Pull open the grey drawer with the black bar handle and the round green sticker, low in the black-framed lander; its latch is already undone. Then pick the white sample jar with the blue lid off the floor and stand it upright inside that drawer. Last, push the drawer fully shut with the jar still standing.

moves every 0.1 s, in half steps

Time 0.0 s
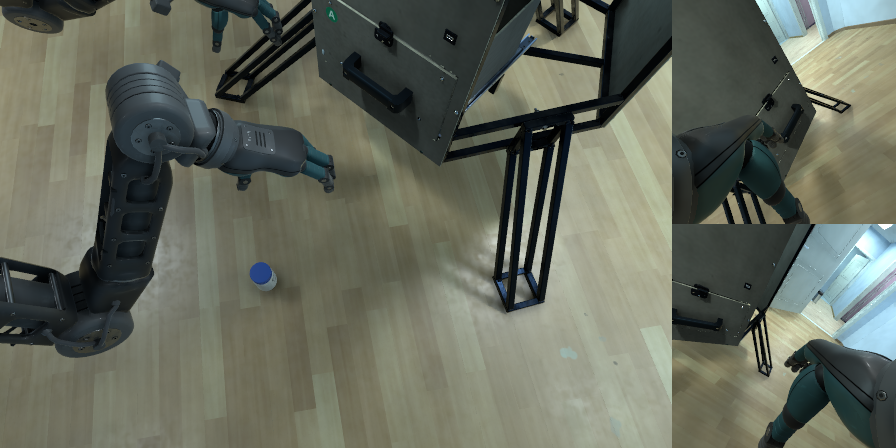C568 R477634326500600500599500516096t515488623i521606624m504606625r487607622e407652282 L453659413500600500401500484096t515512623i521394624m504394625r487393622e350649433

hold
R500504500 L500504500
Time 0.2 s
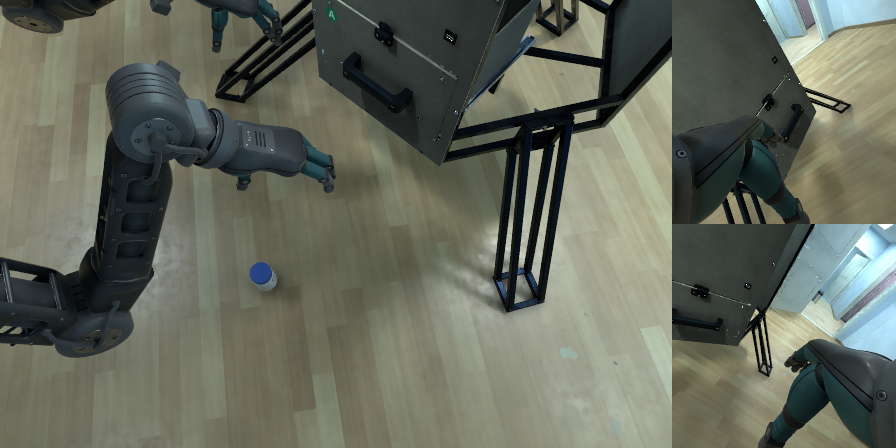C568 R477634326500600500599500516096t515488623i521606624m504606625r487607622e407652282 L453659413500600500401500484096t515512623i521394624m504394625r487393622e350649433

R500512500e500512500 L500512500e500512500
R500524500e501526502 L500524500e500526500
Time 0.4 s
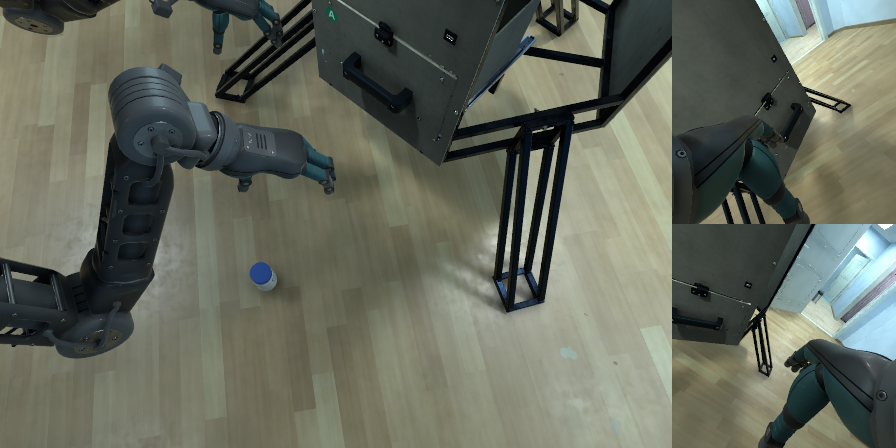C568 R477636326500600500599500516096t515488623i521606624m504606625r487607622e406653282 L453661413500600500401500484096t515512623i521394624m504394625r487393622e350650433

R500536500e501536502 L500536500e500538500
R500544500e497542497 L500544500e497540500
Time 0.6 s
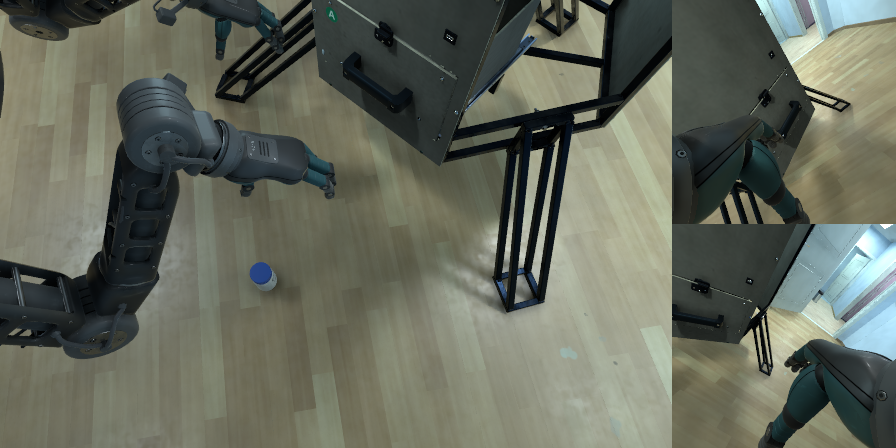C568 R478641326500600500599500516096t515488623i521606624m504606625r487607622e406657282 L453665413500600500401500484096t515512623i521394624m504394625r487393622e350653433

R500550500e493544495 L500550500e494540500
R500546500e496542498 L499546498e497540500
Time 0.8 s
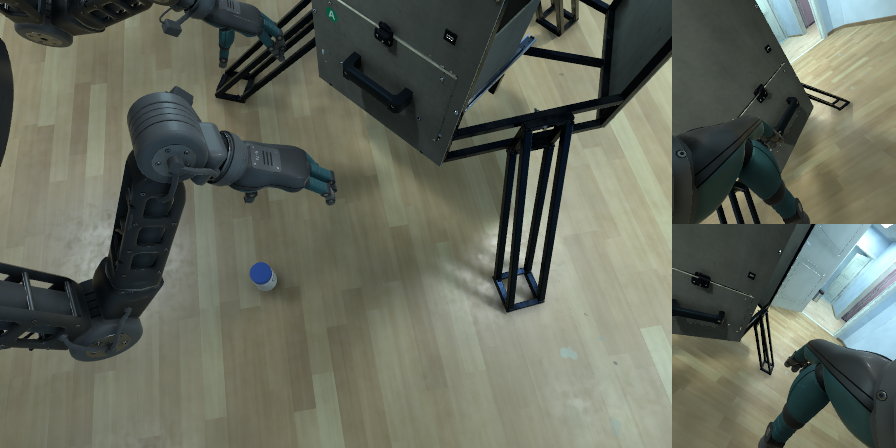C568 R477646326500600500599500516096t515488623i521606624m504606625r487607622e406662282 L453671413500600500401500484096t515512623i521394624m504394625r487393622e349658433

R500544500e497542500 L500544500e497540500
R500540500e500540500 L500538500e500540500
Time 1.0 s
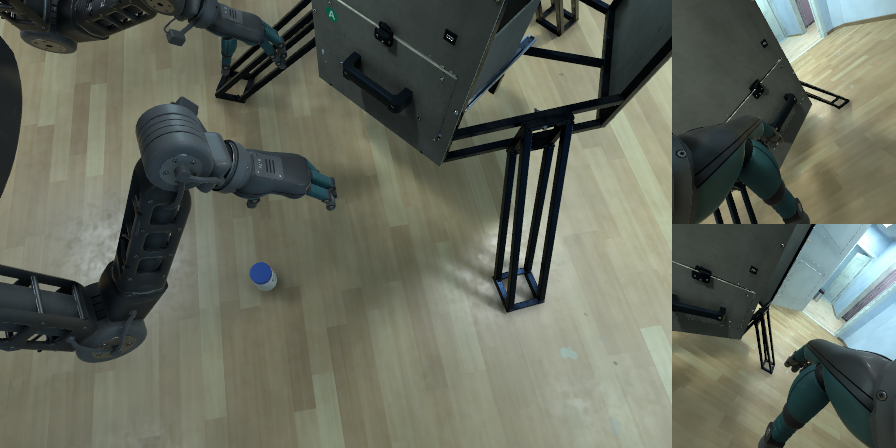C568 R477650326500600500599500516096t515488623i521606624m504606625r487607622e405666282 L452674412500600500401500484096t515512623i521394624m504394625r487393622e349662433

R500540500e500540500 L500538500e500540500
R500540500e500540500 L500540500e500540500
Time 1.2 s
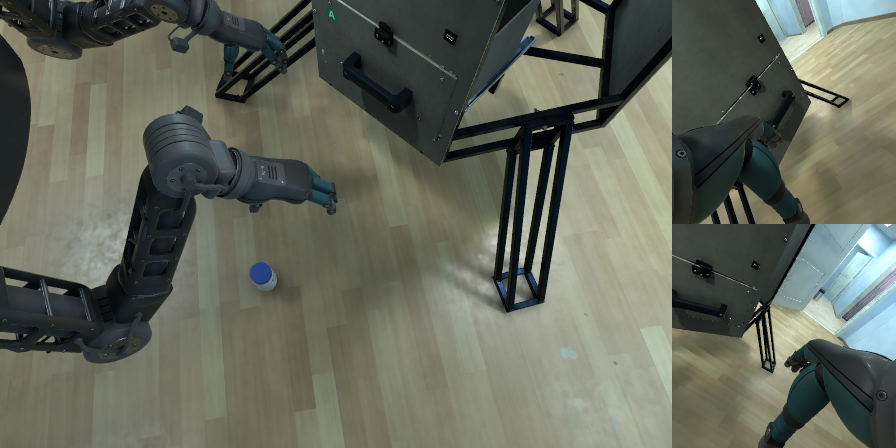C568 R478655326500600500599500516096t515488623i521606624m504606625r487607622e405671282 L453680412500600500401500484096t515512623i521394624m504394625r487393622e349667433

R500538500e501540502 L500540500e500540500
R500538500e501540502 L500538500e500540500
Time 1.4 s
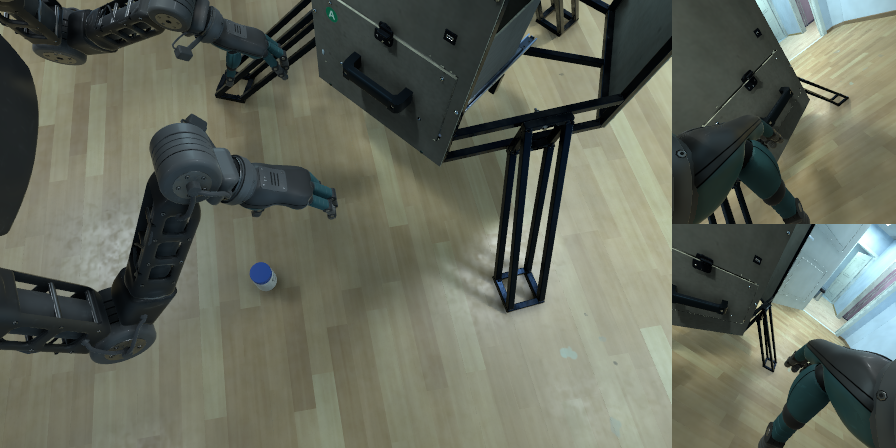C568 R477659326500600500599500516096t515488623i521606624m504606625r487607622e405675282 L452683412500600500401500484096t515512623i521394624m504394625r487393622e349671433

R500540500e500540500 L500538500e500540500
R500540500e500540500 L500540500e500540500
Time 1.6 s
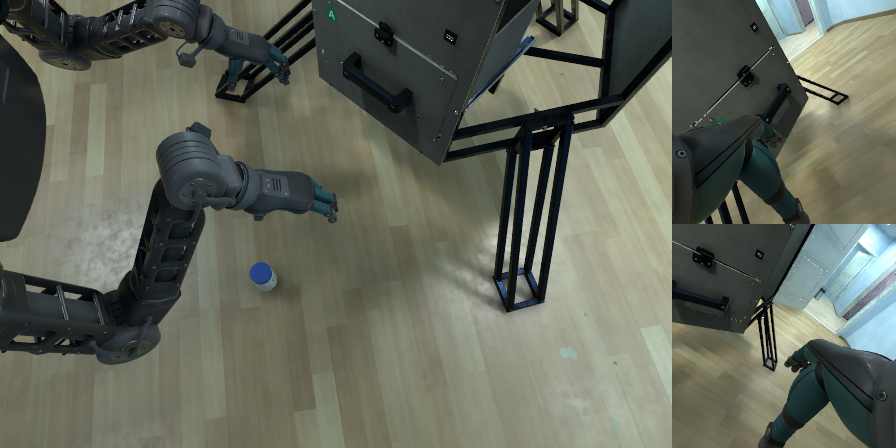C568 R478664326500600500599500516096t515488623i521606624m504606625r487607622e405680282 L452688412500600500401500484096t515512623i521394624m504394625r487393622e349676433

R500540500e500540500 L500540500e500540500
R500540500e500540500 L500540500e500540500
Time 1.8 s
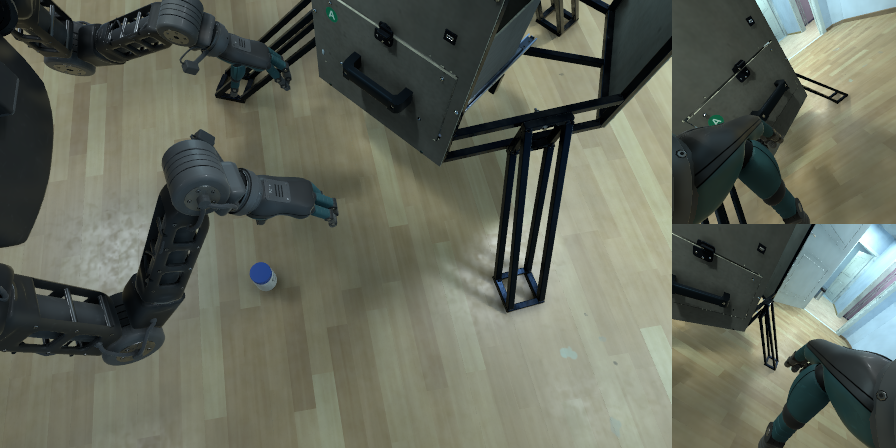C568 R478667326500600500599500516096t515488623i521606624m504606625r487607622e405684282 L452692412500600500401500484096t515512623i521394624m504394625r487393622e349680433

R500540500e500540500 L500540500e500540500
R500538500e503540500 L500538500e501540502
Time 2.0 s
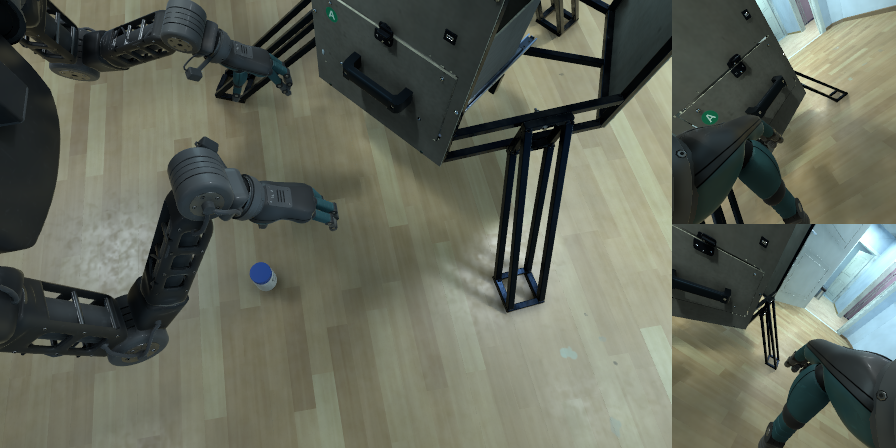C568 R478672326500600500599500516096t515488623i521606624m504606625r487607622e405688282 L452696412500600500401500484096t515512623i521394624m504394625r487393622e349684433

R500534500e505540503 L500534500e504542502
R500526500e510536505 L500526500e508540501
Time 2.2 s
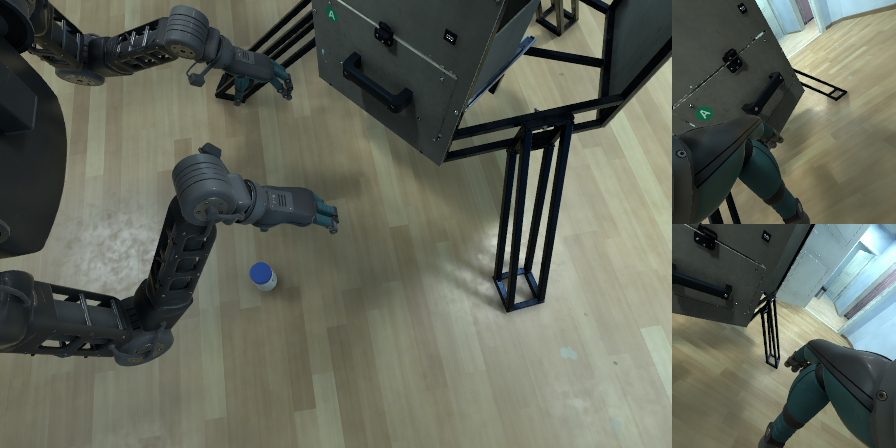C568 R477677326500600500599500516096t515488623i521606624m504606625r487607622e406693282 L452701412500600500401500484096t515512623i521394624m504394625r487393622e349689433

R500514500e508522503 L501514502e506524500
hold
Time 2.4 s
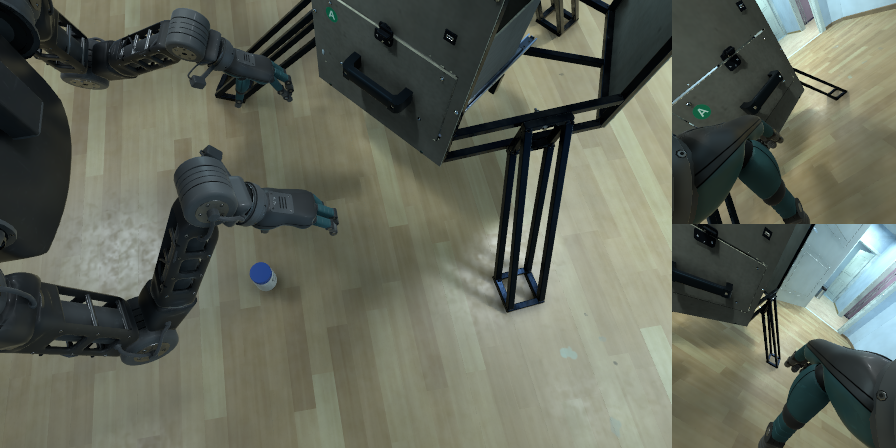C568 R477677326500600500599500516096t515488623i521606624m504606625r487607622e407696282 L453702413500600500401500484096t515512623i521394624m504394625r487393622e350692433

hold
hold
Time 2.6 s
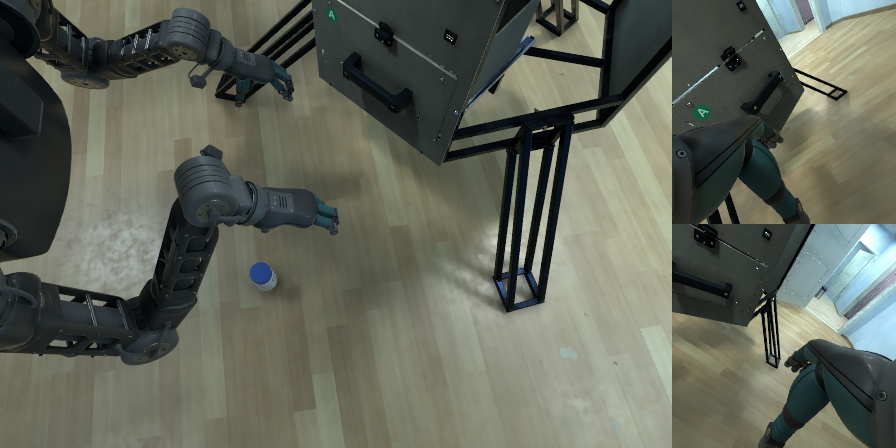C568 R478677326500600500599500516096t515488623i521606624m504606625r487607622e407695282 L453702413500600500401500484096t515512623i521394624m504394625r487393622e350692433

hold
hold
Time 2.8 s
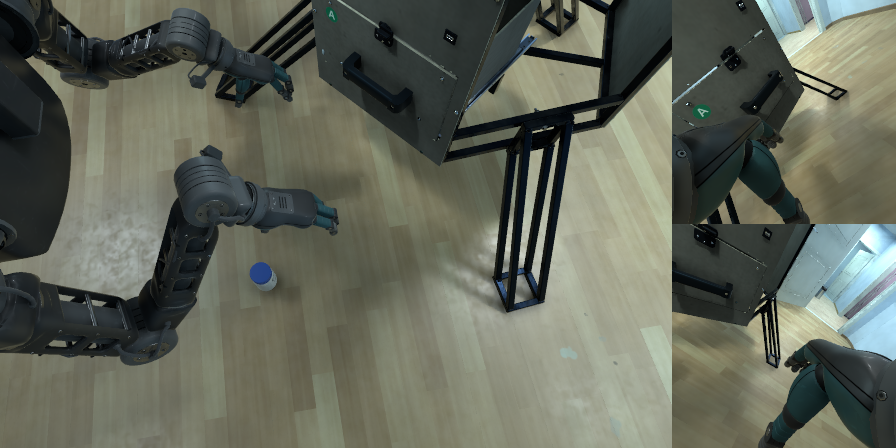C568 R477677326500600500599500516096t515488623i521606624m504606625r487607622e407695282 L452702413500600500401500484096t515512623i521394624m504394625r487393622e350692433

L519496494503496495500t500489501i500511501m500512500r500512500
L539492490507494486500
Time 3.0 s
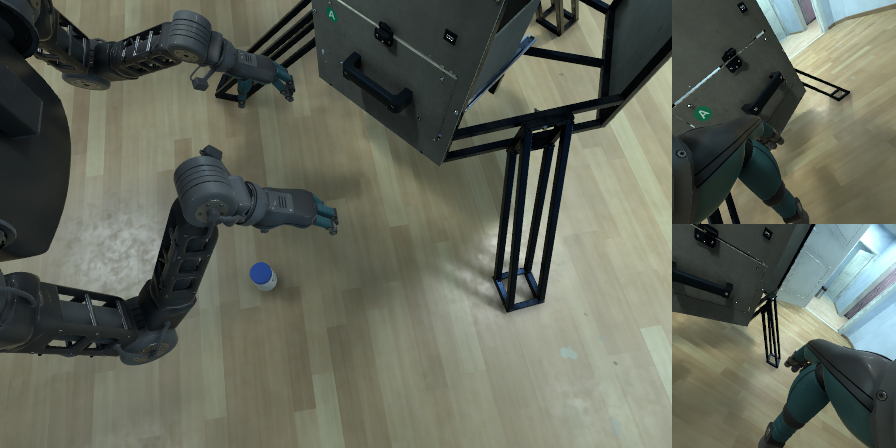C568 R477678326500600500599500516096t515488623i521606624m504606625r487607622e407695282 L455701412503600502402503482091t515506624i521401626m504400625r488400622e351692433

L551488485509490479500t500487501i500513500m500512500r500511500
L551488485512488477500t500488500i500511500m500512500r500512500
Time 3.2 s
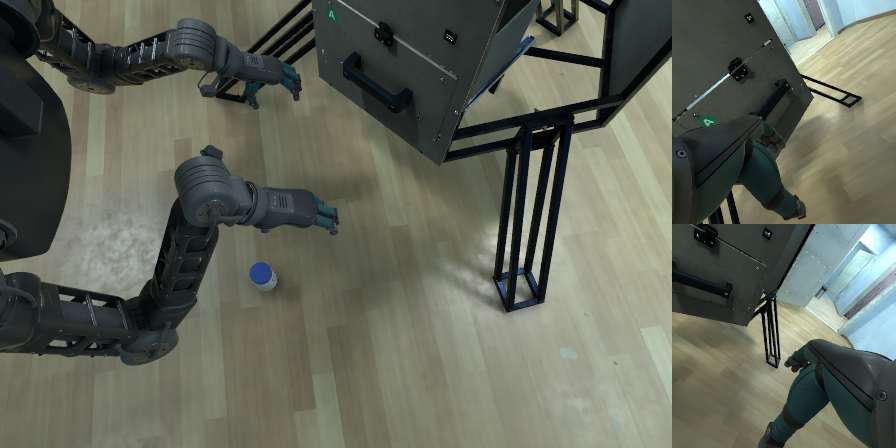C568 R478677326500600500599500516096t515488623i521606624m504606625r487607622e407695282 L461700411511599506403512479077t515499625i521408625m504407625r488406622e354694431

L546488486513486473500t500495500i500501500m500503500r500507500
L542488487515486471500t500489500i500506500m500503500r500507500
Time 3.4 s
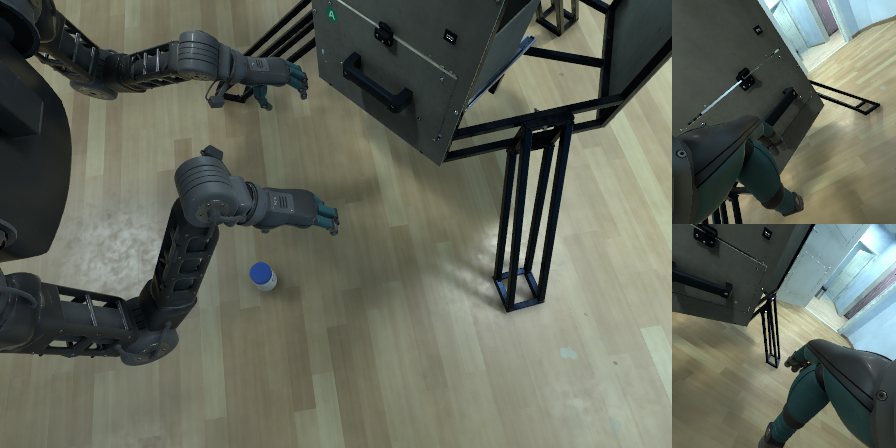C568 R478677326500600500599500516096t515488623i521606624m504606625r487607622e407695282 L467698410520597512406523474069t515494624i521411626m504411625r488412622e356695428

L541488489515486471500t500496500m500505500r500504500
L542490490515486471500t500496500i500504500m500505500r500504500
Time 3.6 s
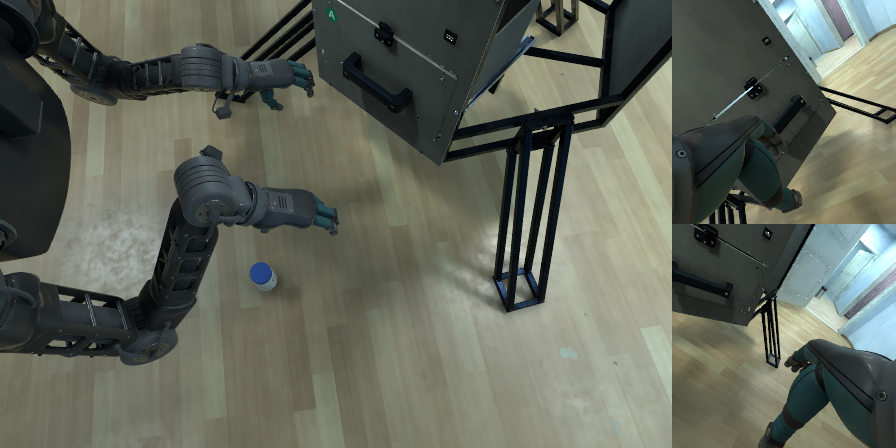C568 R477678326500600500599500516096t515488623i521606624m504606625r487607622e407695282 L471697409530594519411534471060t515490625i521415625m504414625r488415622e357696425

L541492489514486470500i500503500m500505500
L539492490514486470500t500486499i500508500
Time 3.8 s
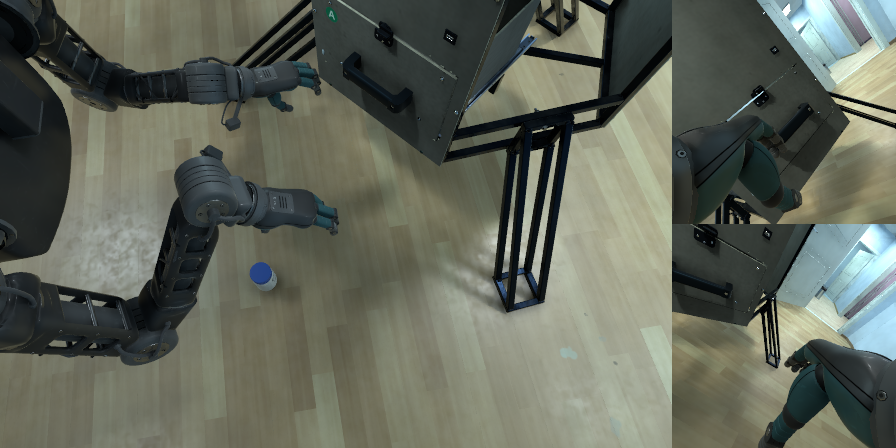C568 R478677326500600500599500516096t515488623i521606624m504606625r487607622e407695282 L476696408539589525417546468058t515489625i521416625m504416625r488416622e358697422

L539492490515484471500t499500500i500501500m500501500
L539492490515484471500t500502500i500499500e520506475
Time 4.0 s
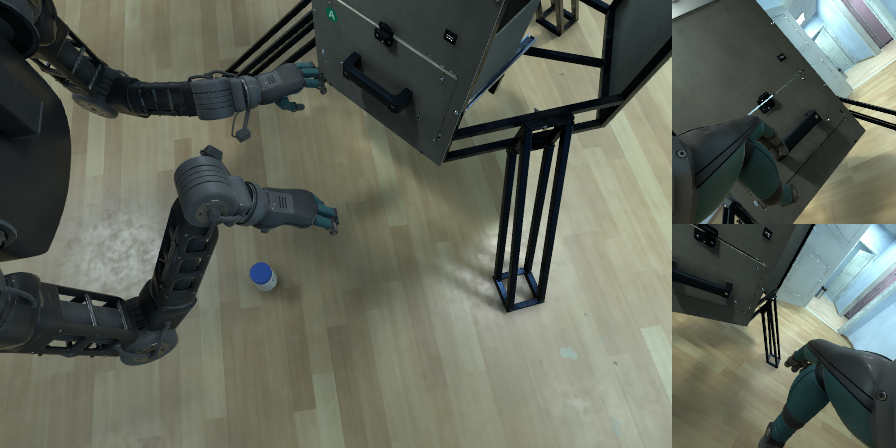C568 R477678326500600500599500516096t515488623i521606624m504606625r487607622e407695282 L480695407544584531422553467049t515482624i521420625m504417625r488417622e359698418

L539492487515486471500t500507500e529502494
L539492490513486473500e538498507
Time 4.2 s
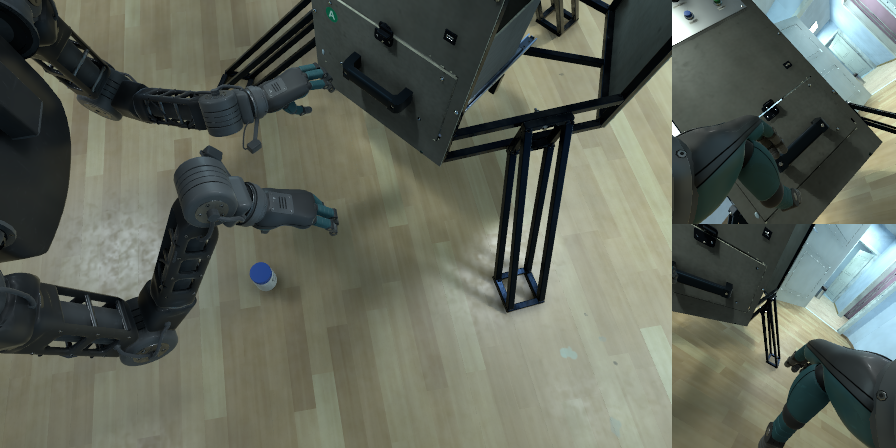C568 R477678326500600500599500516096t515488623i521606624m504606625r487607622e407695282 L484694406551577538430563466056t515488624i521417625m504417625r488417622e362698417

L541494496513486473500e541498502
L544496496515486471500e547498502
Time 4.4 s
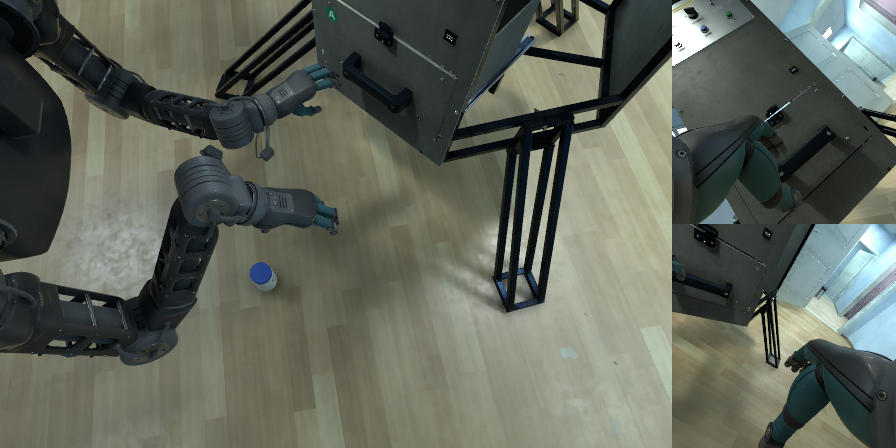C568 R477678326500600500599500516096t515488623i521606624m504606625r487607622e407695282 L490693406558567546442574466057t515489624i521417625m504417625r488417622e367698417

L546500495515486471500e556494507
L548502501513486473500e559492504
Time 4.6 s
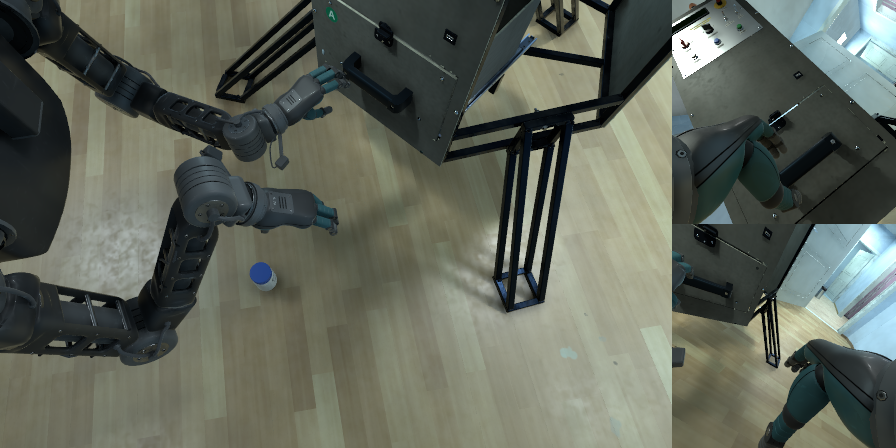C568 R477678326500600500599500516096t515488623i521606624m504606625r487607622e407695282 L494692406561560552449580467057t515489624i521417625m504417625r488417622e373697418

L552506508513488473500e566486509
L554510514512488474500e569484506
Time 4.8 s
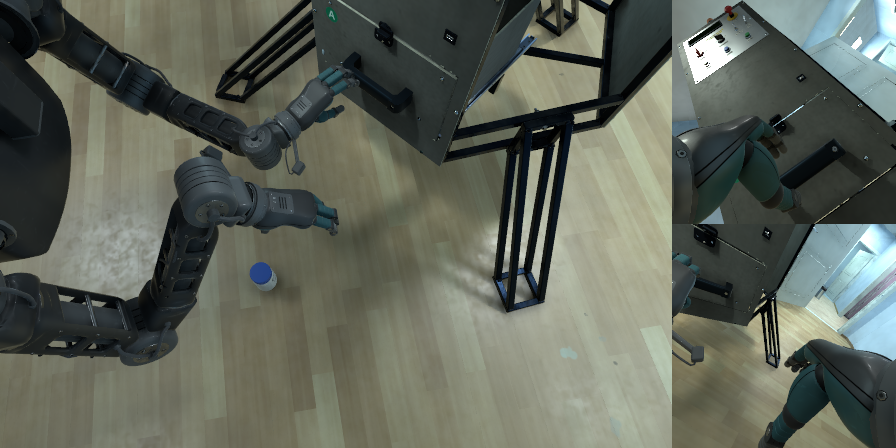C568 R477678326500600500599500516096t515488623i521606624m504606625r487607622e407695282 L500692406564551558460586469057t515489624i521417625m504417625r488417622e380696419

L555514524510490481500e560484499
L552516526506494489500
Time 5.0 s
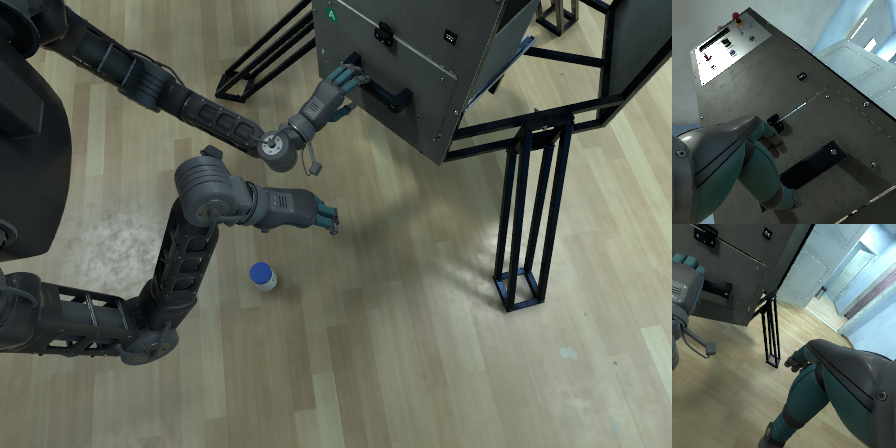C568 R478677326500600500599500516096t515488623i521606624m504606625r487607622e407695282 L508694410565542563469591472057t515489624i521417625m504417625r488417622e387694418

L543518529
L532516525
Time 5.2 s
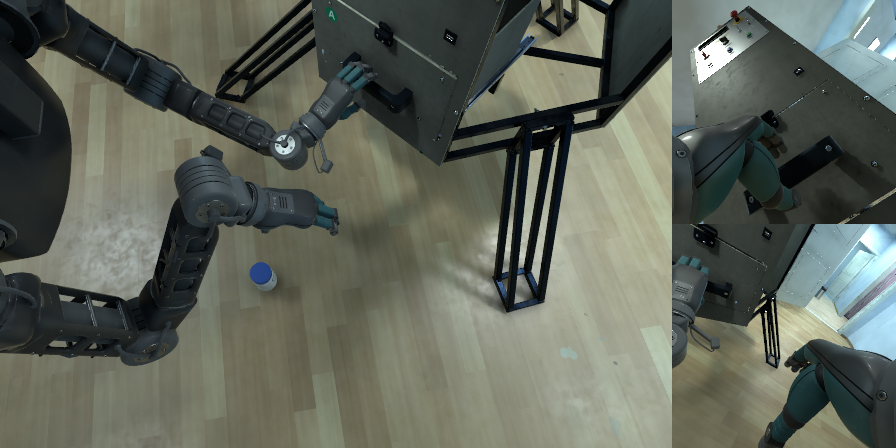C568 R478677326500600500599500516096t515488623i521606624m504606625r487607622e407695282 L512696413565541564470591472057t515489624i521417625m504417625r488417622e391693418

L516510515500500500500
hold
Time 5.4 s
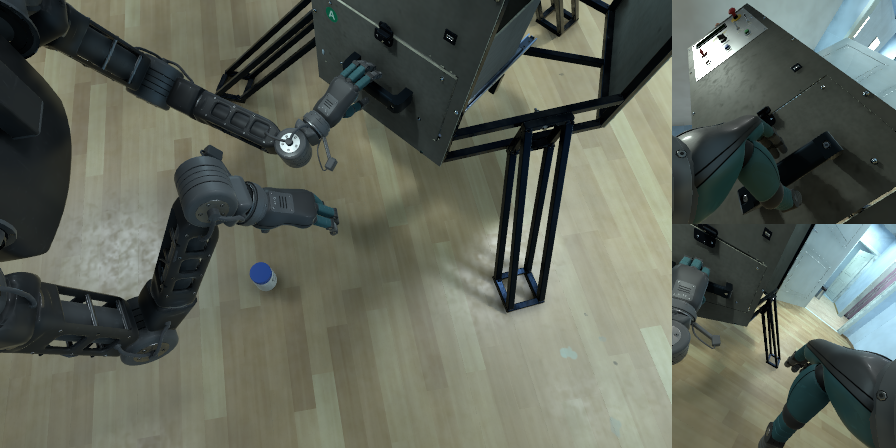C568 R478677326500600500599500516096t515488623i521606624m504606625r487607622e407695282 L513697414565540564470591472057t515489624i521417625m504417625r488417622e393692418

L500500500
hold
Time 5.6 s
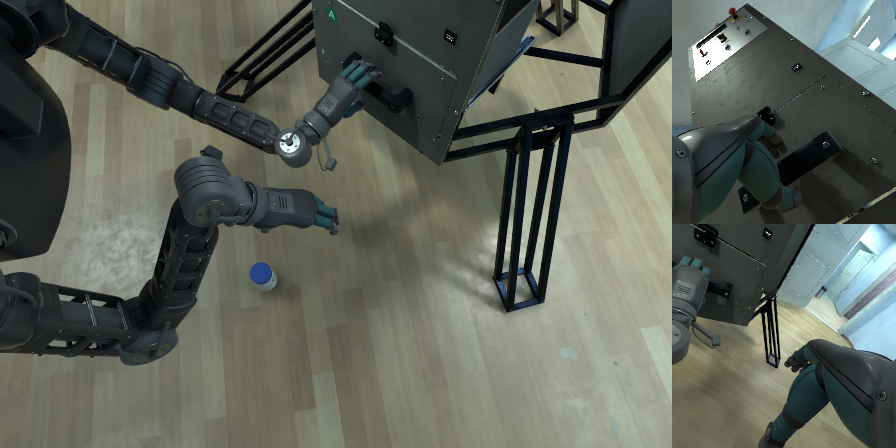C568 R477678326500600500599500516096t515488623i521606624m504606625r487607622e407695282 L513697414565541564470591472057t515489624i521417625m504417625r488417622e393692418

R500504500 L501500502t500494500i500505500m500505500r500505500
R499524498500498500500e493502464 L509504508
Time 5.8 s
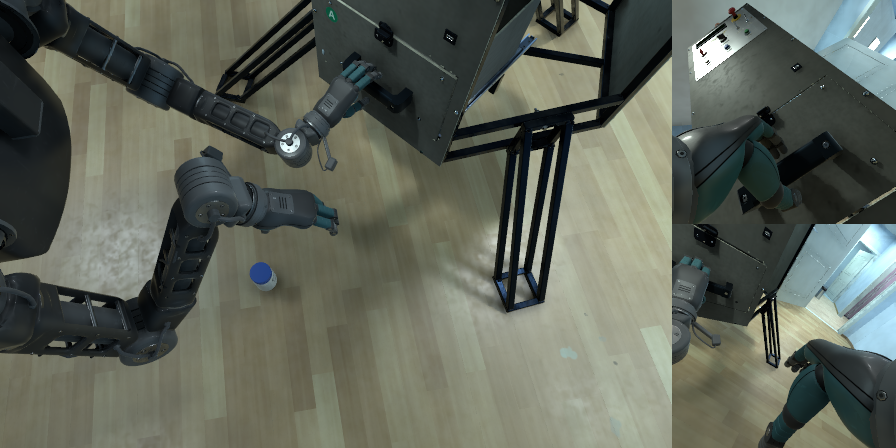C568 R477678326500600500599500516096t515488623i521606624m504606625r487607622e407696282 L513697414565541564470591472055t515488624i521418625m504418625r488418622e393692418

R496548495500496500500e487500427 L516506515i500505500m500505500r500505500
R492574494500494500500e468502417 L516506513t500496500i500505500m500505500r500505500
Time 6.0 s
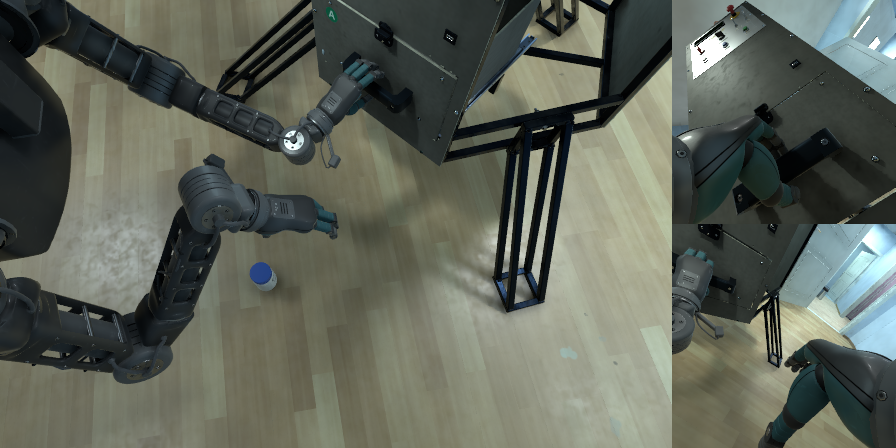C568 R477683326500600500598500517096t515488623i521606624m504606625r487607622e405696275 L515697416565541564470591472047t515484624i521422625m504422625r488421622e394691418

R488590492500492500500e445506434 L509504508t500496500i500505500m500505500r500505500
R480600499500490500500e431506448 L502504506i500505500m500505500r500505500
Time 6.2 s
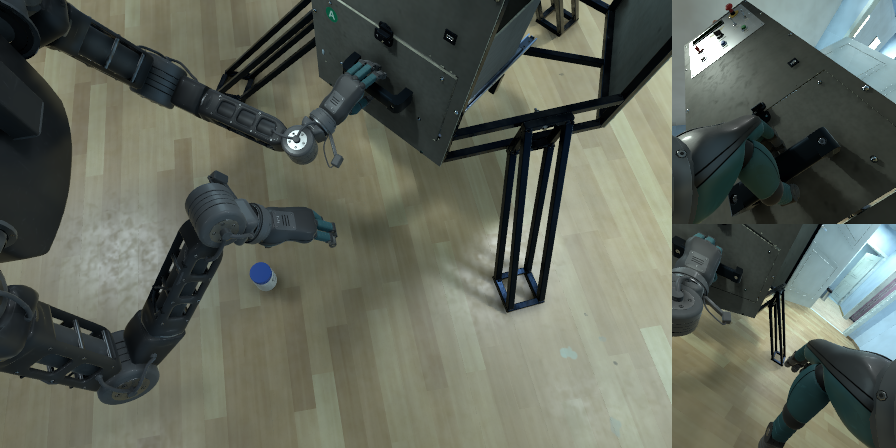C568 R476695324500600499598500521096t515488623i521606624m504606625r487607622e400696267 L517698417565541564470591472041t515481624i521426625m504426625r488425622e395691419

R476602505500490500500 Lt500496500i500505500m500505500r500505500
R472604508503488500500 Lt500496500i500505500m500505500r500505500
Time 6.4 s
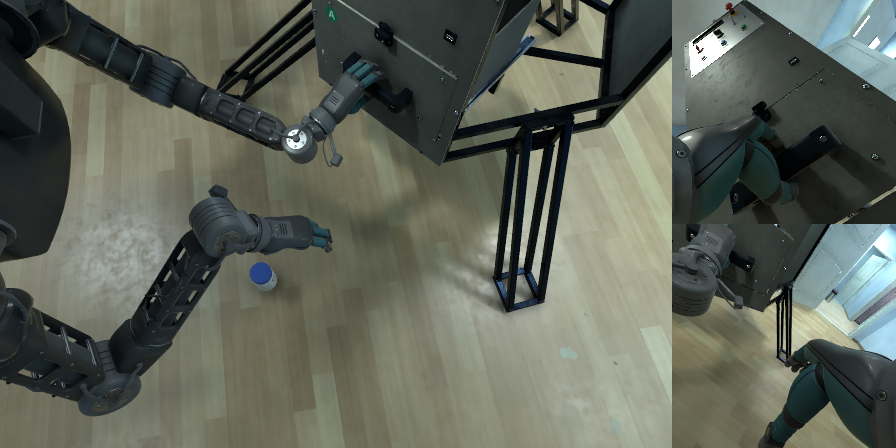C568 R473707325500600499597500525096t515488623i521606624m504606625r487607622e392696262 L516698418565541564470591472036t515479624i521429625m504429625r488428622e395691419

R470602508502486499500 Lt500496500i500505500m500505500r500505500
R465600509500486500500 Lt500496500i500505500m500505500r500505500
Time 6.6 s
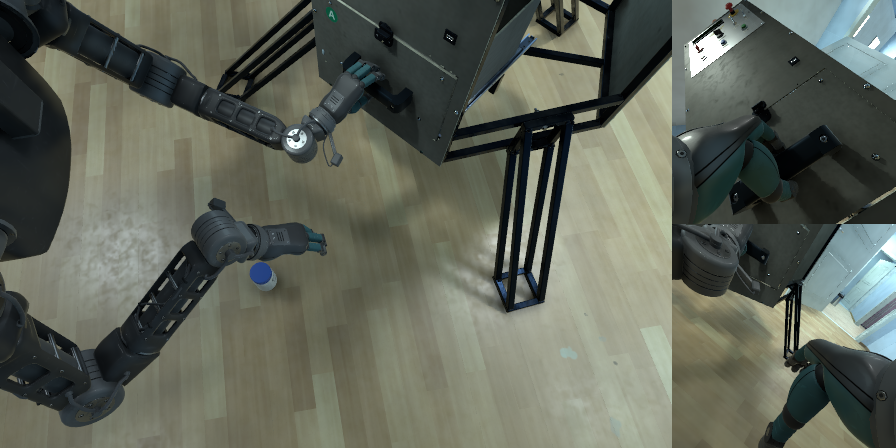C568 R469718326500600500595500530096t515488623i521606624m504606625r487607622e386696258 L517698418565541564470591472030t515477624i521432625m504432626r488431622e395691419

R459596511500486500500 L500500497t500496500i500505500m500505500r500505500
R453596516500486500500 L492500491t500496500i500505500m500505500r500505500
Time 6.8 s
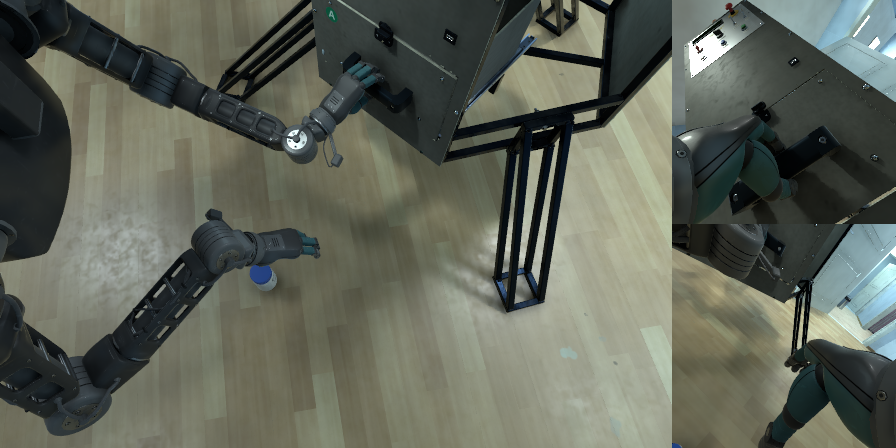C568 R466726327500600500594500534096t515488623i521606624m504606625r487607622e380695255 L517698417565541564470591472026t515475624i521434626m504434626r488434622e395691419

R450594522500486500500 L481500482t500498500i500505500m500505500r500505500
R446590526502486499500 L471500470t500501500i500506500m500506500r500505500
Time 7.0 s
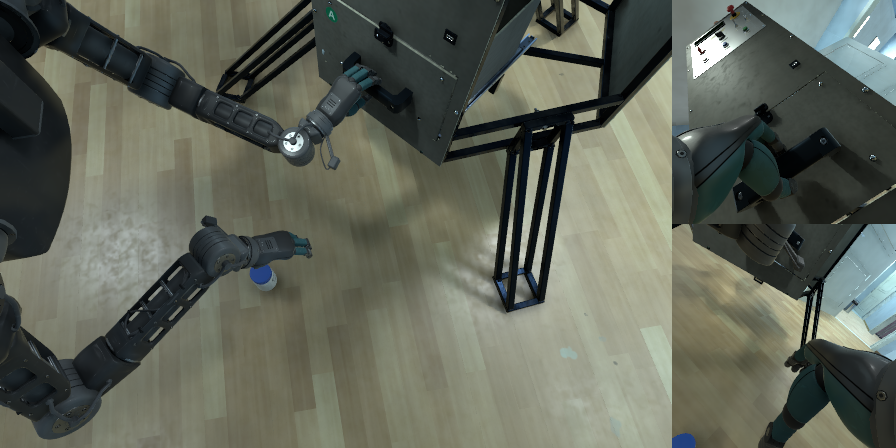C568 R459739330500600499591500541096t515488623i521606624m504606625r487607622e376694254 L514698415565541564470591472024t515475625i521435626m504438626r487436622e394691418

R443586526502484499500 L461502457i500502500m500506500r500501499
R435584522500484500500 L446504441t500490498i500507498m500502499r500503499
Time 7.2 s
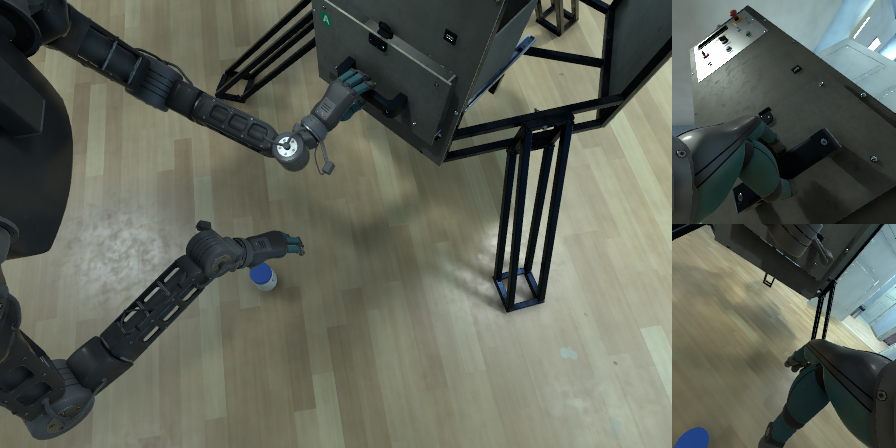C568 R453748334501600500589499546096t515488623i521606624m504606625r487607622e372694253 L511698411566541564471591472024t515476625i521436627m504440626r487436622e391693417

R429582522500486500500 L437506430t502473492i499514495m500504497r500504498
R430582526501486502500 L433504429t504462484i499523490m500508495r501506498
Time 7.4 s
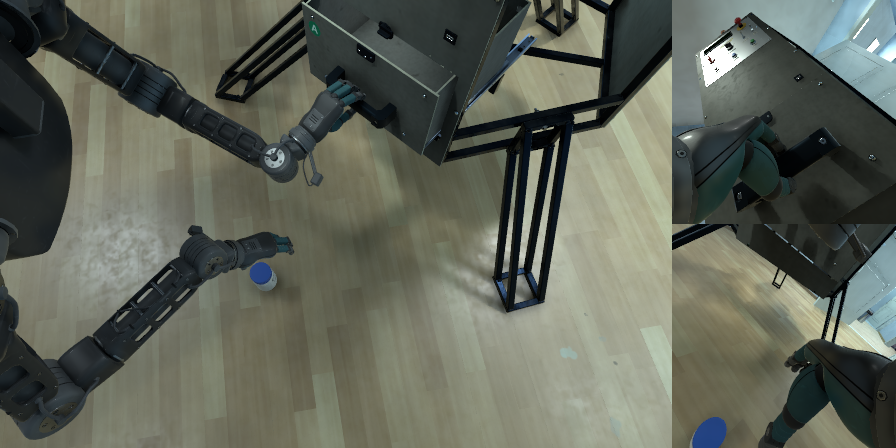C568 R448755336501600500587500550096t515488623i521606624m504606625r487607622e369693254 L506698406565541564470591472020t515473624i521436626m504440625r487436622e388694415

R437584528501486502500 L434502430t505460482i499526489m500510495r501508497
R453588525500488500500 L435498432
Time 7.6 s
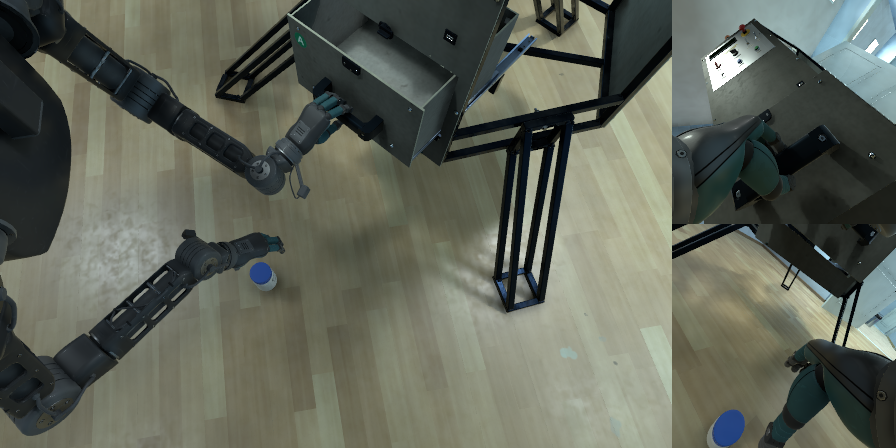C568 R439766340500600500583500555096t515488623i521606624m504606625r487607622e367693255 L497699397565541564470591472011t516469623i525440624m504446622r488440621e384696413

R465594517500490500500 L438496429m501505498
R477598510500490500500e514510525 L439494426m501502500
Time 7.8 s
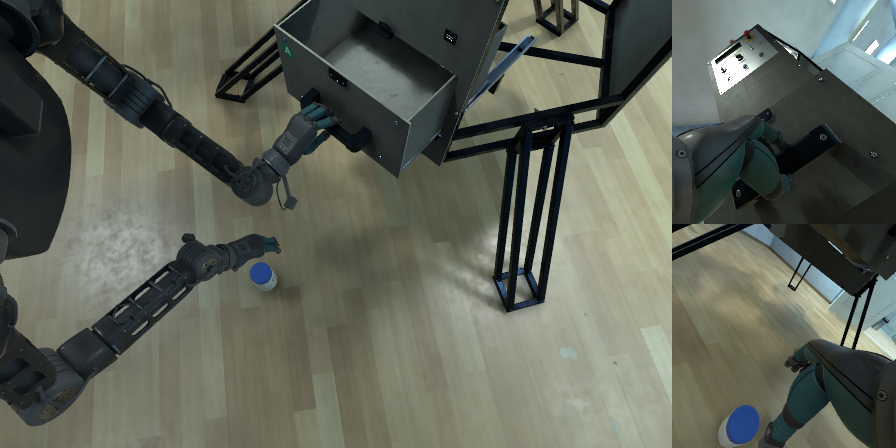C568 R435777342500600500581500558096t515488623i521606624m504606625r487607622e366694258 L490699391565542564470591471011t517469624i527441624m504447622r488442620e380697410

R483596504500492500500e519512528 L442492426r500502500
R492586499500494500500 L448494431
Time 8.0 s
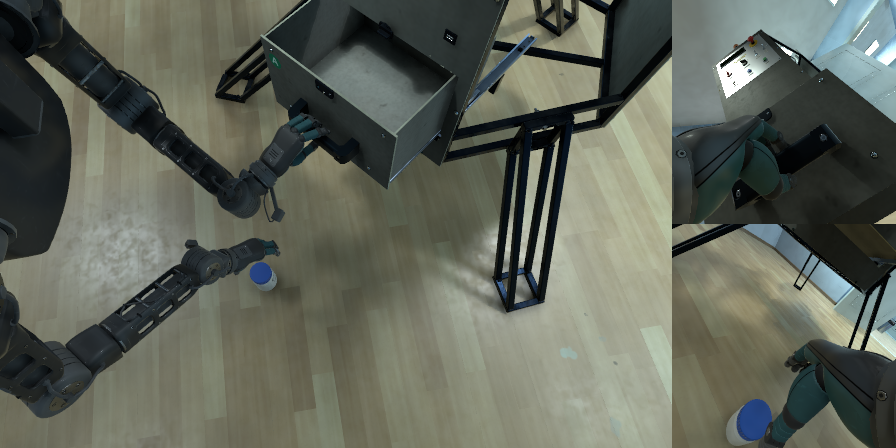C568 R434785343500600500580500560096t515488623i521606624m504606625r487607622e368696261 L485699386565542564470591471011t517470624i527441624m505447623r488442620e377698407

R496574498 L455494439
R500558497 L463494448t503463482i493522491r500503499
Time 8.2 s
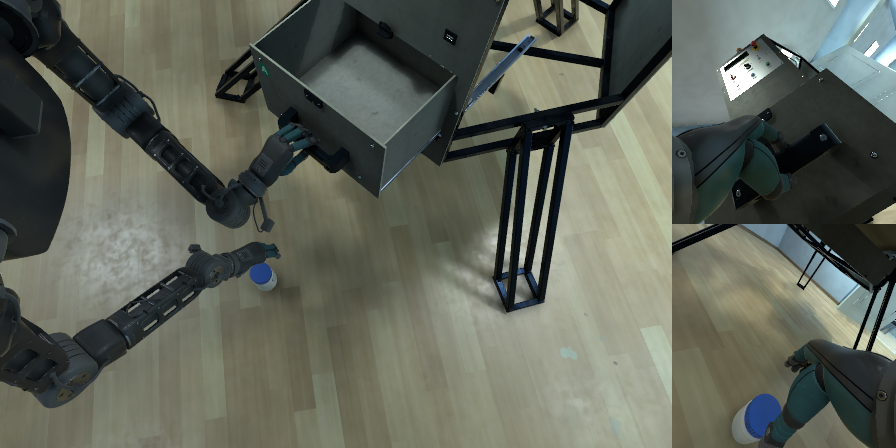C568 R433794343500600500579500561096t515488623i521606624m504606625r487607622e370697265 L480699380565542564470591471011t517470624i527441624m505446623r488442621e375698404

R503544492 L468494454
R503526492 L473492460
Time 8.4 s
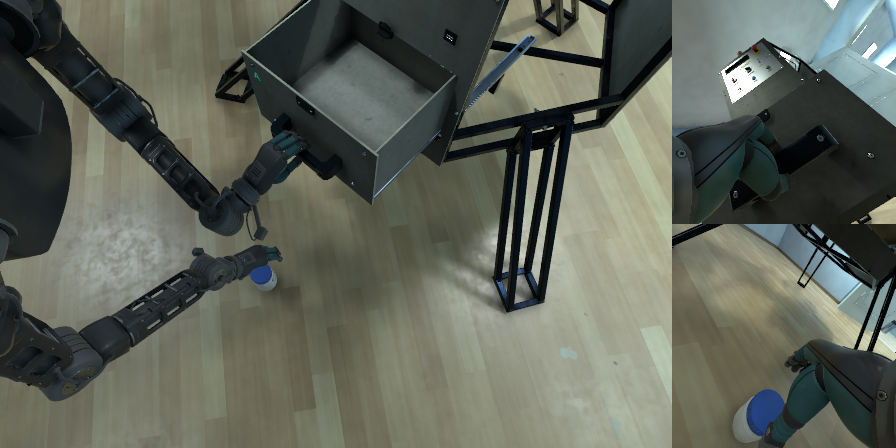C568 R434799342500600500579500561096t515488623i521606624m504606625r487607622e371697268 L477699375565542564470591471010t513469623i516441624m505447623r488443620e373699403

L475492471i503520492m500504497
L483492483
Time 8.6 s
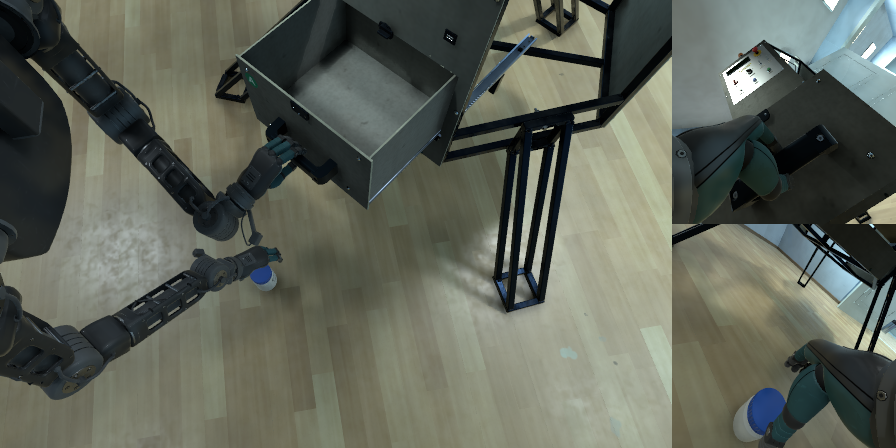C568 R433800343500600500579500561096t515488623i521606624m504606625r487607622e371698269 L474699373565542564470591472010t515469623i520441624m505447622r488443620e372699401

hold
hold
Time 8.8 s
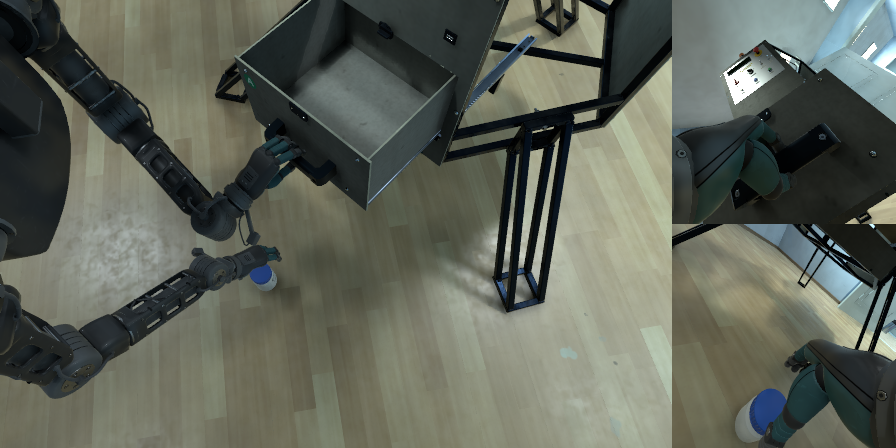C568 R433800343500600500579500561096t515488623i521606624m504606625r487607622e371698269 L473699373565542564470591471009t517469623i523441624m505448621r488443620e372699401

hold
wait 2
R503500495
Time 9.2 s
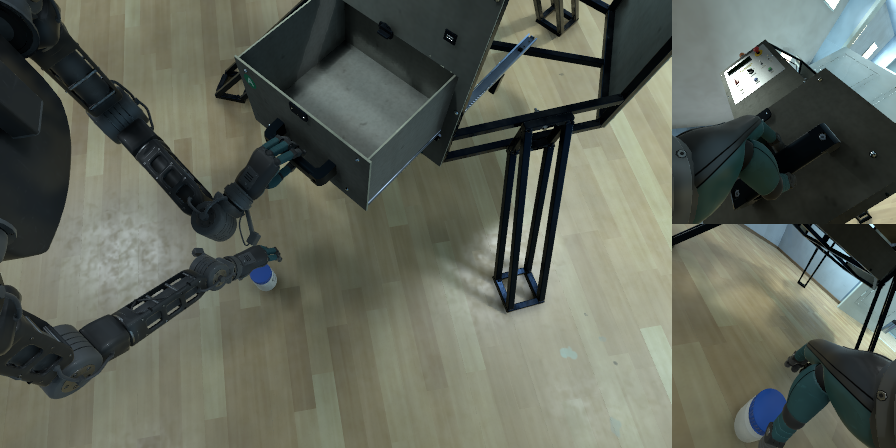C568 R433800343500600500579500561096t515488623i521606624m504606625r487607622e371698269 L473699373565542564470591471009t517469623i523441624m505448621r488443620e371699401

R505500490
hold
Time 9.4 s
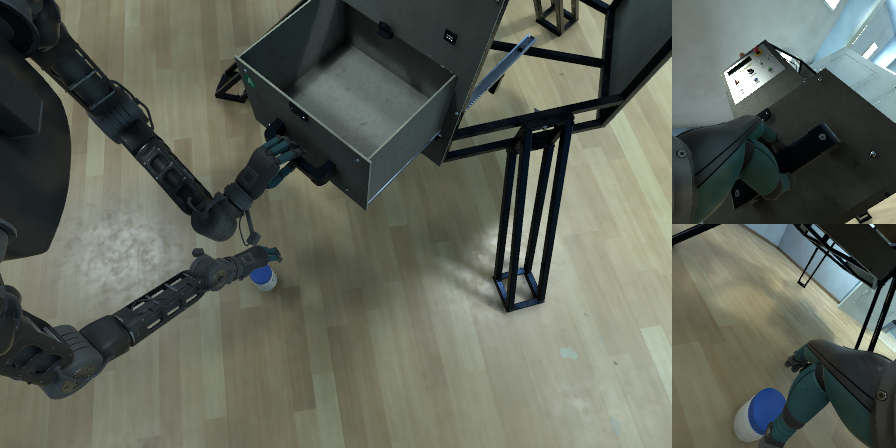C568 R433800343500600500579500561096t515488623i521606624m504606625r487607622e371697268 L473699373565542564470591471009t517469623i523441624m505448621r488443620e371699401

hold
hold
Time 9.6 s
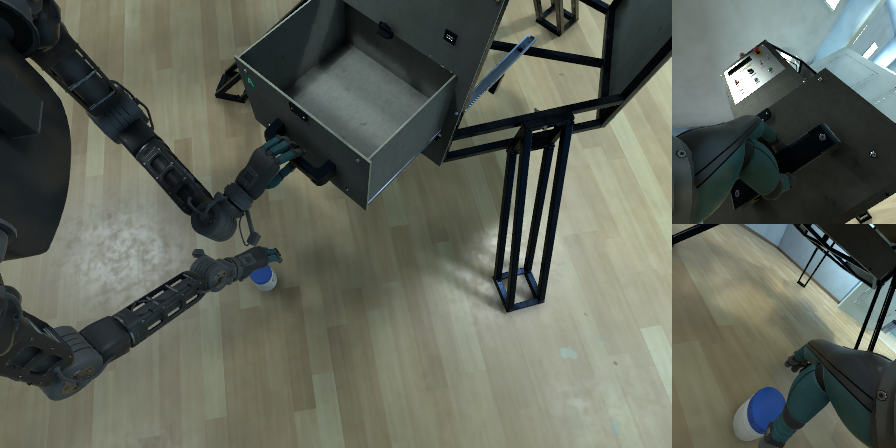C568 R434800342500600500579500561096t515488623i521606624m504606625r487607622e371697268 L473699373565542564470591471009t517469623i523441624m505448621r488443620e371699401

R503520497
R503544495 Lt503464483i497521492
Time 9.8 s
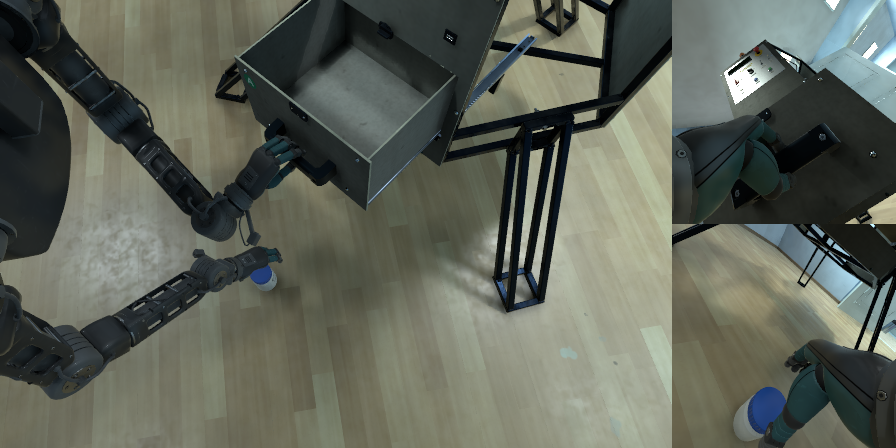C568 R434802342500600500579500561096t515488623i521606624m504606625r487607622e372698270 L473699373565542564470591471009t517469623i523441624m505448621r488443620e371699401

R503558495
R502562493
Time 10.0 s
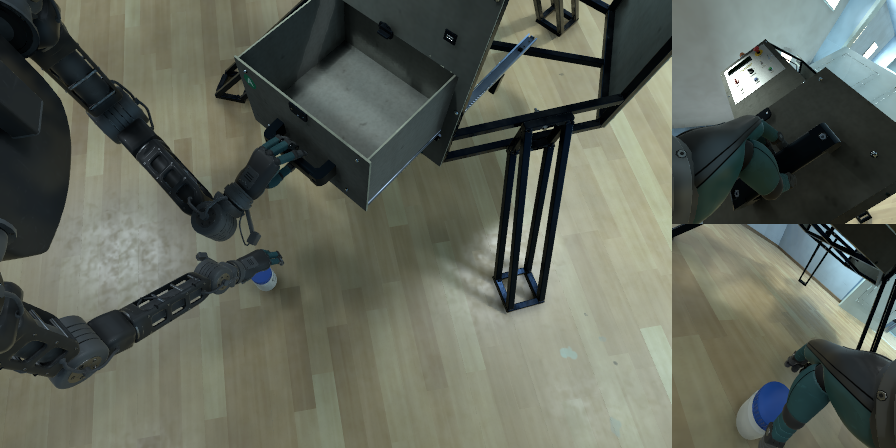C568 R434808342500600500579500561096t515488623i521606624m504606625r487607622e374698274 L473699373565542564470591471009t517469623i529442624m505449621r488444620e371699401

R502558493 L504492489502502499500i491522490m500501500r500502500
R503550492
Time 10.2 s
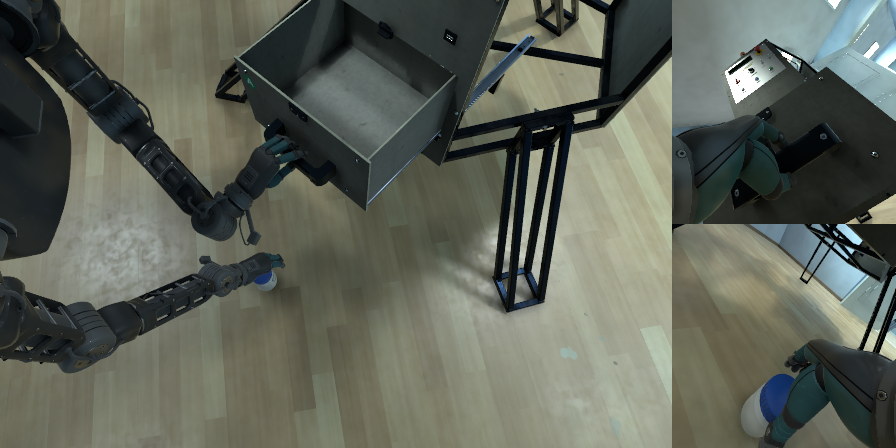C568 R434815342500600500579500561096t515488623i521606624m504606625r487607622e376699281 L474699373565542564471591471008t516469623i527442625m505449621r488444620e372699401

R506540492499500498500
R498530501 Li500519492r500503499
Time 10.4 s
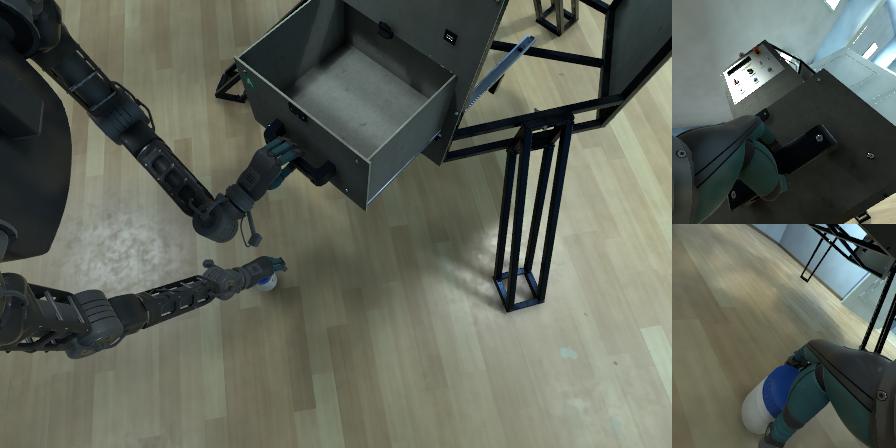C568 R435819340500600500579500561096t515488623i521606624m504606625r487607622e378699287 L474699372565542564470591471008t512468623i518443624m505449621r488445620e372699401

R492516507 Lt509465483i501517493
hold
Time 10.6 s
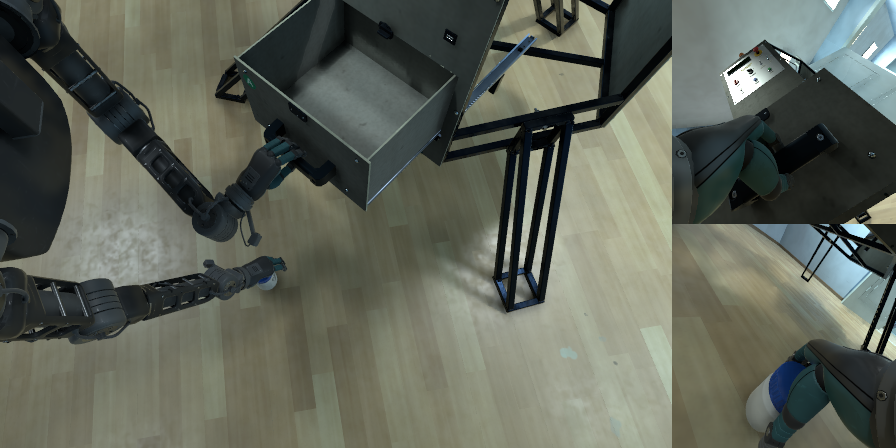C568 R434821342500600500579500561096t515488623i521606624m504606625r487607622e379698292 L474699373565542563470591471008t515468623i522443624m505449621r488445620e372699401

R502500493500500500500 Li498519492r501503499
L499490493i501518493m500502499
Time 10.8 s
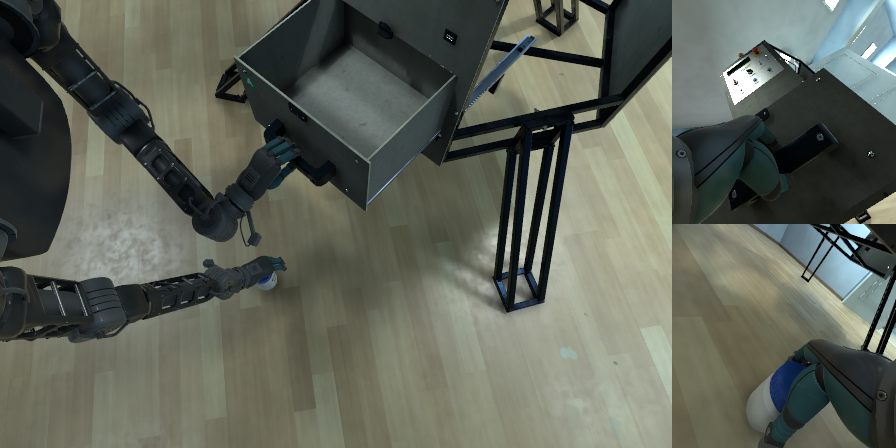C568 R434821341500600500579500561096t515488623i521606624m504606625r487607622e379698292 L474699373565542564470591471007t514468623i520443624m505449621r488445620e372699401

hold
Li495519492
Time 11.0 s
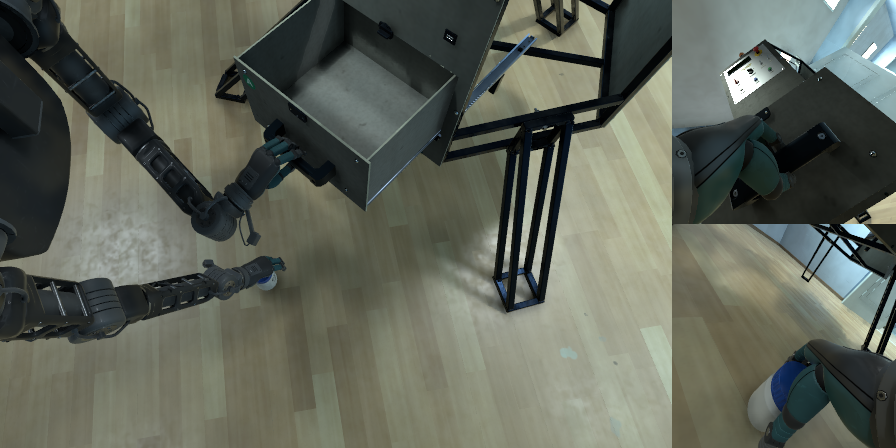C568 R433821342500600500579500561096t515488623i521606624m504606625r487607622e379698292 L474699373565542563470591471007t516468623i523443624m505450621r488446620e372699401

hold
R502500496
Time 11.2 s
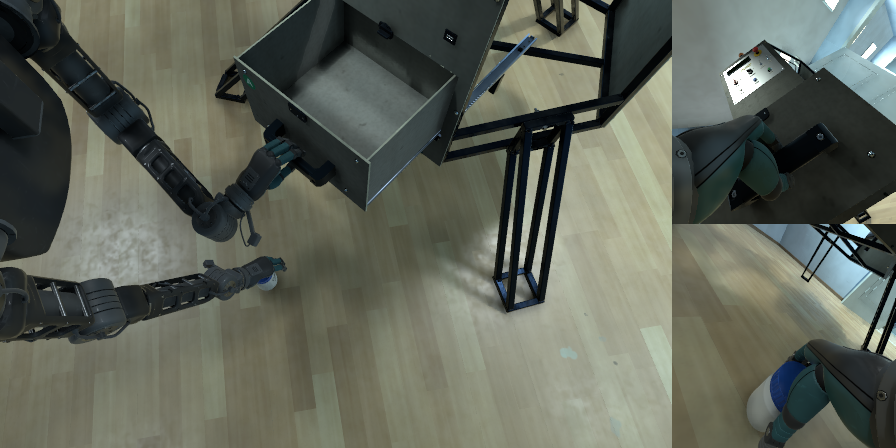C568 R434821341500600500579500561096t515488623i521606624m504606625r487607622e379698292 L474699372565542563470591471007t514468623i519443624m505450621r488446620e372699401

R500500497 Li501517493
hold
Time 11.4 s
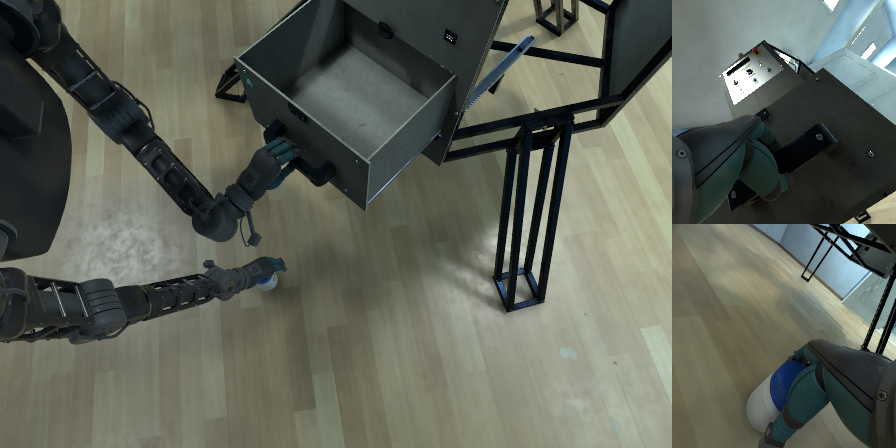C568 R434821341500600500579500561096t515488623i521606624m504606625r487607622e379698291 L474699372565542563469591472007t514468623i519443624m505450621r488446620e372699401

hold
hold
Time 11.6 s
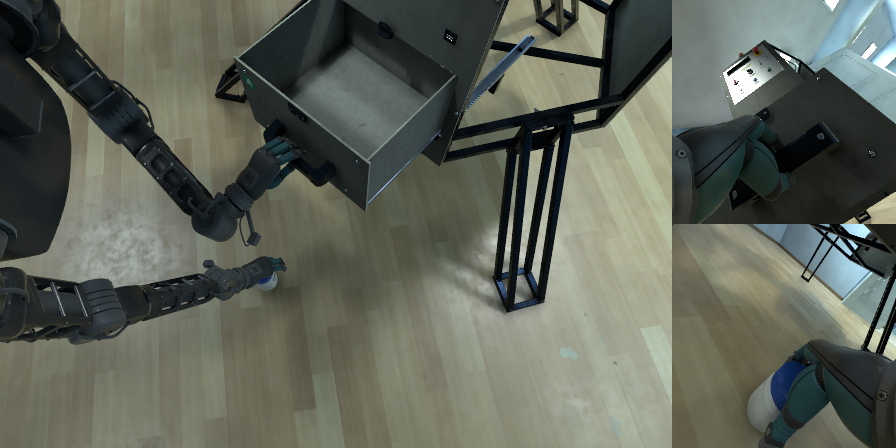C568 R434821341500600500579500561096t515488623i521606624m504606625r487607622e379698291 L474699373565542564470591471007t516468623i522443624m505450621r488446620e372699401

hold
Rt500511501i500489501m500488500r500488500
hold
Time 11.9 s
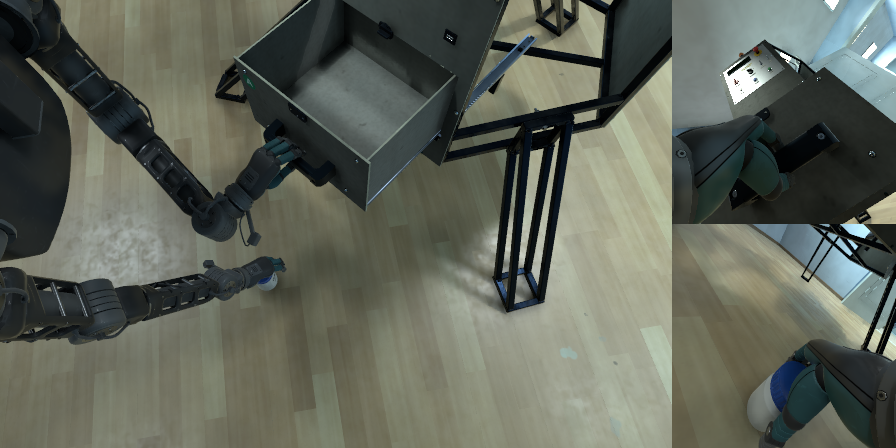C568 R434821341500600500579500561090t515494624i521599626m504600625r488600622e379698291 L474699373565542564470591471007t516468623i522443624m505450621r488446620e372699401

Rt500513501i500487500m500488500r500489500
Rt500512500i500489500m500488500r500489500 Li498518493m500502499r500504498
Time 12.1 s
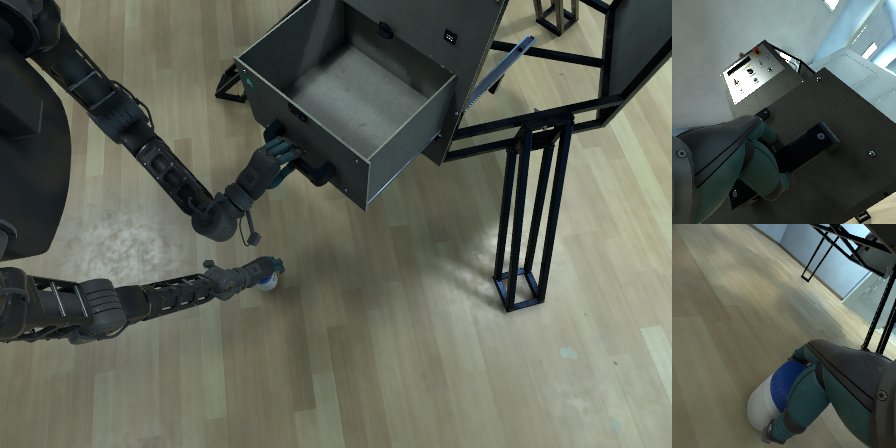C568 R434821341500600500579500561080t515499624i521593625m504594625r488595622e379698291 L474699373565542564470591471007t516468623i522443624m505450621r488446620e372699401

Rt500512500i500488500m500488500r500488500
Rt500512500i500488500m500488500r500488500
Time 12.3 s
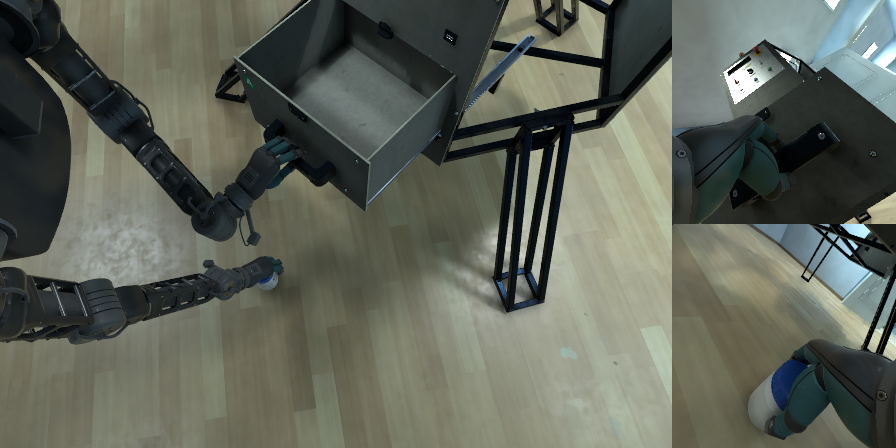C568 R434821342500600500579500561063t515507624i521585625m504585625r488585622e379698291 L474699373565542564470591471007t517468623i524443624m505450621r488447619e372699401

Rt500503500i500499500m500500499r500495500
Rt501519499i500492500m500498499
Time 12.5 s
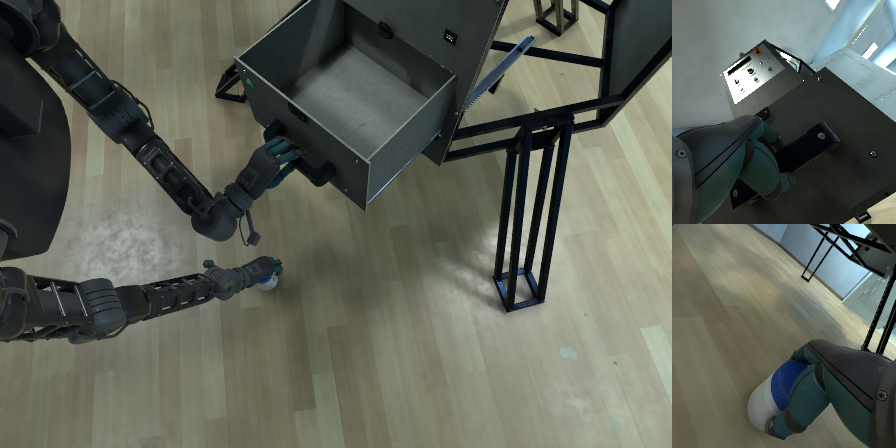C568 R434821342500600500579500561063t515507624i521585625m504585625r488582622e379698291 L474699373565542564470591471007t517468623i524443624m505450621r488447619e372699401

Rt502535494i499484498m500493498
Rt503541491i499477497m500488499
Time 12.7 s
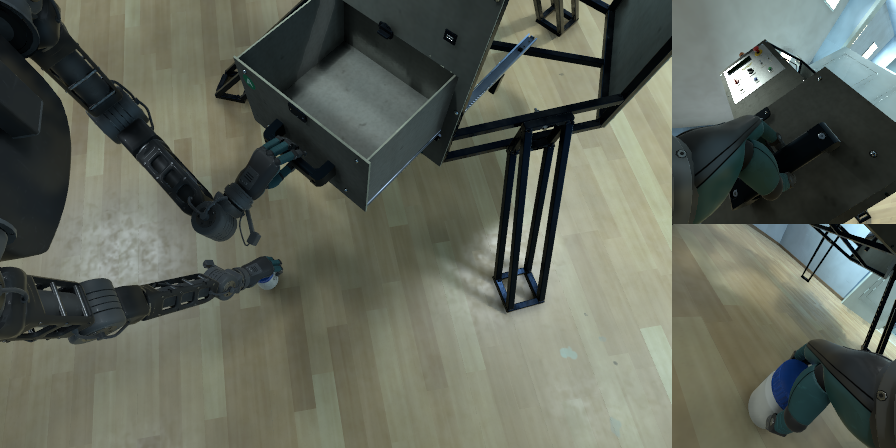C568 R434821342500600500579500561061t515510625i521585626m504586625r488582622e379698291 L474699373565542564470591471007t517468623i524443624m505450621r488447619e372699401

Lt504466484i495519492m500502499
Rt503540489i499472495m501484497r500496500
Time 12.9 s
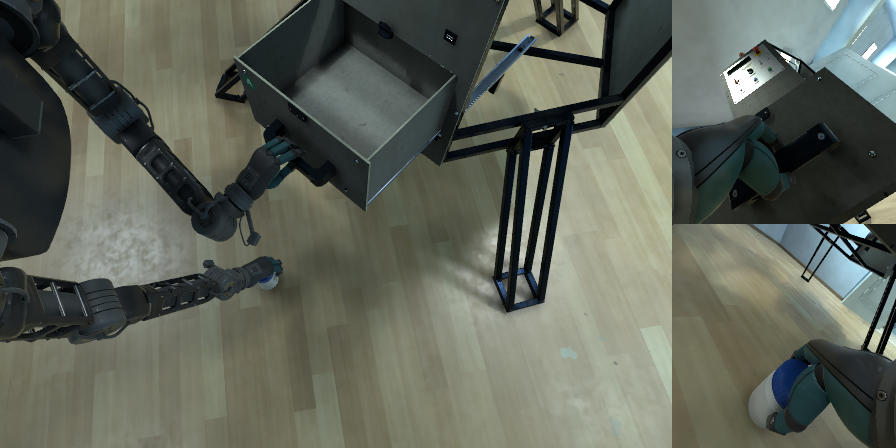C568 R434821341500600500579500561059t515511625i521585625m503586625r488582622e379698291 L474699373565542563470591471006t515468623i518443624m505450621r488447619e372699401

Li498518493
Rt503540489 Li504514495m500499500
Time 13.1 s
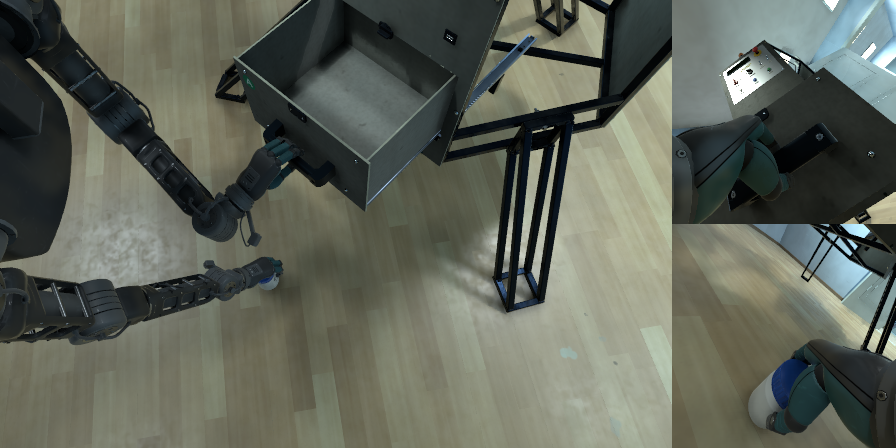C568 R434821341500600500579500561059t515511625i521585625m503586625r487580622e379698291 L474699373565542563470591471006t514468623i517443624m504451620r488447619e372699401

Rt503541489r500494499
Li501516494m500501500
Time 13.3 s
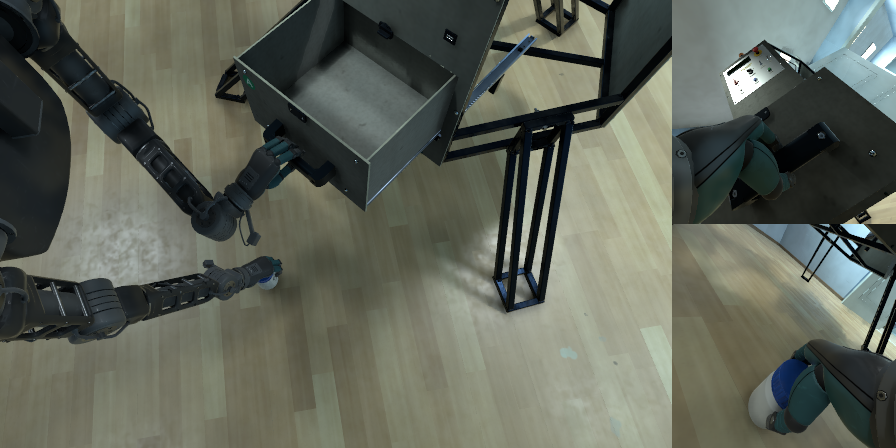C568 R434821342500600500579500561059t516511625i521585625m503585625r487578622e379698291 L474699373565542563470591472007t517468623i520443624m505450621r488447619e372699401

R508490493
R506474495t502539490i500474496m501485498r501497500e494504444
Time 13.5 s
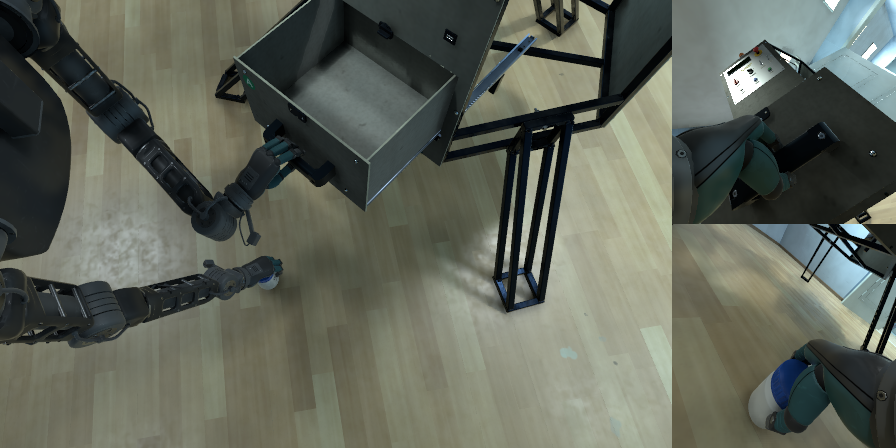C568 R434820341500600500579500561059t516511625i521585625m503585625r487578621e379699290 L474699373565542563470591471006t517468623i521443624m505450621r488447619e371699401

R503454495
R502436493t501537491i499476496m501486498r501498500
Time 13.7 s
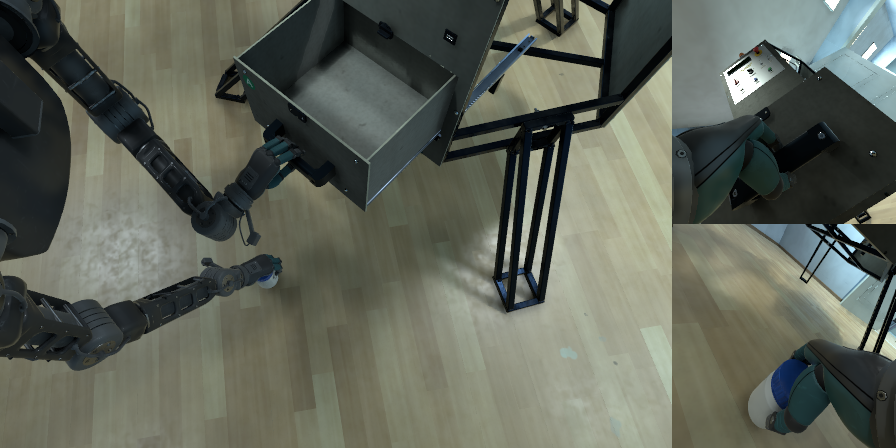C568 R434816341501600500579500561059t516511625i522585625m504585625r488578622e378699281 L474699373565542563470591471006t517468623i521443624m505450621r488447619e372699401

R505420490
R512408487t501536492m501487498 Lt503466484m500502498
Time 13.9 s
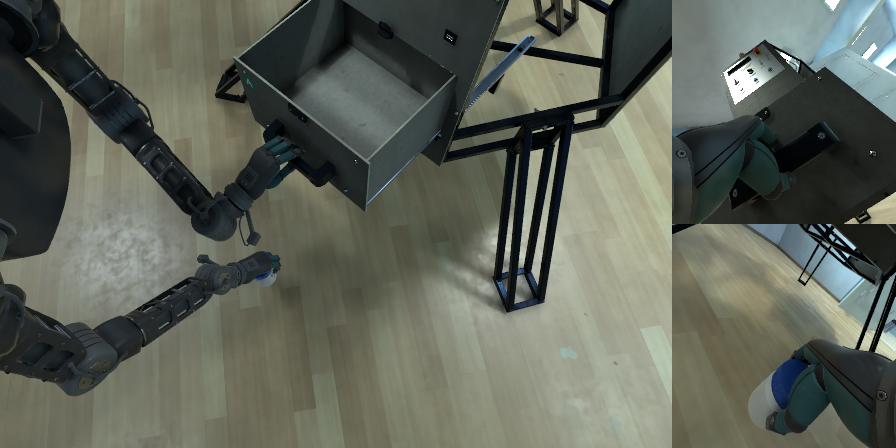C568 R435805340500600500579500561059t516511625i521584625m504585625r488578622e377698270 L474699373565542563470591471006t517468623i521443624m505450621r488447619e372699401

R523408480i499477497
R535414473
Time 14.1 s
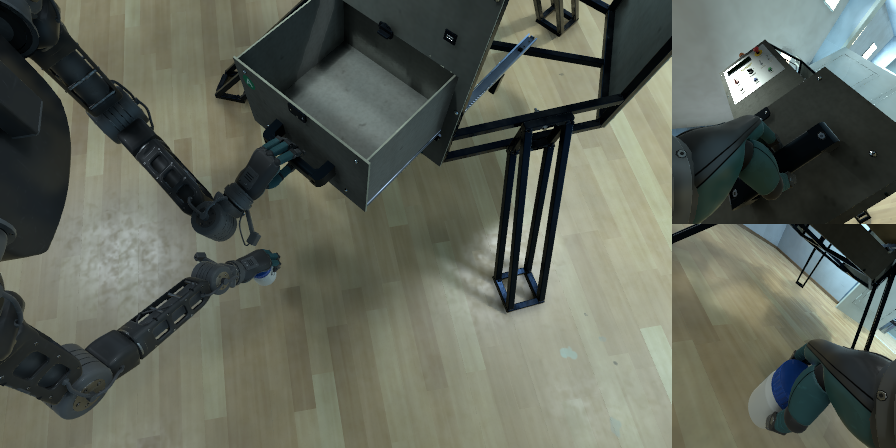C568 R437795338500600500579500561059t515511625i521584625m504585625r488578622e378697261 L474699373565542563470591471006t517468623i521443624m504451620r488447619e372699401

R542428469
R542442466
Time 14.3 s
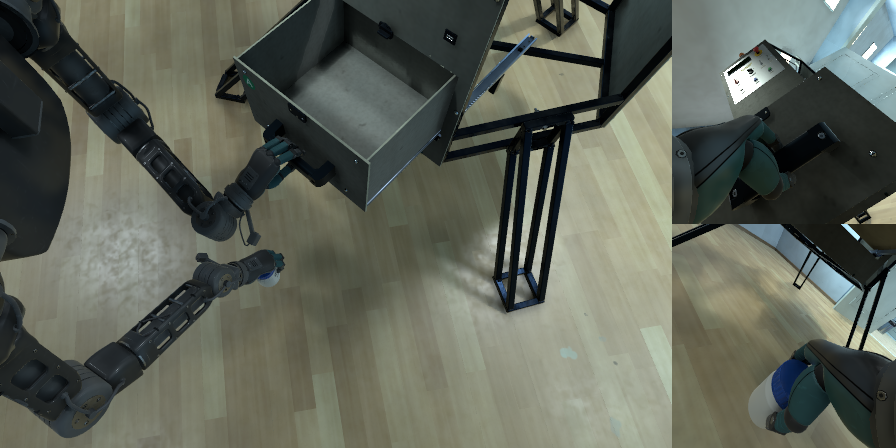C568 R441787335500600500579500561059t515511625i521584625m504585625r488578622e380695254 L474699373565542563470591471006t517468623i521443624m504451620r488447619e372699401

R530462474
R517482486
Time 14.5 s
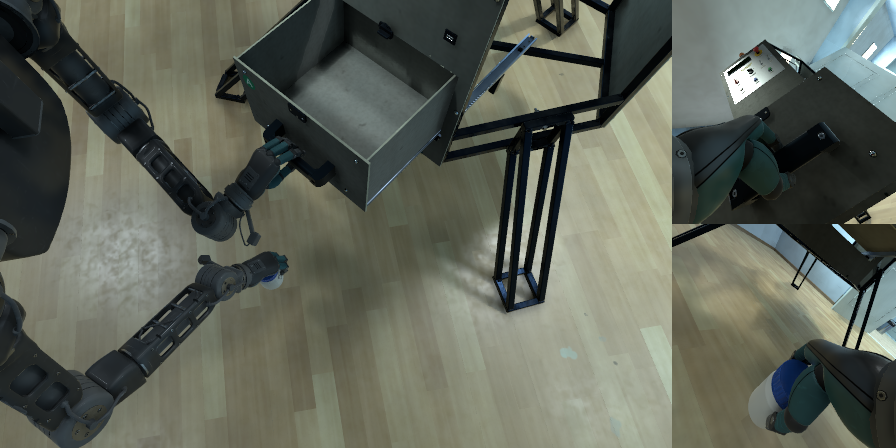C568 R444784333500600500579500561059t515511625i521584625m504585625r488578622e382693249 L474699373565542563470591471006t517468623i521443624m504451620r488447619e371699401

hold
Lt502466484r501504498
hold
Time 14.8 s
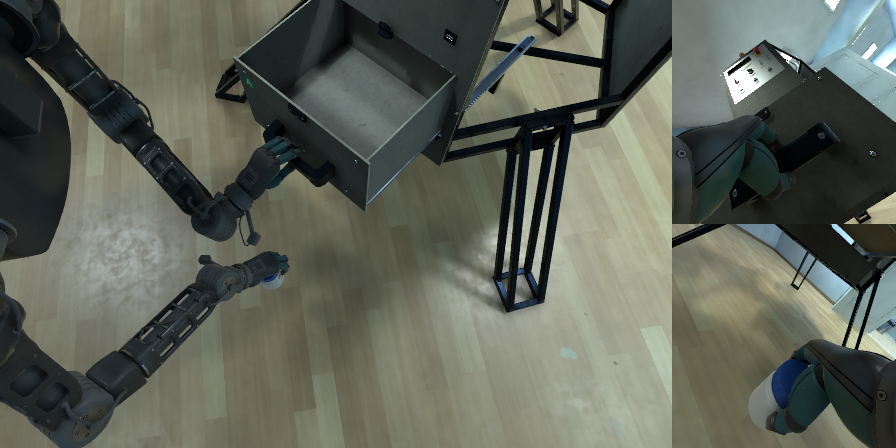C568 R444784333500600500579500561059t515511625i521584625m504585625r488578622e383693249 L474699373565542563470591471006t517468623i521443624m504451620r488447619e371699401

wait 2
R502500499
Rt501535492
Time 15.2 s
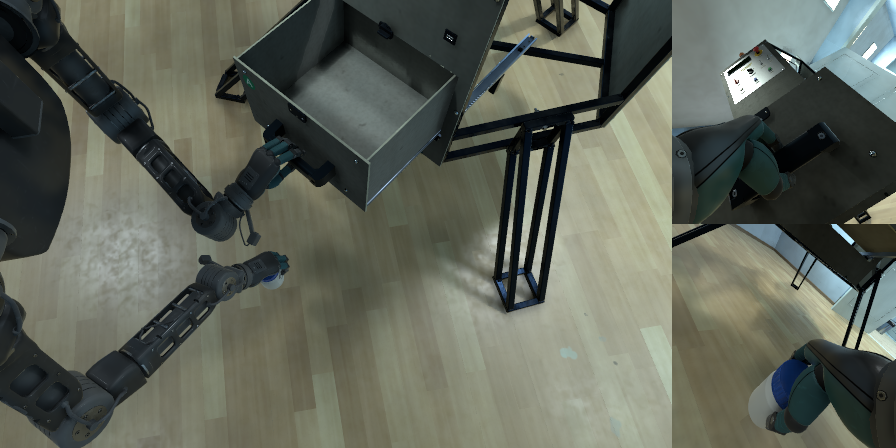C568 R444784333500600500579500561059t515511625i521584625m504585625r488578622e383693249 L474699373565542563470591471006t516468623i521443624m504451620r489447619e372699401

hold
hold
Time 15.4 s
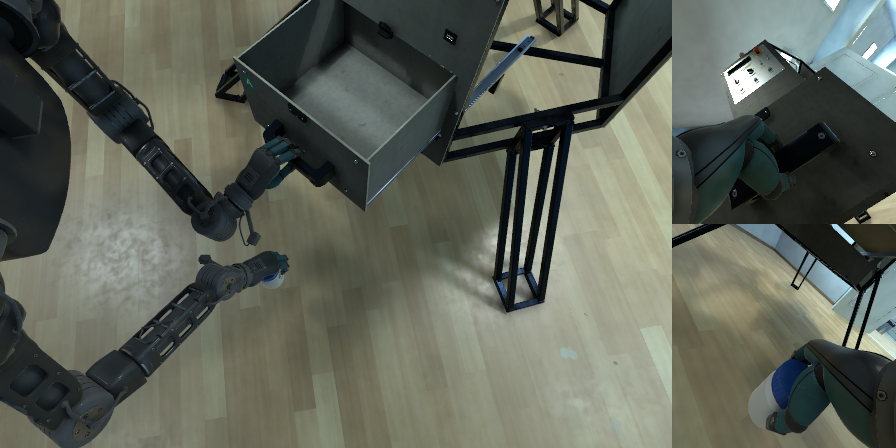C568 R444784333500600500579500561059t515511625i521584625m504585625r488578622e383693249 L474699373565542563470591471006t516468623i521443624m504451620r489447619e372699401

R524478476
R548456458500502500500
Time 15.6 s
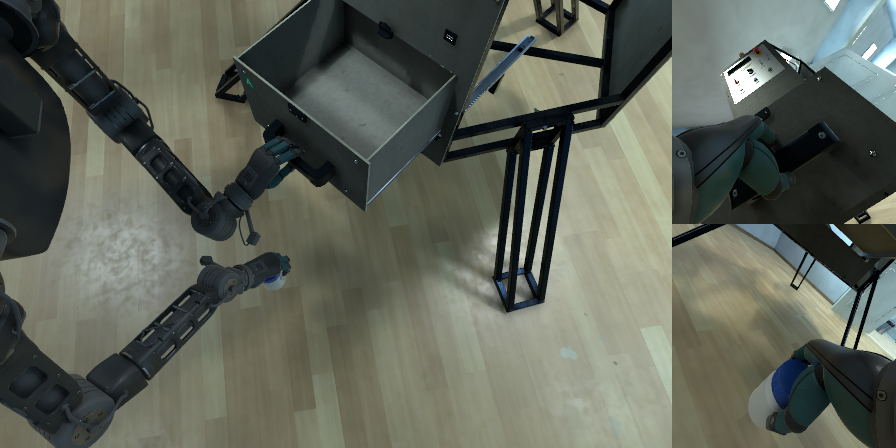C568 R445782332500600500579500561059t515511625i521584625m504585625r488578622e384692248 L474699373565542563470591471006t517468623i521443624m504451620r489447619e372699401

R566440445
R569434443 Lt501467484i499515494m500502498r500503498
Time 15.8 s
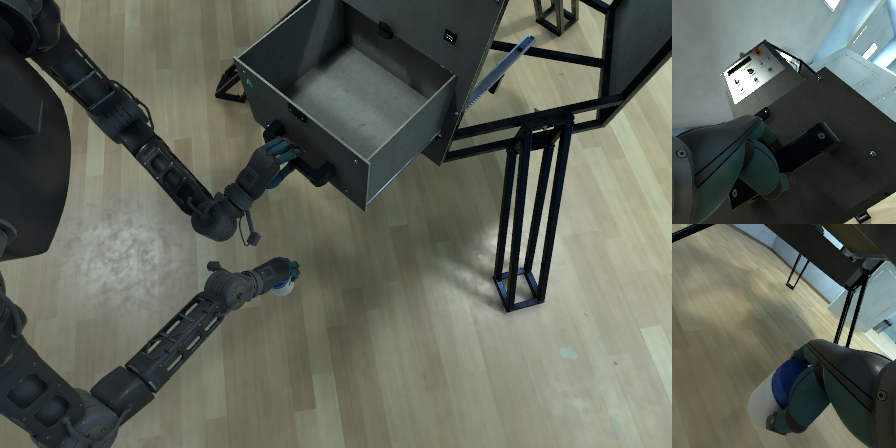C568 R454774325500600500579500561059t515511625i521584625m504585625r488578622e388689242 L474699373565542563470591471006t516468623i521443624m504451620r489447619e372699401

R570430440
R570428440500502500500
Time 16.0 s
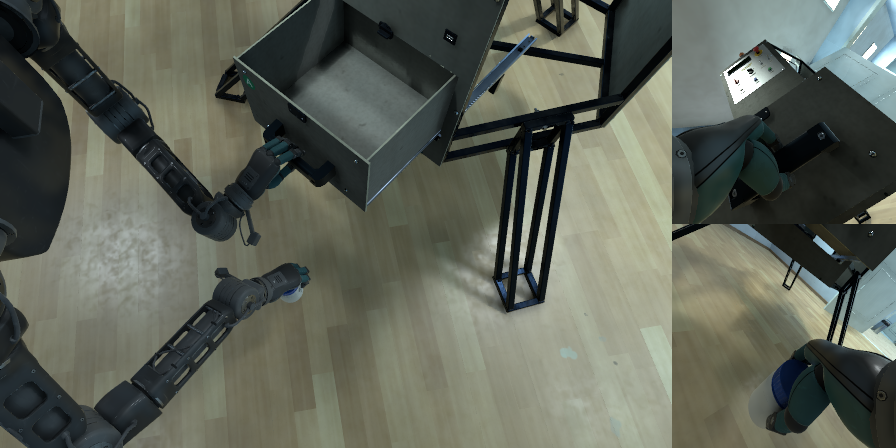C568 R460768320500600500579500561059t515511625i521584625m504585625r488578622e393685236 L474699373565542563470591471006t516467623i521443624m504451619r488448618e372699401

R565422444
R559416449
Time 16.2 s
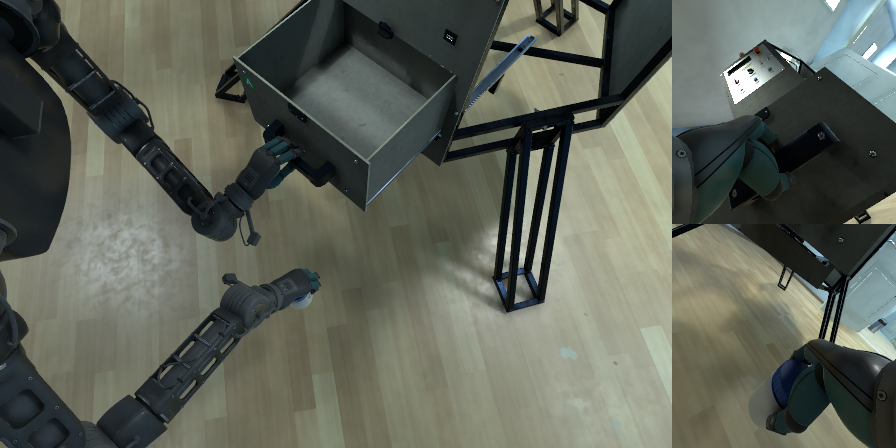C568 R468758313500600500580499560059t515511625i521584625m504585625r488578622e398680230 L474699373565542563470591471006t516467623i521443624m504451619r488448618e372699401

R554410453
R548406458500502500500
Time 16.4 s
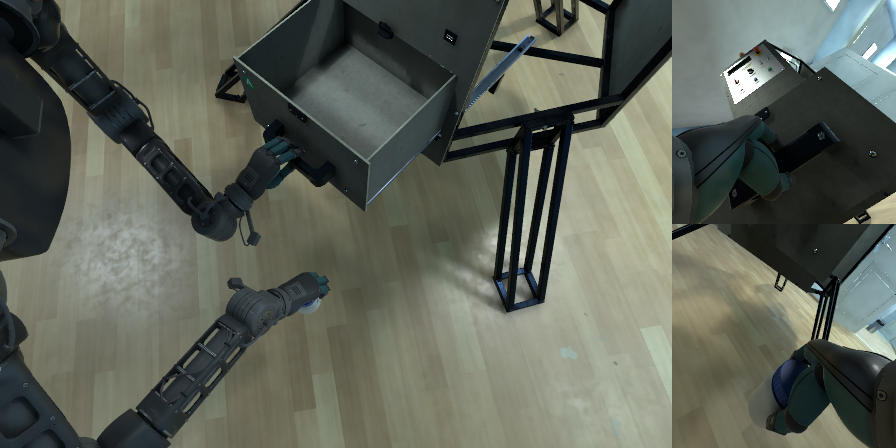C568 R473750309501600500580499560059t515511625i521584625m504585625r488578622e401674225 L474699373565542563470591471006t516467623i521443624m504451619r488448618e372699401

R541402465
R533400471
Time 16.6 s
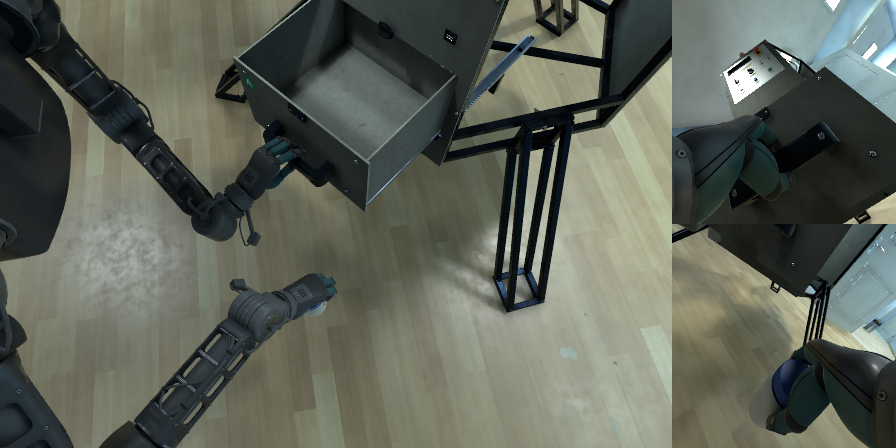C568 R478737305500600500581499559059t515511625i521584625m504585625r488578622e404669221 L474699373565542563470591471006t516467623i521443624m504451619r488448618e372699401

R529398475
R524396479498502501500
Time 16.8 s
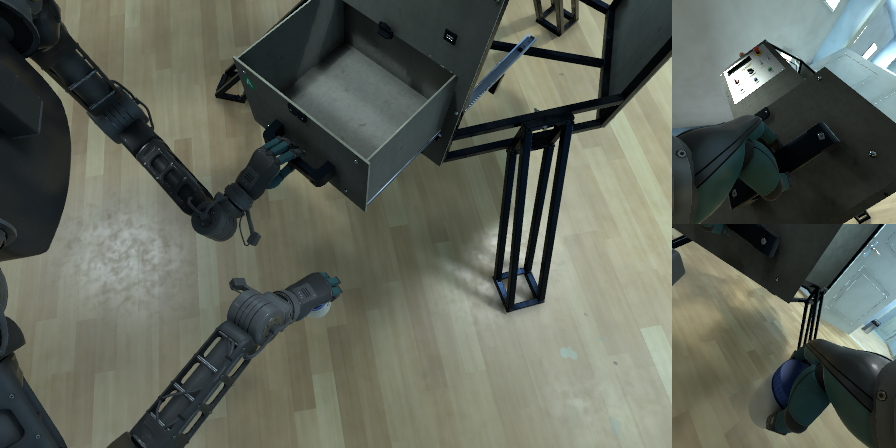C568 R480729303501600500581499559059t515511625i521584625m504585625r488578622e406664217 L474699373565542563470591471006t516467623i521443624m504451619r488448618e372699401

R520392483
R514390488500502500500
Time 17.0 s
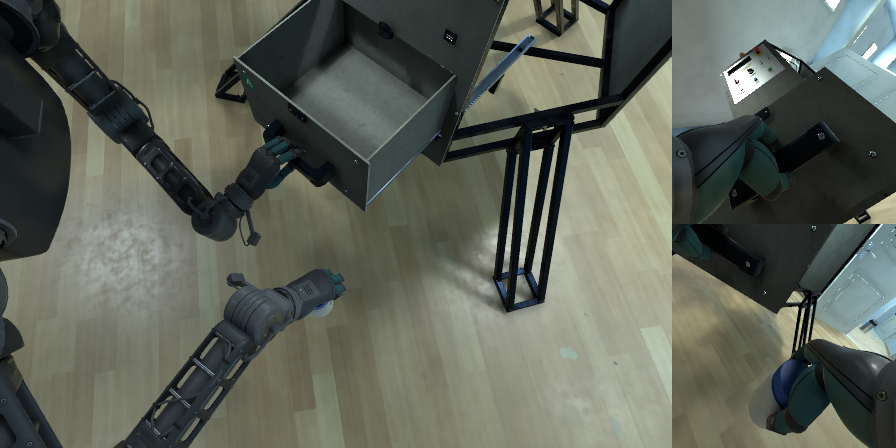C568 R482714301500600500581500558059t515511625i521584625m504585625r488578622e409659215 L474699373565542563470591471006t516467623i521443624m504451619r488448618e372699401

R509388492
R507388496
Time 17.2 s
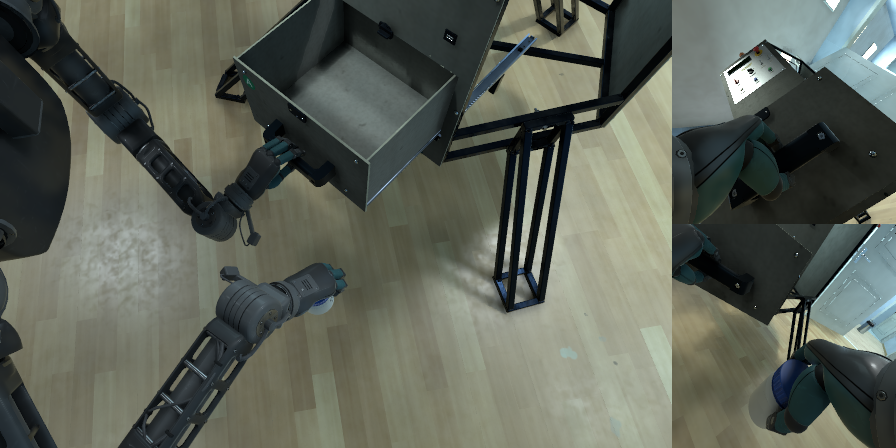C568 R483701301500600500581500558059t515511625i521584625m504585625r488578622e410654213 L474699373565542563470591471006t516467623i521443624m504451619r488448618e372699401

R506388498500502500500
R505388496
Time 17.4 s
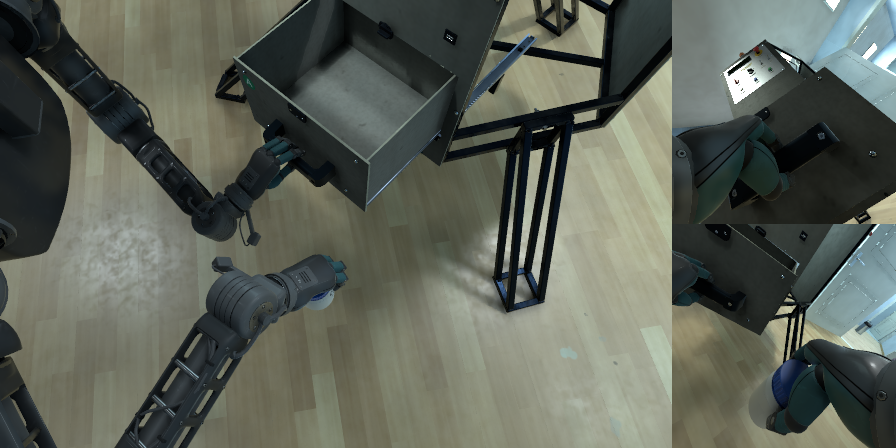C568 R483689301501600500582499557059t515511625i521584625m504585625r488578622e412650212 L474699373565542563470591471005t516467623i521443624m504451619r488448618e372699401

R502388496
R502390496
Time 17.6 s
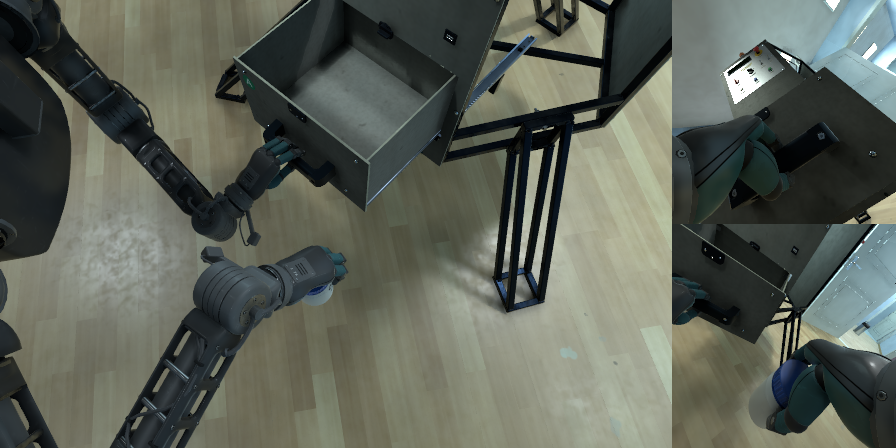C568 R483680301501600500582499557059t515511625i521584625m504585625r488578622e415647211 L474699373565542563470591471005t516467623i521443624m504451619r488448618e372699401

R500388497498502501500
R502386499 Lt501467485i499514495m501503499r500502499
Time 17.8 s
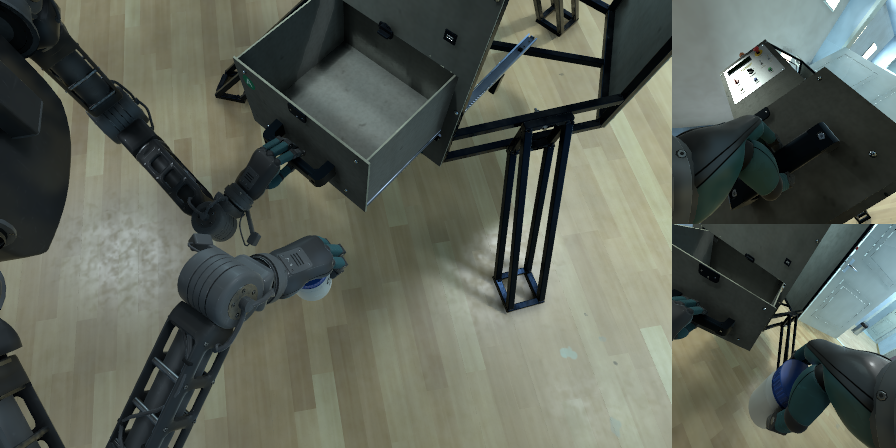C568 R483665301500600500582500557059t515511625i521584625m504585625r488578622e418645212 L474699373565542563470591471005t516467623i521443624m504451619r488448618e372699401

R504386505500502500500
R508390512
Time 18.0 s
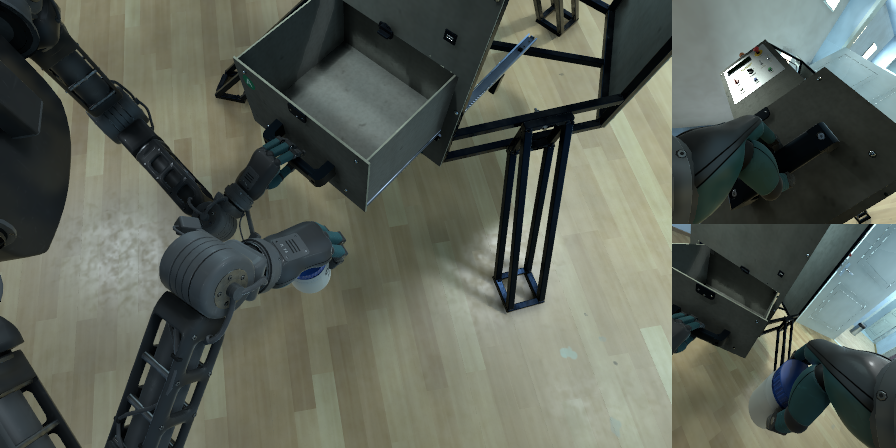C568 R483655301500600500583500556059t515511625i521584625m504585625r488578622e423644214 L474699373565542563470591471006t516467623i521443624m505451619r488447618e372699401

R516398531
R526412552
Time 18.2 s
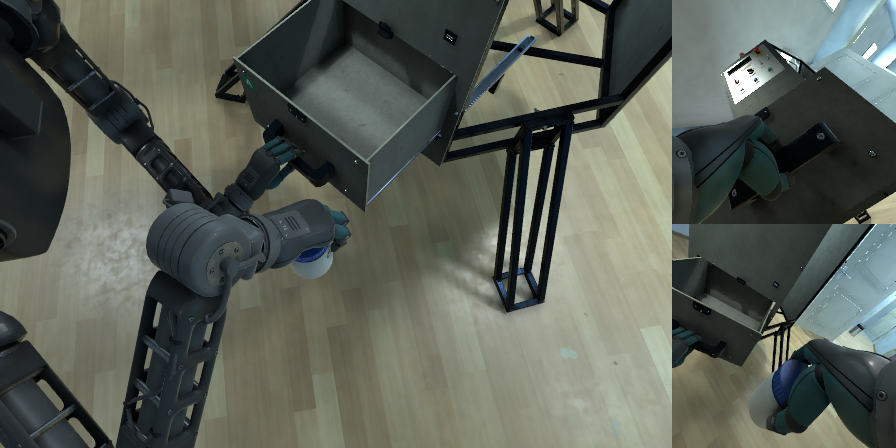C568 R485642306500600500583500556059t515511625i521584625m504585625r488578622e432643220 L474699373565542563470591471006t515467623i520442624m505451619r488447618e372699401

R534438576500502500500t502534493
R537464592i498478497
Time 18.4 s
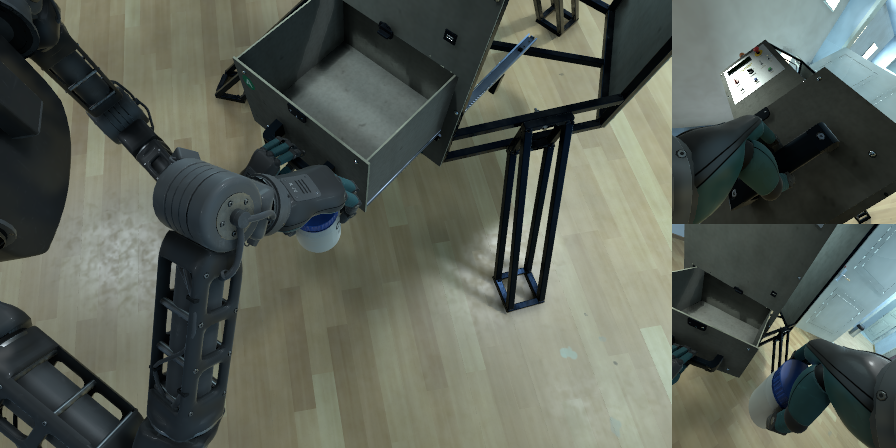C568 R489636315500600500583500555059t515511625i521584625m504585625r488578622e442642230 L474699373565541563470591471006t515467623i520443624m505451619r488447618e372699401

R538484599
R538494602500502500500
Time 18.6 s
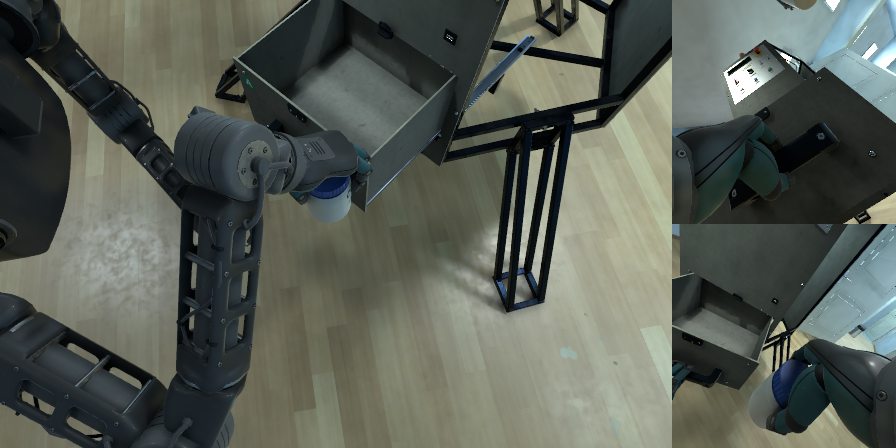C568 R493635326500600500583501555059t515511625i521584625m504585625r488578622e450641241 L474699373565541563470591471006t515467623i520443624m505451619r488447618e372699401

R536498603
R535498605
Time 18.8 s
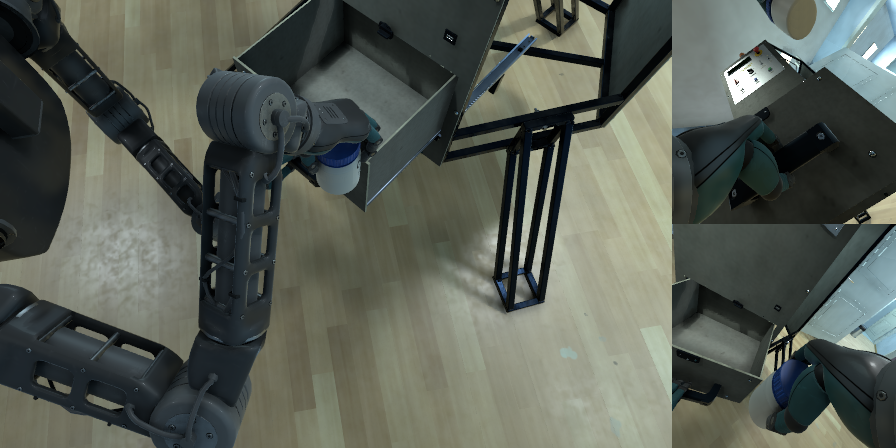C568 R496635335499600500584501555059t515511625i521584625m504585625r488578622e456640251 L474699373565541563470591471006t515467623i520443624m505451619r488447618e372699401

R539498604t502535492i499477497
R544498602502502499500
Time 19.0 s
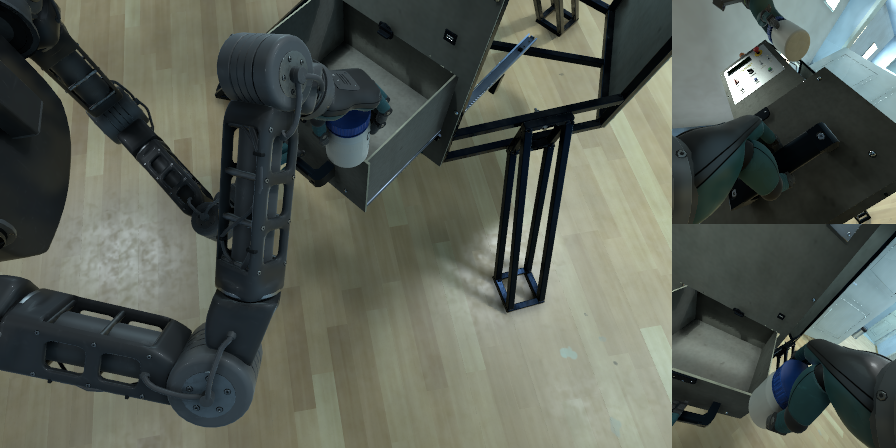C568 R501634350499600499584501554059t515511624i521584625m504585625r488578622e460638261 L474699373565541563470591471006t515467623i520443624m505451619r488447618e372699401

R542500601
R538502602t502536492e515472585
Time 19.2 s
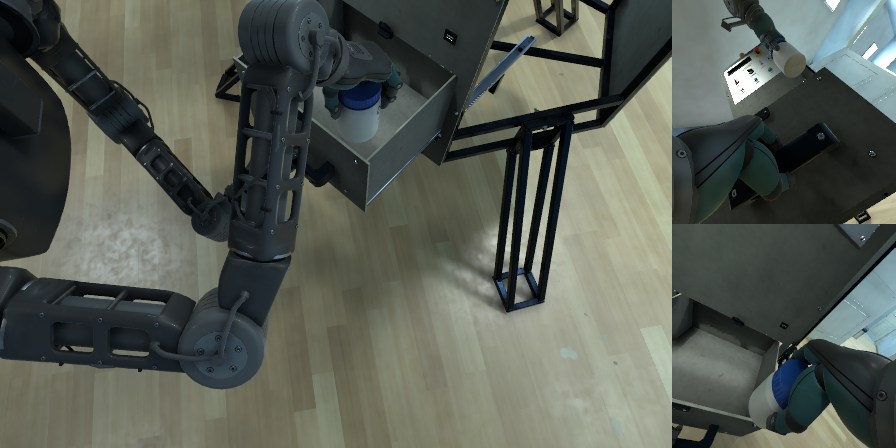C568 R505634361499600499584501554059t515511624i521584625m504585625r488578622e462635272 L474699373565541563470591471006t515467623i520443624m505451619r488447618e372699401

R538502602
R540502601
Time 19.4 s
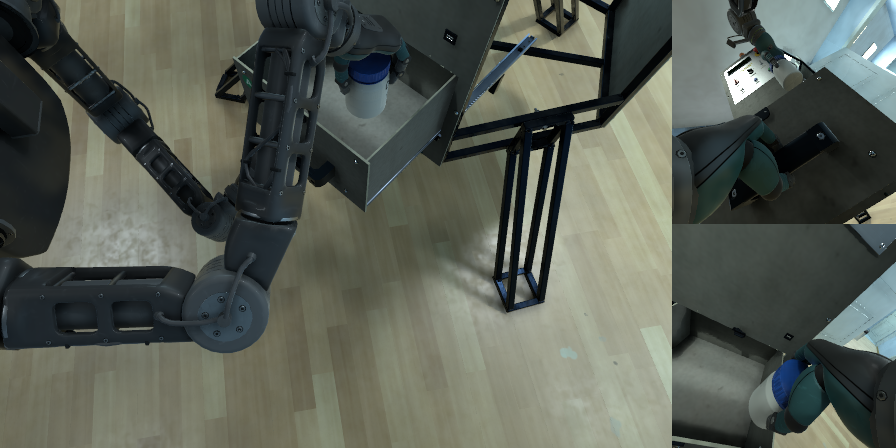C568 R509634372499600499584501554059t515511625i521584625m504585625r488578622e463631281 L474699373565541563470591471006t515467623i520443624m505451619r488447618e372698401

R540518601502502499500 Lm499503498
R539536594
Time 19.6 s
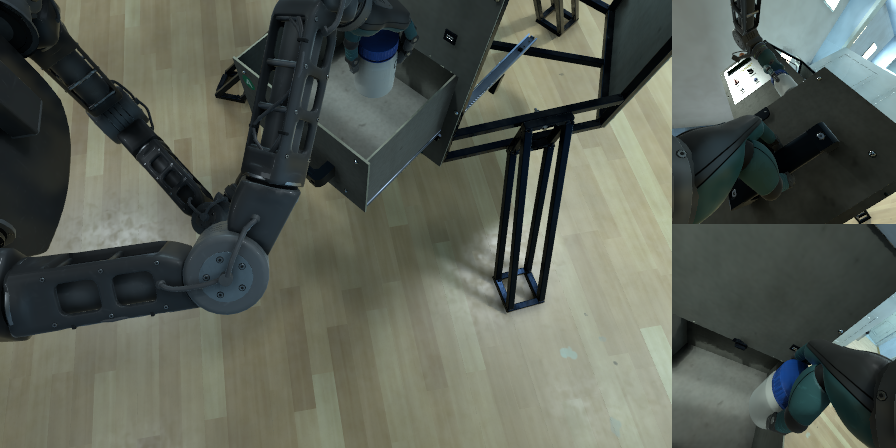C568 R512637384499600499585501553059t515511625i521584625m504585625r488578622e463628292 L474699373565541563470591471005t515467623i520443624m505451619r488447618e372698401

R533566569
R525592544
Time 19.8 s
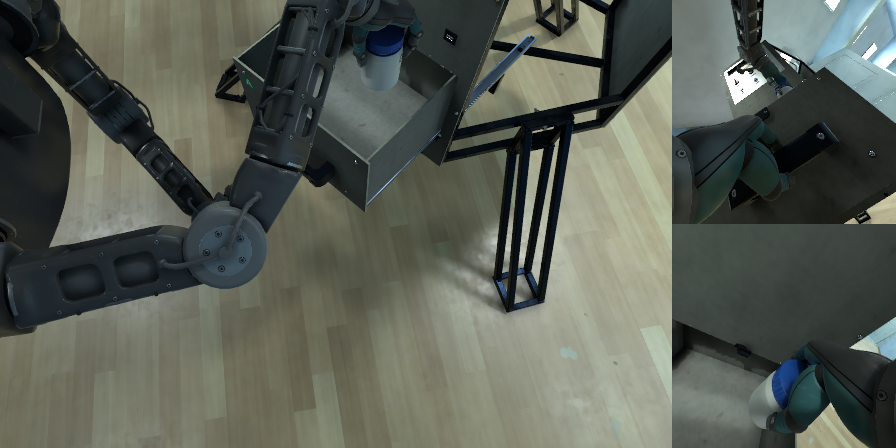C568 R515645391499600499585501553059t515511625i521584625m504585625r488578622e461628299 L474699373565541563470591471005t515467623i520443624m504452619r488447618e372698401

R514608519 Lm501504498
R507610505e491554487
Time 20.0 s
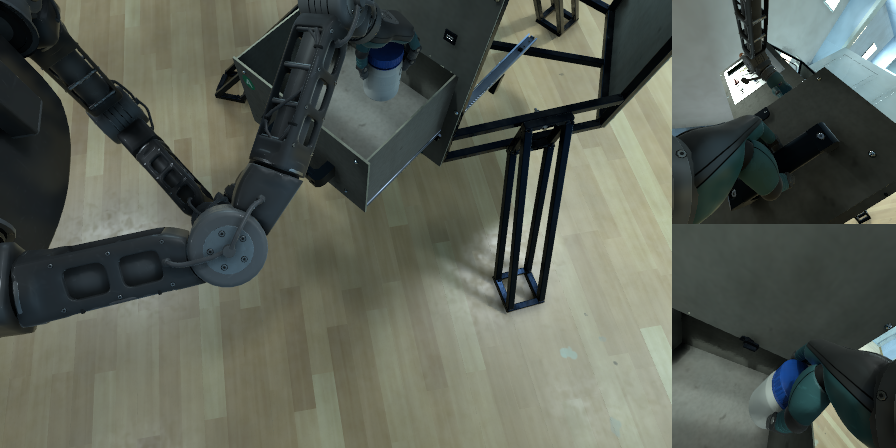C568 R516656393499600499585501553059t515511625i521584625m504585625r488578622e460634301 L474699373565541563470591471005t515467623i520443624m505452619r488447618e372698401

R504614499e491554481
R503614497
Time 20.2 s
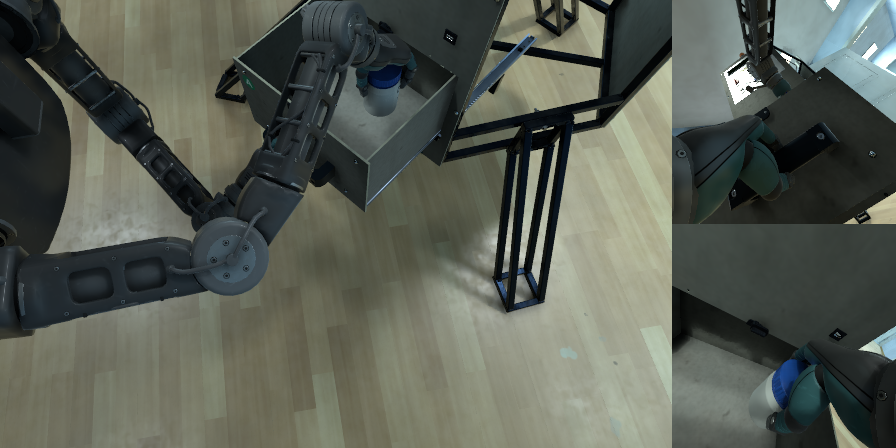C568 R516669393499600500585501553059t515511625i521584625m504585625r488578622e459639299 L474699373565541563470591471005t515467623i520443624m505452619r488447618e372699401

R502608499
R500598497
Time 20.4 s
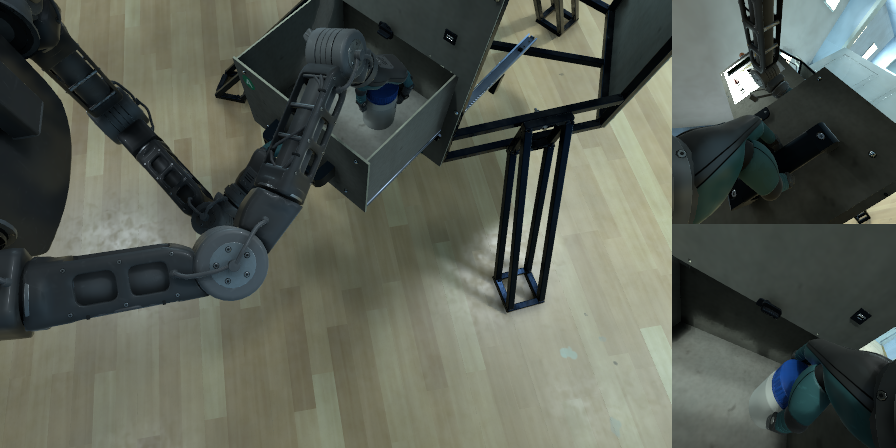C568 R516680393499600500585501553059t515511625i521584625m504585625r488578622e458645298 L474699373565541563470591471005t515467623i520443624m505452619r488447618e372699401

R502584496
R503570495
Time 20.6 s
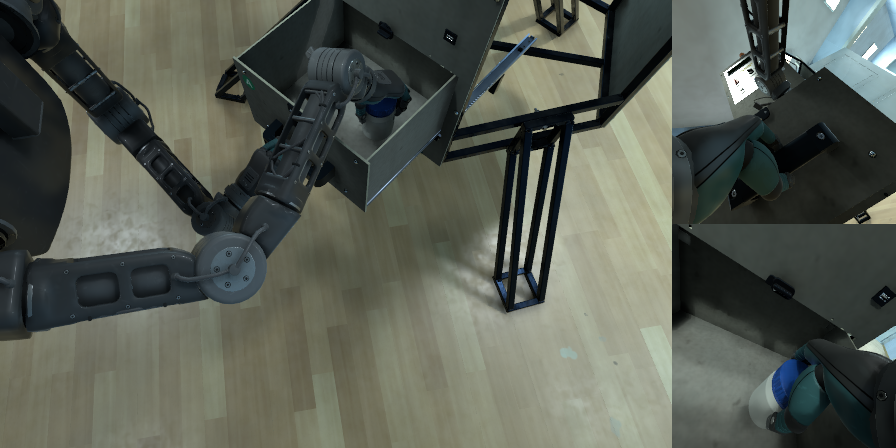C568 R516687393499600500585501553059t515511625i521584625m504585625r488578622e456649298 L474699373565541563470591471005t515467623i520443624m505452619r488447618e372699401

R503552497
R503536497
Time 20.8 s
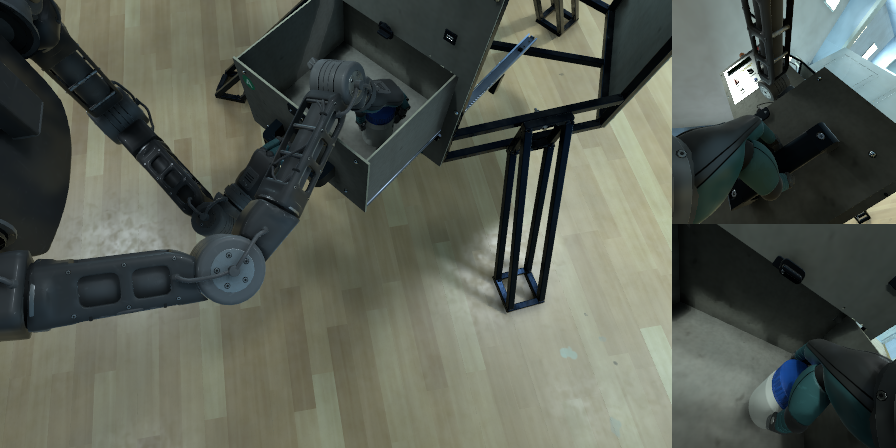C568 R516694392499600500585501553059t515511625i521584625m504585625r488578622e455652298 L474699373565541563470591471005t515467623i520443624m505452619r488447618e372699401

R503516497
hold
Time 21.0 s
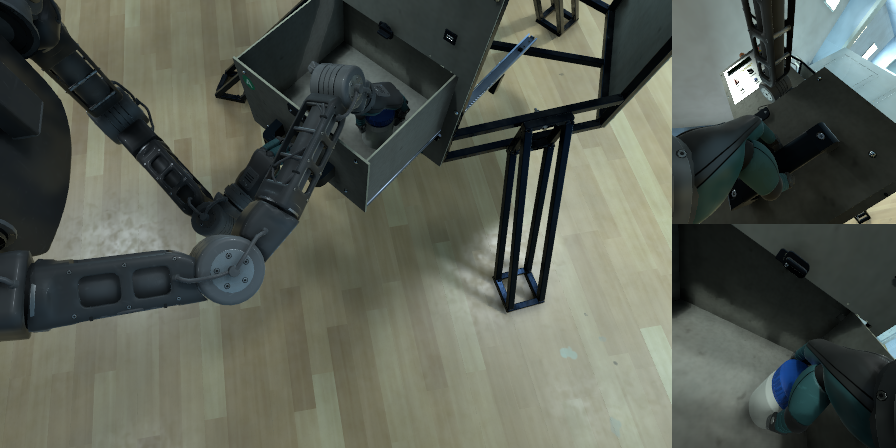C568 R517696392499600500585500553059t515511625i521584625m504585625r488578622e454653298 L474699373565541563470591471005t515467623i520443624m505452619r488447618e372699401

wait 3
R502498499
hold
hold
Rt501519498i499488499m500494499r500499500 Lt500483495i500507498m500502499r500501500
Rt499500500i500499500m500499500r500499500 Lt499500500i500501500m500501500r500501500
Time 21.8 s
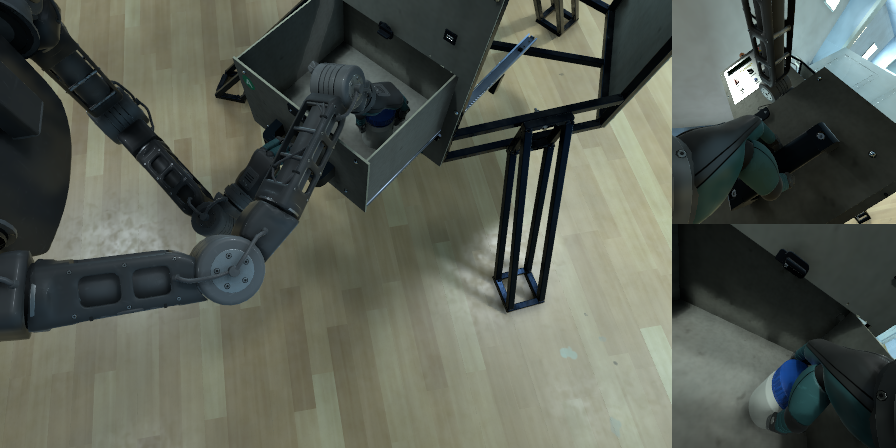C568 R517696392499600500585500553059t515511625i521584625m504585625r488578622e454653298 L474699373565541563470591471005t515467623i520443624m505452619r488447618e372699401

R502500499t500498500i500502500m500502500r500502500 Lt500502500i500498500m500498500r500498500
Rt500497500i500504500m500504500r500505500 Lt500502499i500496500m500495500r500495500
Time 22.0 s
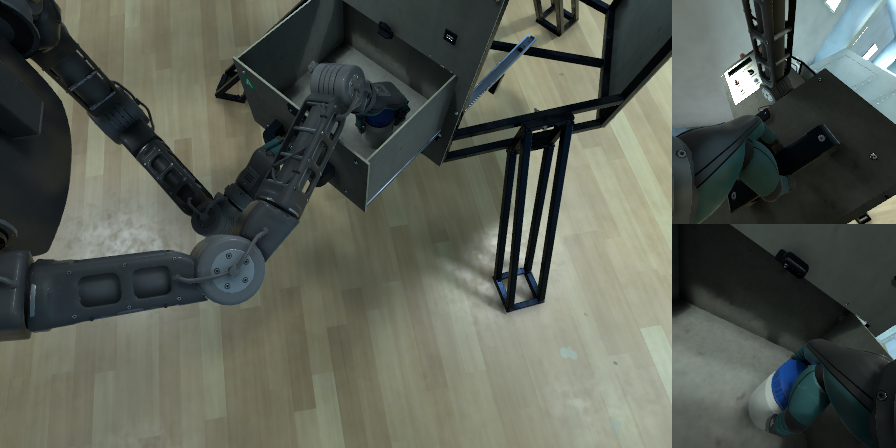C568 R517696392500600500585500553062t515508625i521585625m504585625r487578622e454653298 L474698372566541563471591472011t514473624i520442624m505452619r488447618e372699401

Rt501489499i500511500m500511500r500515500 Lt501506499i500488500m500489501r500490501
Rt501479498i500521498m500521500r500521500 Lt502515500i500481501m500477505r499478503
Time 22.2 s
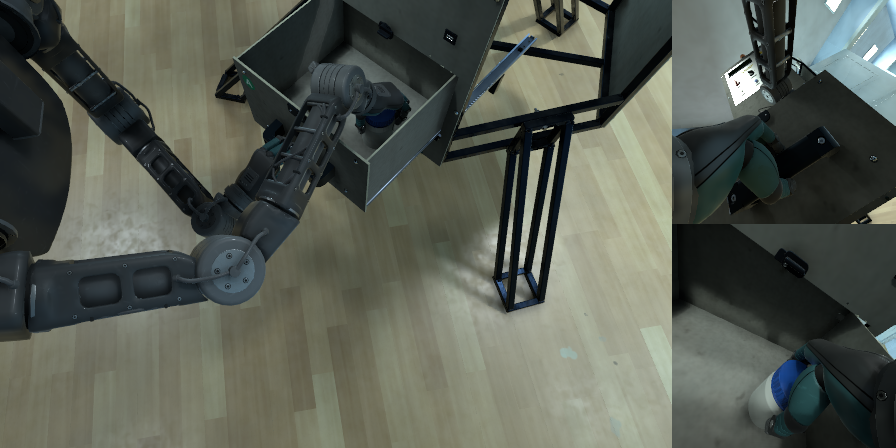C568 R517696392500600500585500553066t515507625i521588625m504588625r487581622e454653298 L474698372566541563471591472016t514475624i520440624m505448619r488444618e372699401

Rt500482499i500516499m500516500r500521500 Lt501516500i500484501m499481505r500480503
Rt500491499i500507499m500507499 Lt500509501m499482504r500486502
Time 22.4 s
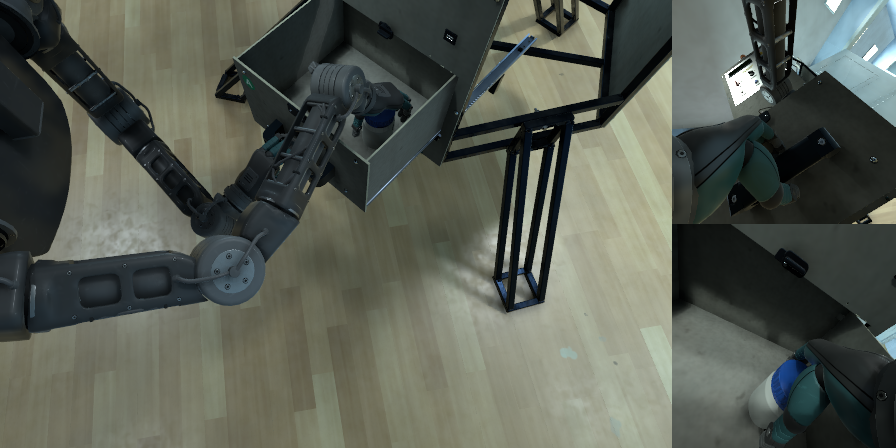C568 R517696392500600500585500553096t516489623i521605624m504604626r487599622e454653298 L474698372566541563471591472043t515486624i520425625m505431624r488427621e372699401

Lt500501501i500496500r500494500
Rt500502501m500499500 Lt500497501m500494501r500497500
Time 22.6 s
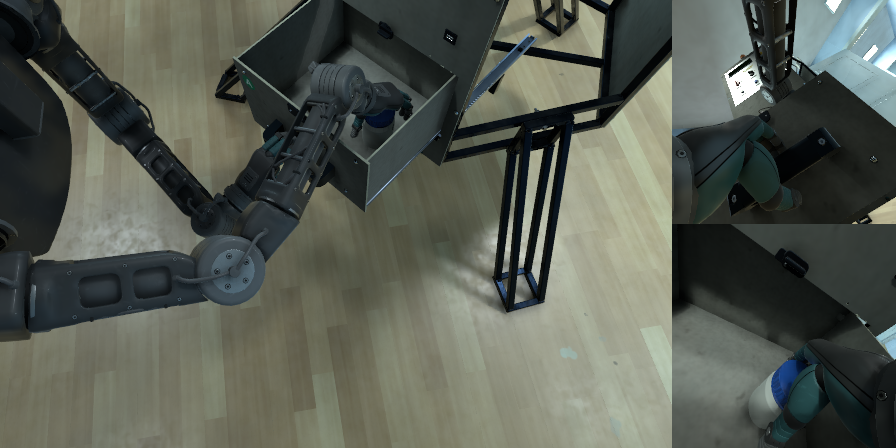C568 R517696392500600500585500553096t515488623i521604625m504605625r487604622e454653298 L474698372566541563471591472051t515489624i521422625m504425625r488423622e372699401

hold
hold
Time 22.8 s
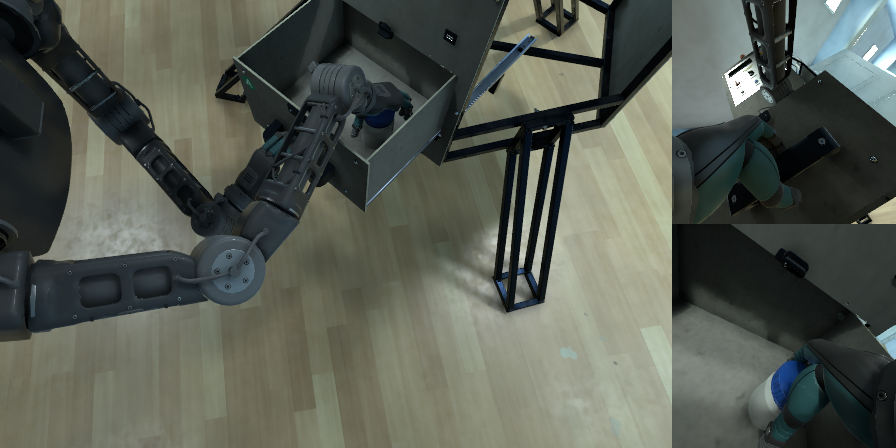C568 R517696392500600500585500553096t515489623i521601626m504604625r487605622e454653298 L474698372566541564471591472051t515487625i521421625m504421625r488421621e372699401

hold
hold
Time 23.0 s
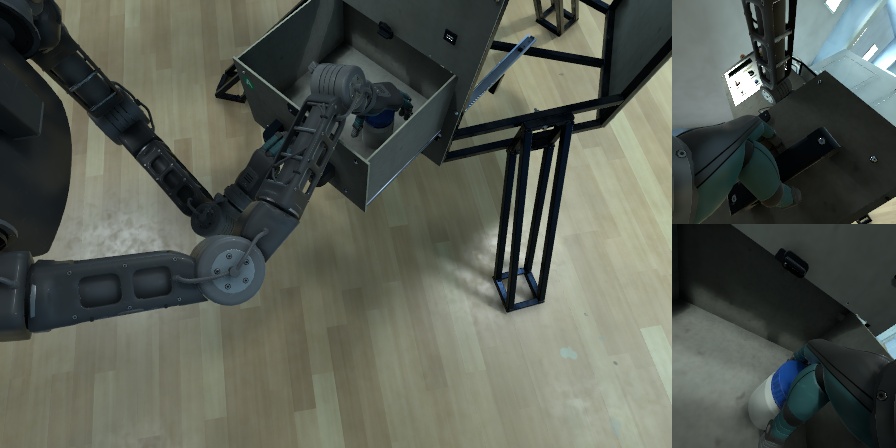C568 R517696392500600500585500553096t515490624i521601626m504604625r487605622e454653298 L474698372566541564471591472050t515486625i521421625m504421625r488421621e372699401

R500490500
R498476501
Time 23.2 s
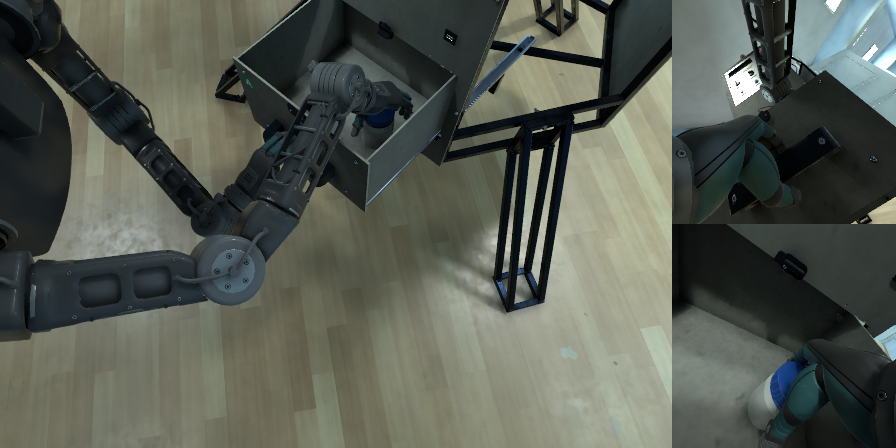C568 R517694392500600500585500553096t515490624i521601626m504604625r487605622e454653298 L474698372566541564471591472050t515486625i521421625m504421625r488421621e372699401

R498458501e510478496
R500442500
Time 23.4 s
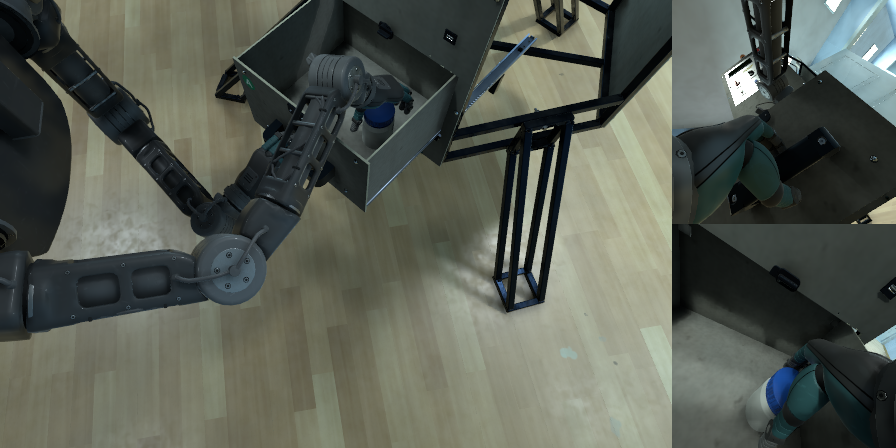C568 R516689393500600500585500553096t515490624i521601626m504604625r487605622e455651298 L474698372566541563471591472050t515486625i521421625m504421625r488421621e372699401

R503428497
R503418500
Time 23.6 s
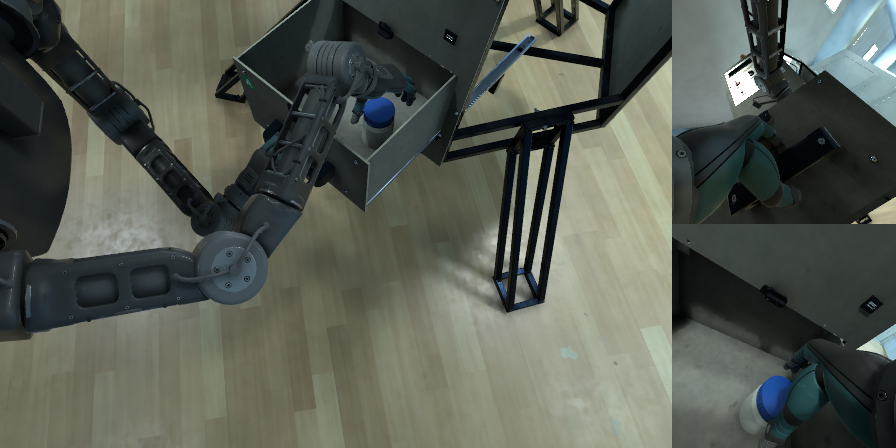C568 R517681392500600500585500553096t515490624i521601626m504604625r487605622e457647298 L474698372566541563471591472050t515486625i521421625m504421625r488421621e372699401

R503410500
R500408503
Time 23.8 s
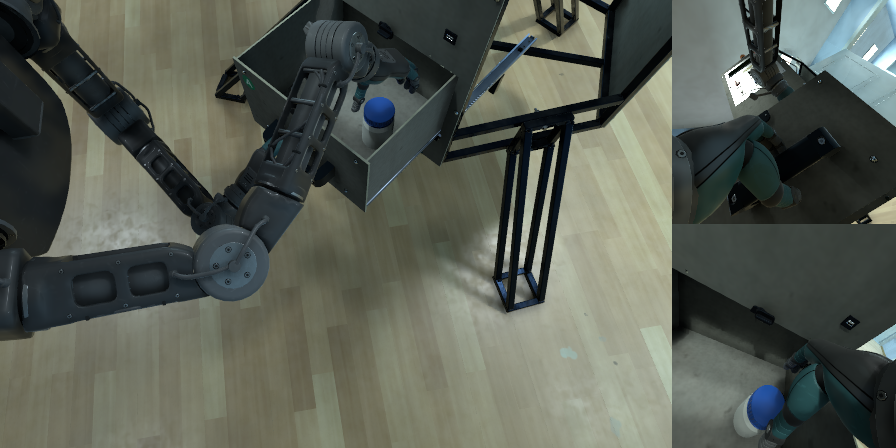C568 R517673392500600500585500553096t515490624i521601626m504604625r487605622e458643298 L474698372566541564471591472050t515486625i521421625m504421625r488421621e372699401

R498412501
R497420503
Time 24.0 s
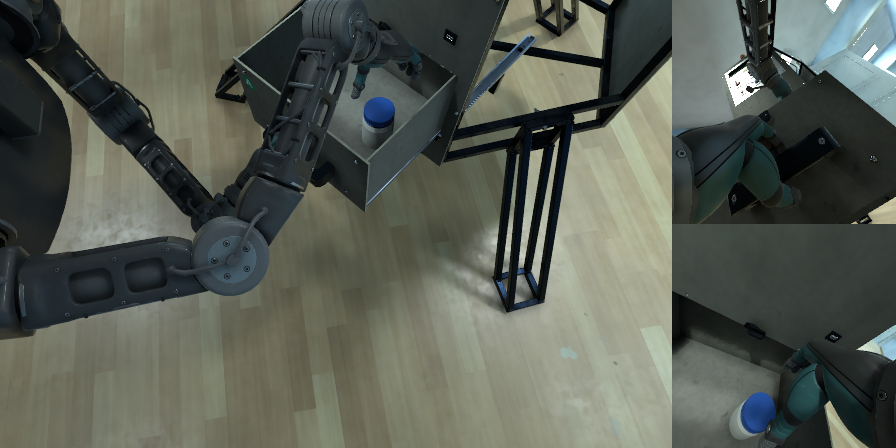C568 R517661392500600500585500553096t515490624i521601626m504604625r487605622e459639299 L474698372566541564471591472050t515486625i521421625m504421625r488421621e372699401

R497434503
R498444501e505466506
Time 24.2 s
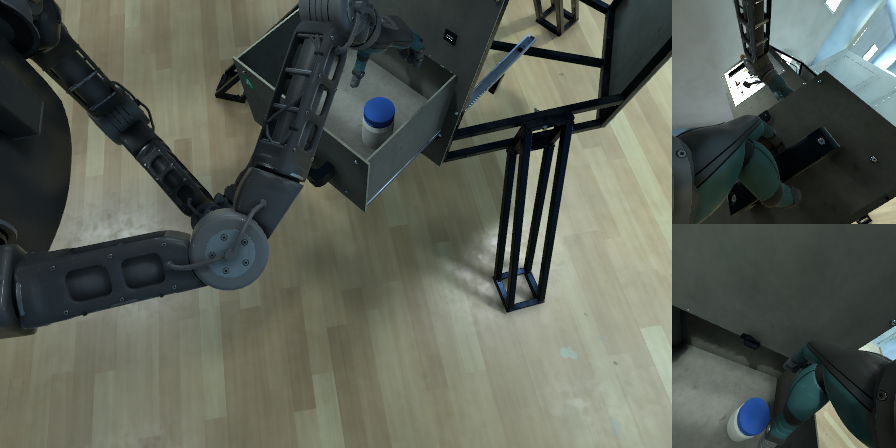C568 R516655393500600500585500553096t515490624i521601626m504604625r487605622e460636301 L474698372566541564471591472050t515486625i521421625m504421625r488421621e372699401

R500462500e504474502
R502482499
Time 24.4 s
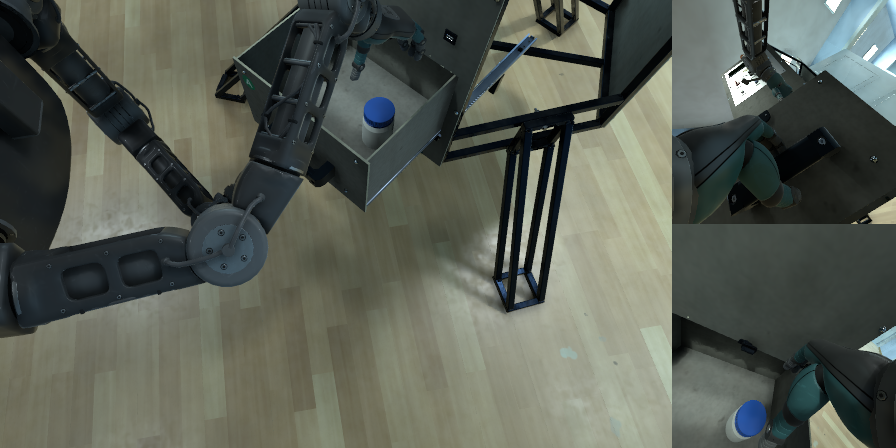C568 R516651393500600500585500553096t515490624i521601626m504604625r487605622e460632301 L474698372566541564471591472050t515486625i521421625m504421625r488421621e372699401

hold
hold
R500500500
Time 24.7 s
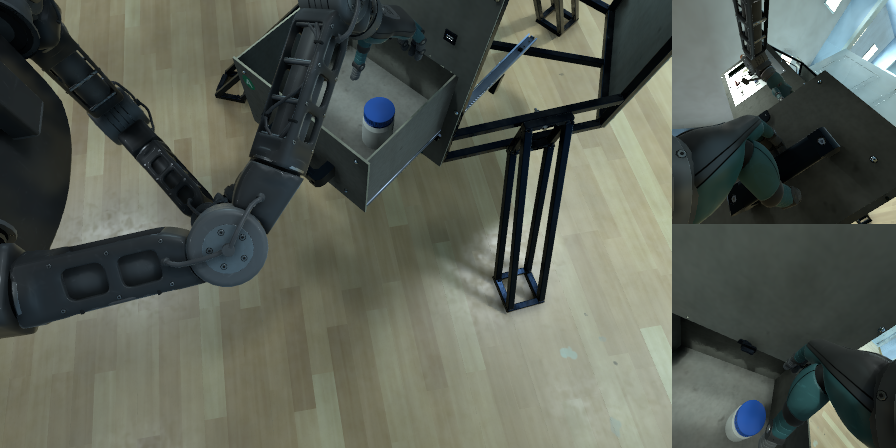C568 R516651393500600500585500553096t515490624i521601626m504604625r487605622e460632301 L474698372566541564471591472050t515486625i521421625m504421625r488421621e372699401

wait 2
R498500501
hold
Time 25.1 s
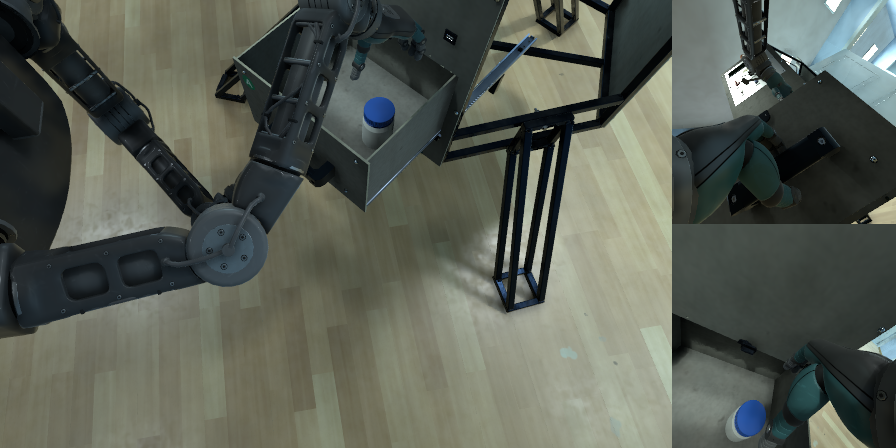C568 R516651393500600500585500553096t515490624i521601626m504604625r487605622e460632301 L474698372566541564471591472050t515486625i521421625m504421625r488421621e372699401

hold
hold
R500476500 L507500508
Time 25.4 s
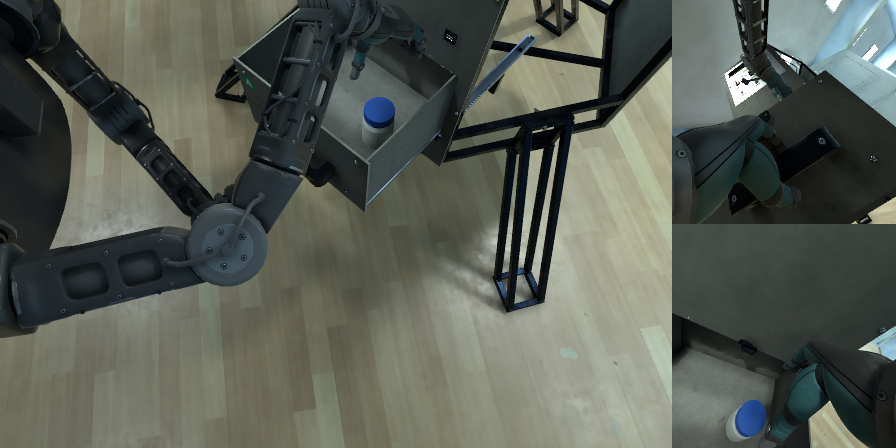C568 R516651393500600500585500553096t515490624i521601626m504604625r487605622e460632301 L474698372566541564471591472050t515486625i521421625m504421625r488421621e372699401

R500450497 L516500515
R496434490 L525500526
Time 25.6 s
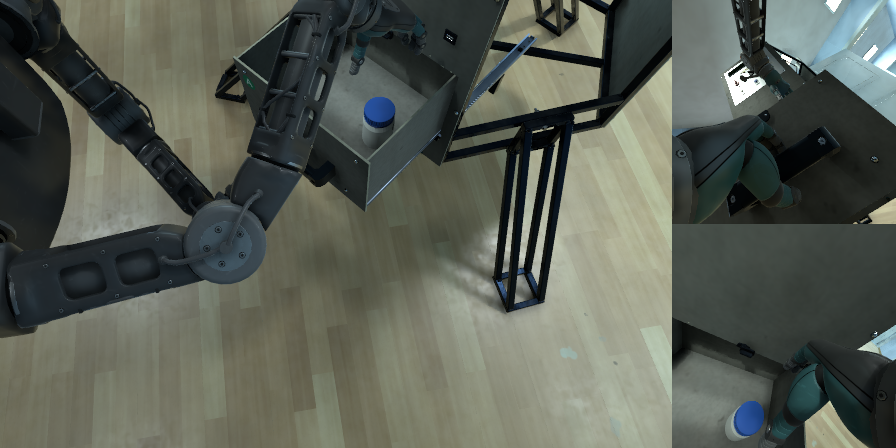C568 R516646392499600500585501553096t515490624i521601626m504604625r487605622e461629302 L475698373566541563471591472050t515486625i520422625m504422625r488421621e372699402

R492434478 L536500538i501499500m500499500
R486450456 L548500549
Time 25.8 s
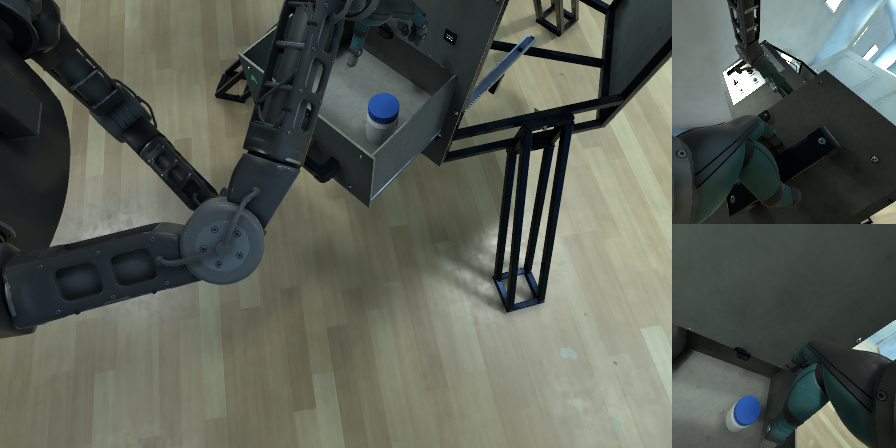C568 R515639390500600500585500553096t515490624i521601626m504604625r487605622e461627300 L478698376566540563471591472050t515486625i520422625m504422625r488421621e374699403

R480470438 L554500556
R475488429 L557502559i501498501m499498501
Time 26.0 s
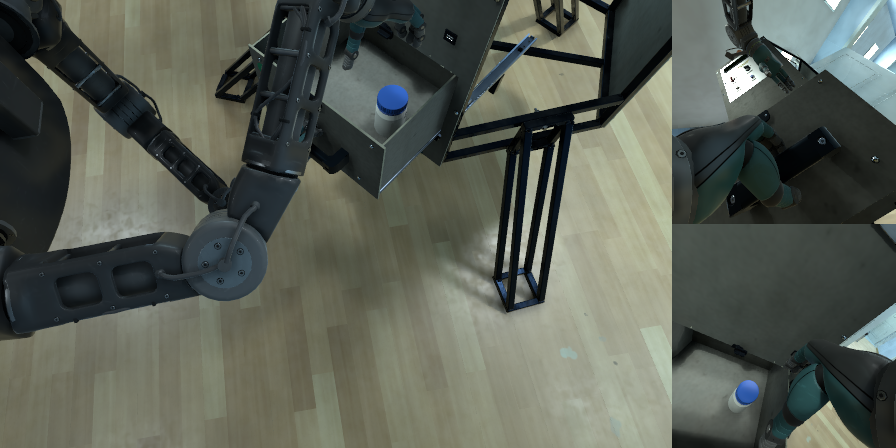C568 R513636385500600500585500553096t515490624i521601626m504604625r487605622e462628294 L482698380566540564471591472049t515486625i521422625m504422625r488421621e376698406

R477496427500498500500 L558504561e532490531
R478500435 L561502564i500497501
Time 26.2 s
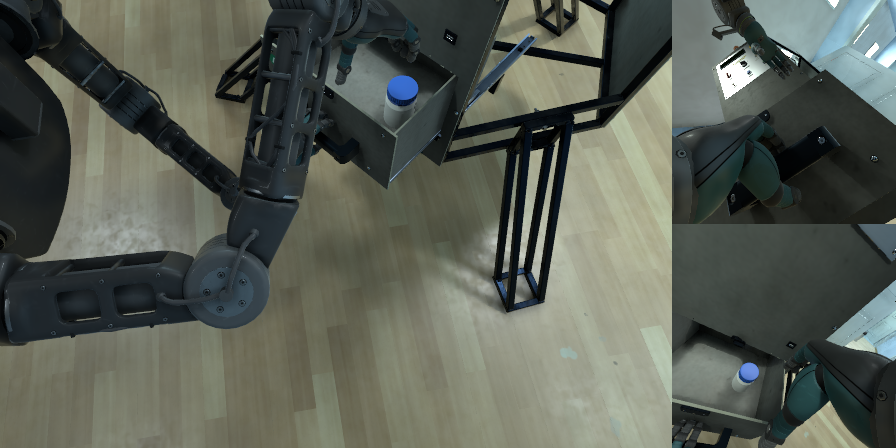C568 R510635377500600500585500553096t515490624i521601626m504604625r487605622e463631287 L487698386566540564471591472050t515486625i521421625m504421625r488421621e379697409

R480498443 L565500568m500498500
R484498453e499508453 L563498570
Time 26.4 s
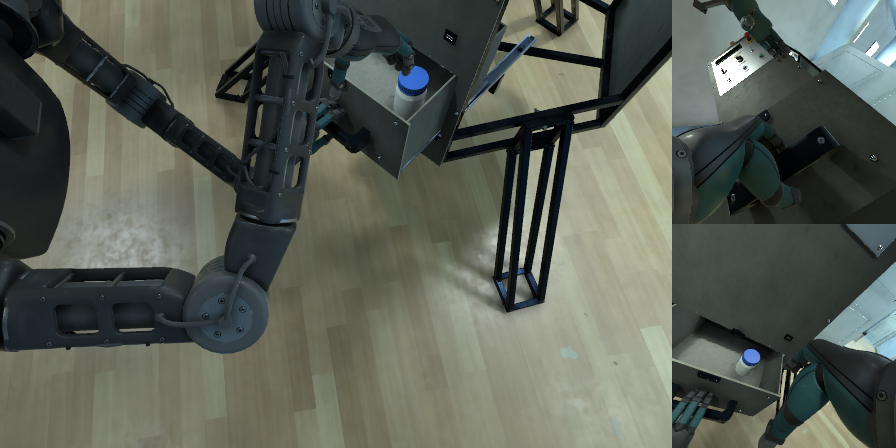C568 R507635368500600501584499554096t515490624i521601626m504604625r487605622e463633281 L495698394566540564471591472050t515486625i521421626m504421626r488421621e383696411

R488500465 L559498568
R494498481 L556500562
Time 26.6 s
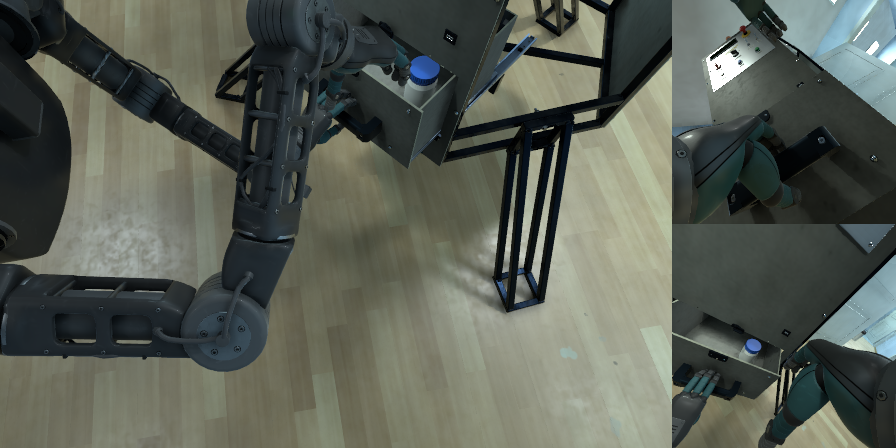C568 R506634365500600501584499554096t515490624i521601626m504604625r487605622e463633276 L500698399566540564471591472050t515486625i521421626m504420625r488421621e386695414

L555500561i500497500
L551500559
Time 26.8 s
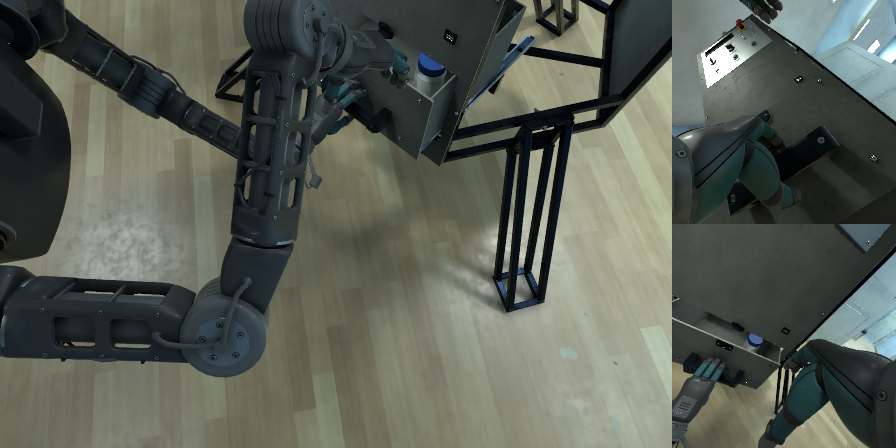C568 R505634363500600500584500554096t515490624i521601626m504604625r487605622e463634276 L506698406566540564471591472051t515486625i521421626m504420625r488421621e389694416

L548498556
L543498547i500497500
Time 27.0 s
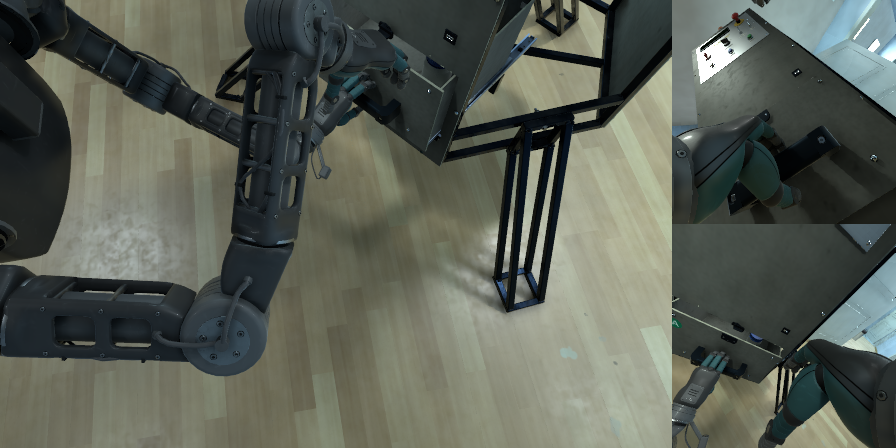C568 R506634363500600500584500554096t515490624i521601626m504604625r487605622e463633276 L511698411566540564471591472050t515486625i521421625m504420625r488421621e392693417

L538498541m500499500
L530498535
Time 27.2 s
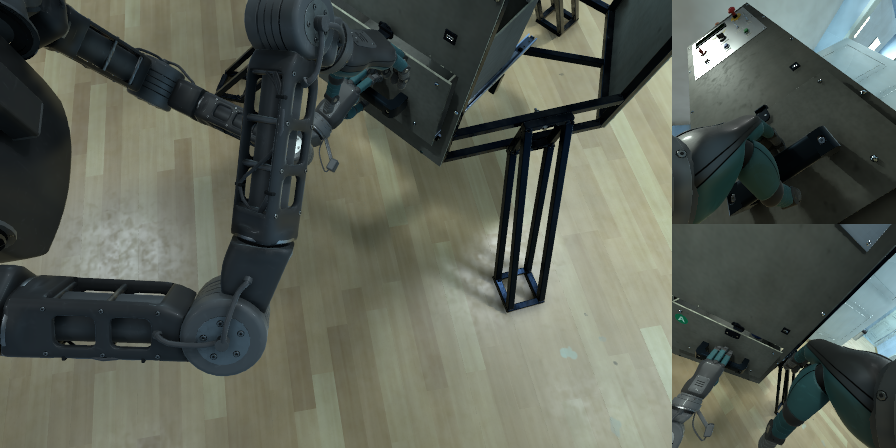C568 R505634363500600500584500554096t515490624i521601626m504604625r487605622e463633276 L514698414566540564471591472050t515486625i521422625m504420625r488421621e394692418

L526498530
L521498524i500496500
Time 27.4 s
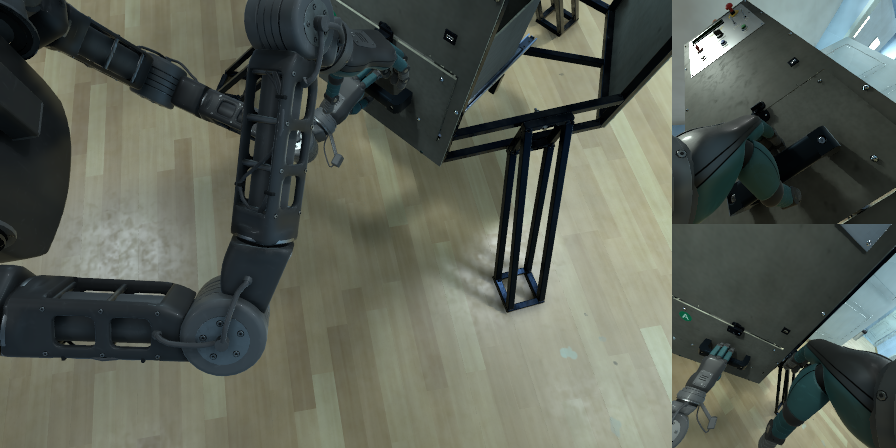C568 R505634363500600500584500554096t515490624i521601626m504604625r487605622e463633276 L517698417566541564471591472050t515486625i521422625m504420625r488421621e396691419

L517500522
L517500522m500498501
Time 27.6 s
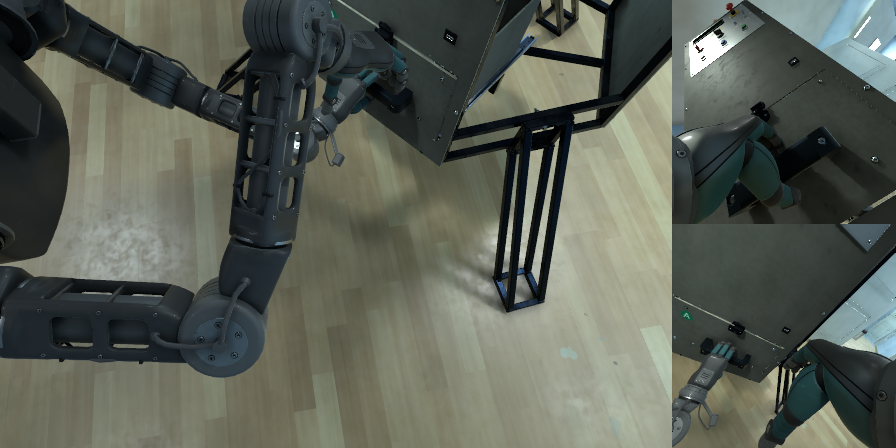C568 R505635363500600500584500554096t515490624i521601626m504604625r487605622e463633276 L518698418566540563471592472049t515486625i521423625m504422624r488421621e396691419

L517500522i500494501
Li500493501
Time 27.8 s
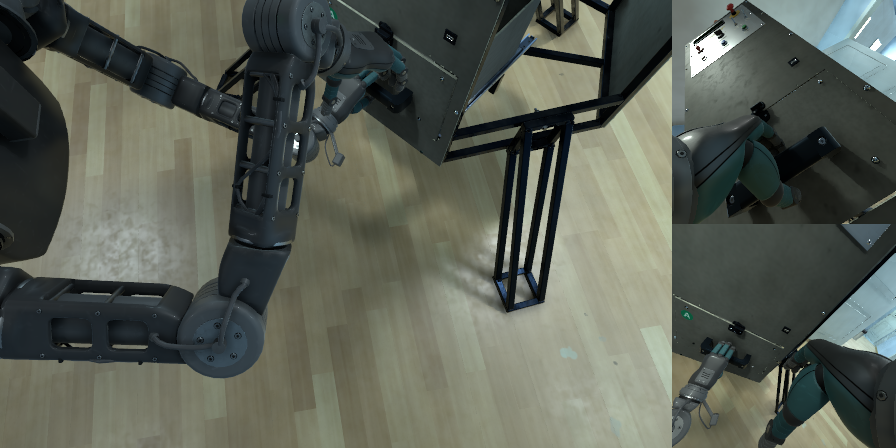C568 R505635363500600500584500554096t515490624i521601626m504604625r487605622e463633276 L518698418566540563471592473049t515486625i521423625m504422624r488421621e396690419

Lm501497502
Li500492501m501496502
Li500491501
R509496508
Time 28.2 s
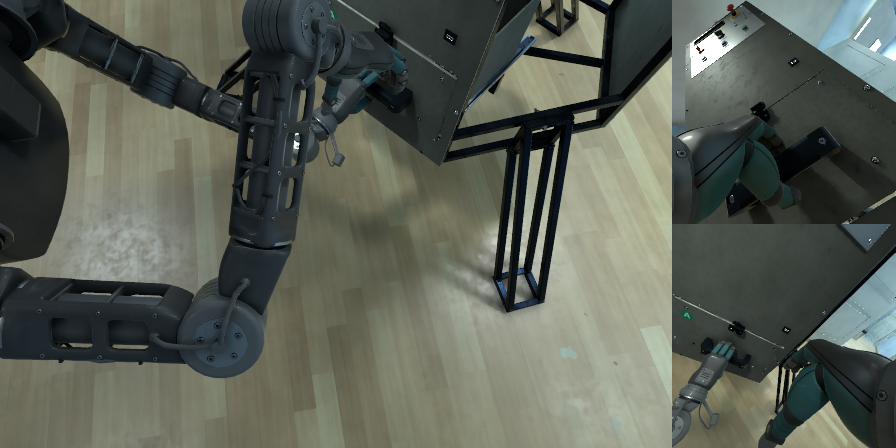C568 R505635363500600500584500554096t515490624i521601626m504604625r487605622e463633276 L518698418566539564471592473049t515486625i521423625m504422625r488421621e396690419

R512496511 Li500490501m501495502
R510494512
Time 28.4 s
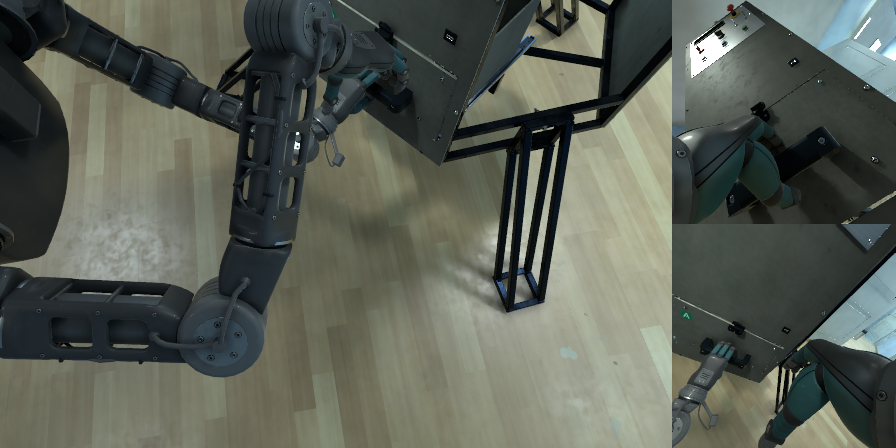C568 R505635363500600500584500554096t515490624i521601626m504604625r487605622e463633276 L518698418566539564471592473049t515486625i521423625m504422625r488421621e396690419

R509494511
Li501490501m500495502
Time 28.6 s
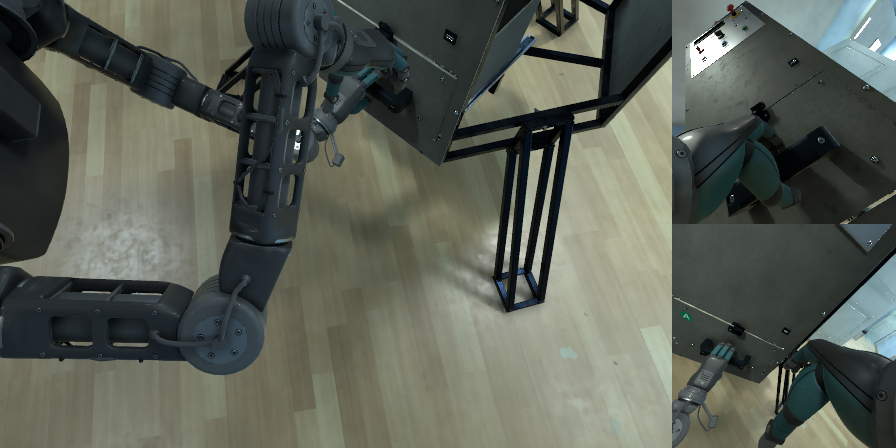C568 R505634364500600500584500554096t515490624i521601626m504604625r487605622e463633277 L518698418566540564471592473049t515486625i521422625m504422625r488421621e396691419

hold
Li501489501
L516498521t500506500i501483500m500488502r500494500
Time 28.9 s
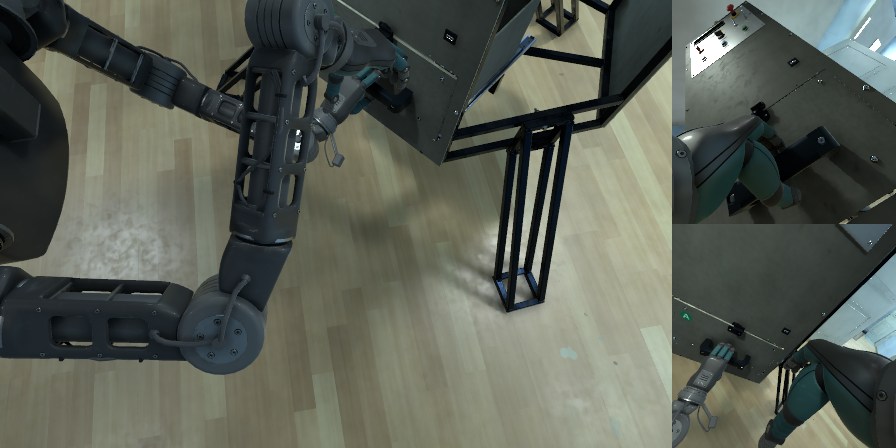C568 R505634364500600500584500554096t515490624i521601626m504604625r487605622e463633277 L517698417566540564471592473050t515486625i521422625m504421625r488420621e396691419

L501498507i501481500m500487502
L484492490i501481499m500486501r500495500
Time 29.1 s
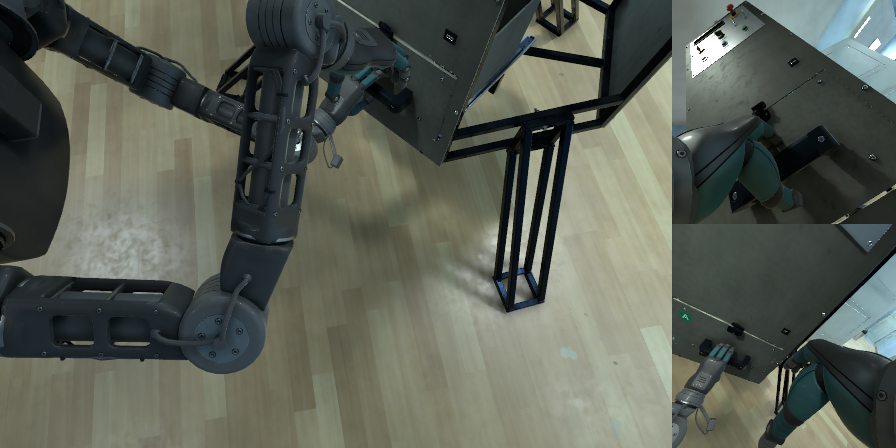C568 R506634364500600500584500554096t515490624i521601626m504604625r487605622e463633277 L516698417566540564471592472064t515491625i521411626m504413627r488416621e395691419

L464478468i500486498m500490500
L446474446i500500499m500499499
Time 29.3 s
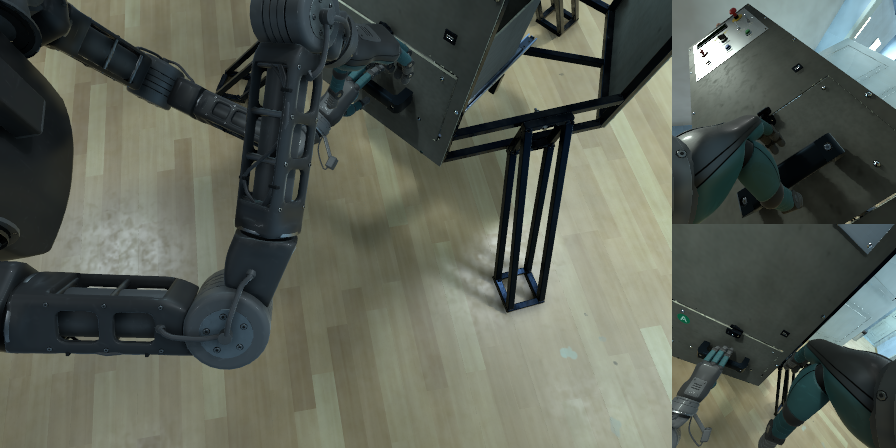C568 R507634365500600500584500554096t515490624i521601626m504604625r487605622e463633277 L512695413566540564471592472072t515492625i522402625m504407627r488415621e392692418

L439474439i499510501m500506499
L444476445i500511501m500507499
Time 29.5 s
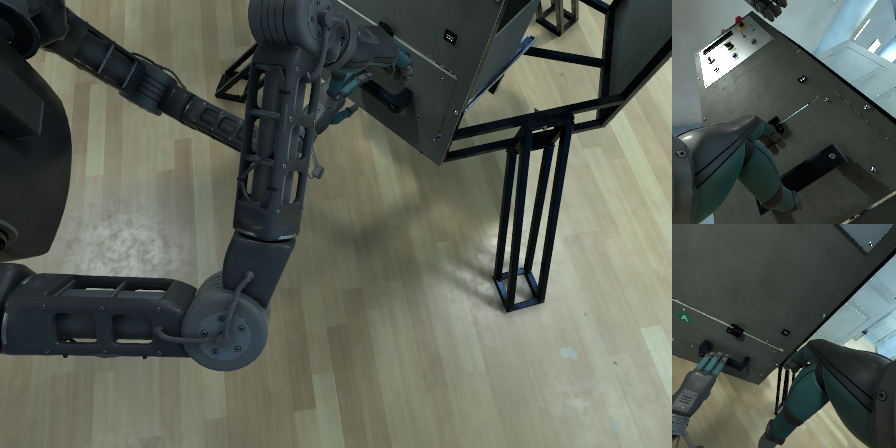C568 R506634364500600500584500554096t515490624i521601626m504604625r487605622e463633277 L507693408566541563470591472069t515492625i521407625m504409626r488415621e388694417

L459476459e482504494
L472478474i500503500e494498505
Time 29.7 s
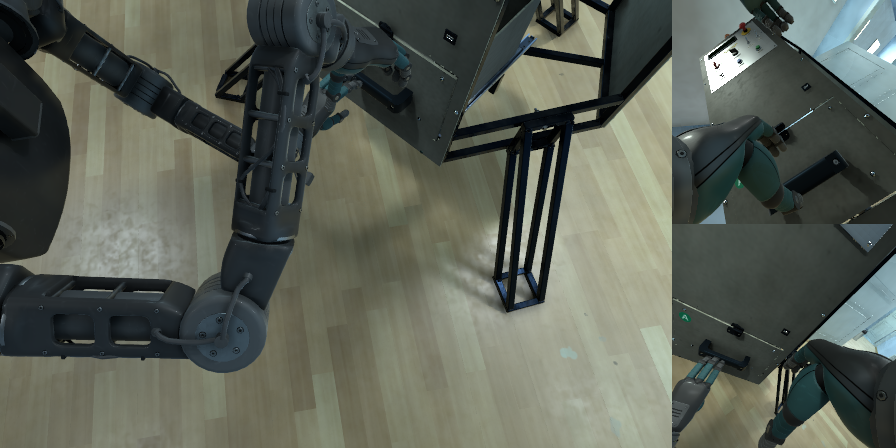C568 R506634364500600500584500554096t515490624i521601626m504604625r487605622e463633277 L501690402566541563470591472064t515492625i521414626m504414625r488415621e386695416

L487488488e501498507
hold
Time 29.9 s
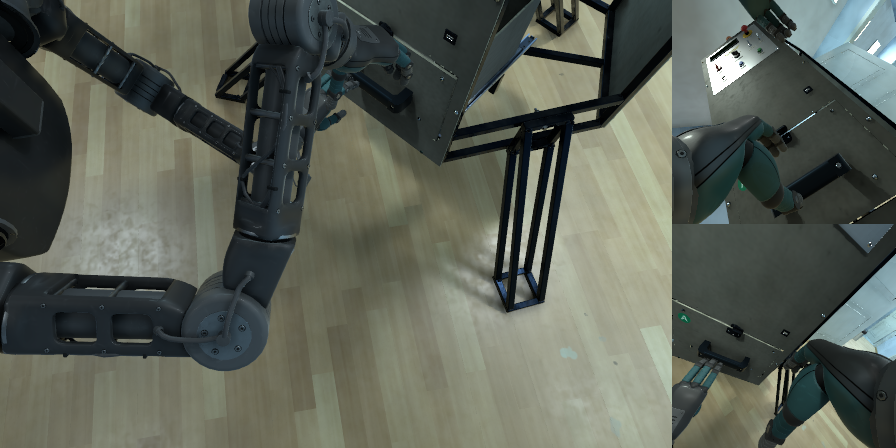C568 R507634365500600500584500554096t515490624i521601626m504604625r487605622e463633277 L500689401566541564471591472063t515492625i521414626m504414625r488415621e386695417

Li500501500m500501500
hold
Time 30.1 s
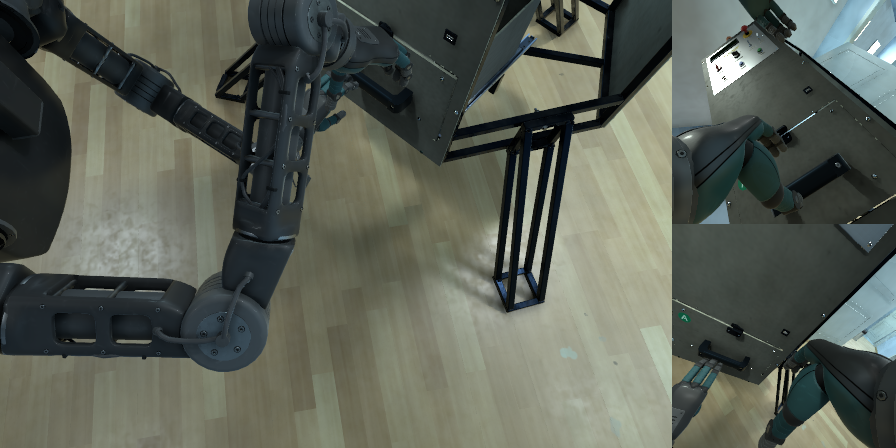C568 R506634364500600500584500554096t515490624i521601626m504604625r487605622e463633277 L500689401566541564470591472063t515492625i521414626m504414625r488415621e386695417

R500500500
hold
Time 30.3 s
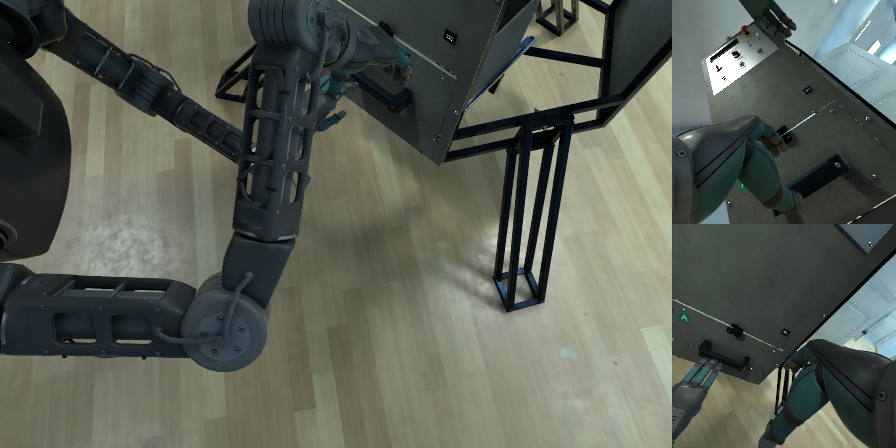C568 R506634364500600500584500554096t515490624i521601626m504604625r487605622e463633277 L500689401566541564471591472063t515492625i521415626m504415625r488415621e386695417

hold
hold
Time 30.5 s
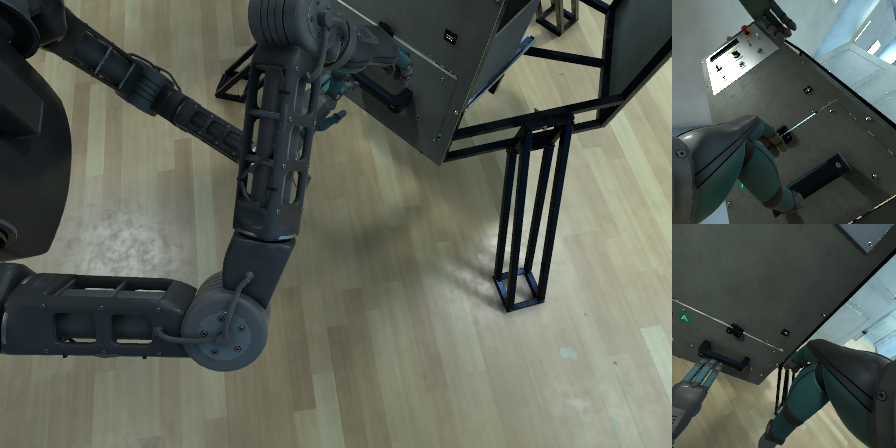C568 R506634364500600500584500554096t515490624i521601626m504604625r487605622e463633277 L500689401566541564471591472063t515492625i521415626m504415625r488415621e386695417

hold
hold
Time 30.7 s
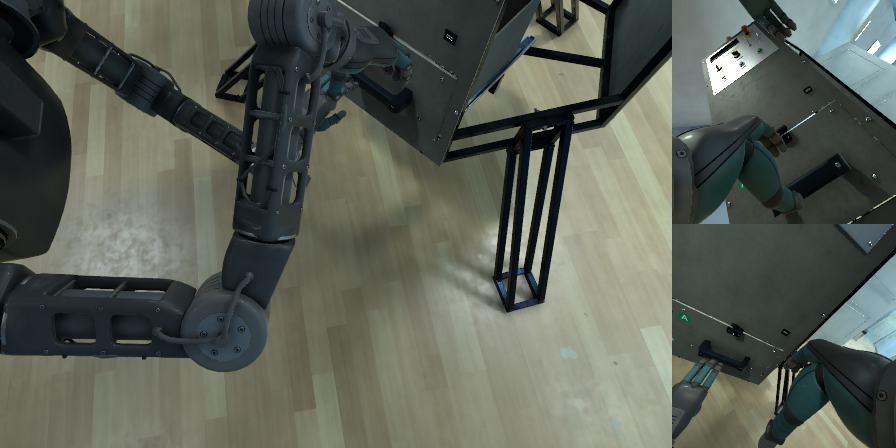C568 R506634364500600500584500554096t515490624i521601626m504604625r487605622e463633277 L500689401566541564471591472063t515492625i521415626m504415625r488415621e386695417

hold
hold
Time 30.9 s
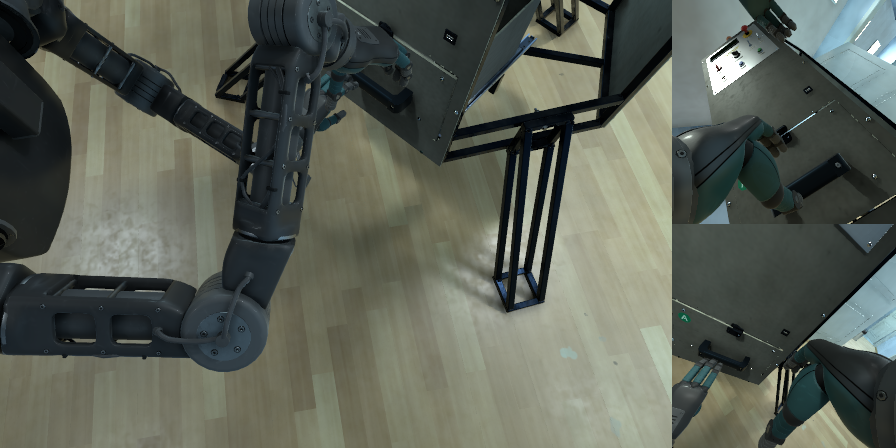C568 R506634364500600500584500554096t515490624i521601626m504604625r487605622e463633277 L500689401566541564471591472063t515492625i521415626m504415625r488415621e386695417

hold
hold
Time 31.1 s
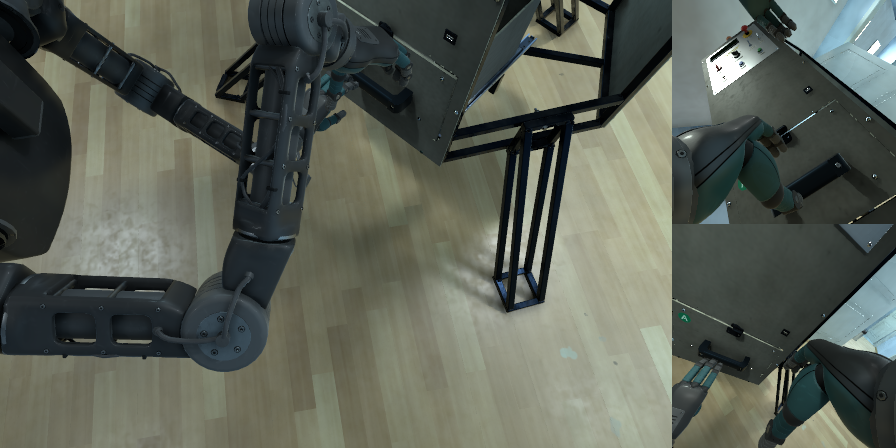C568 R506634364500600500584500554096t515490624i521601626m504604625r487605622e463633277 L500689401566541564471591472063t515492625i521415626m504415625r488415621e386695417

done
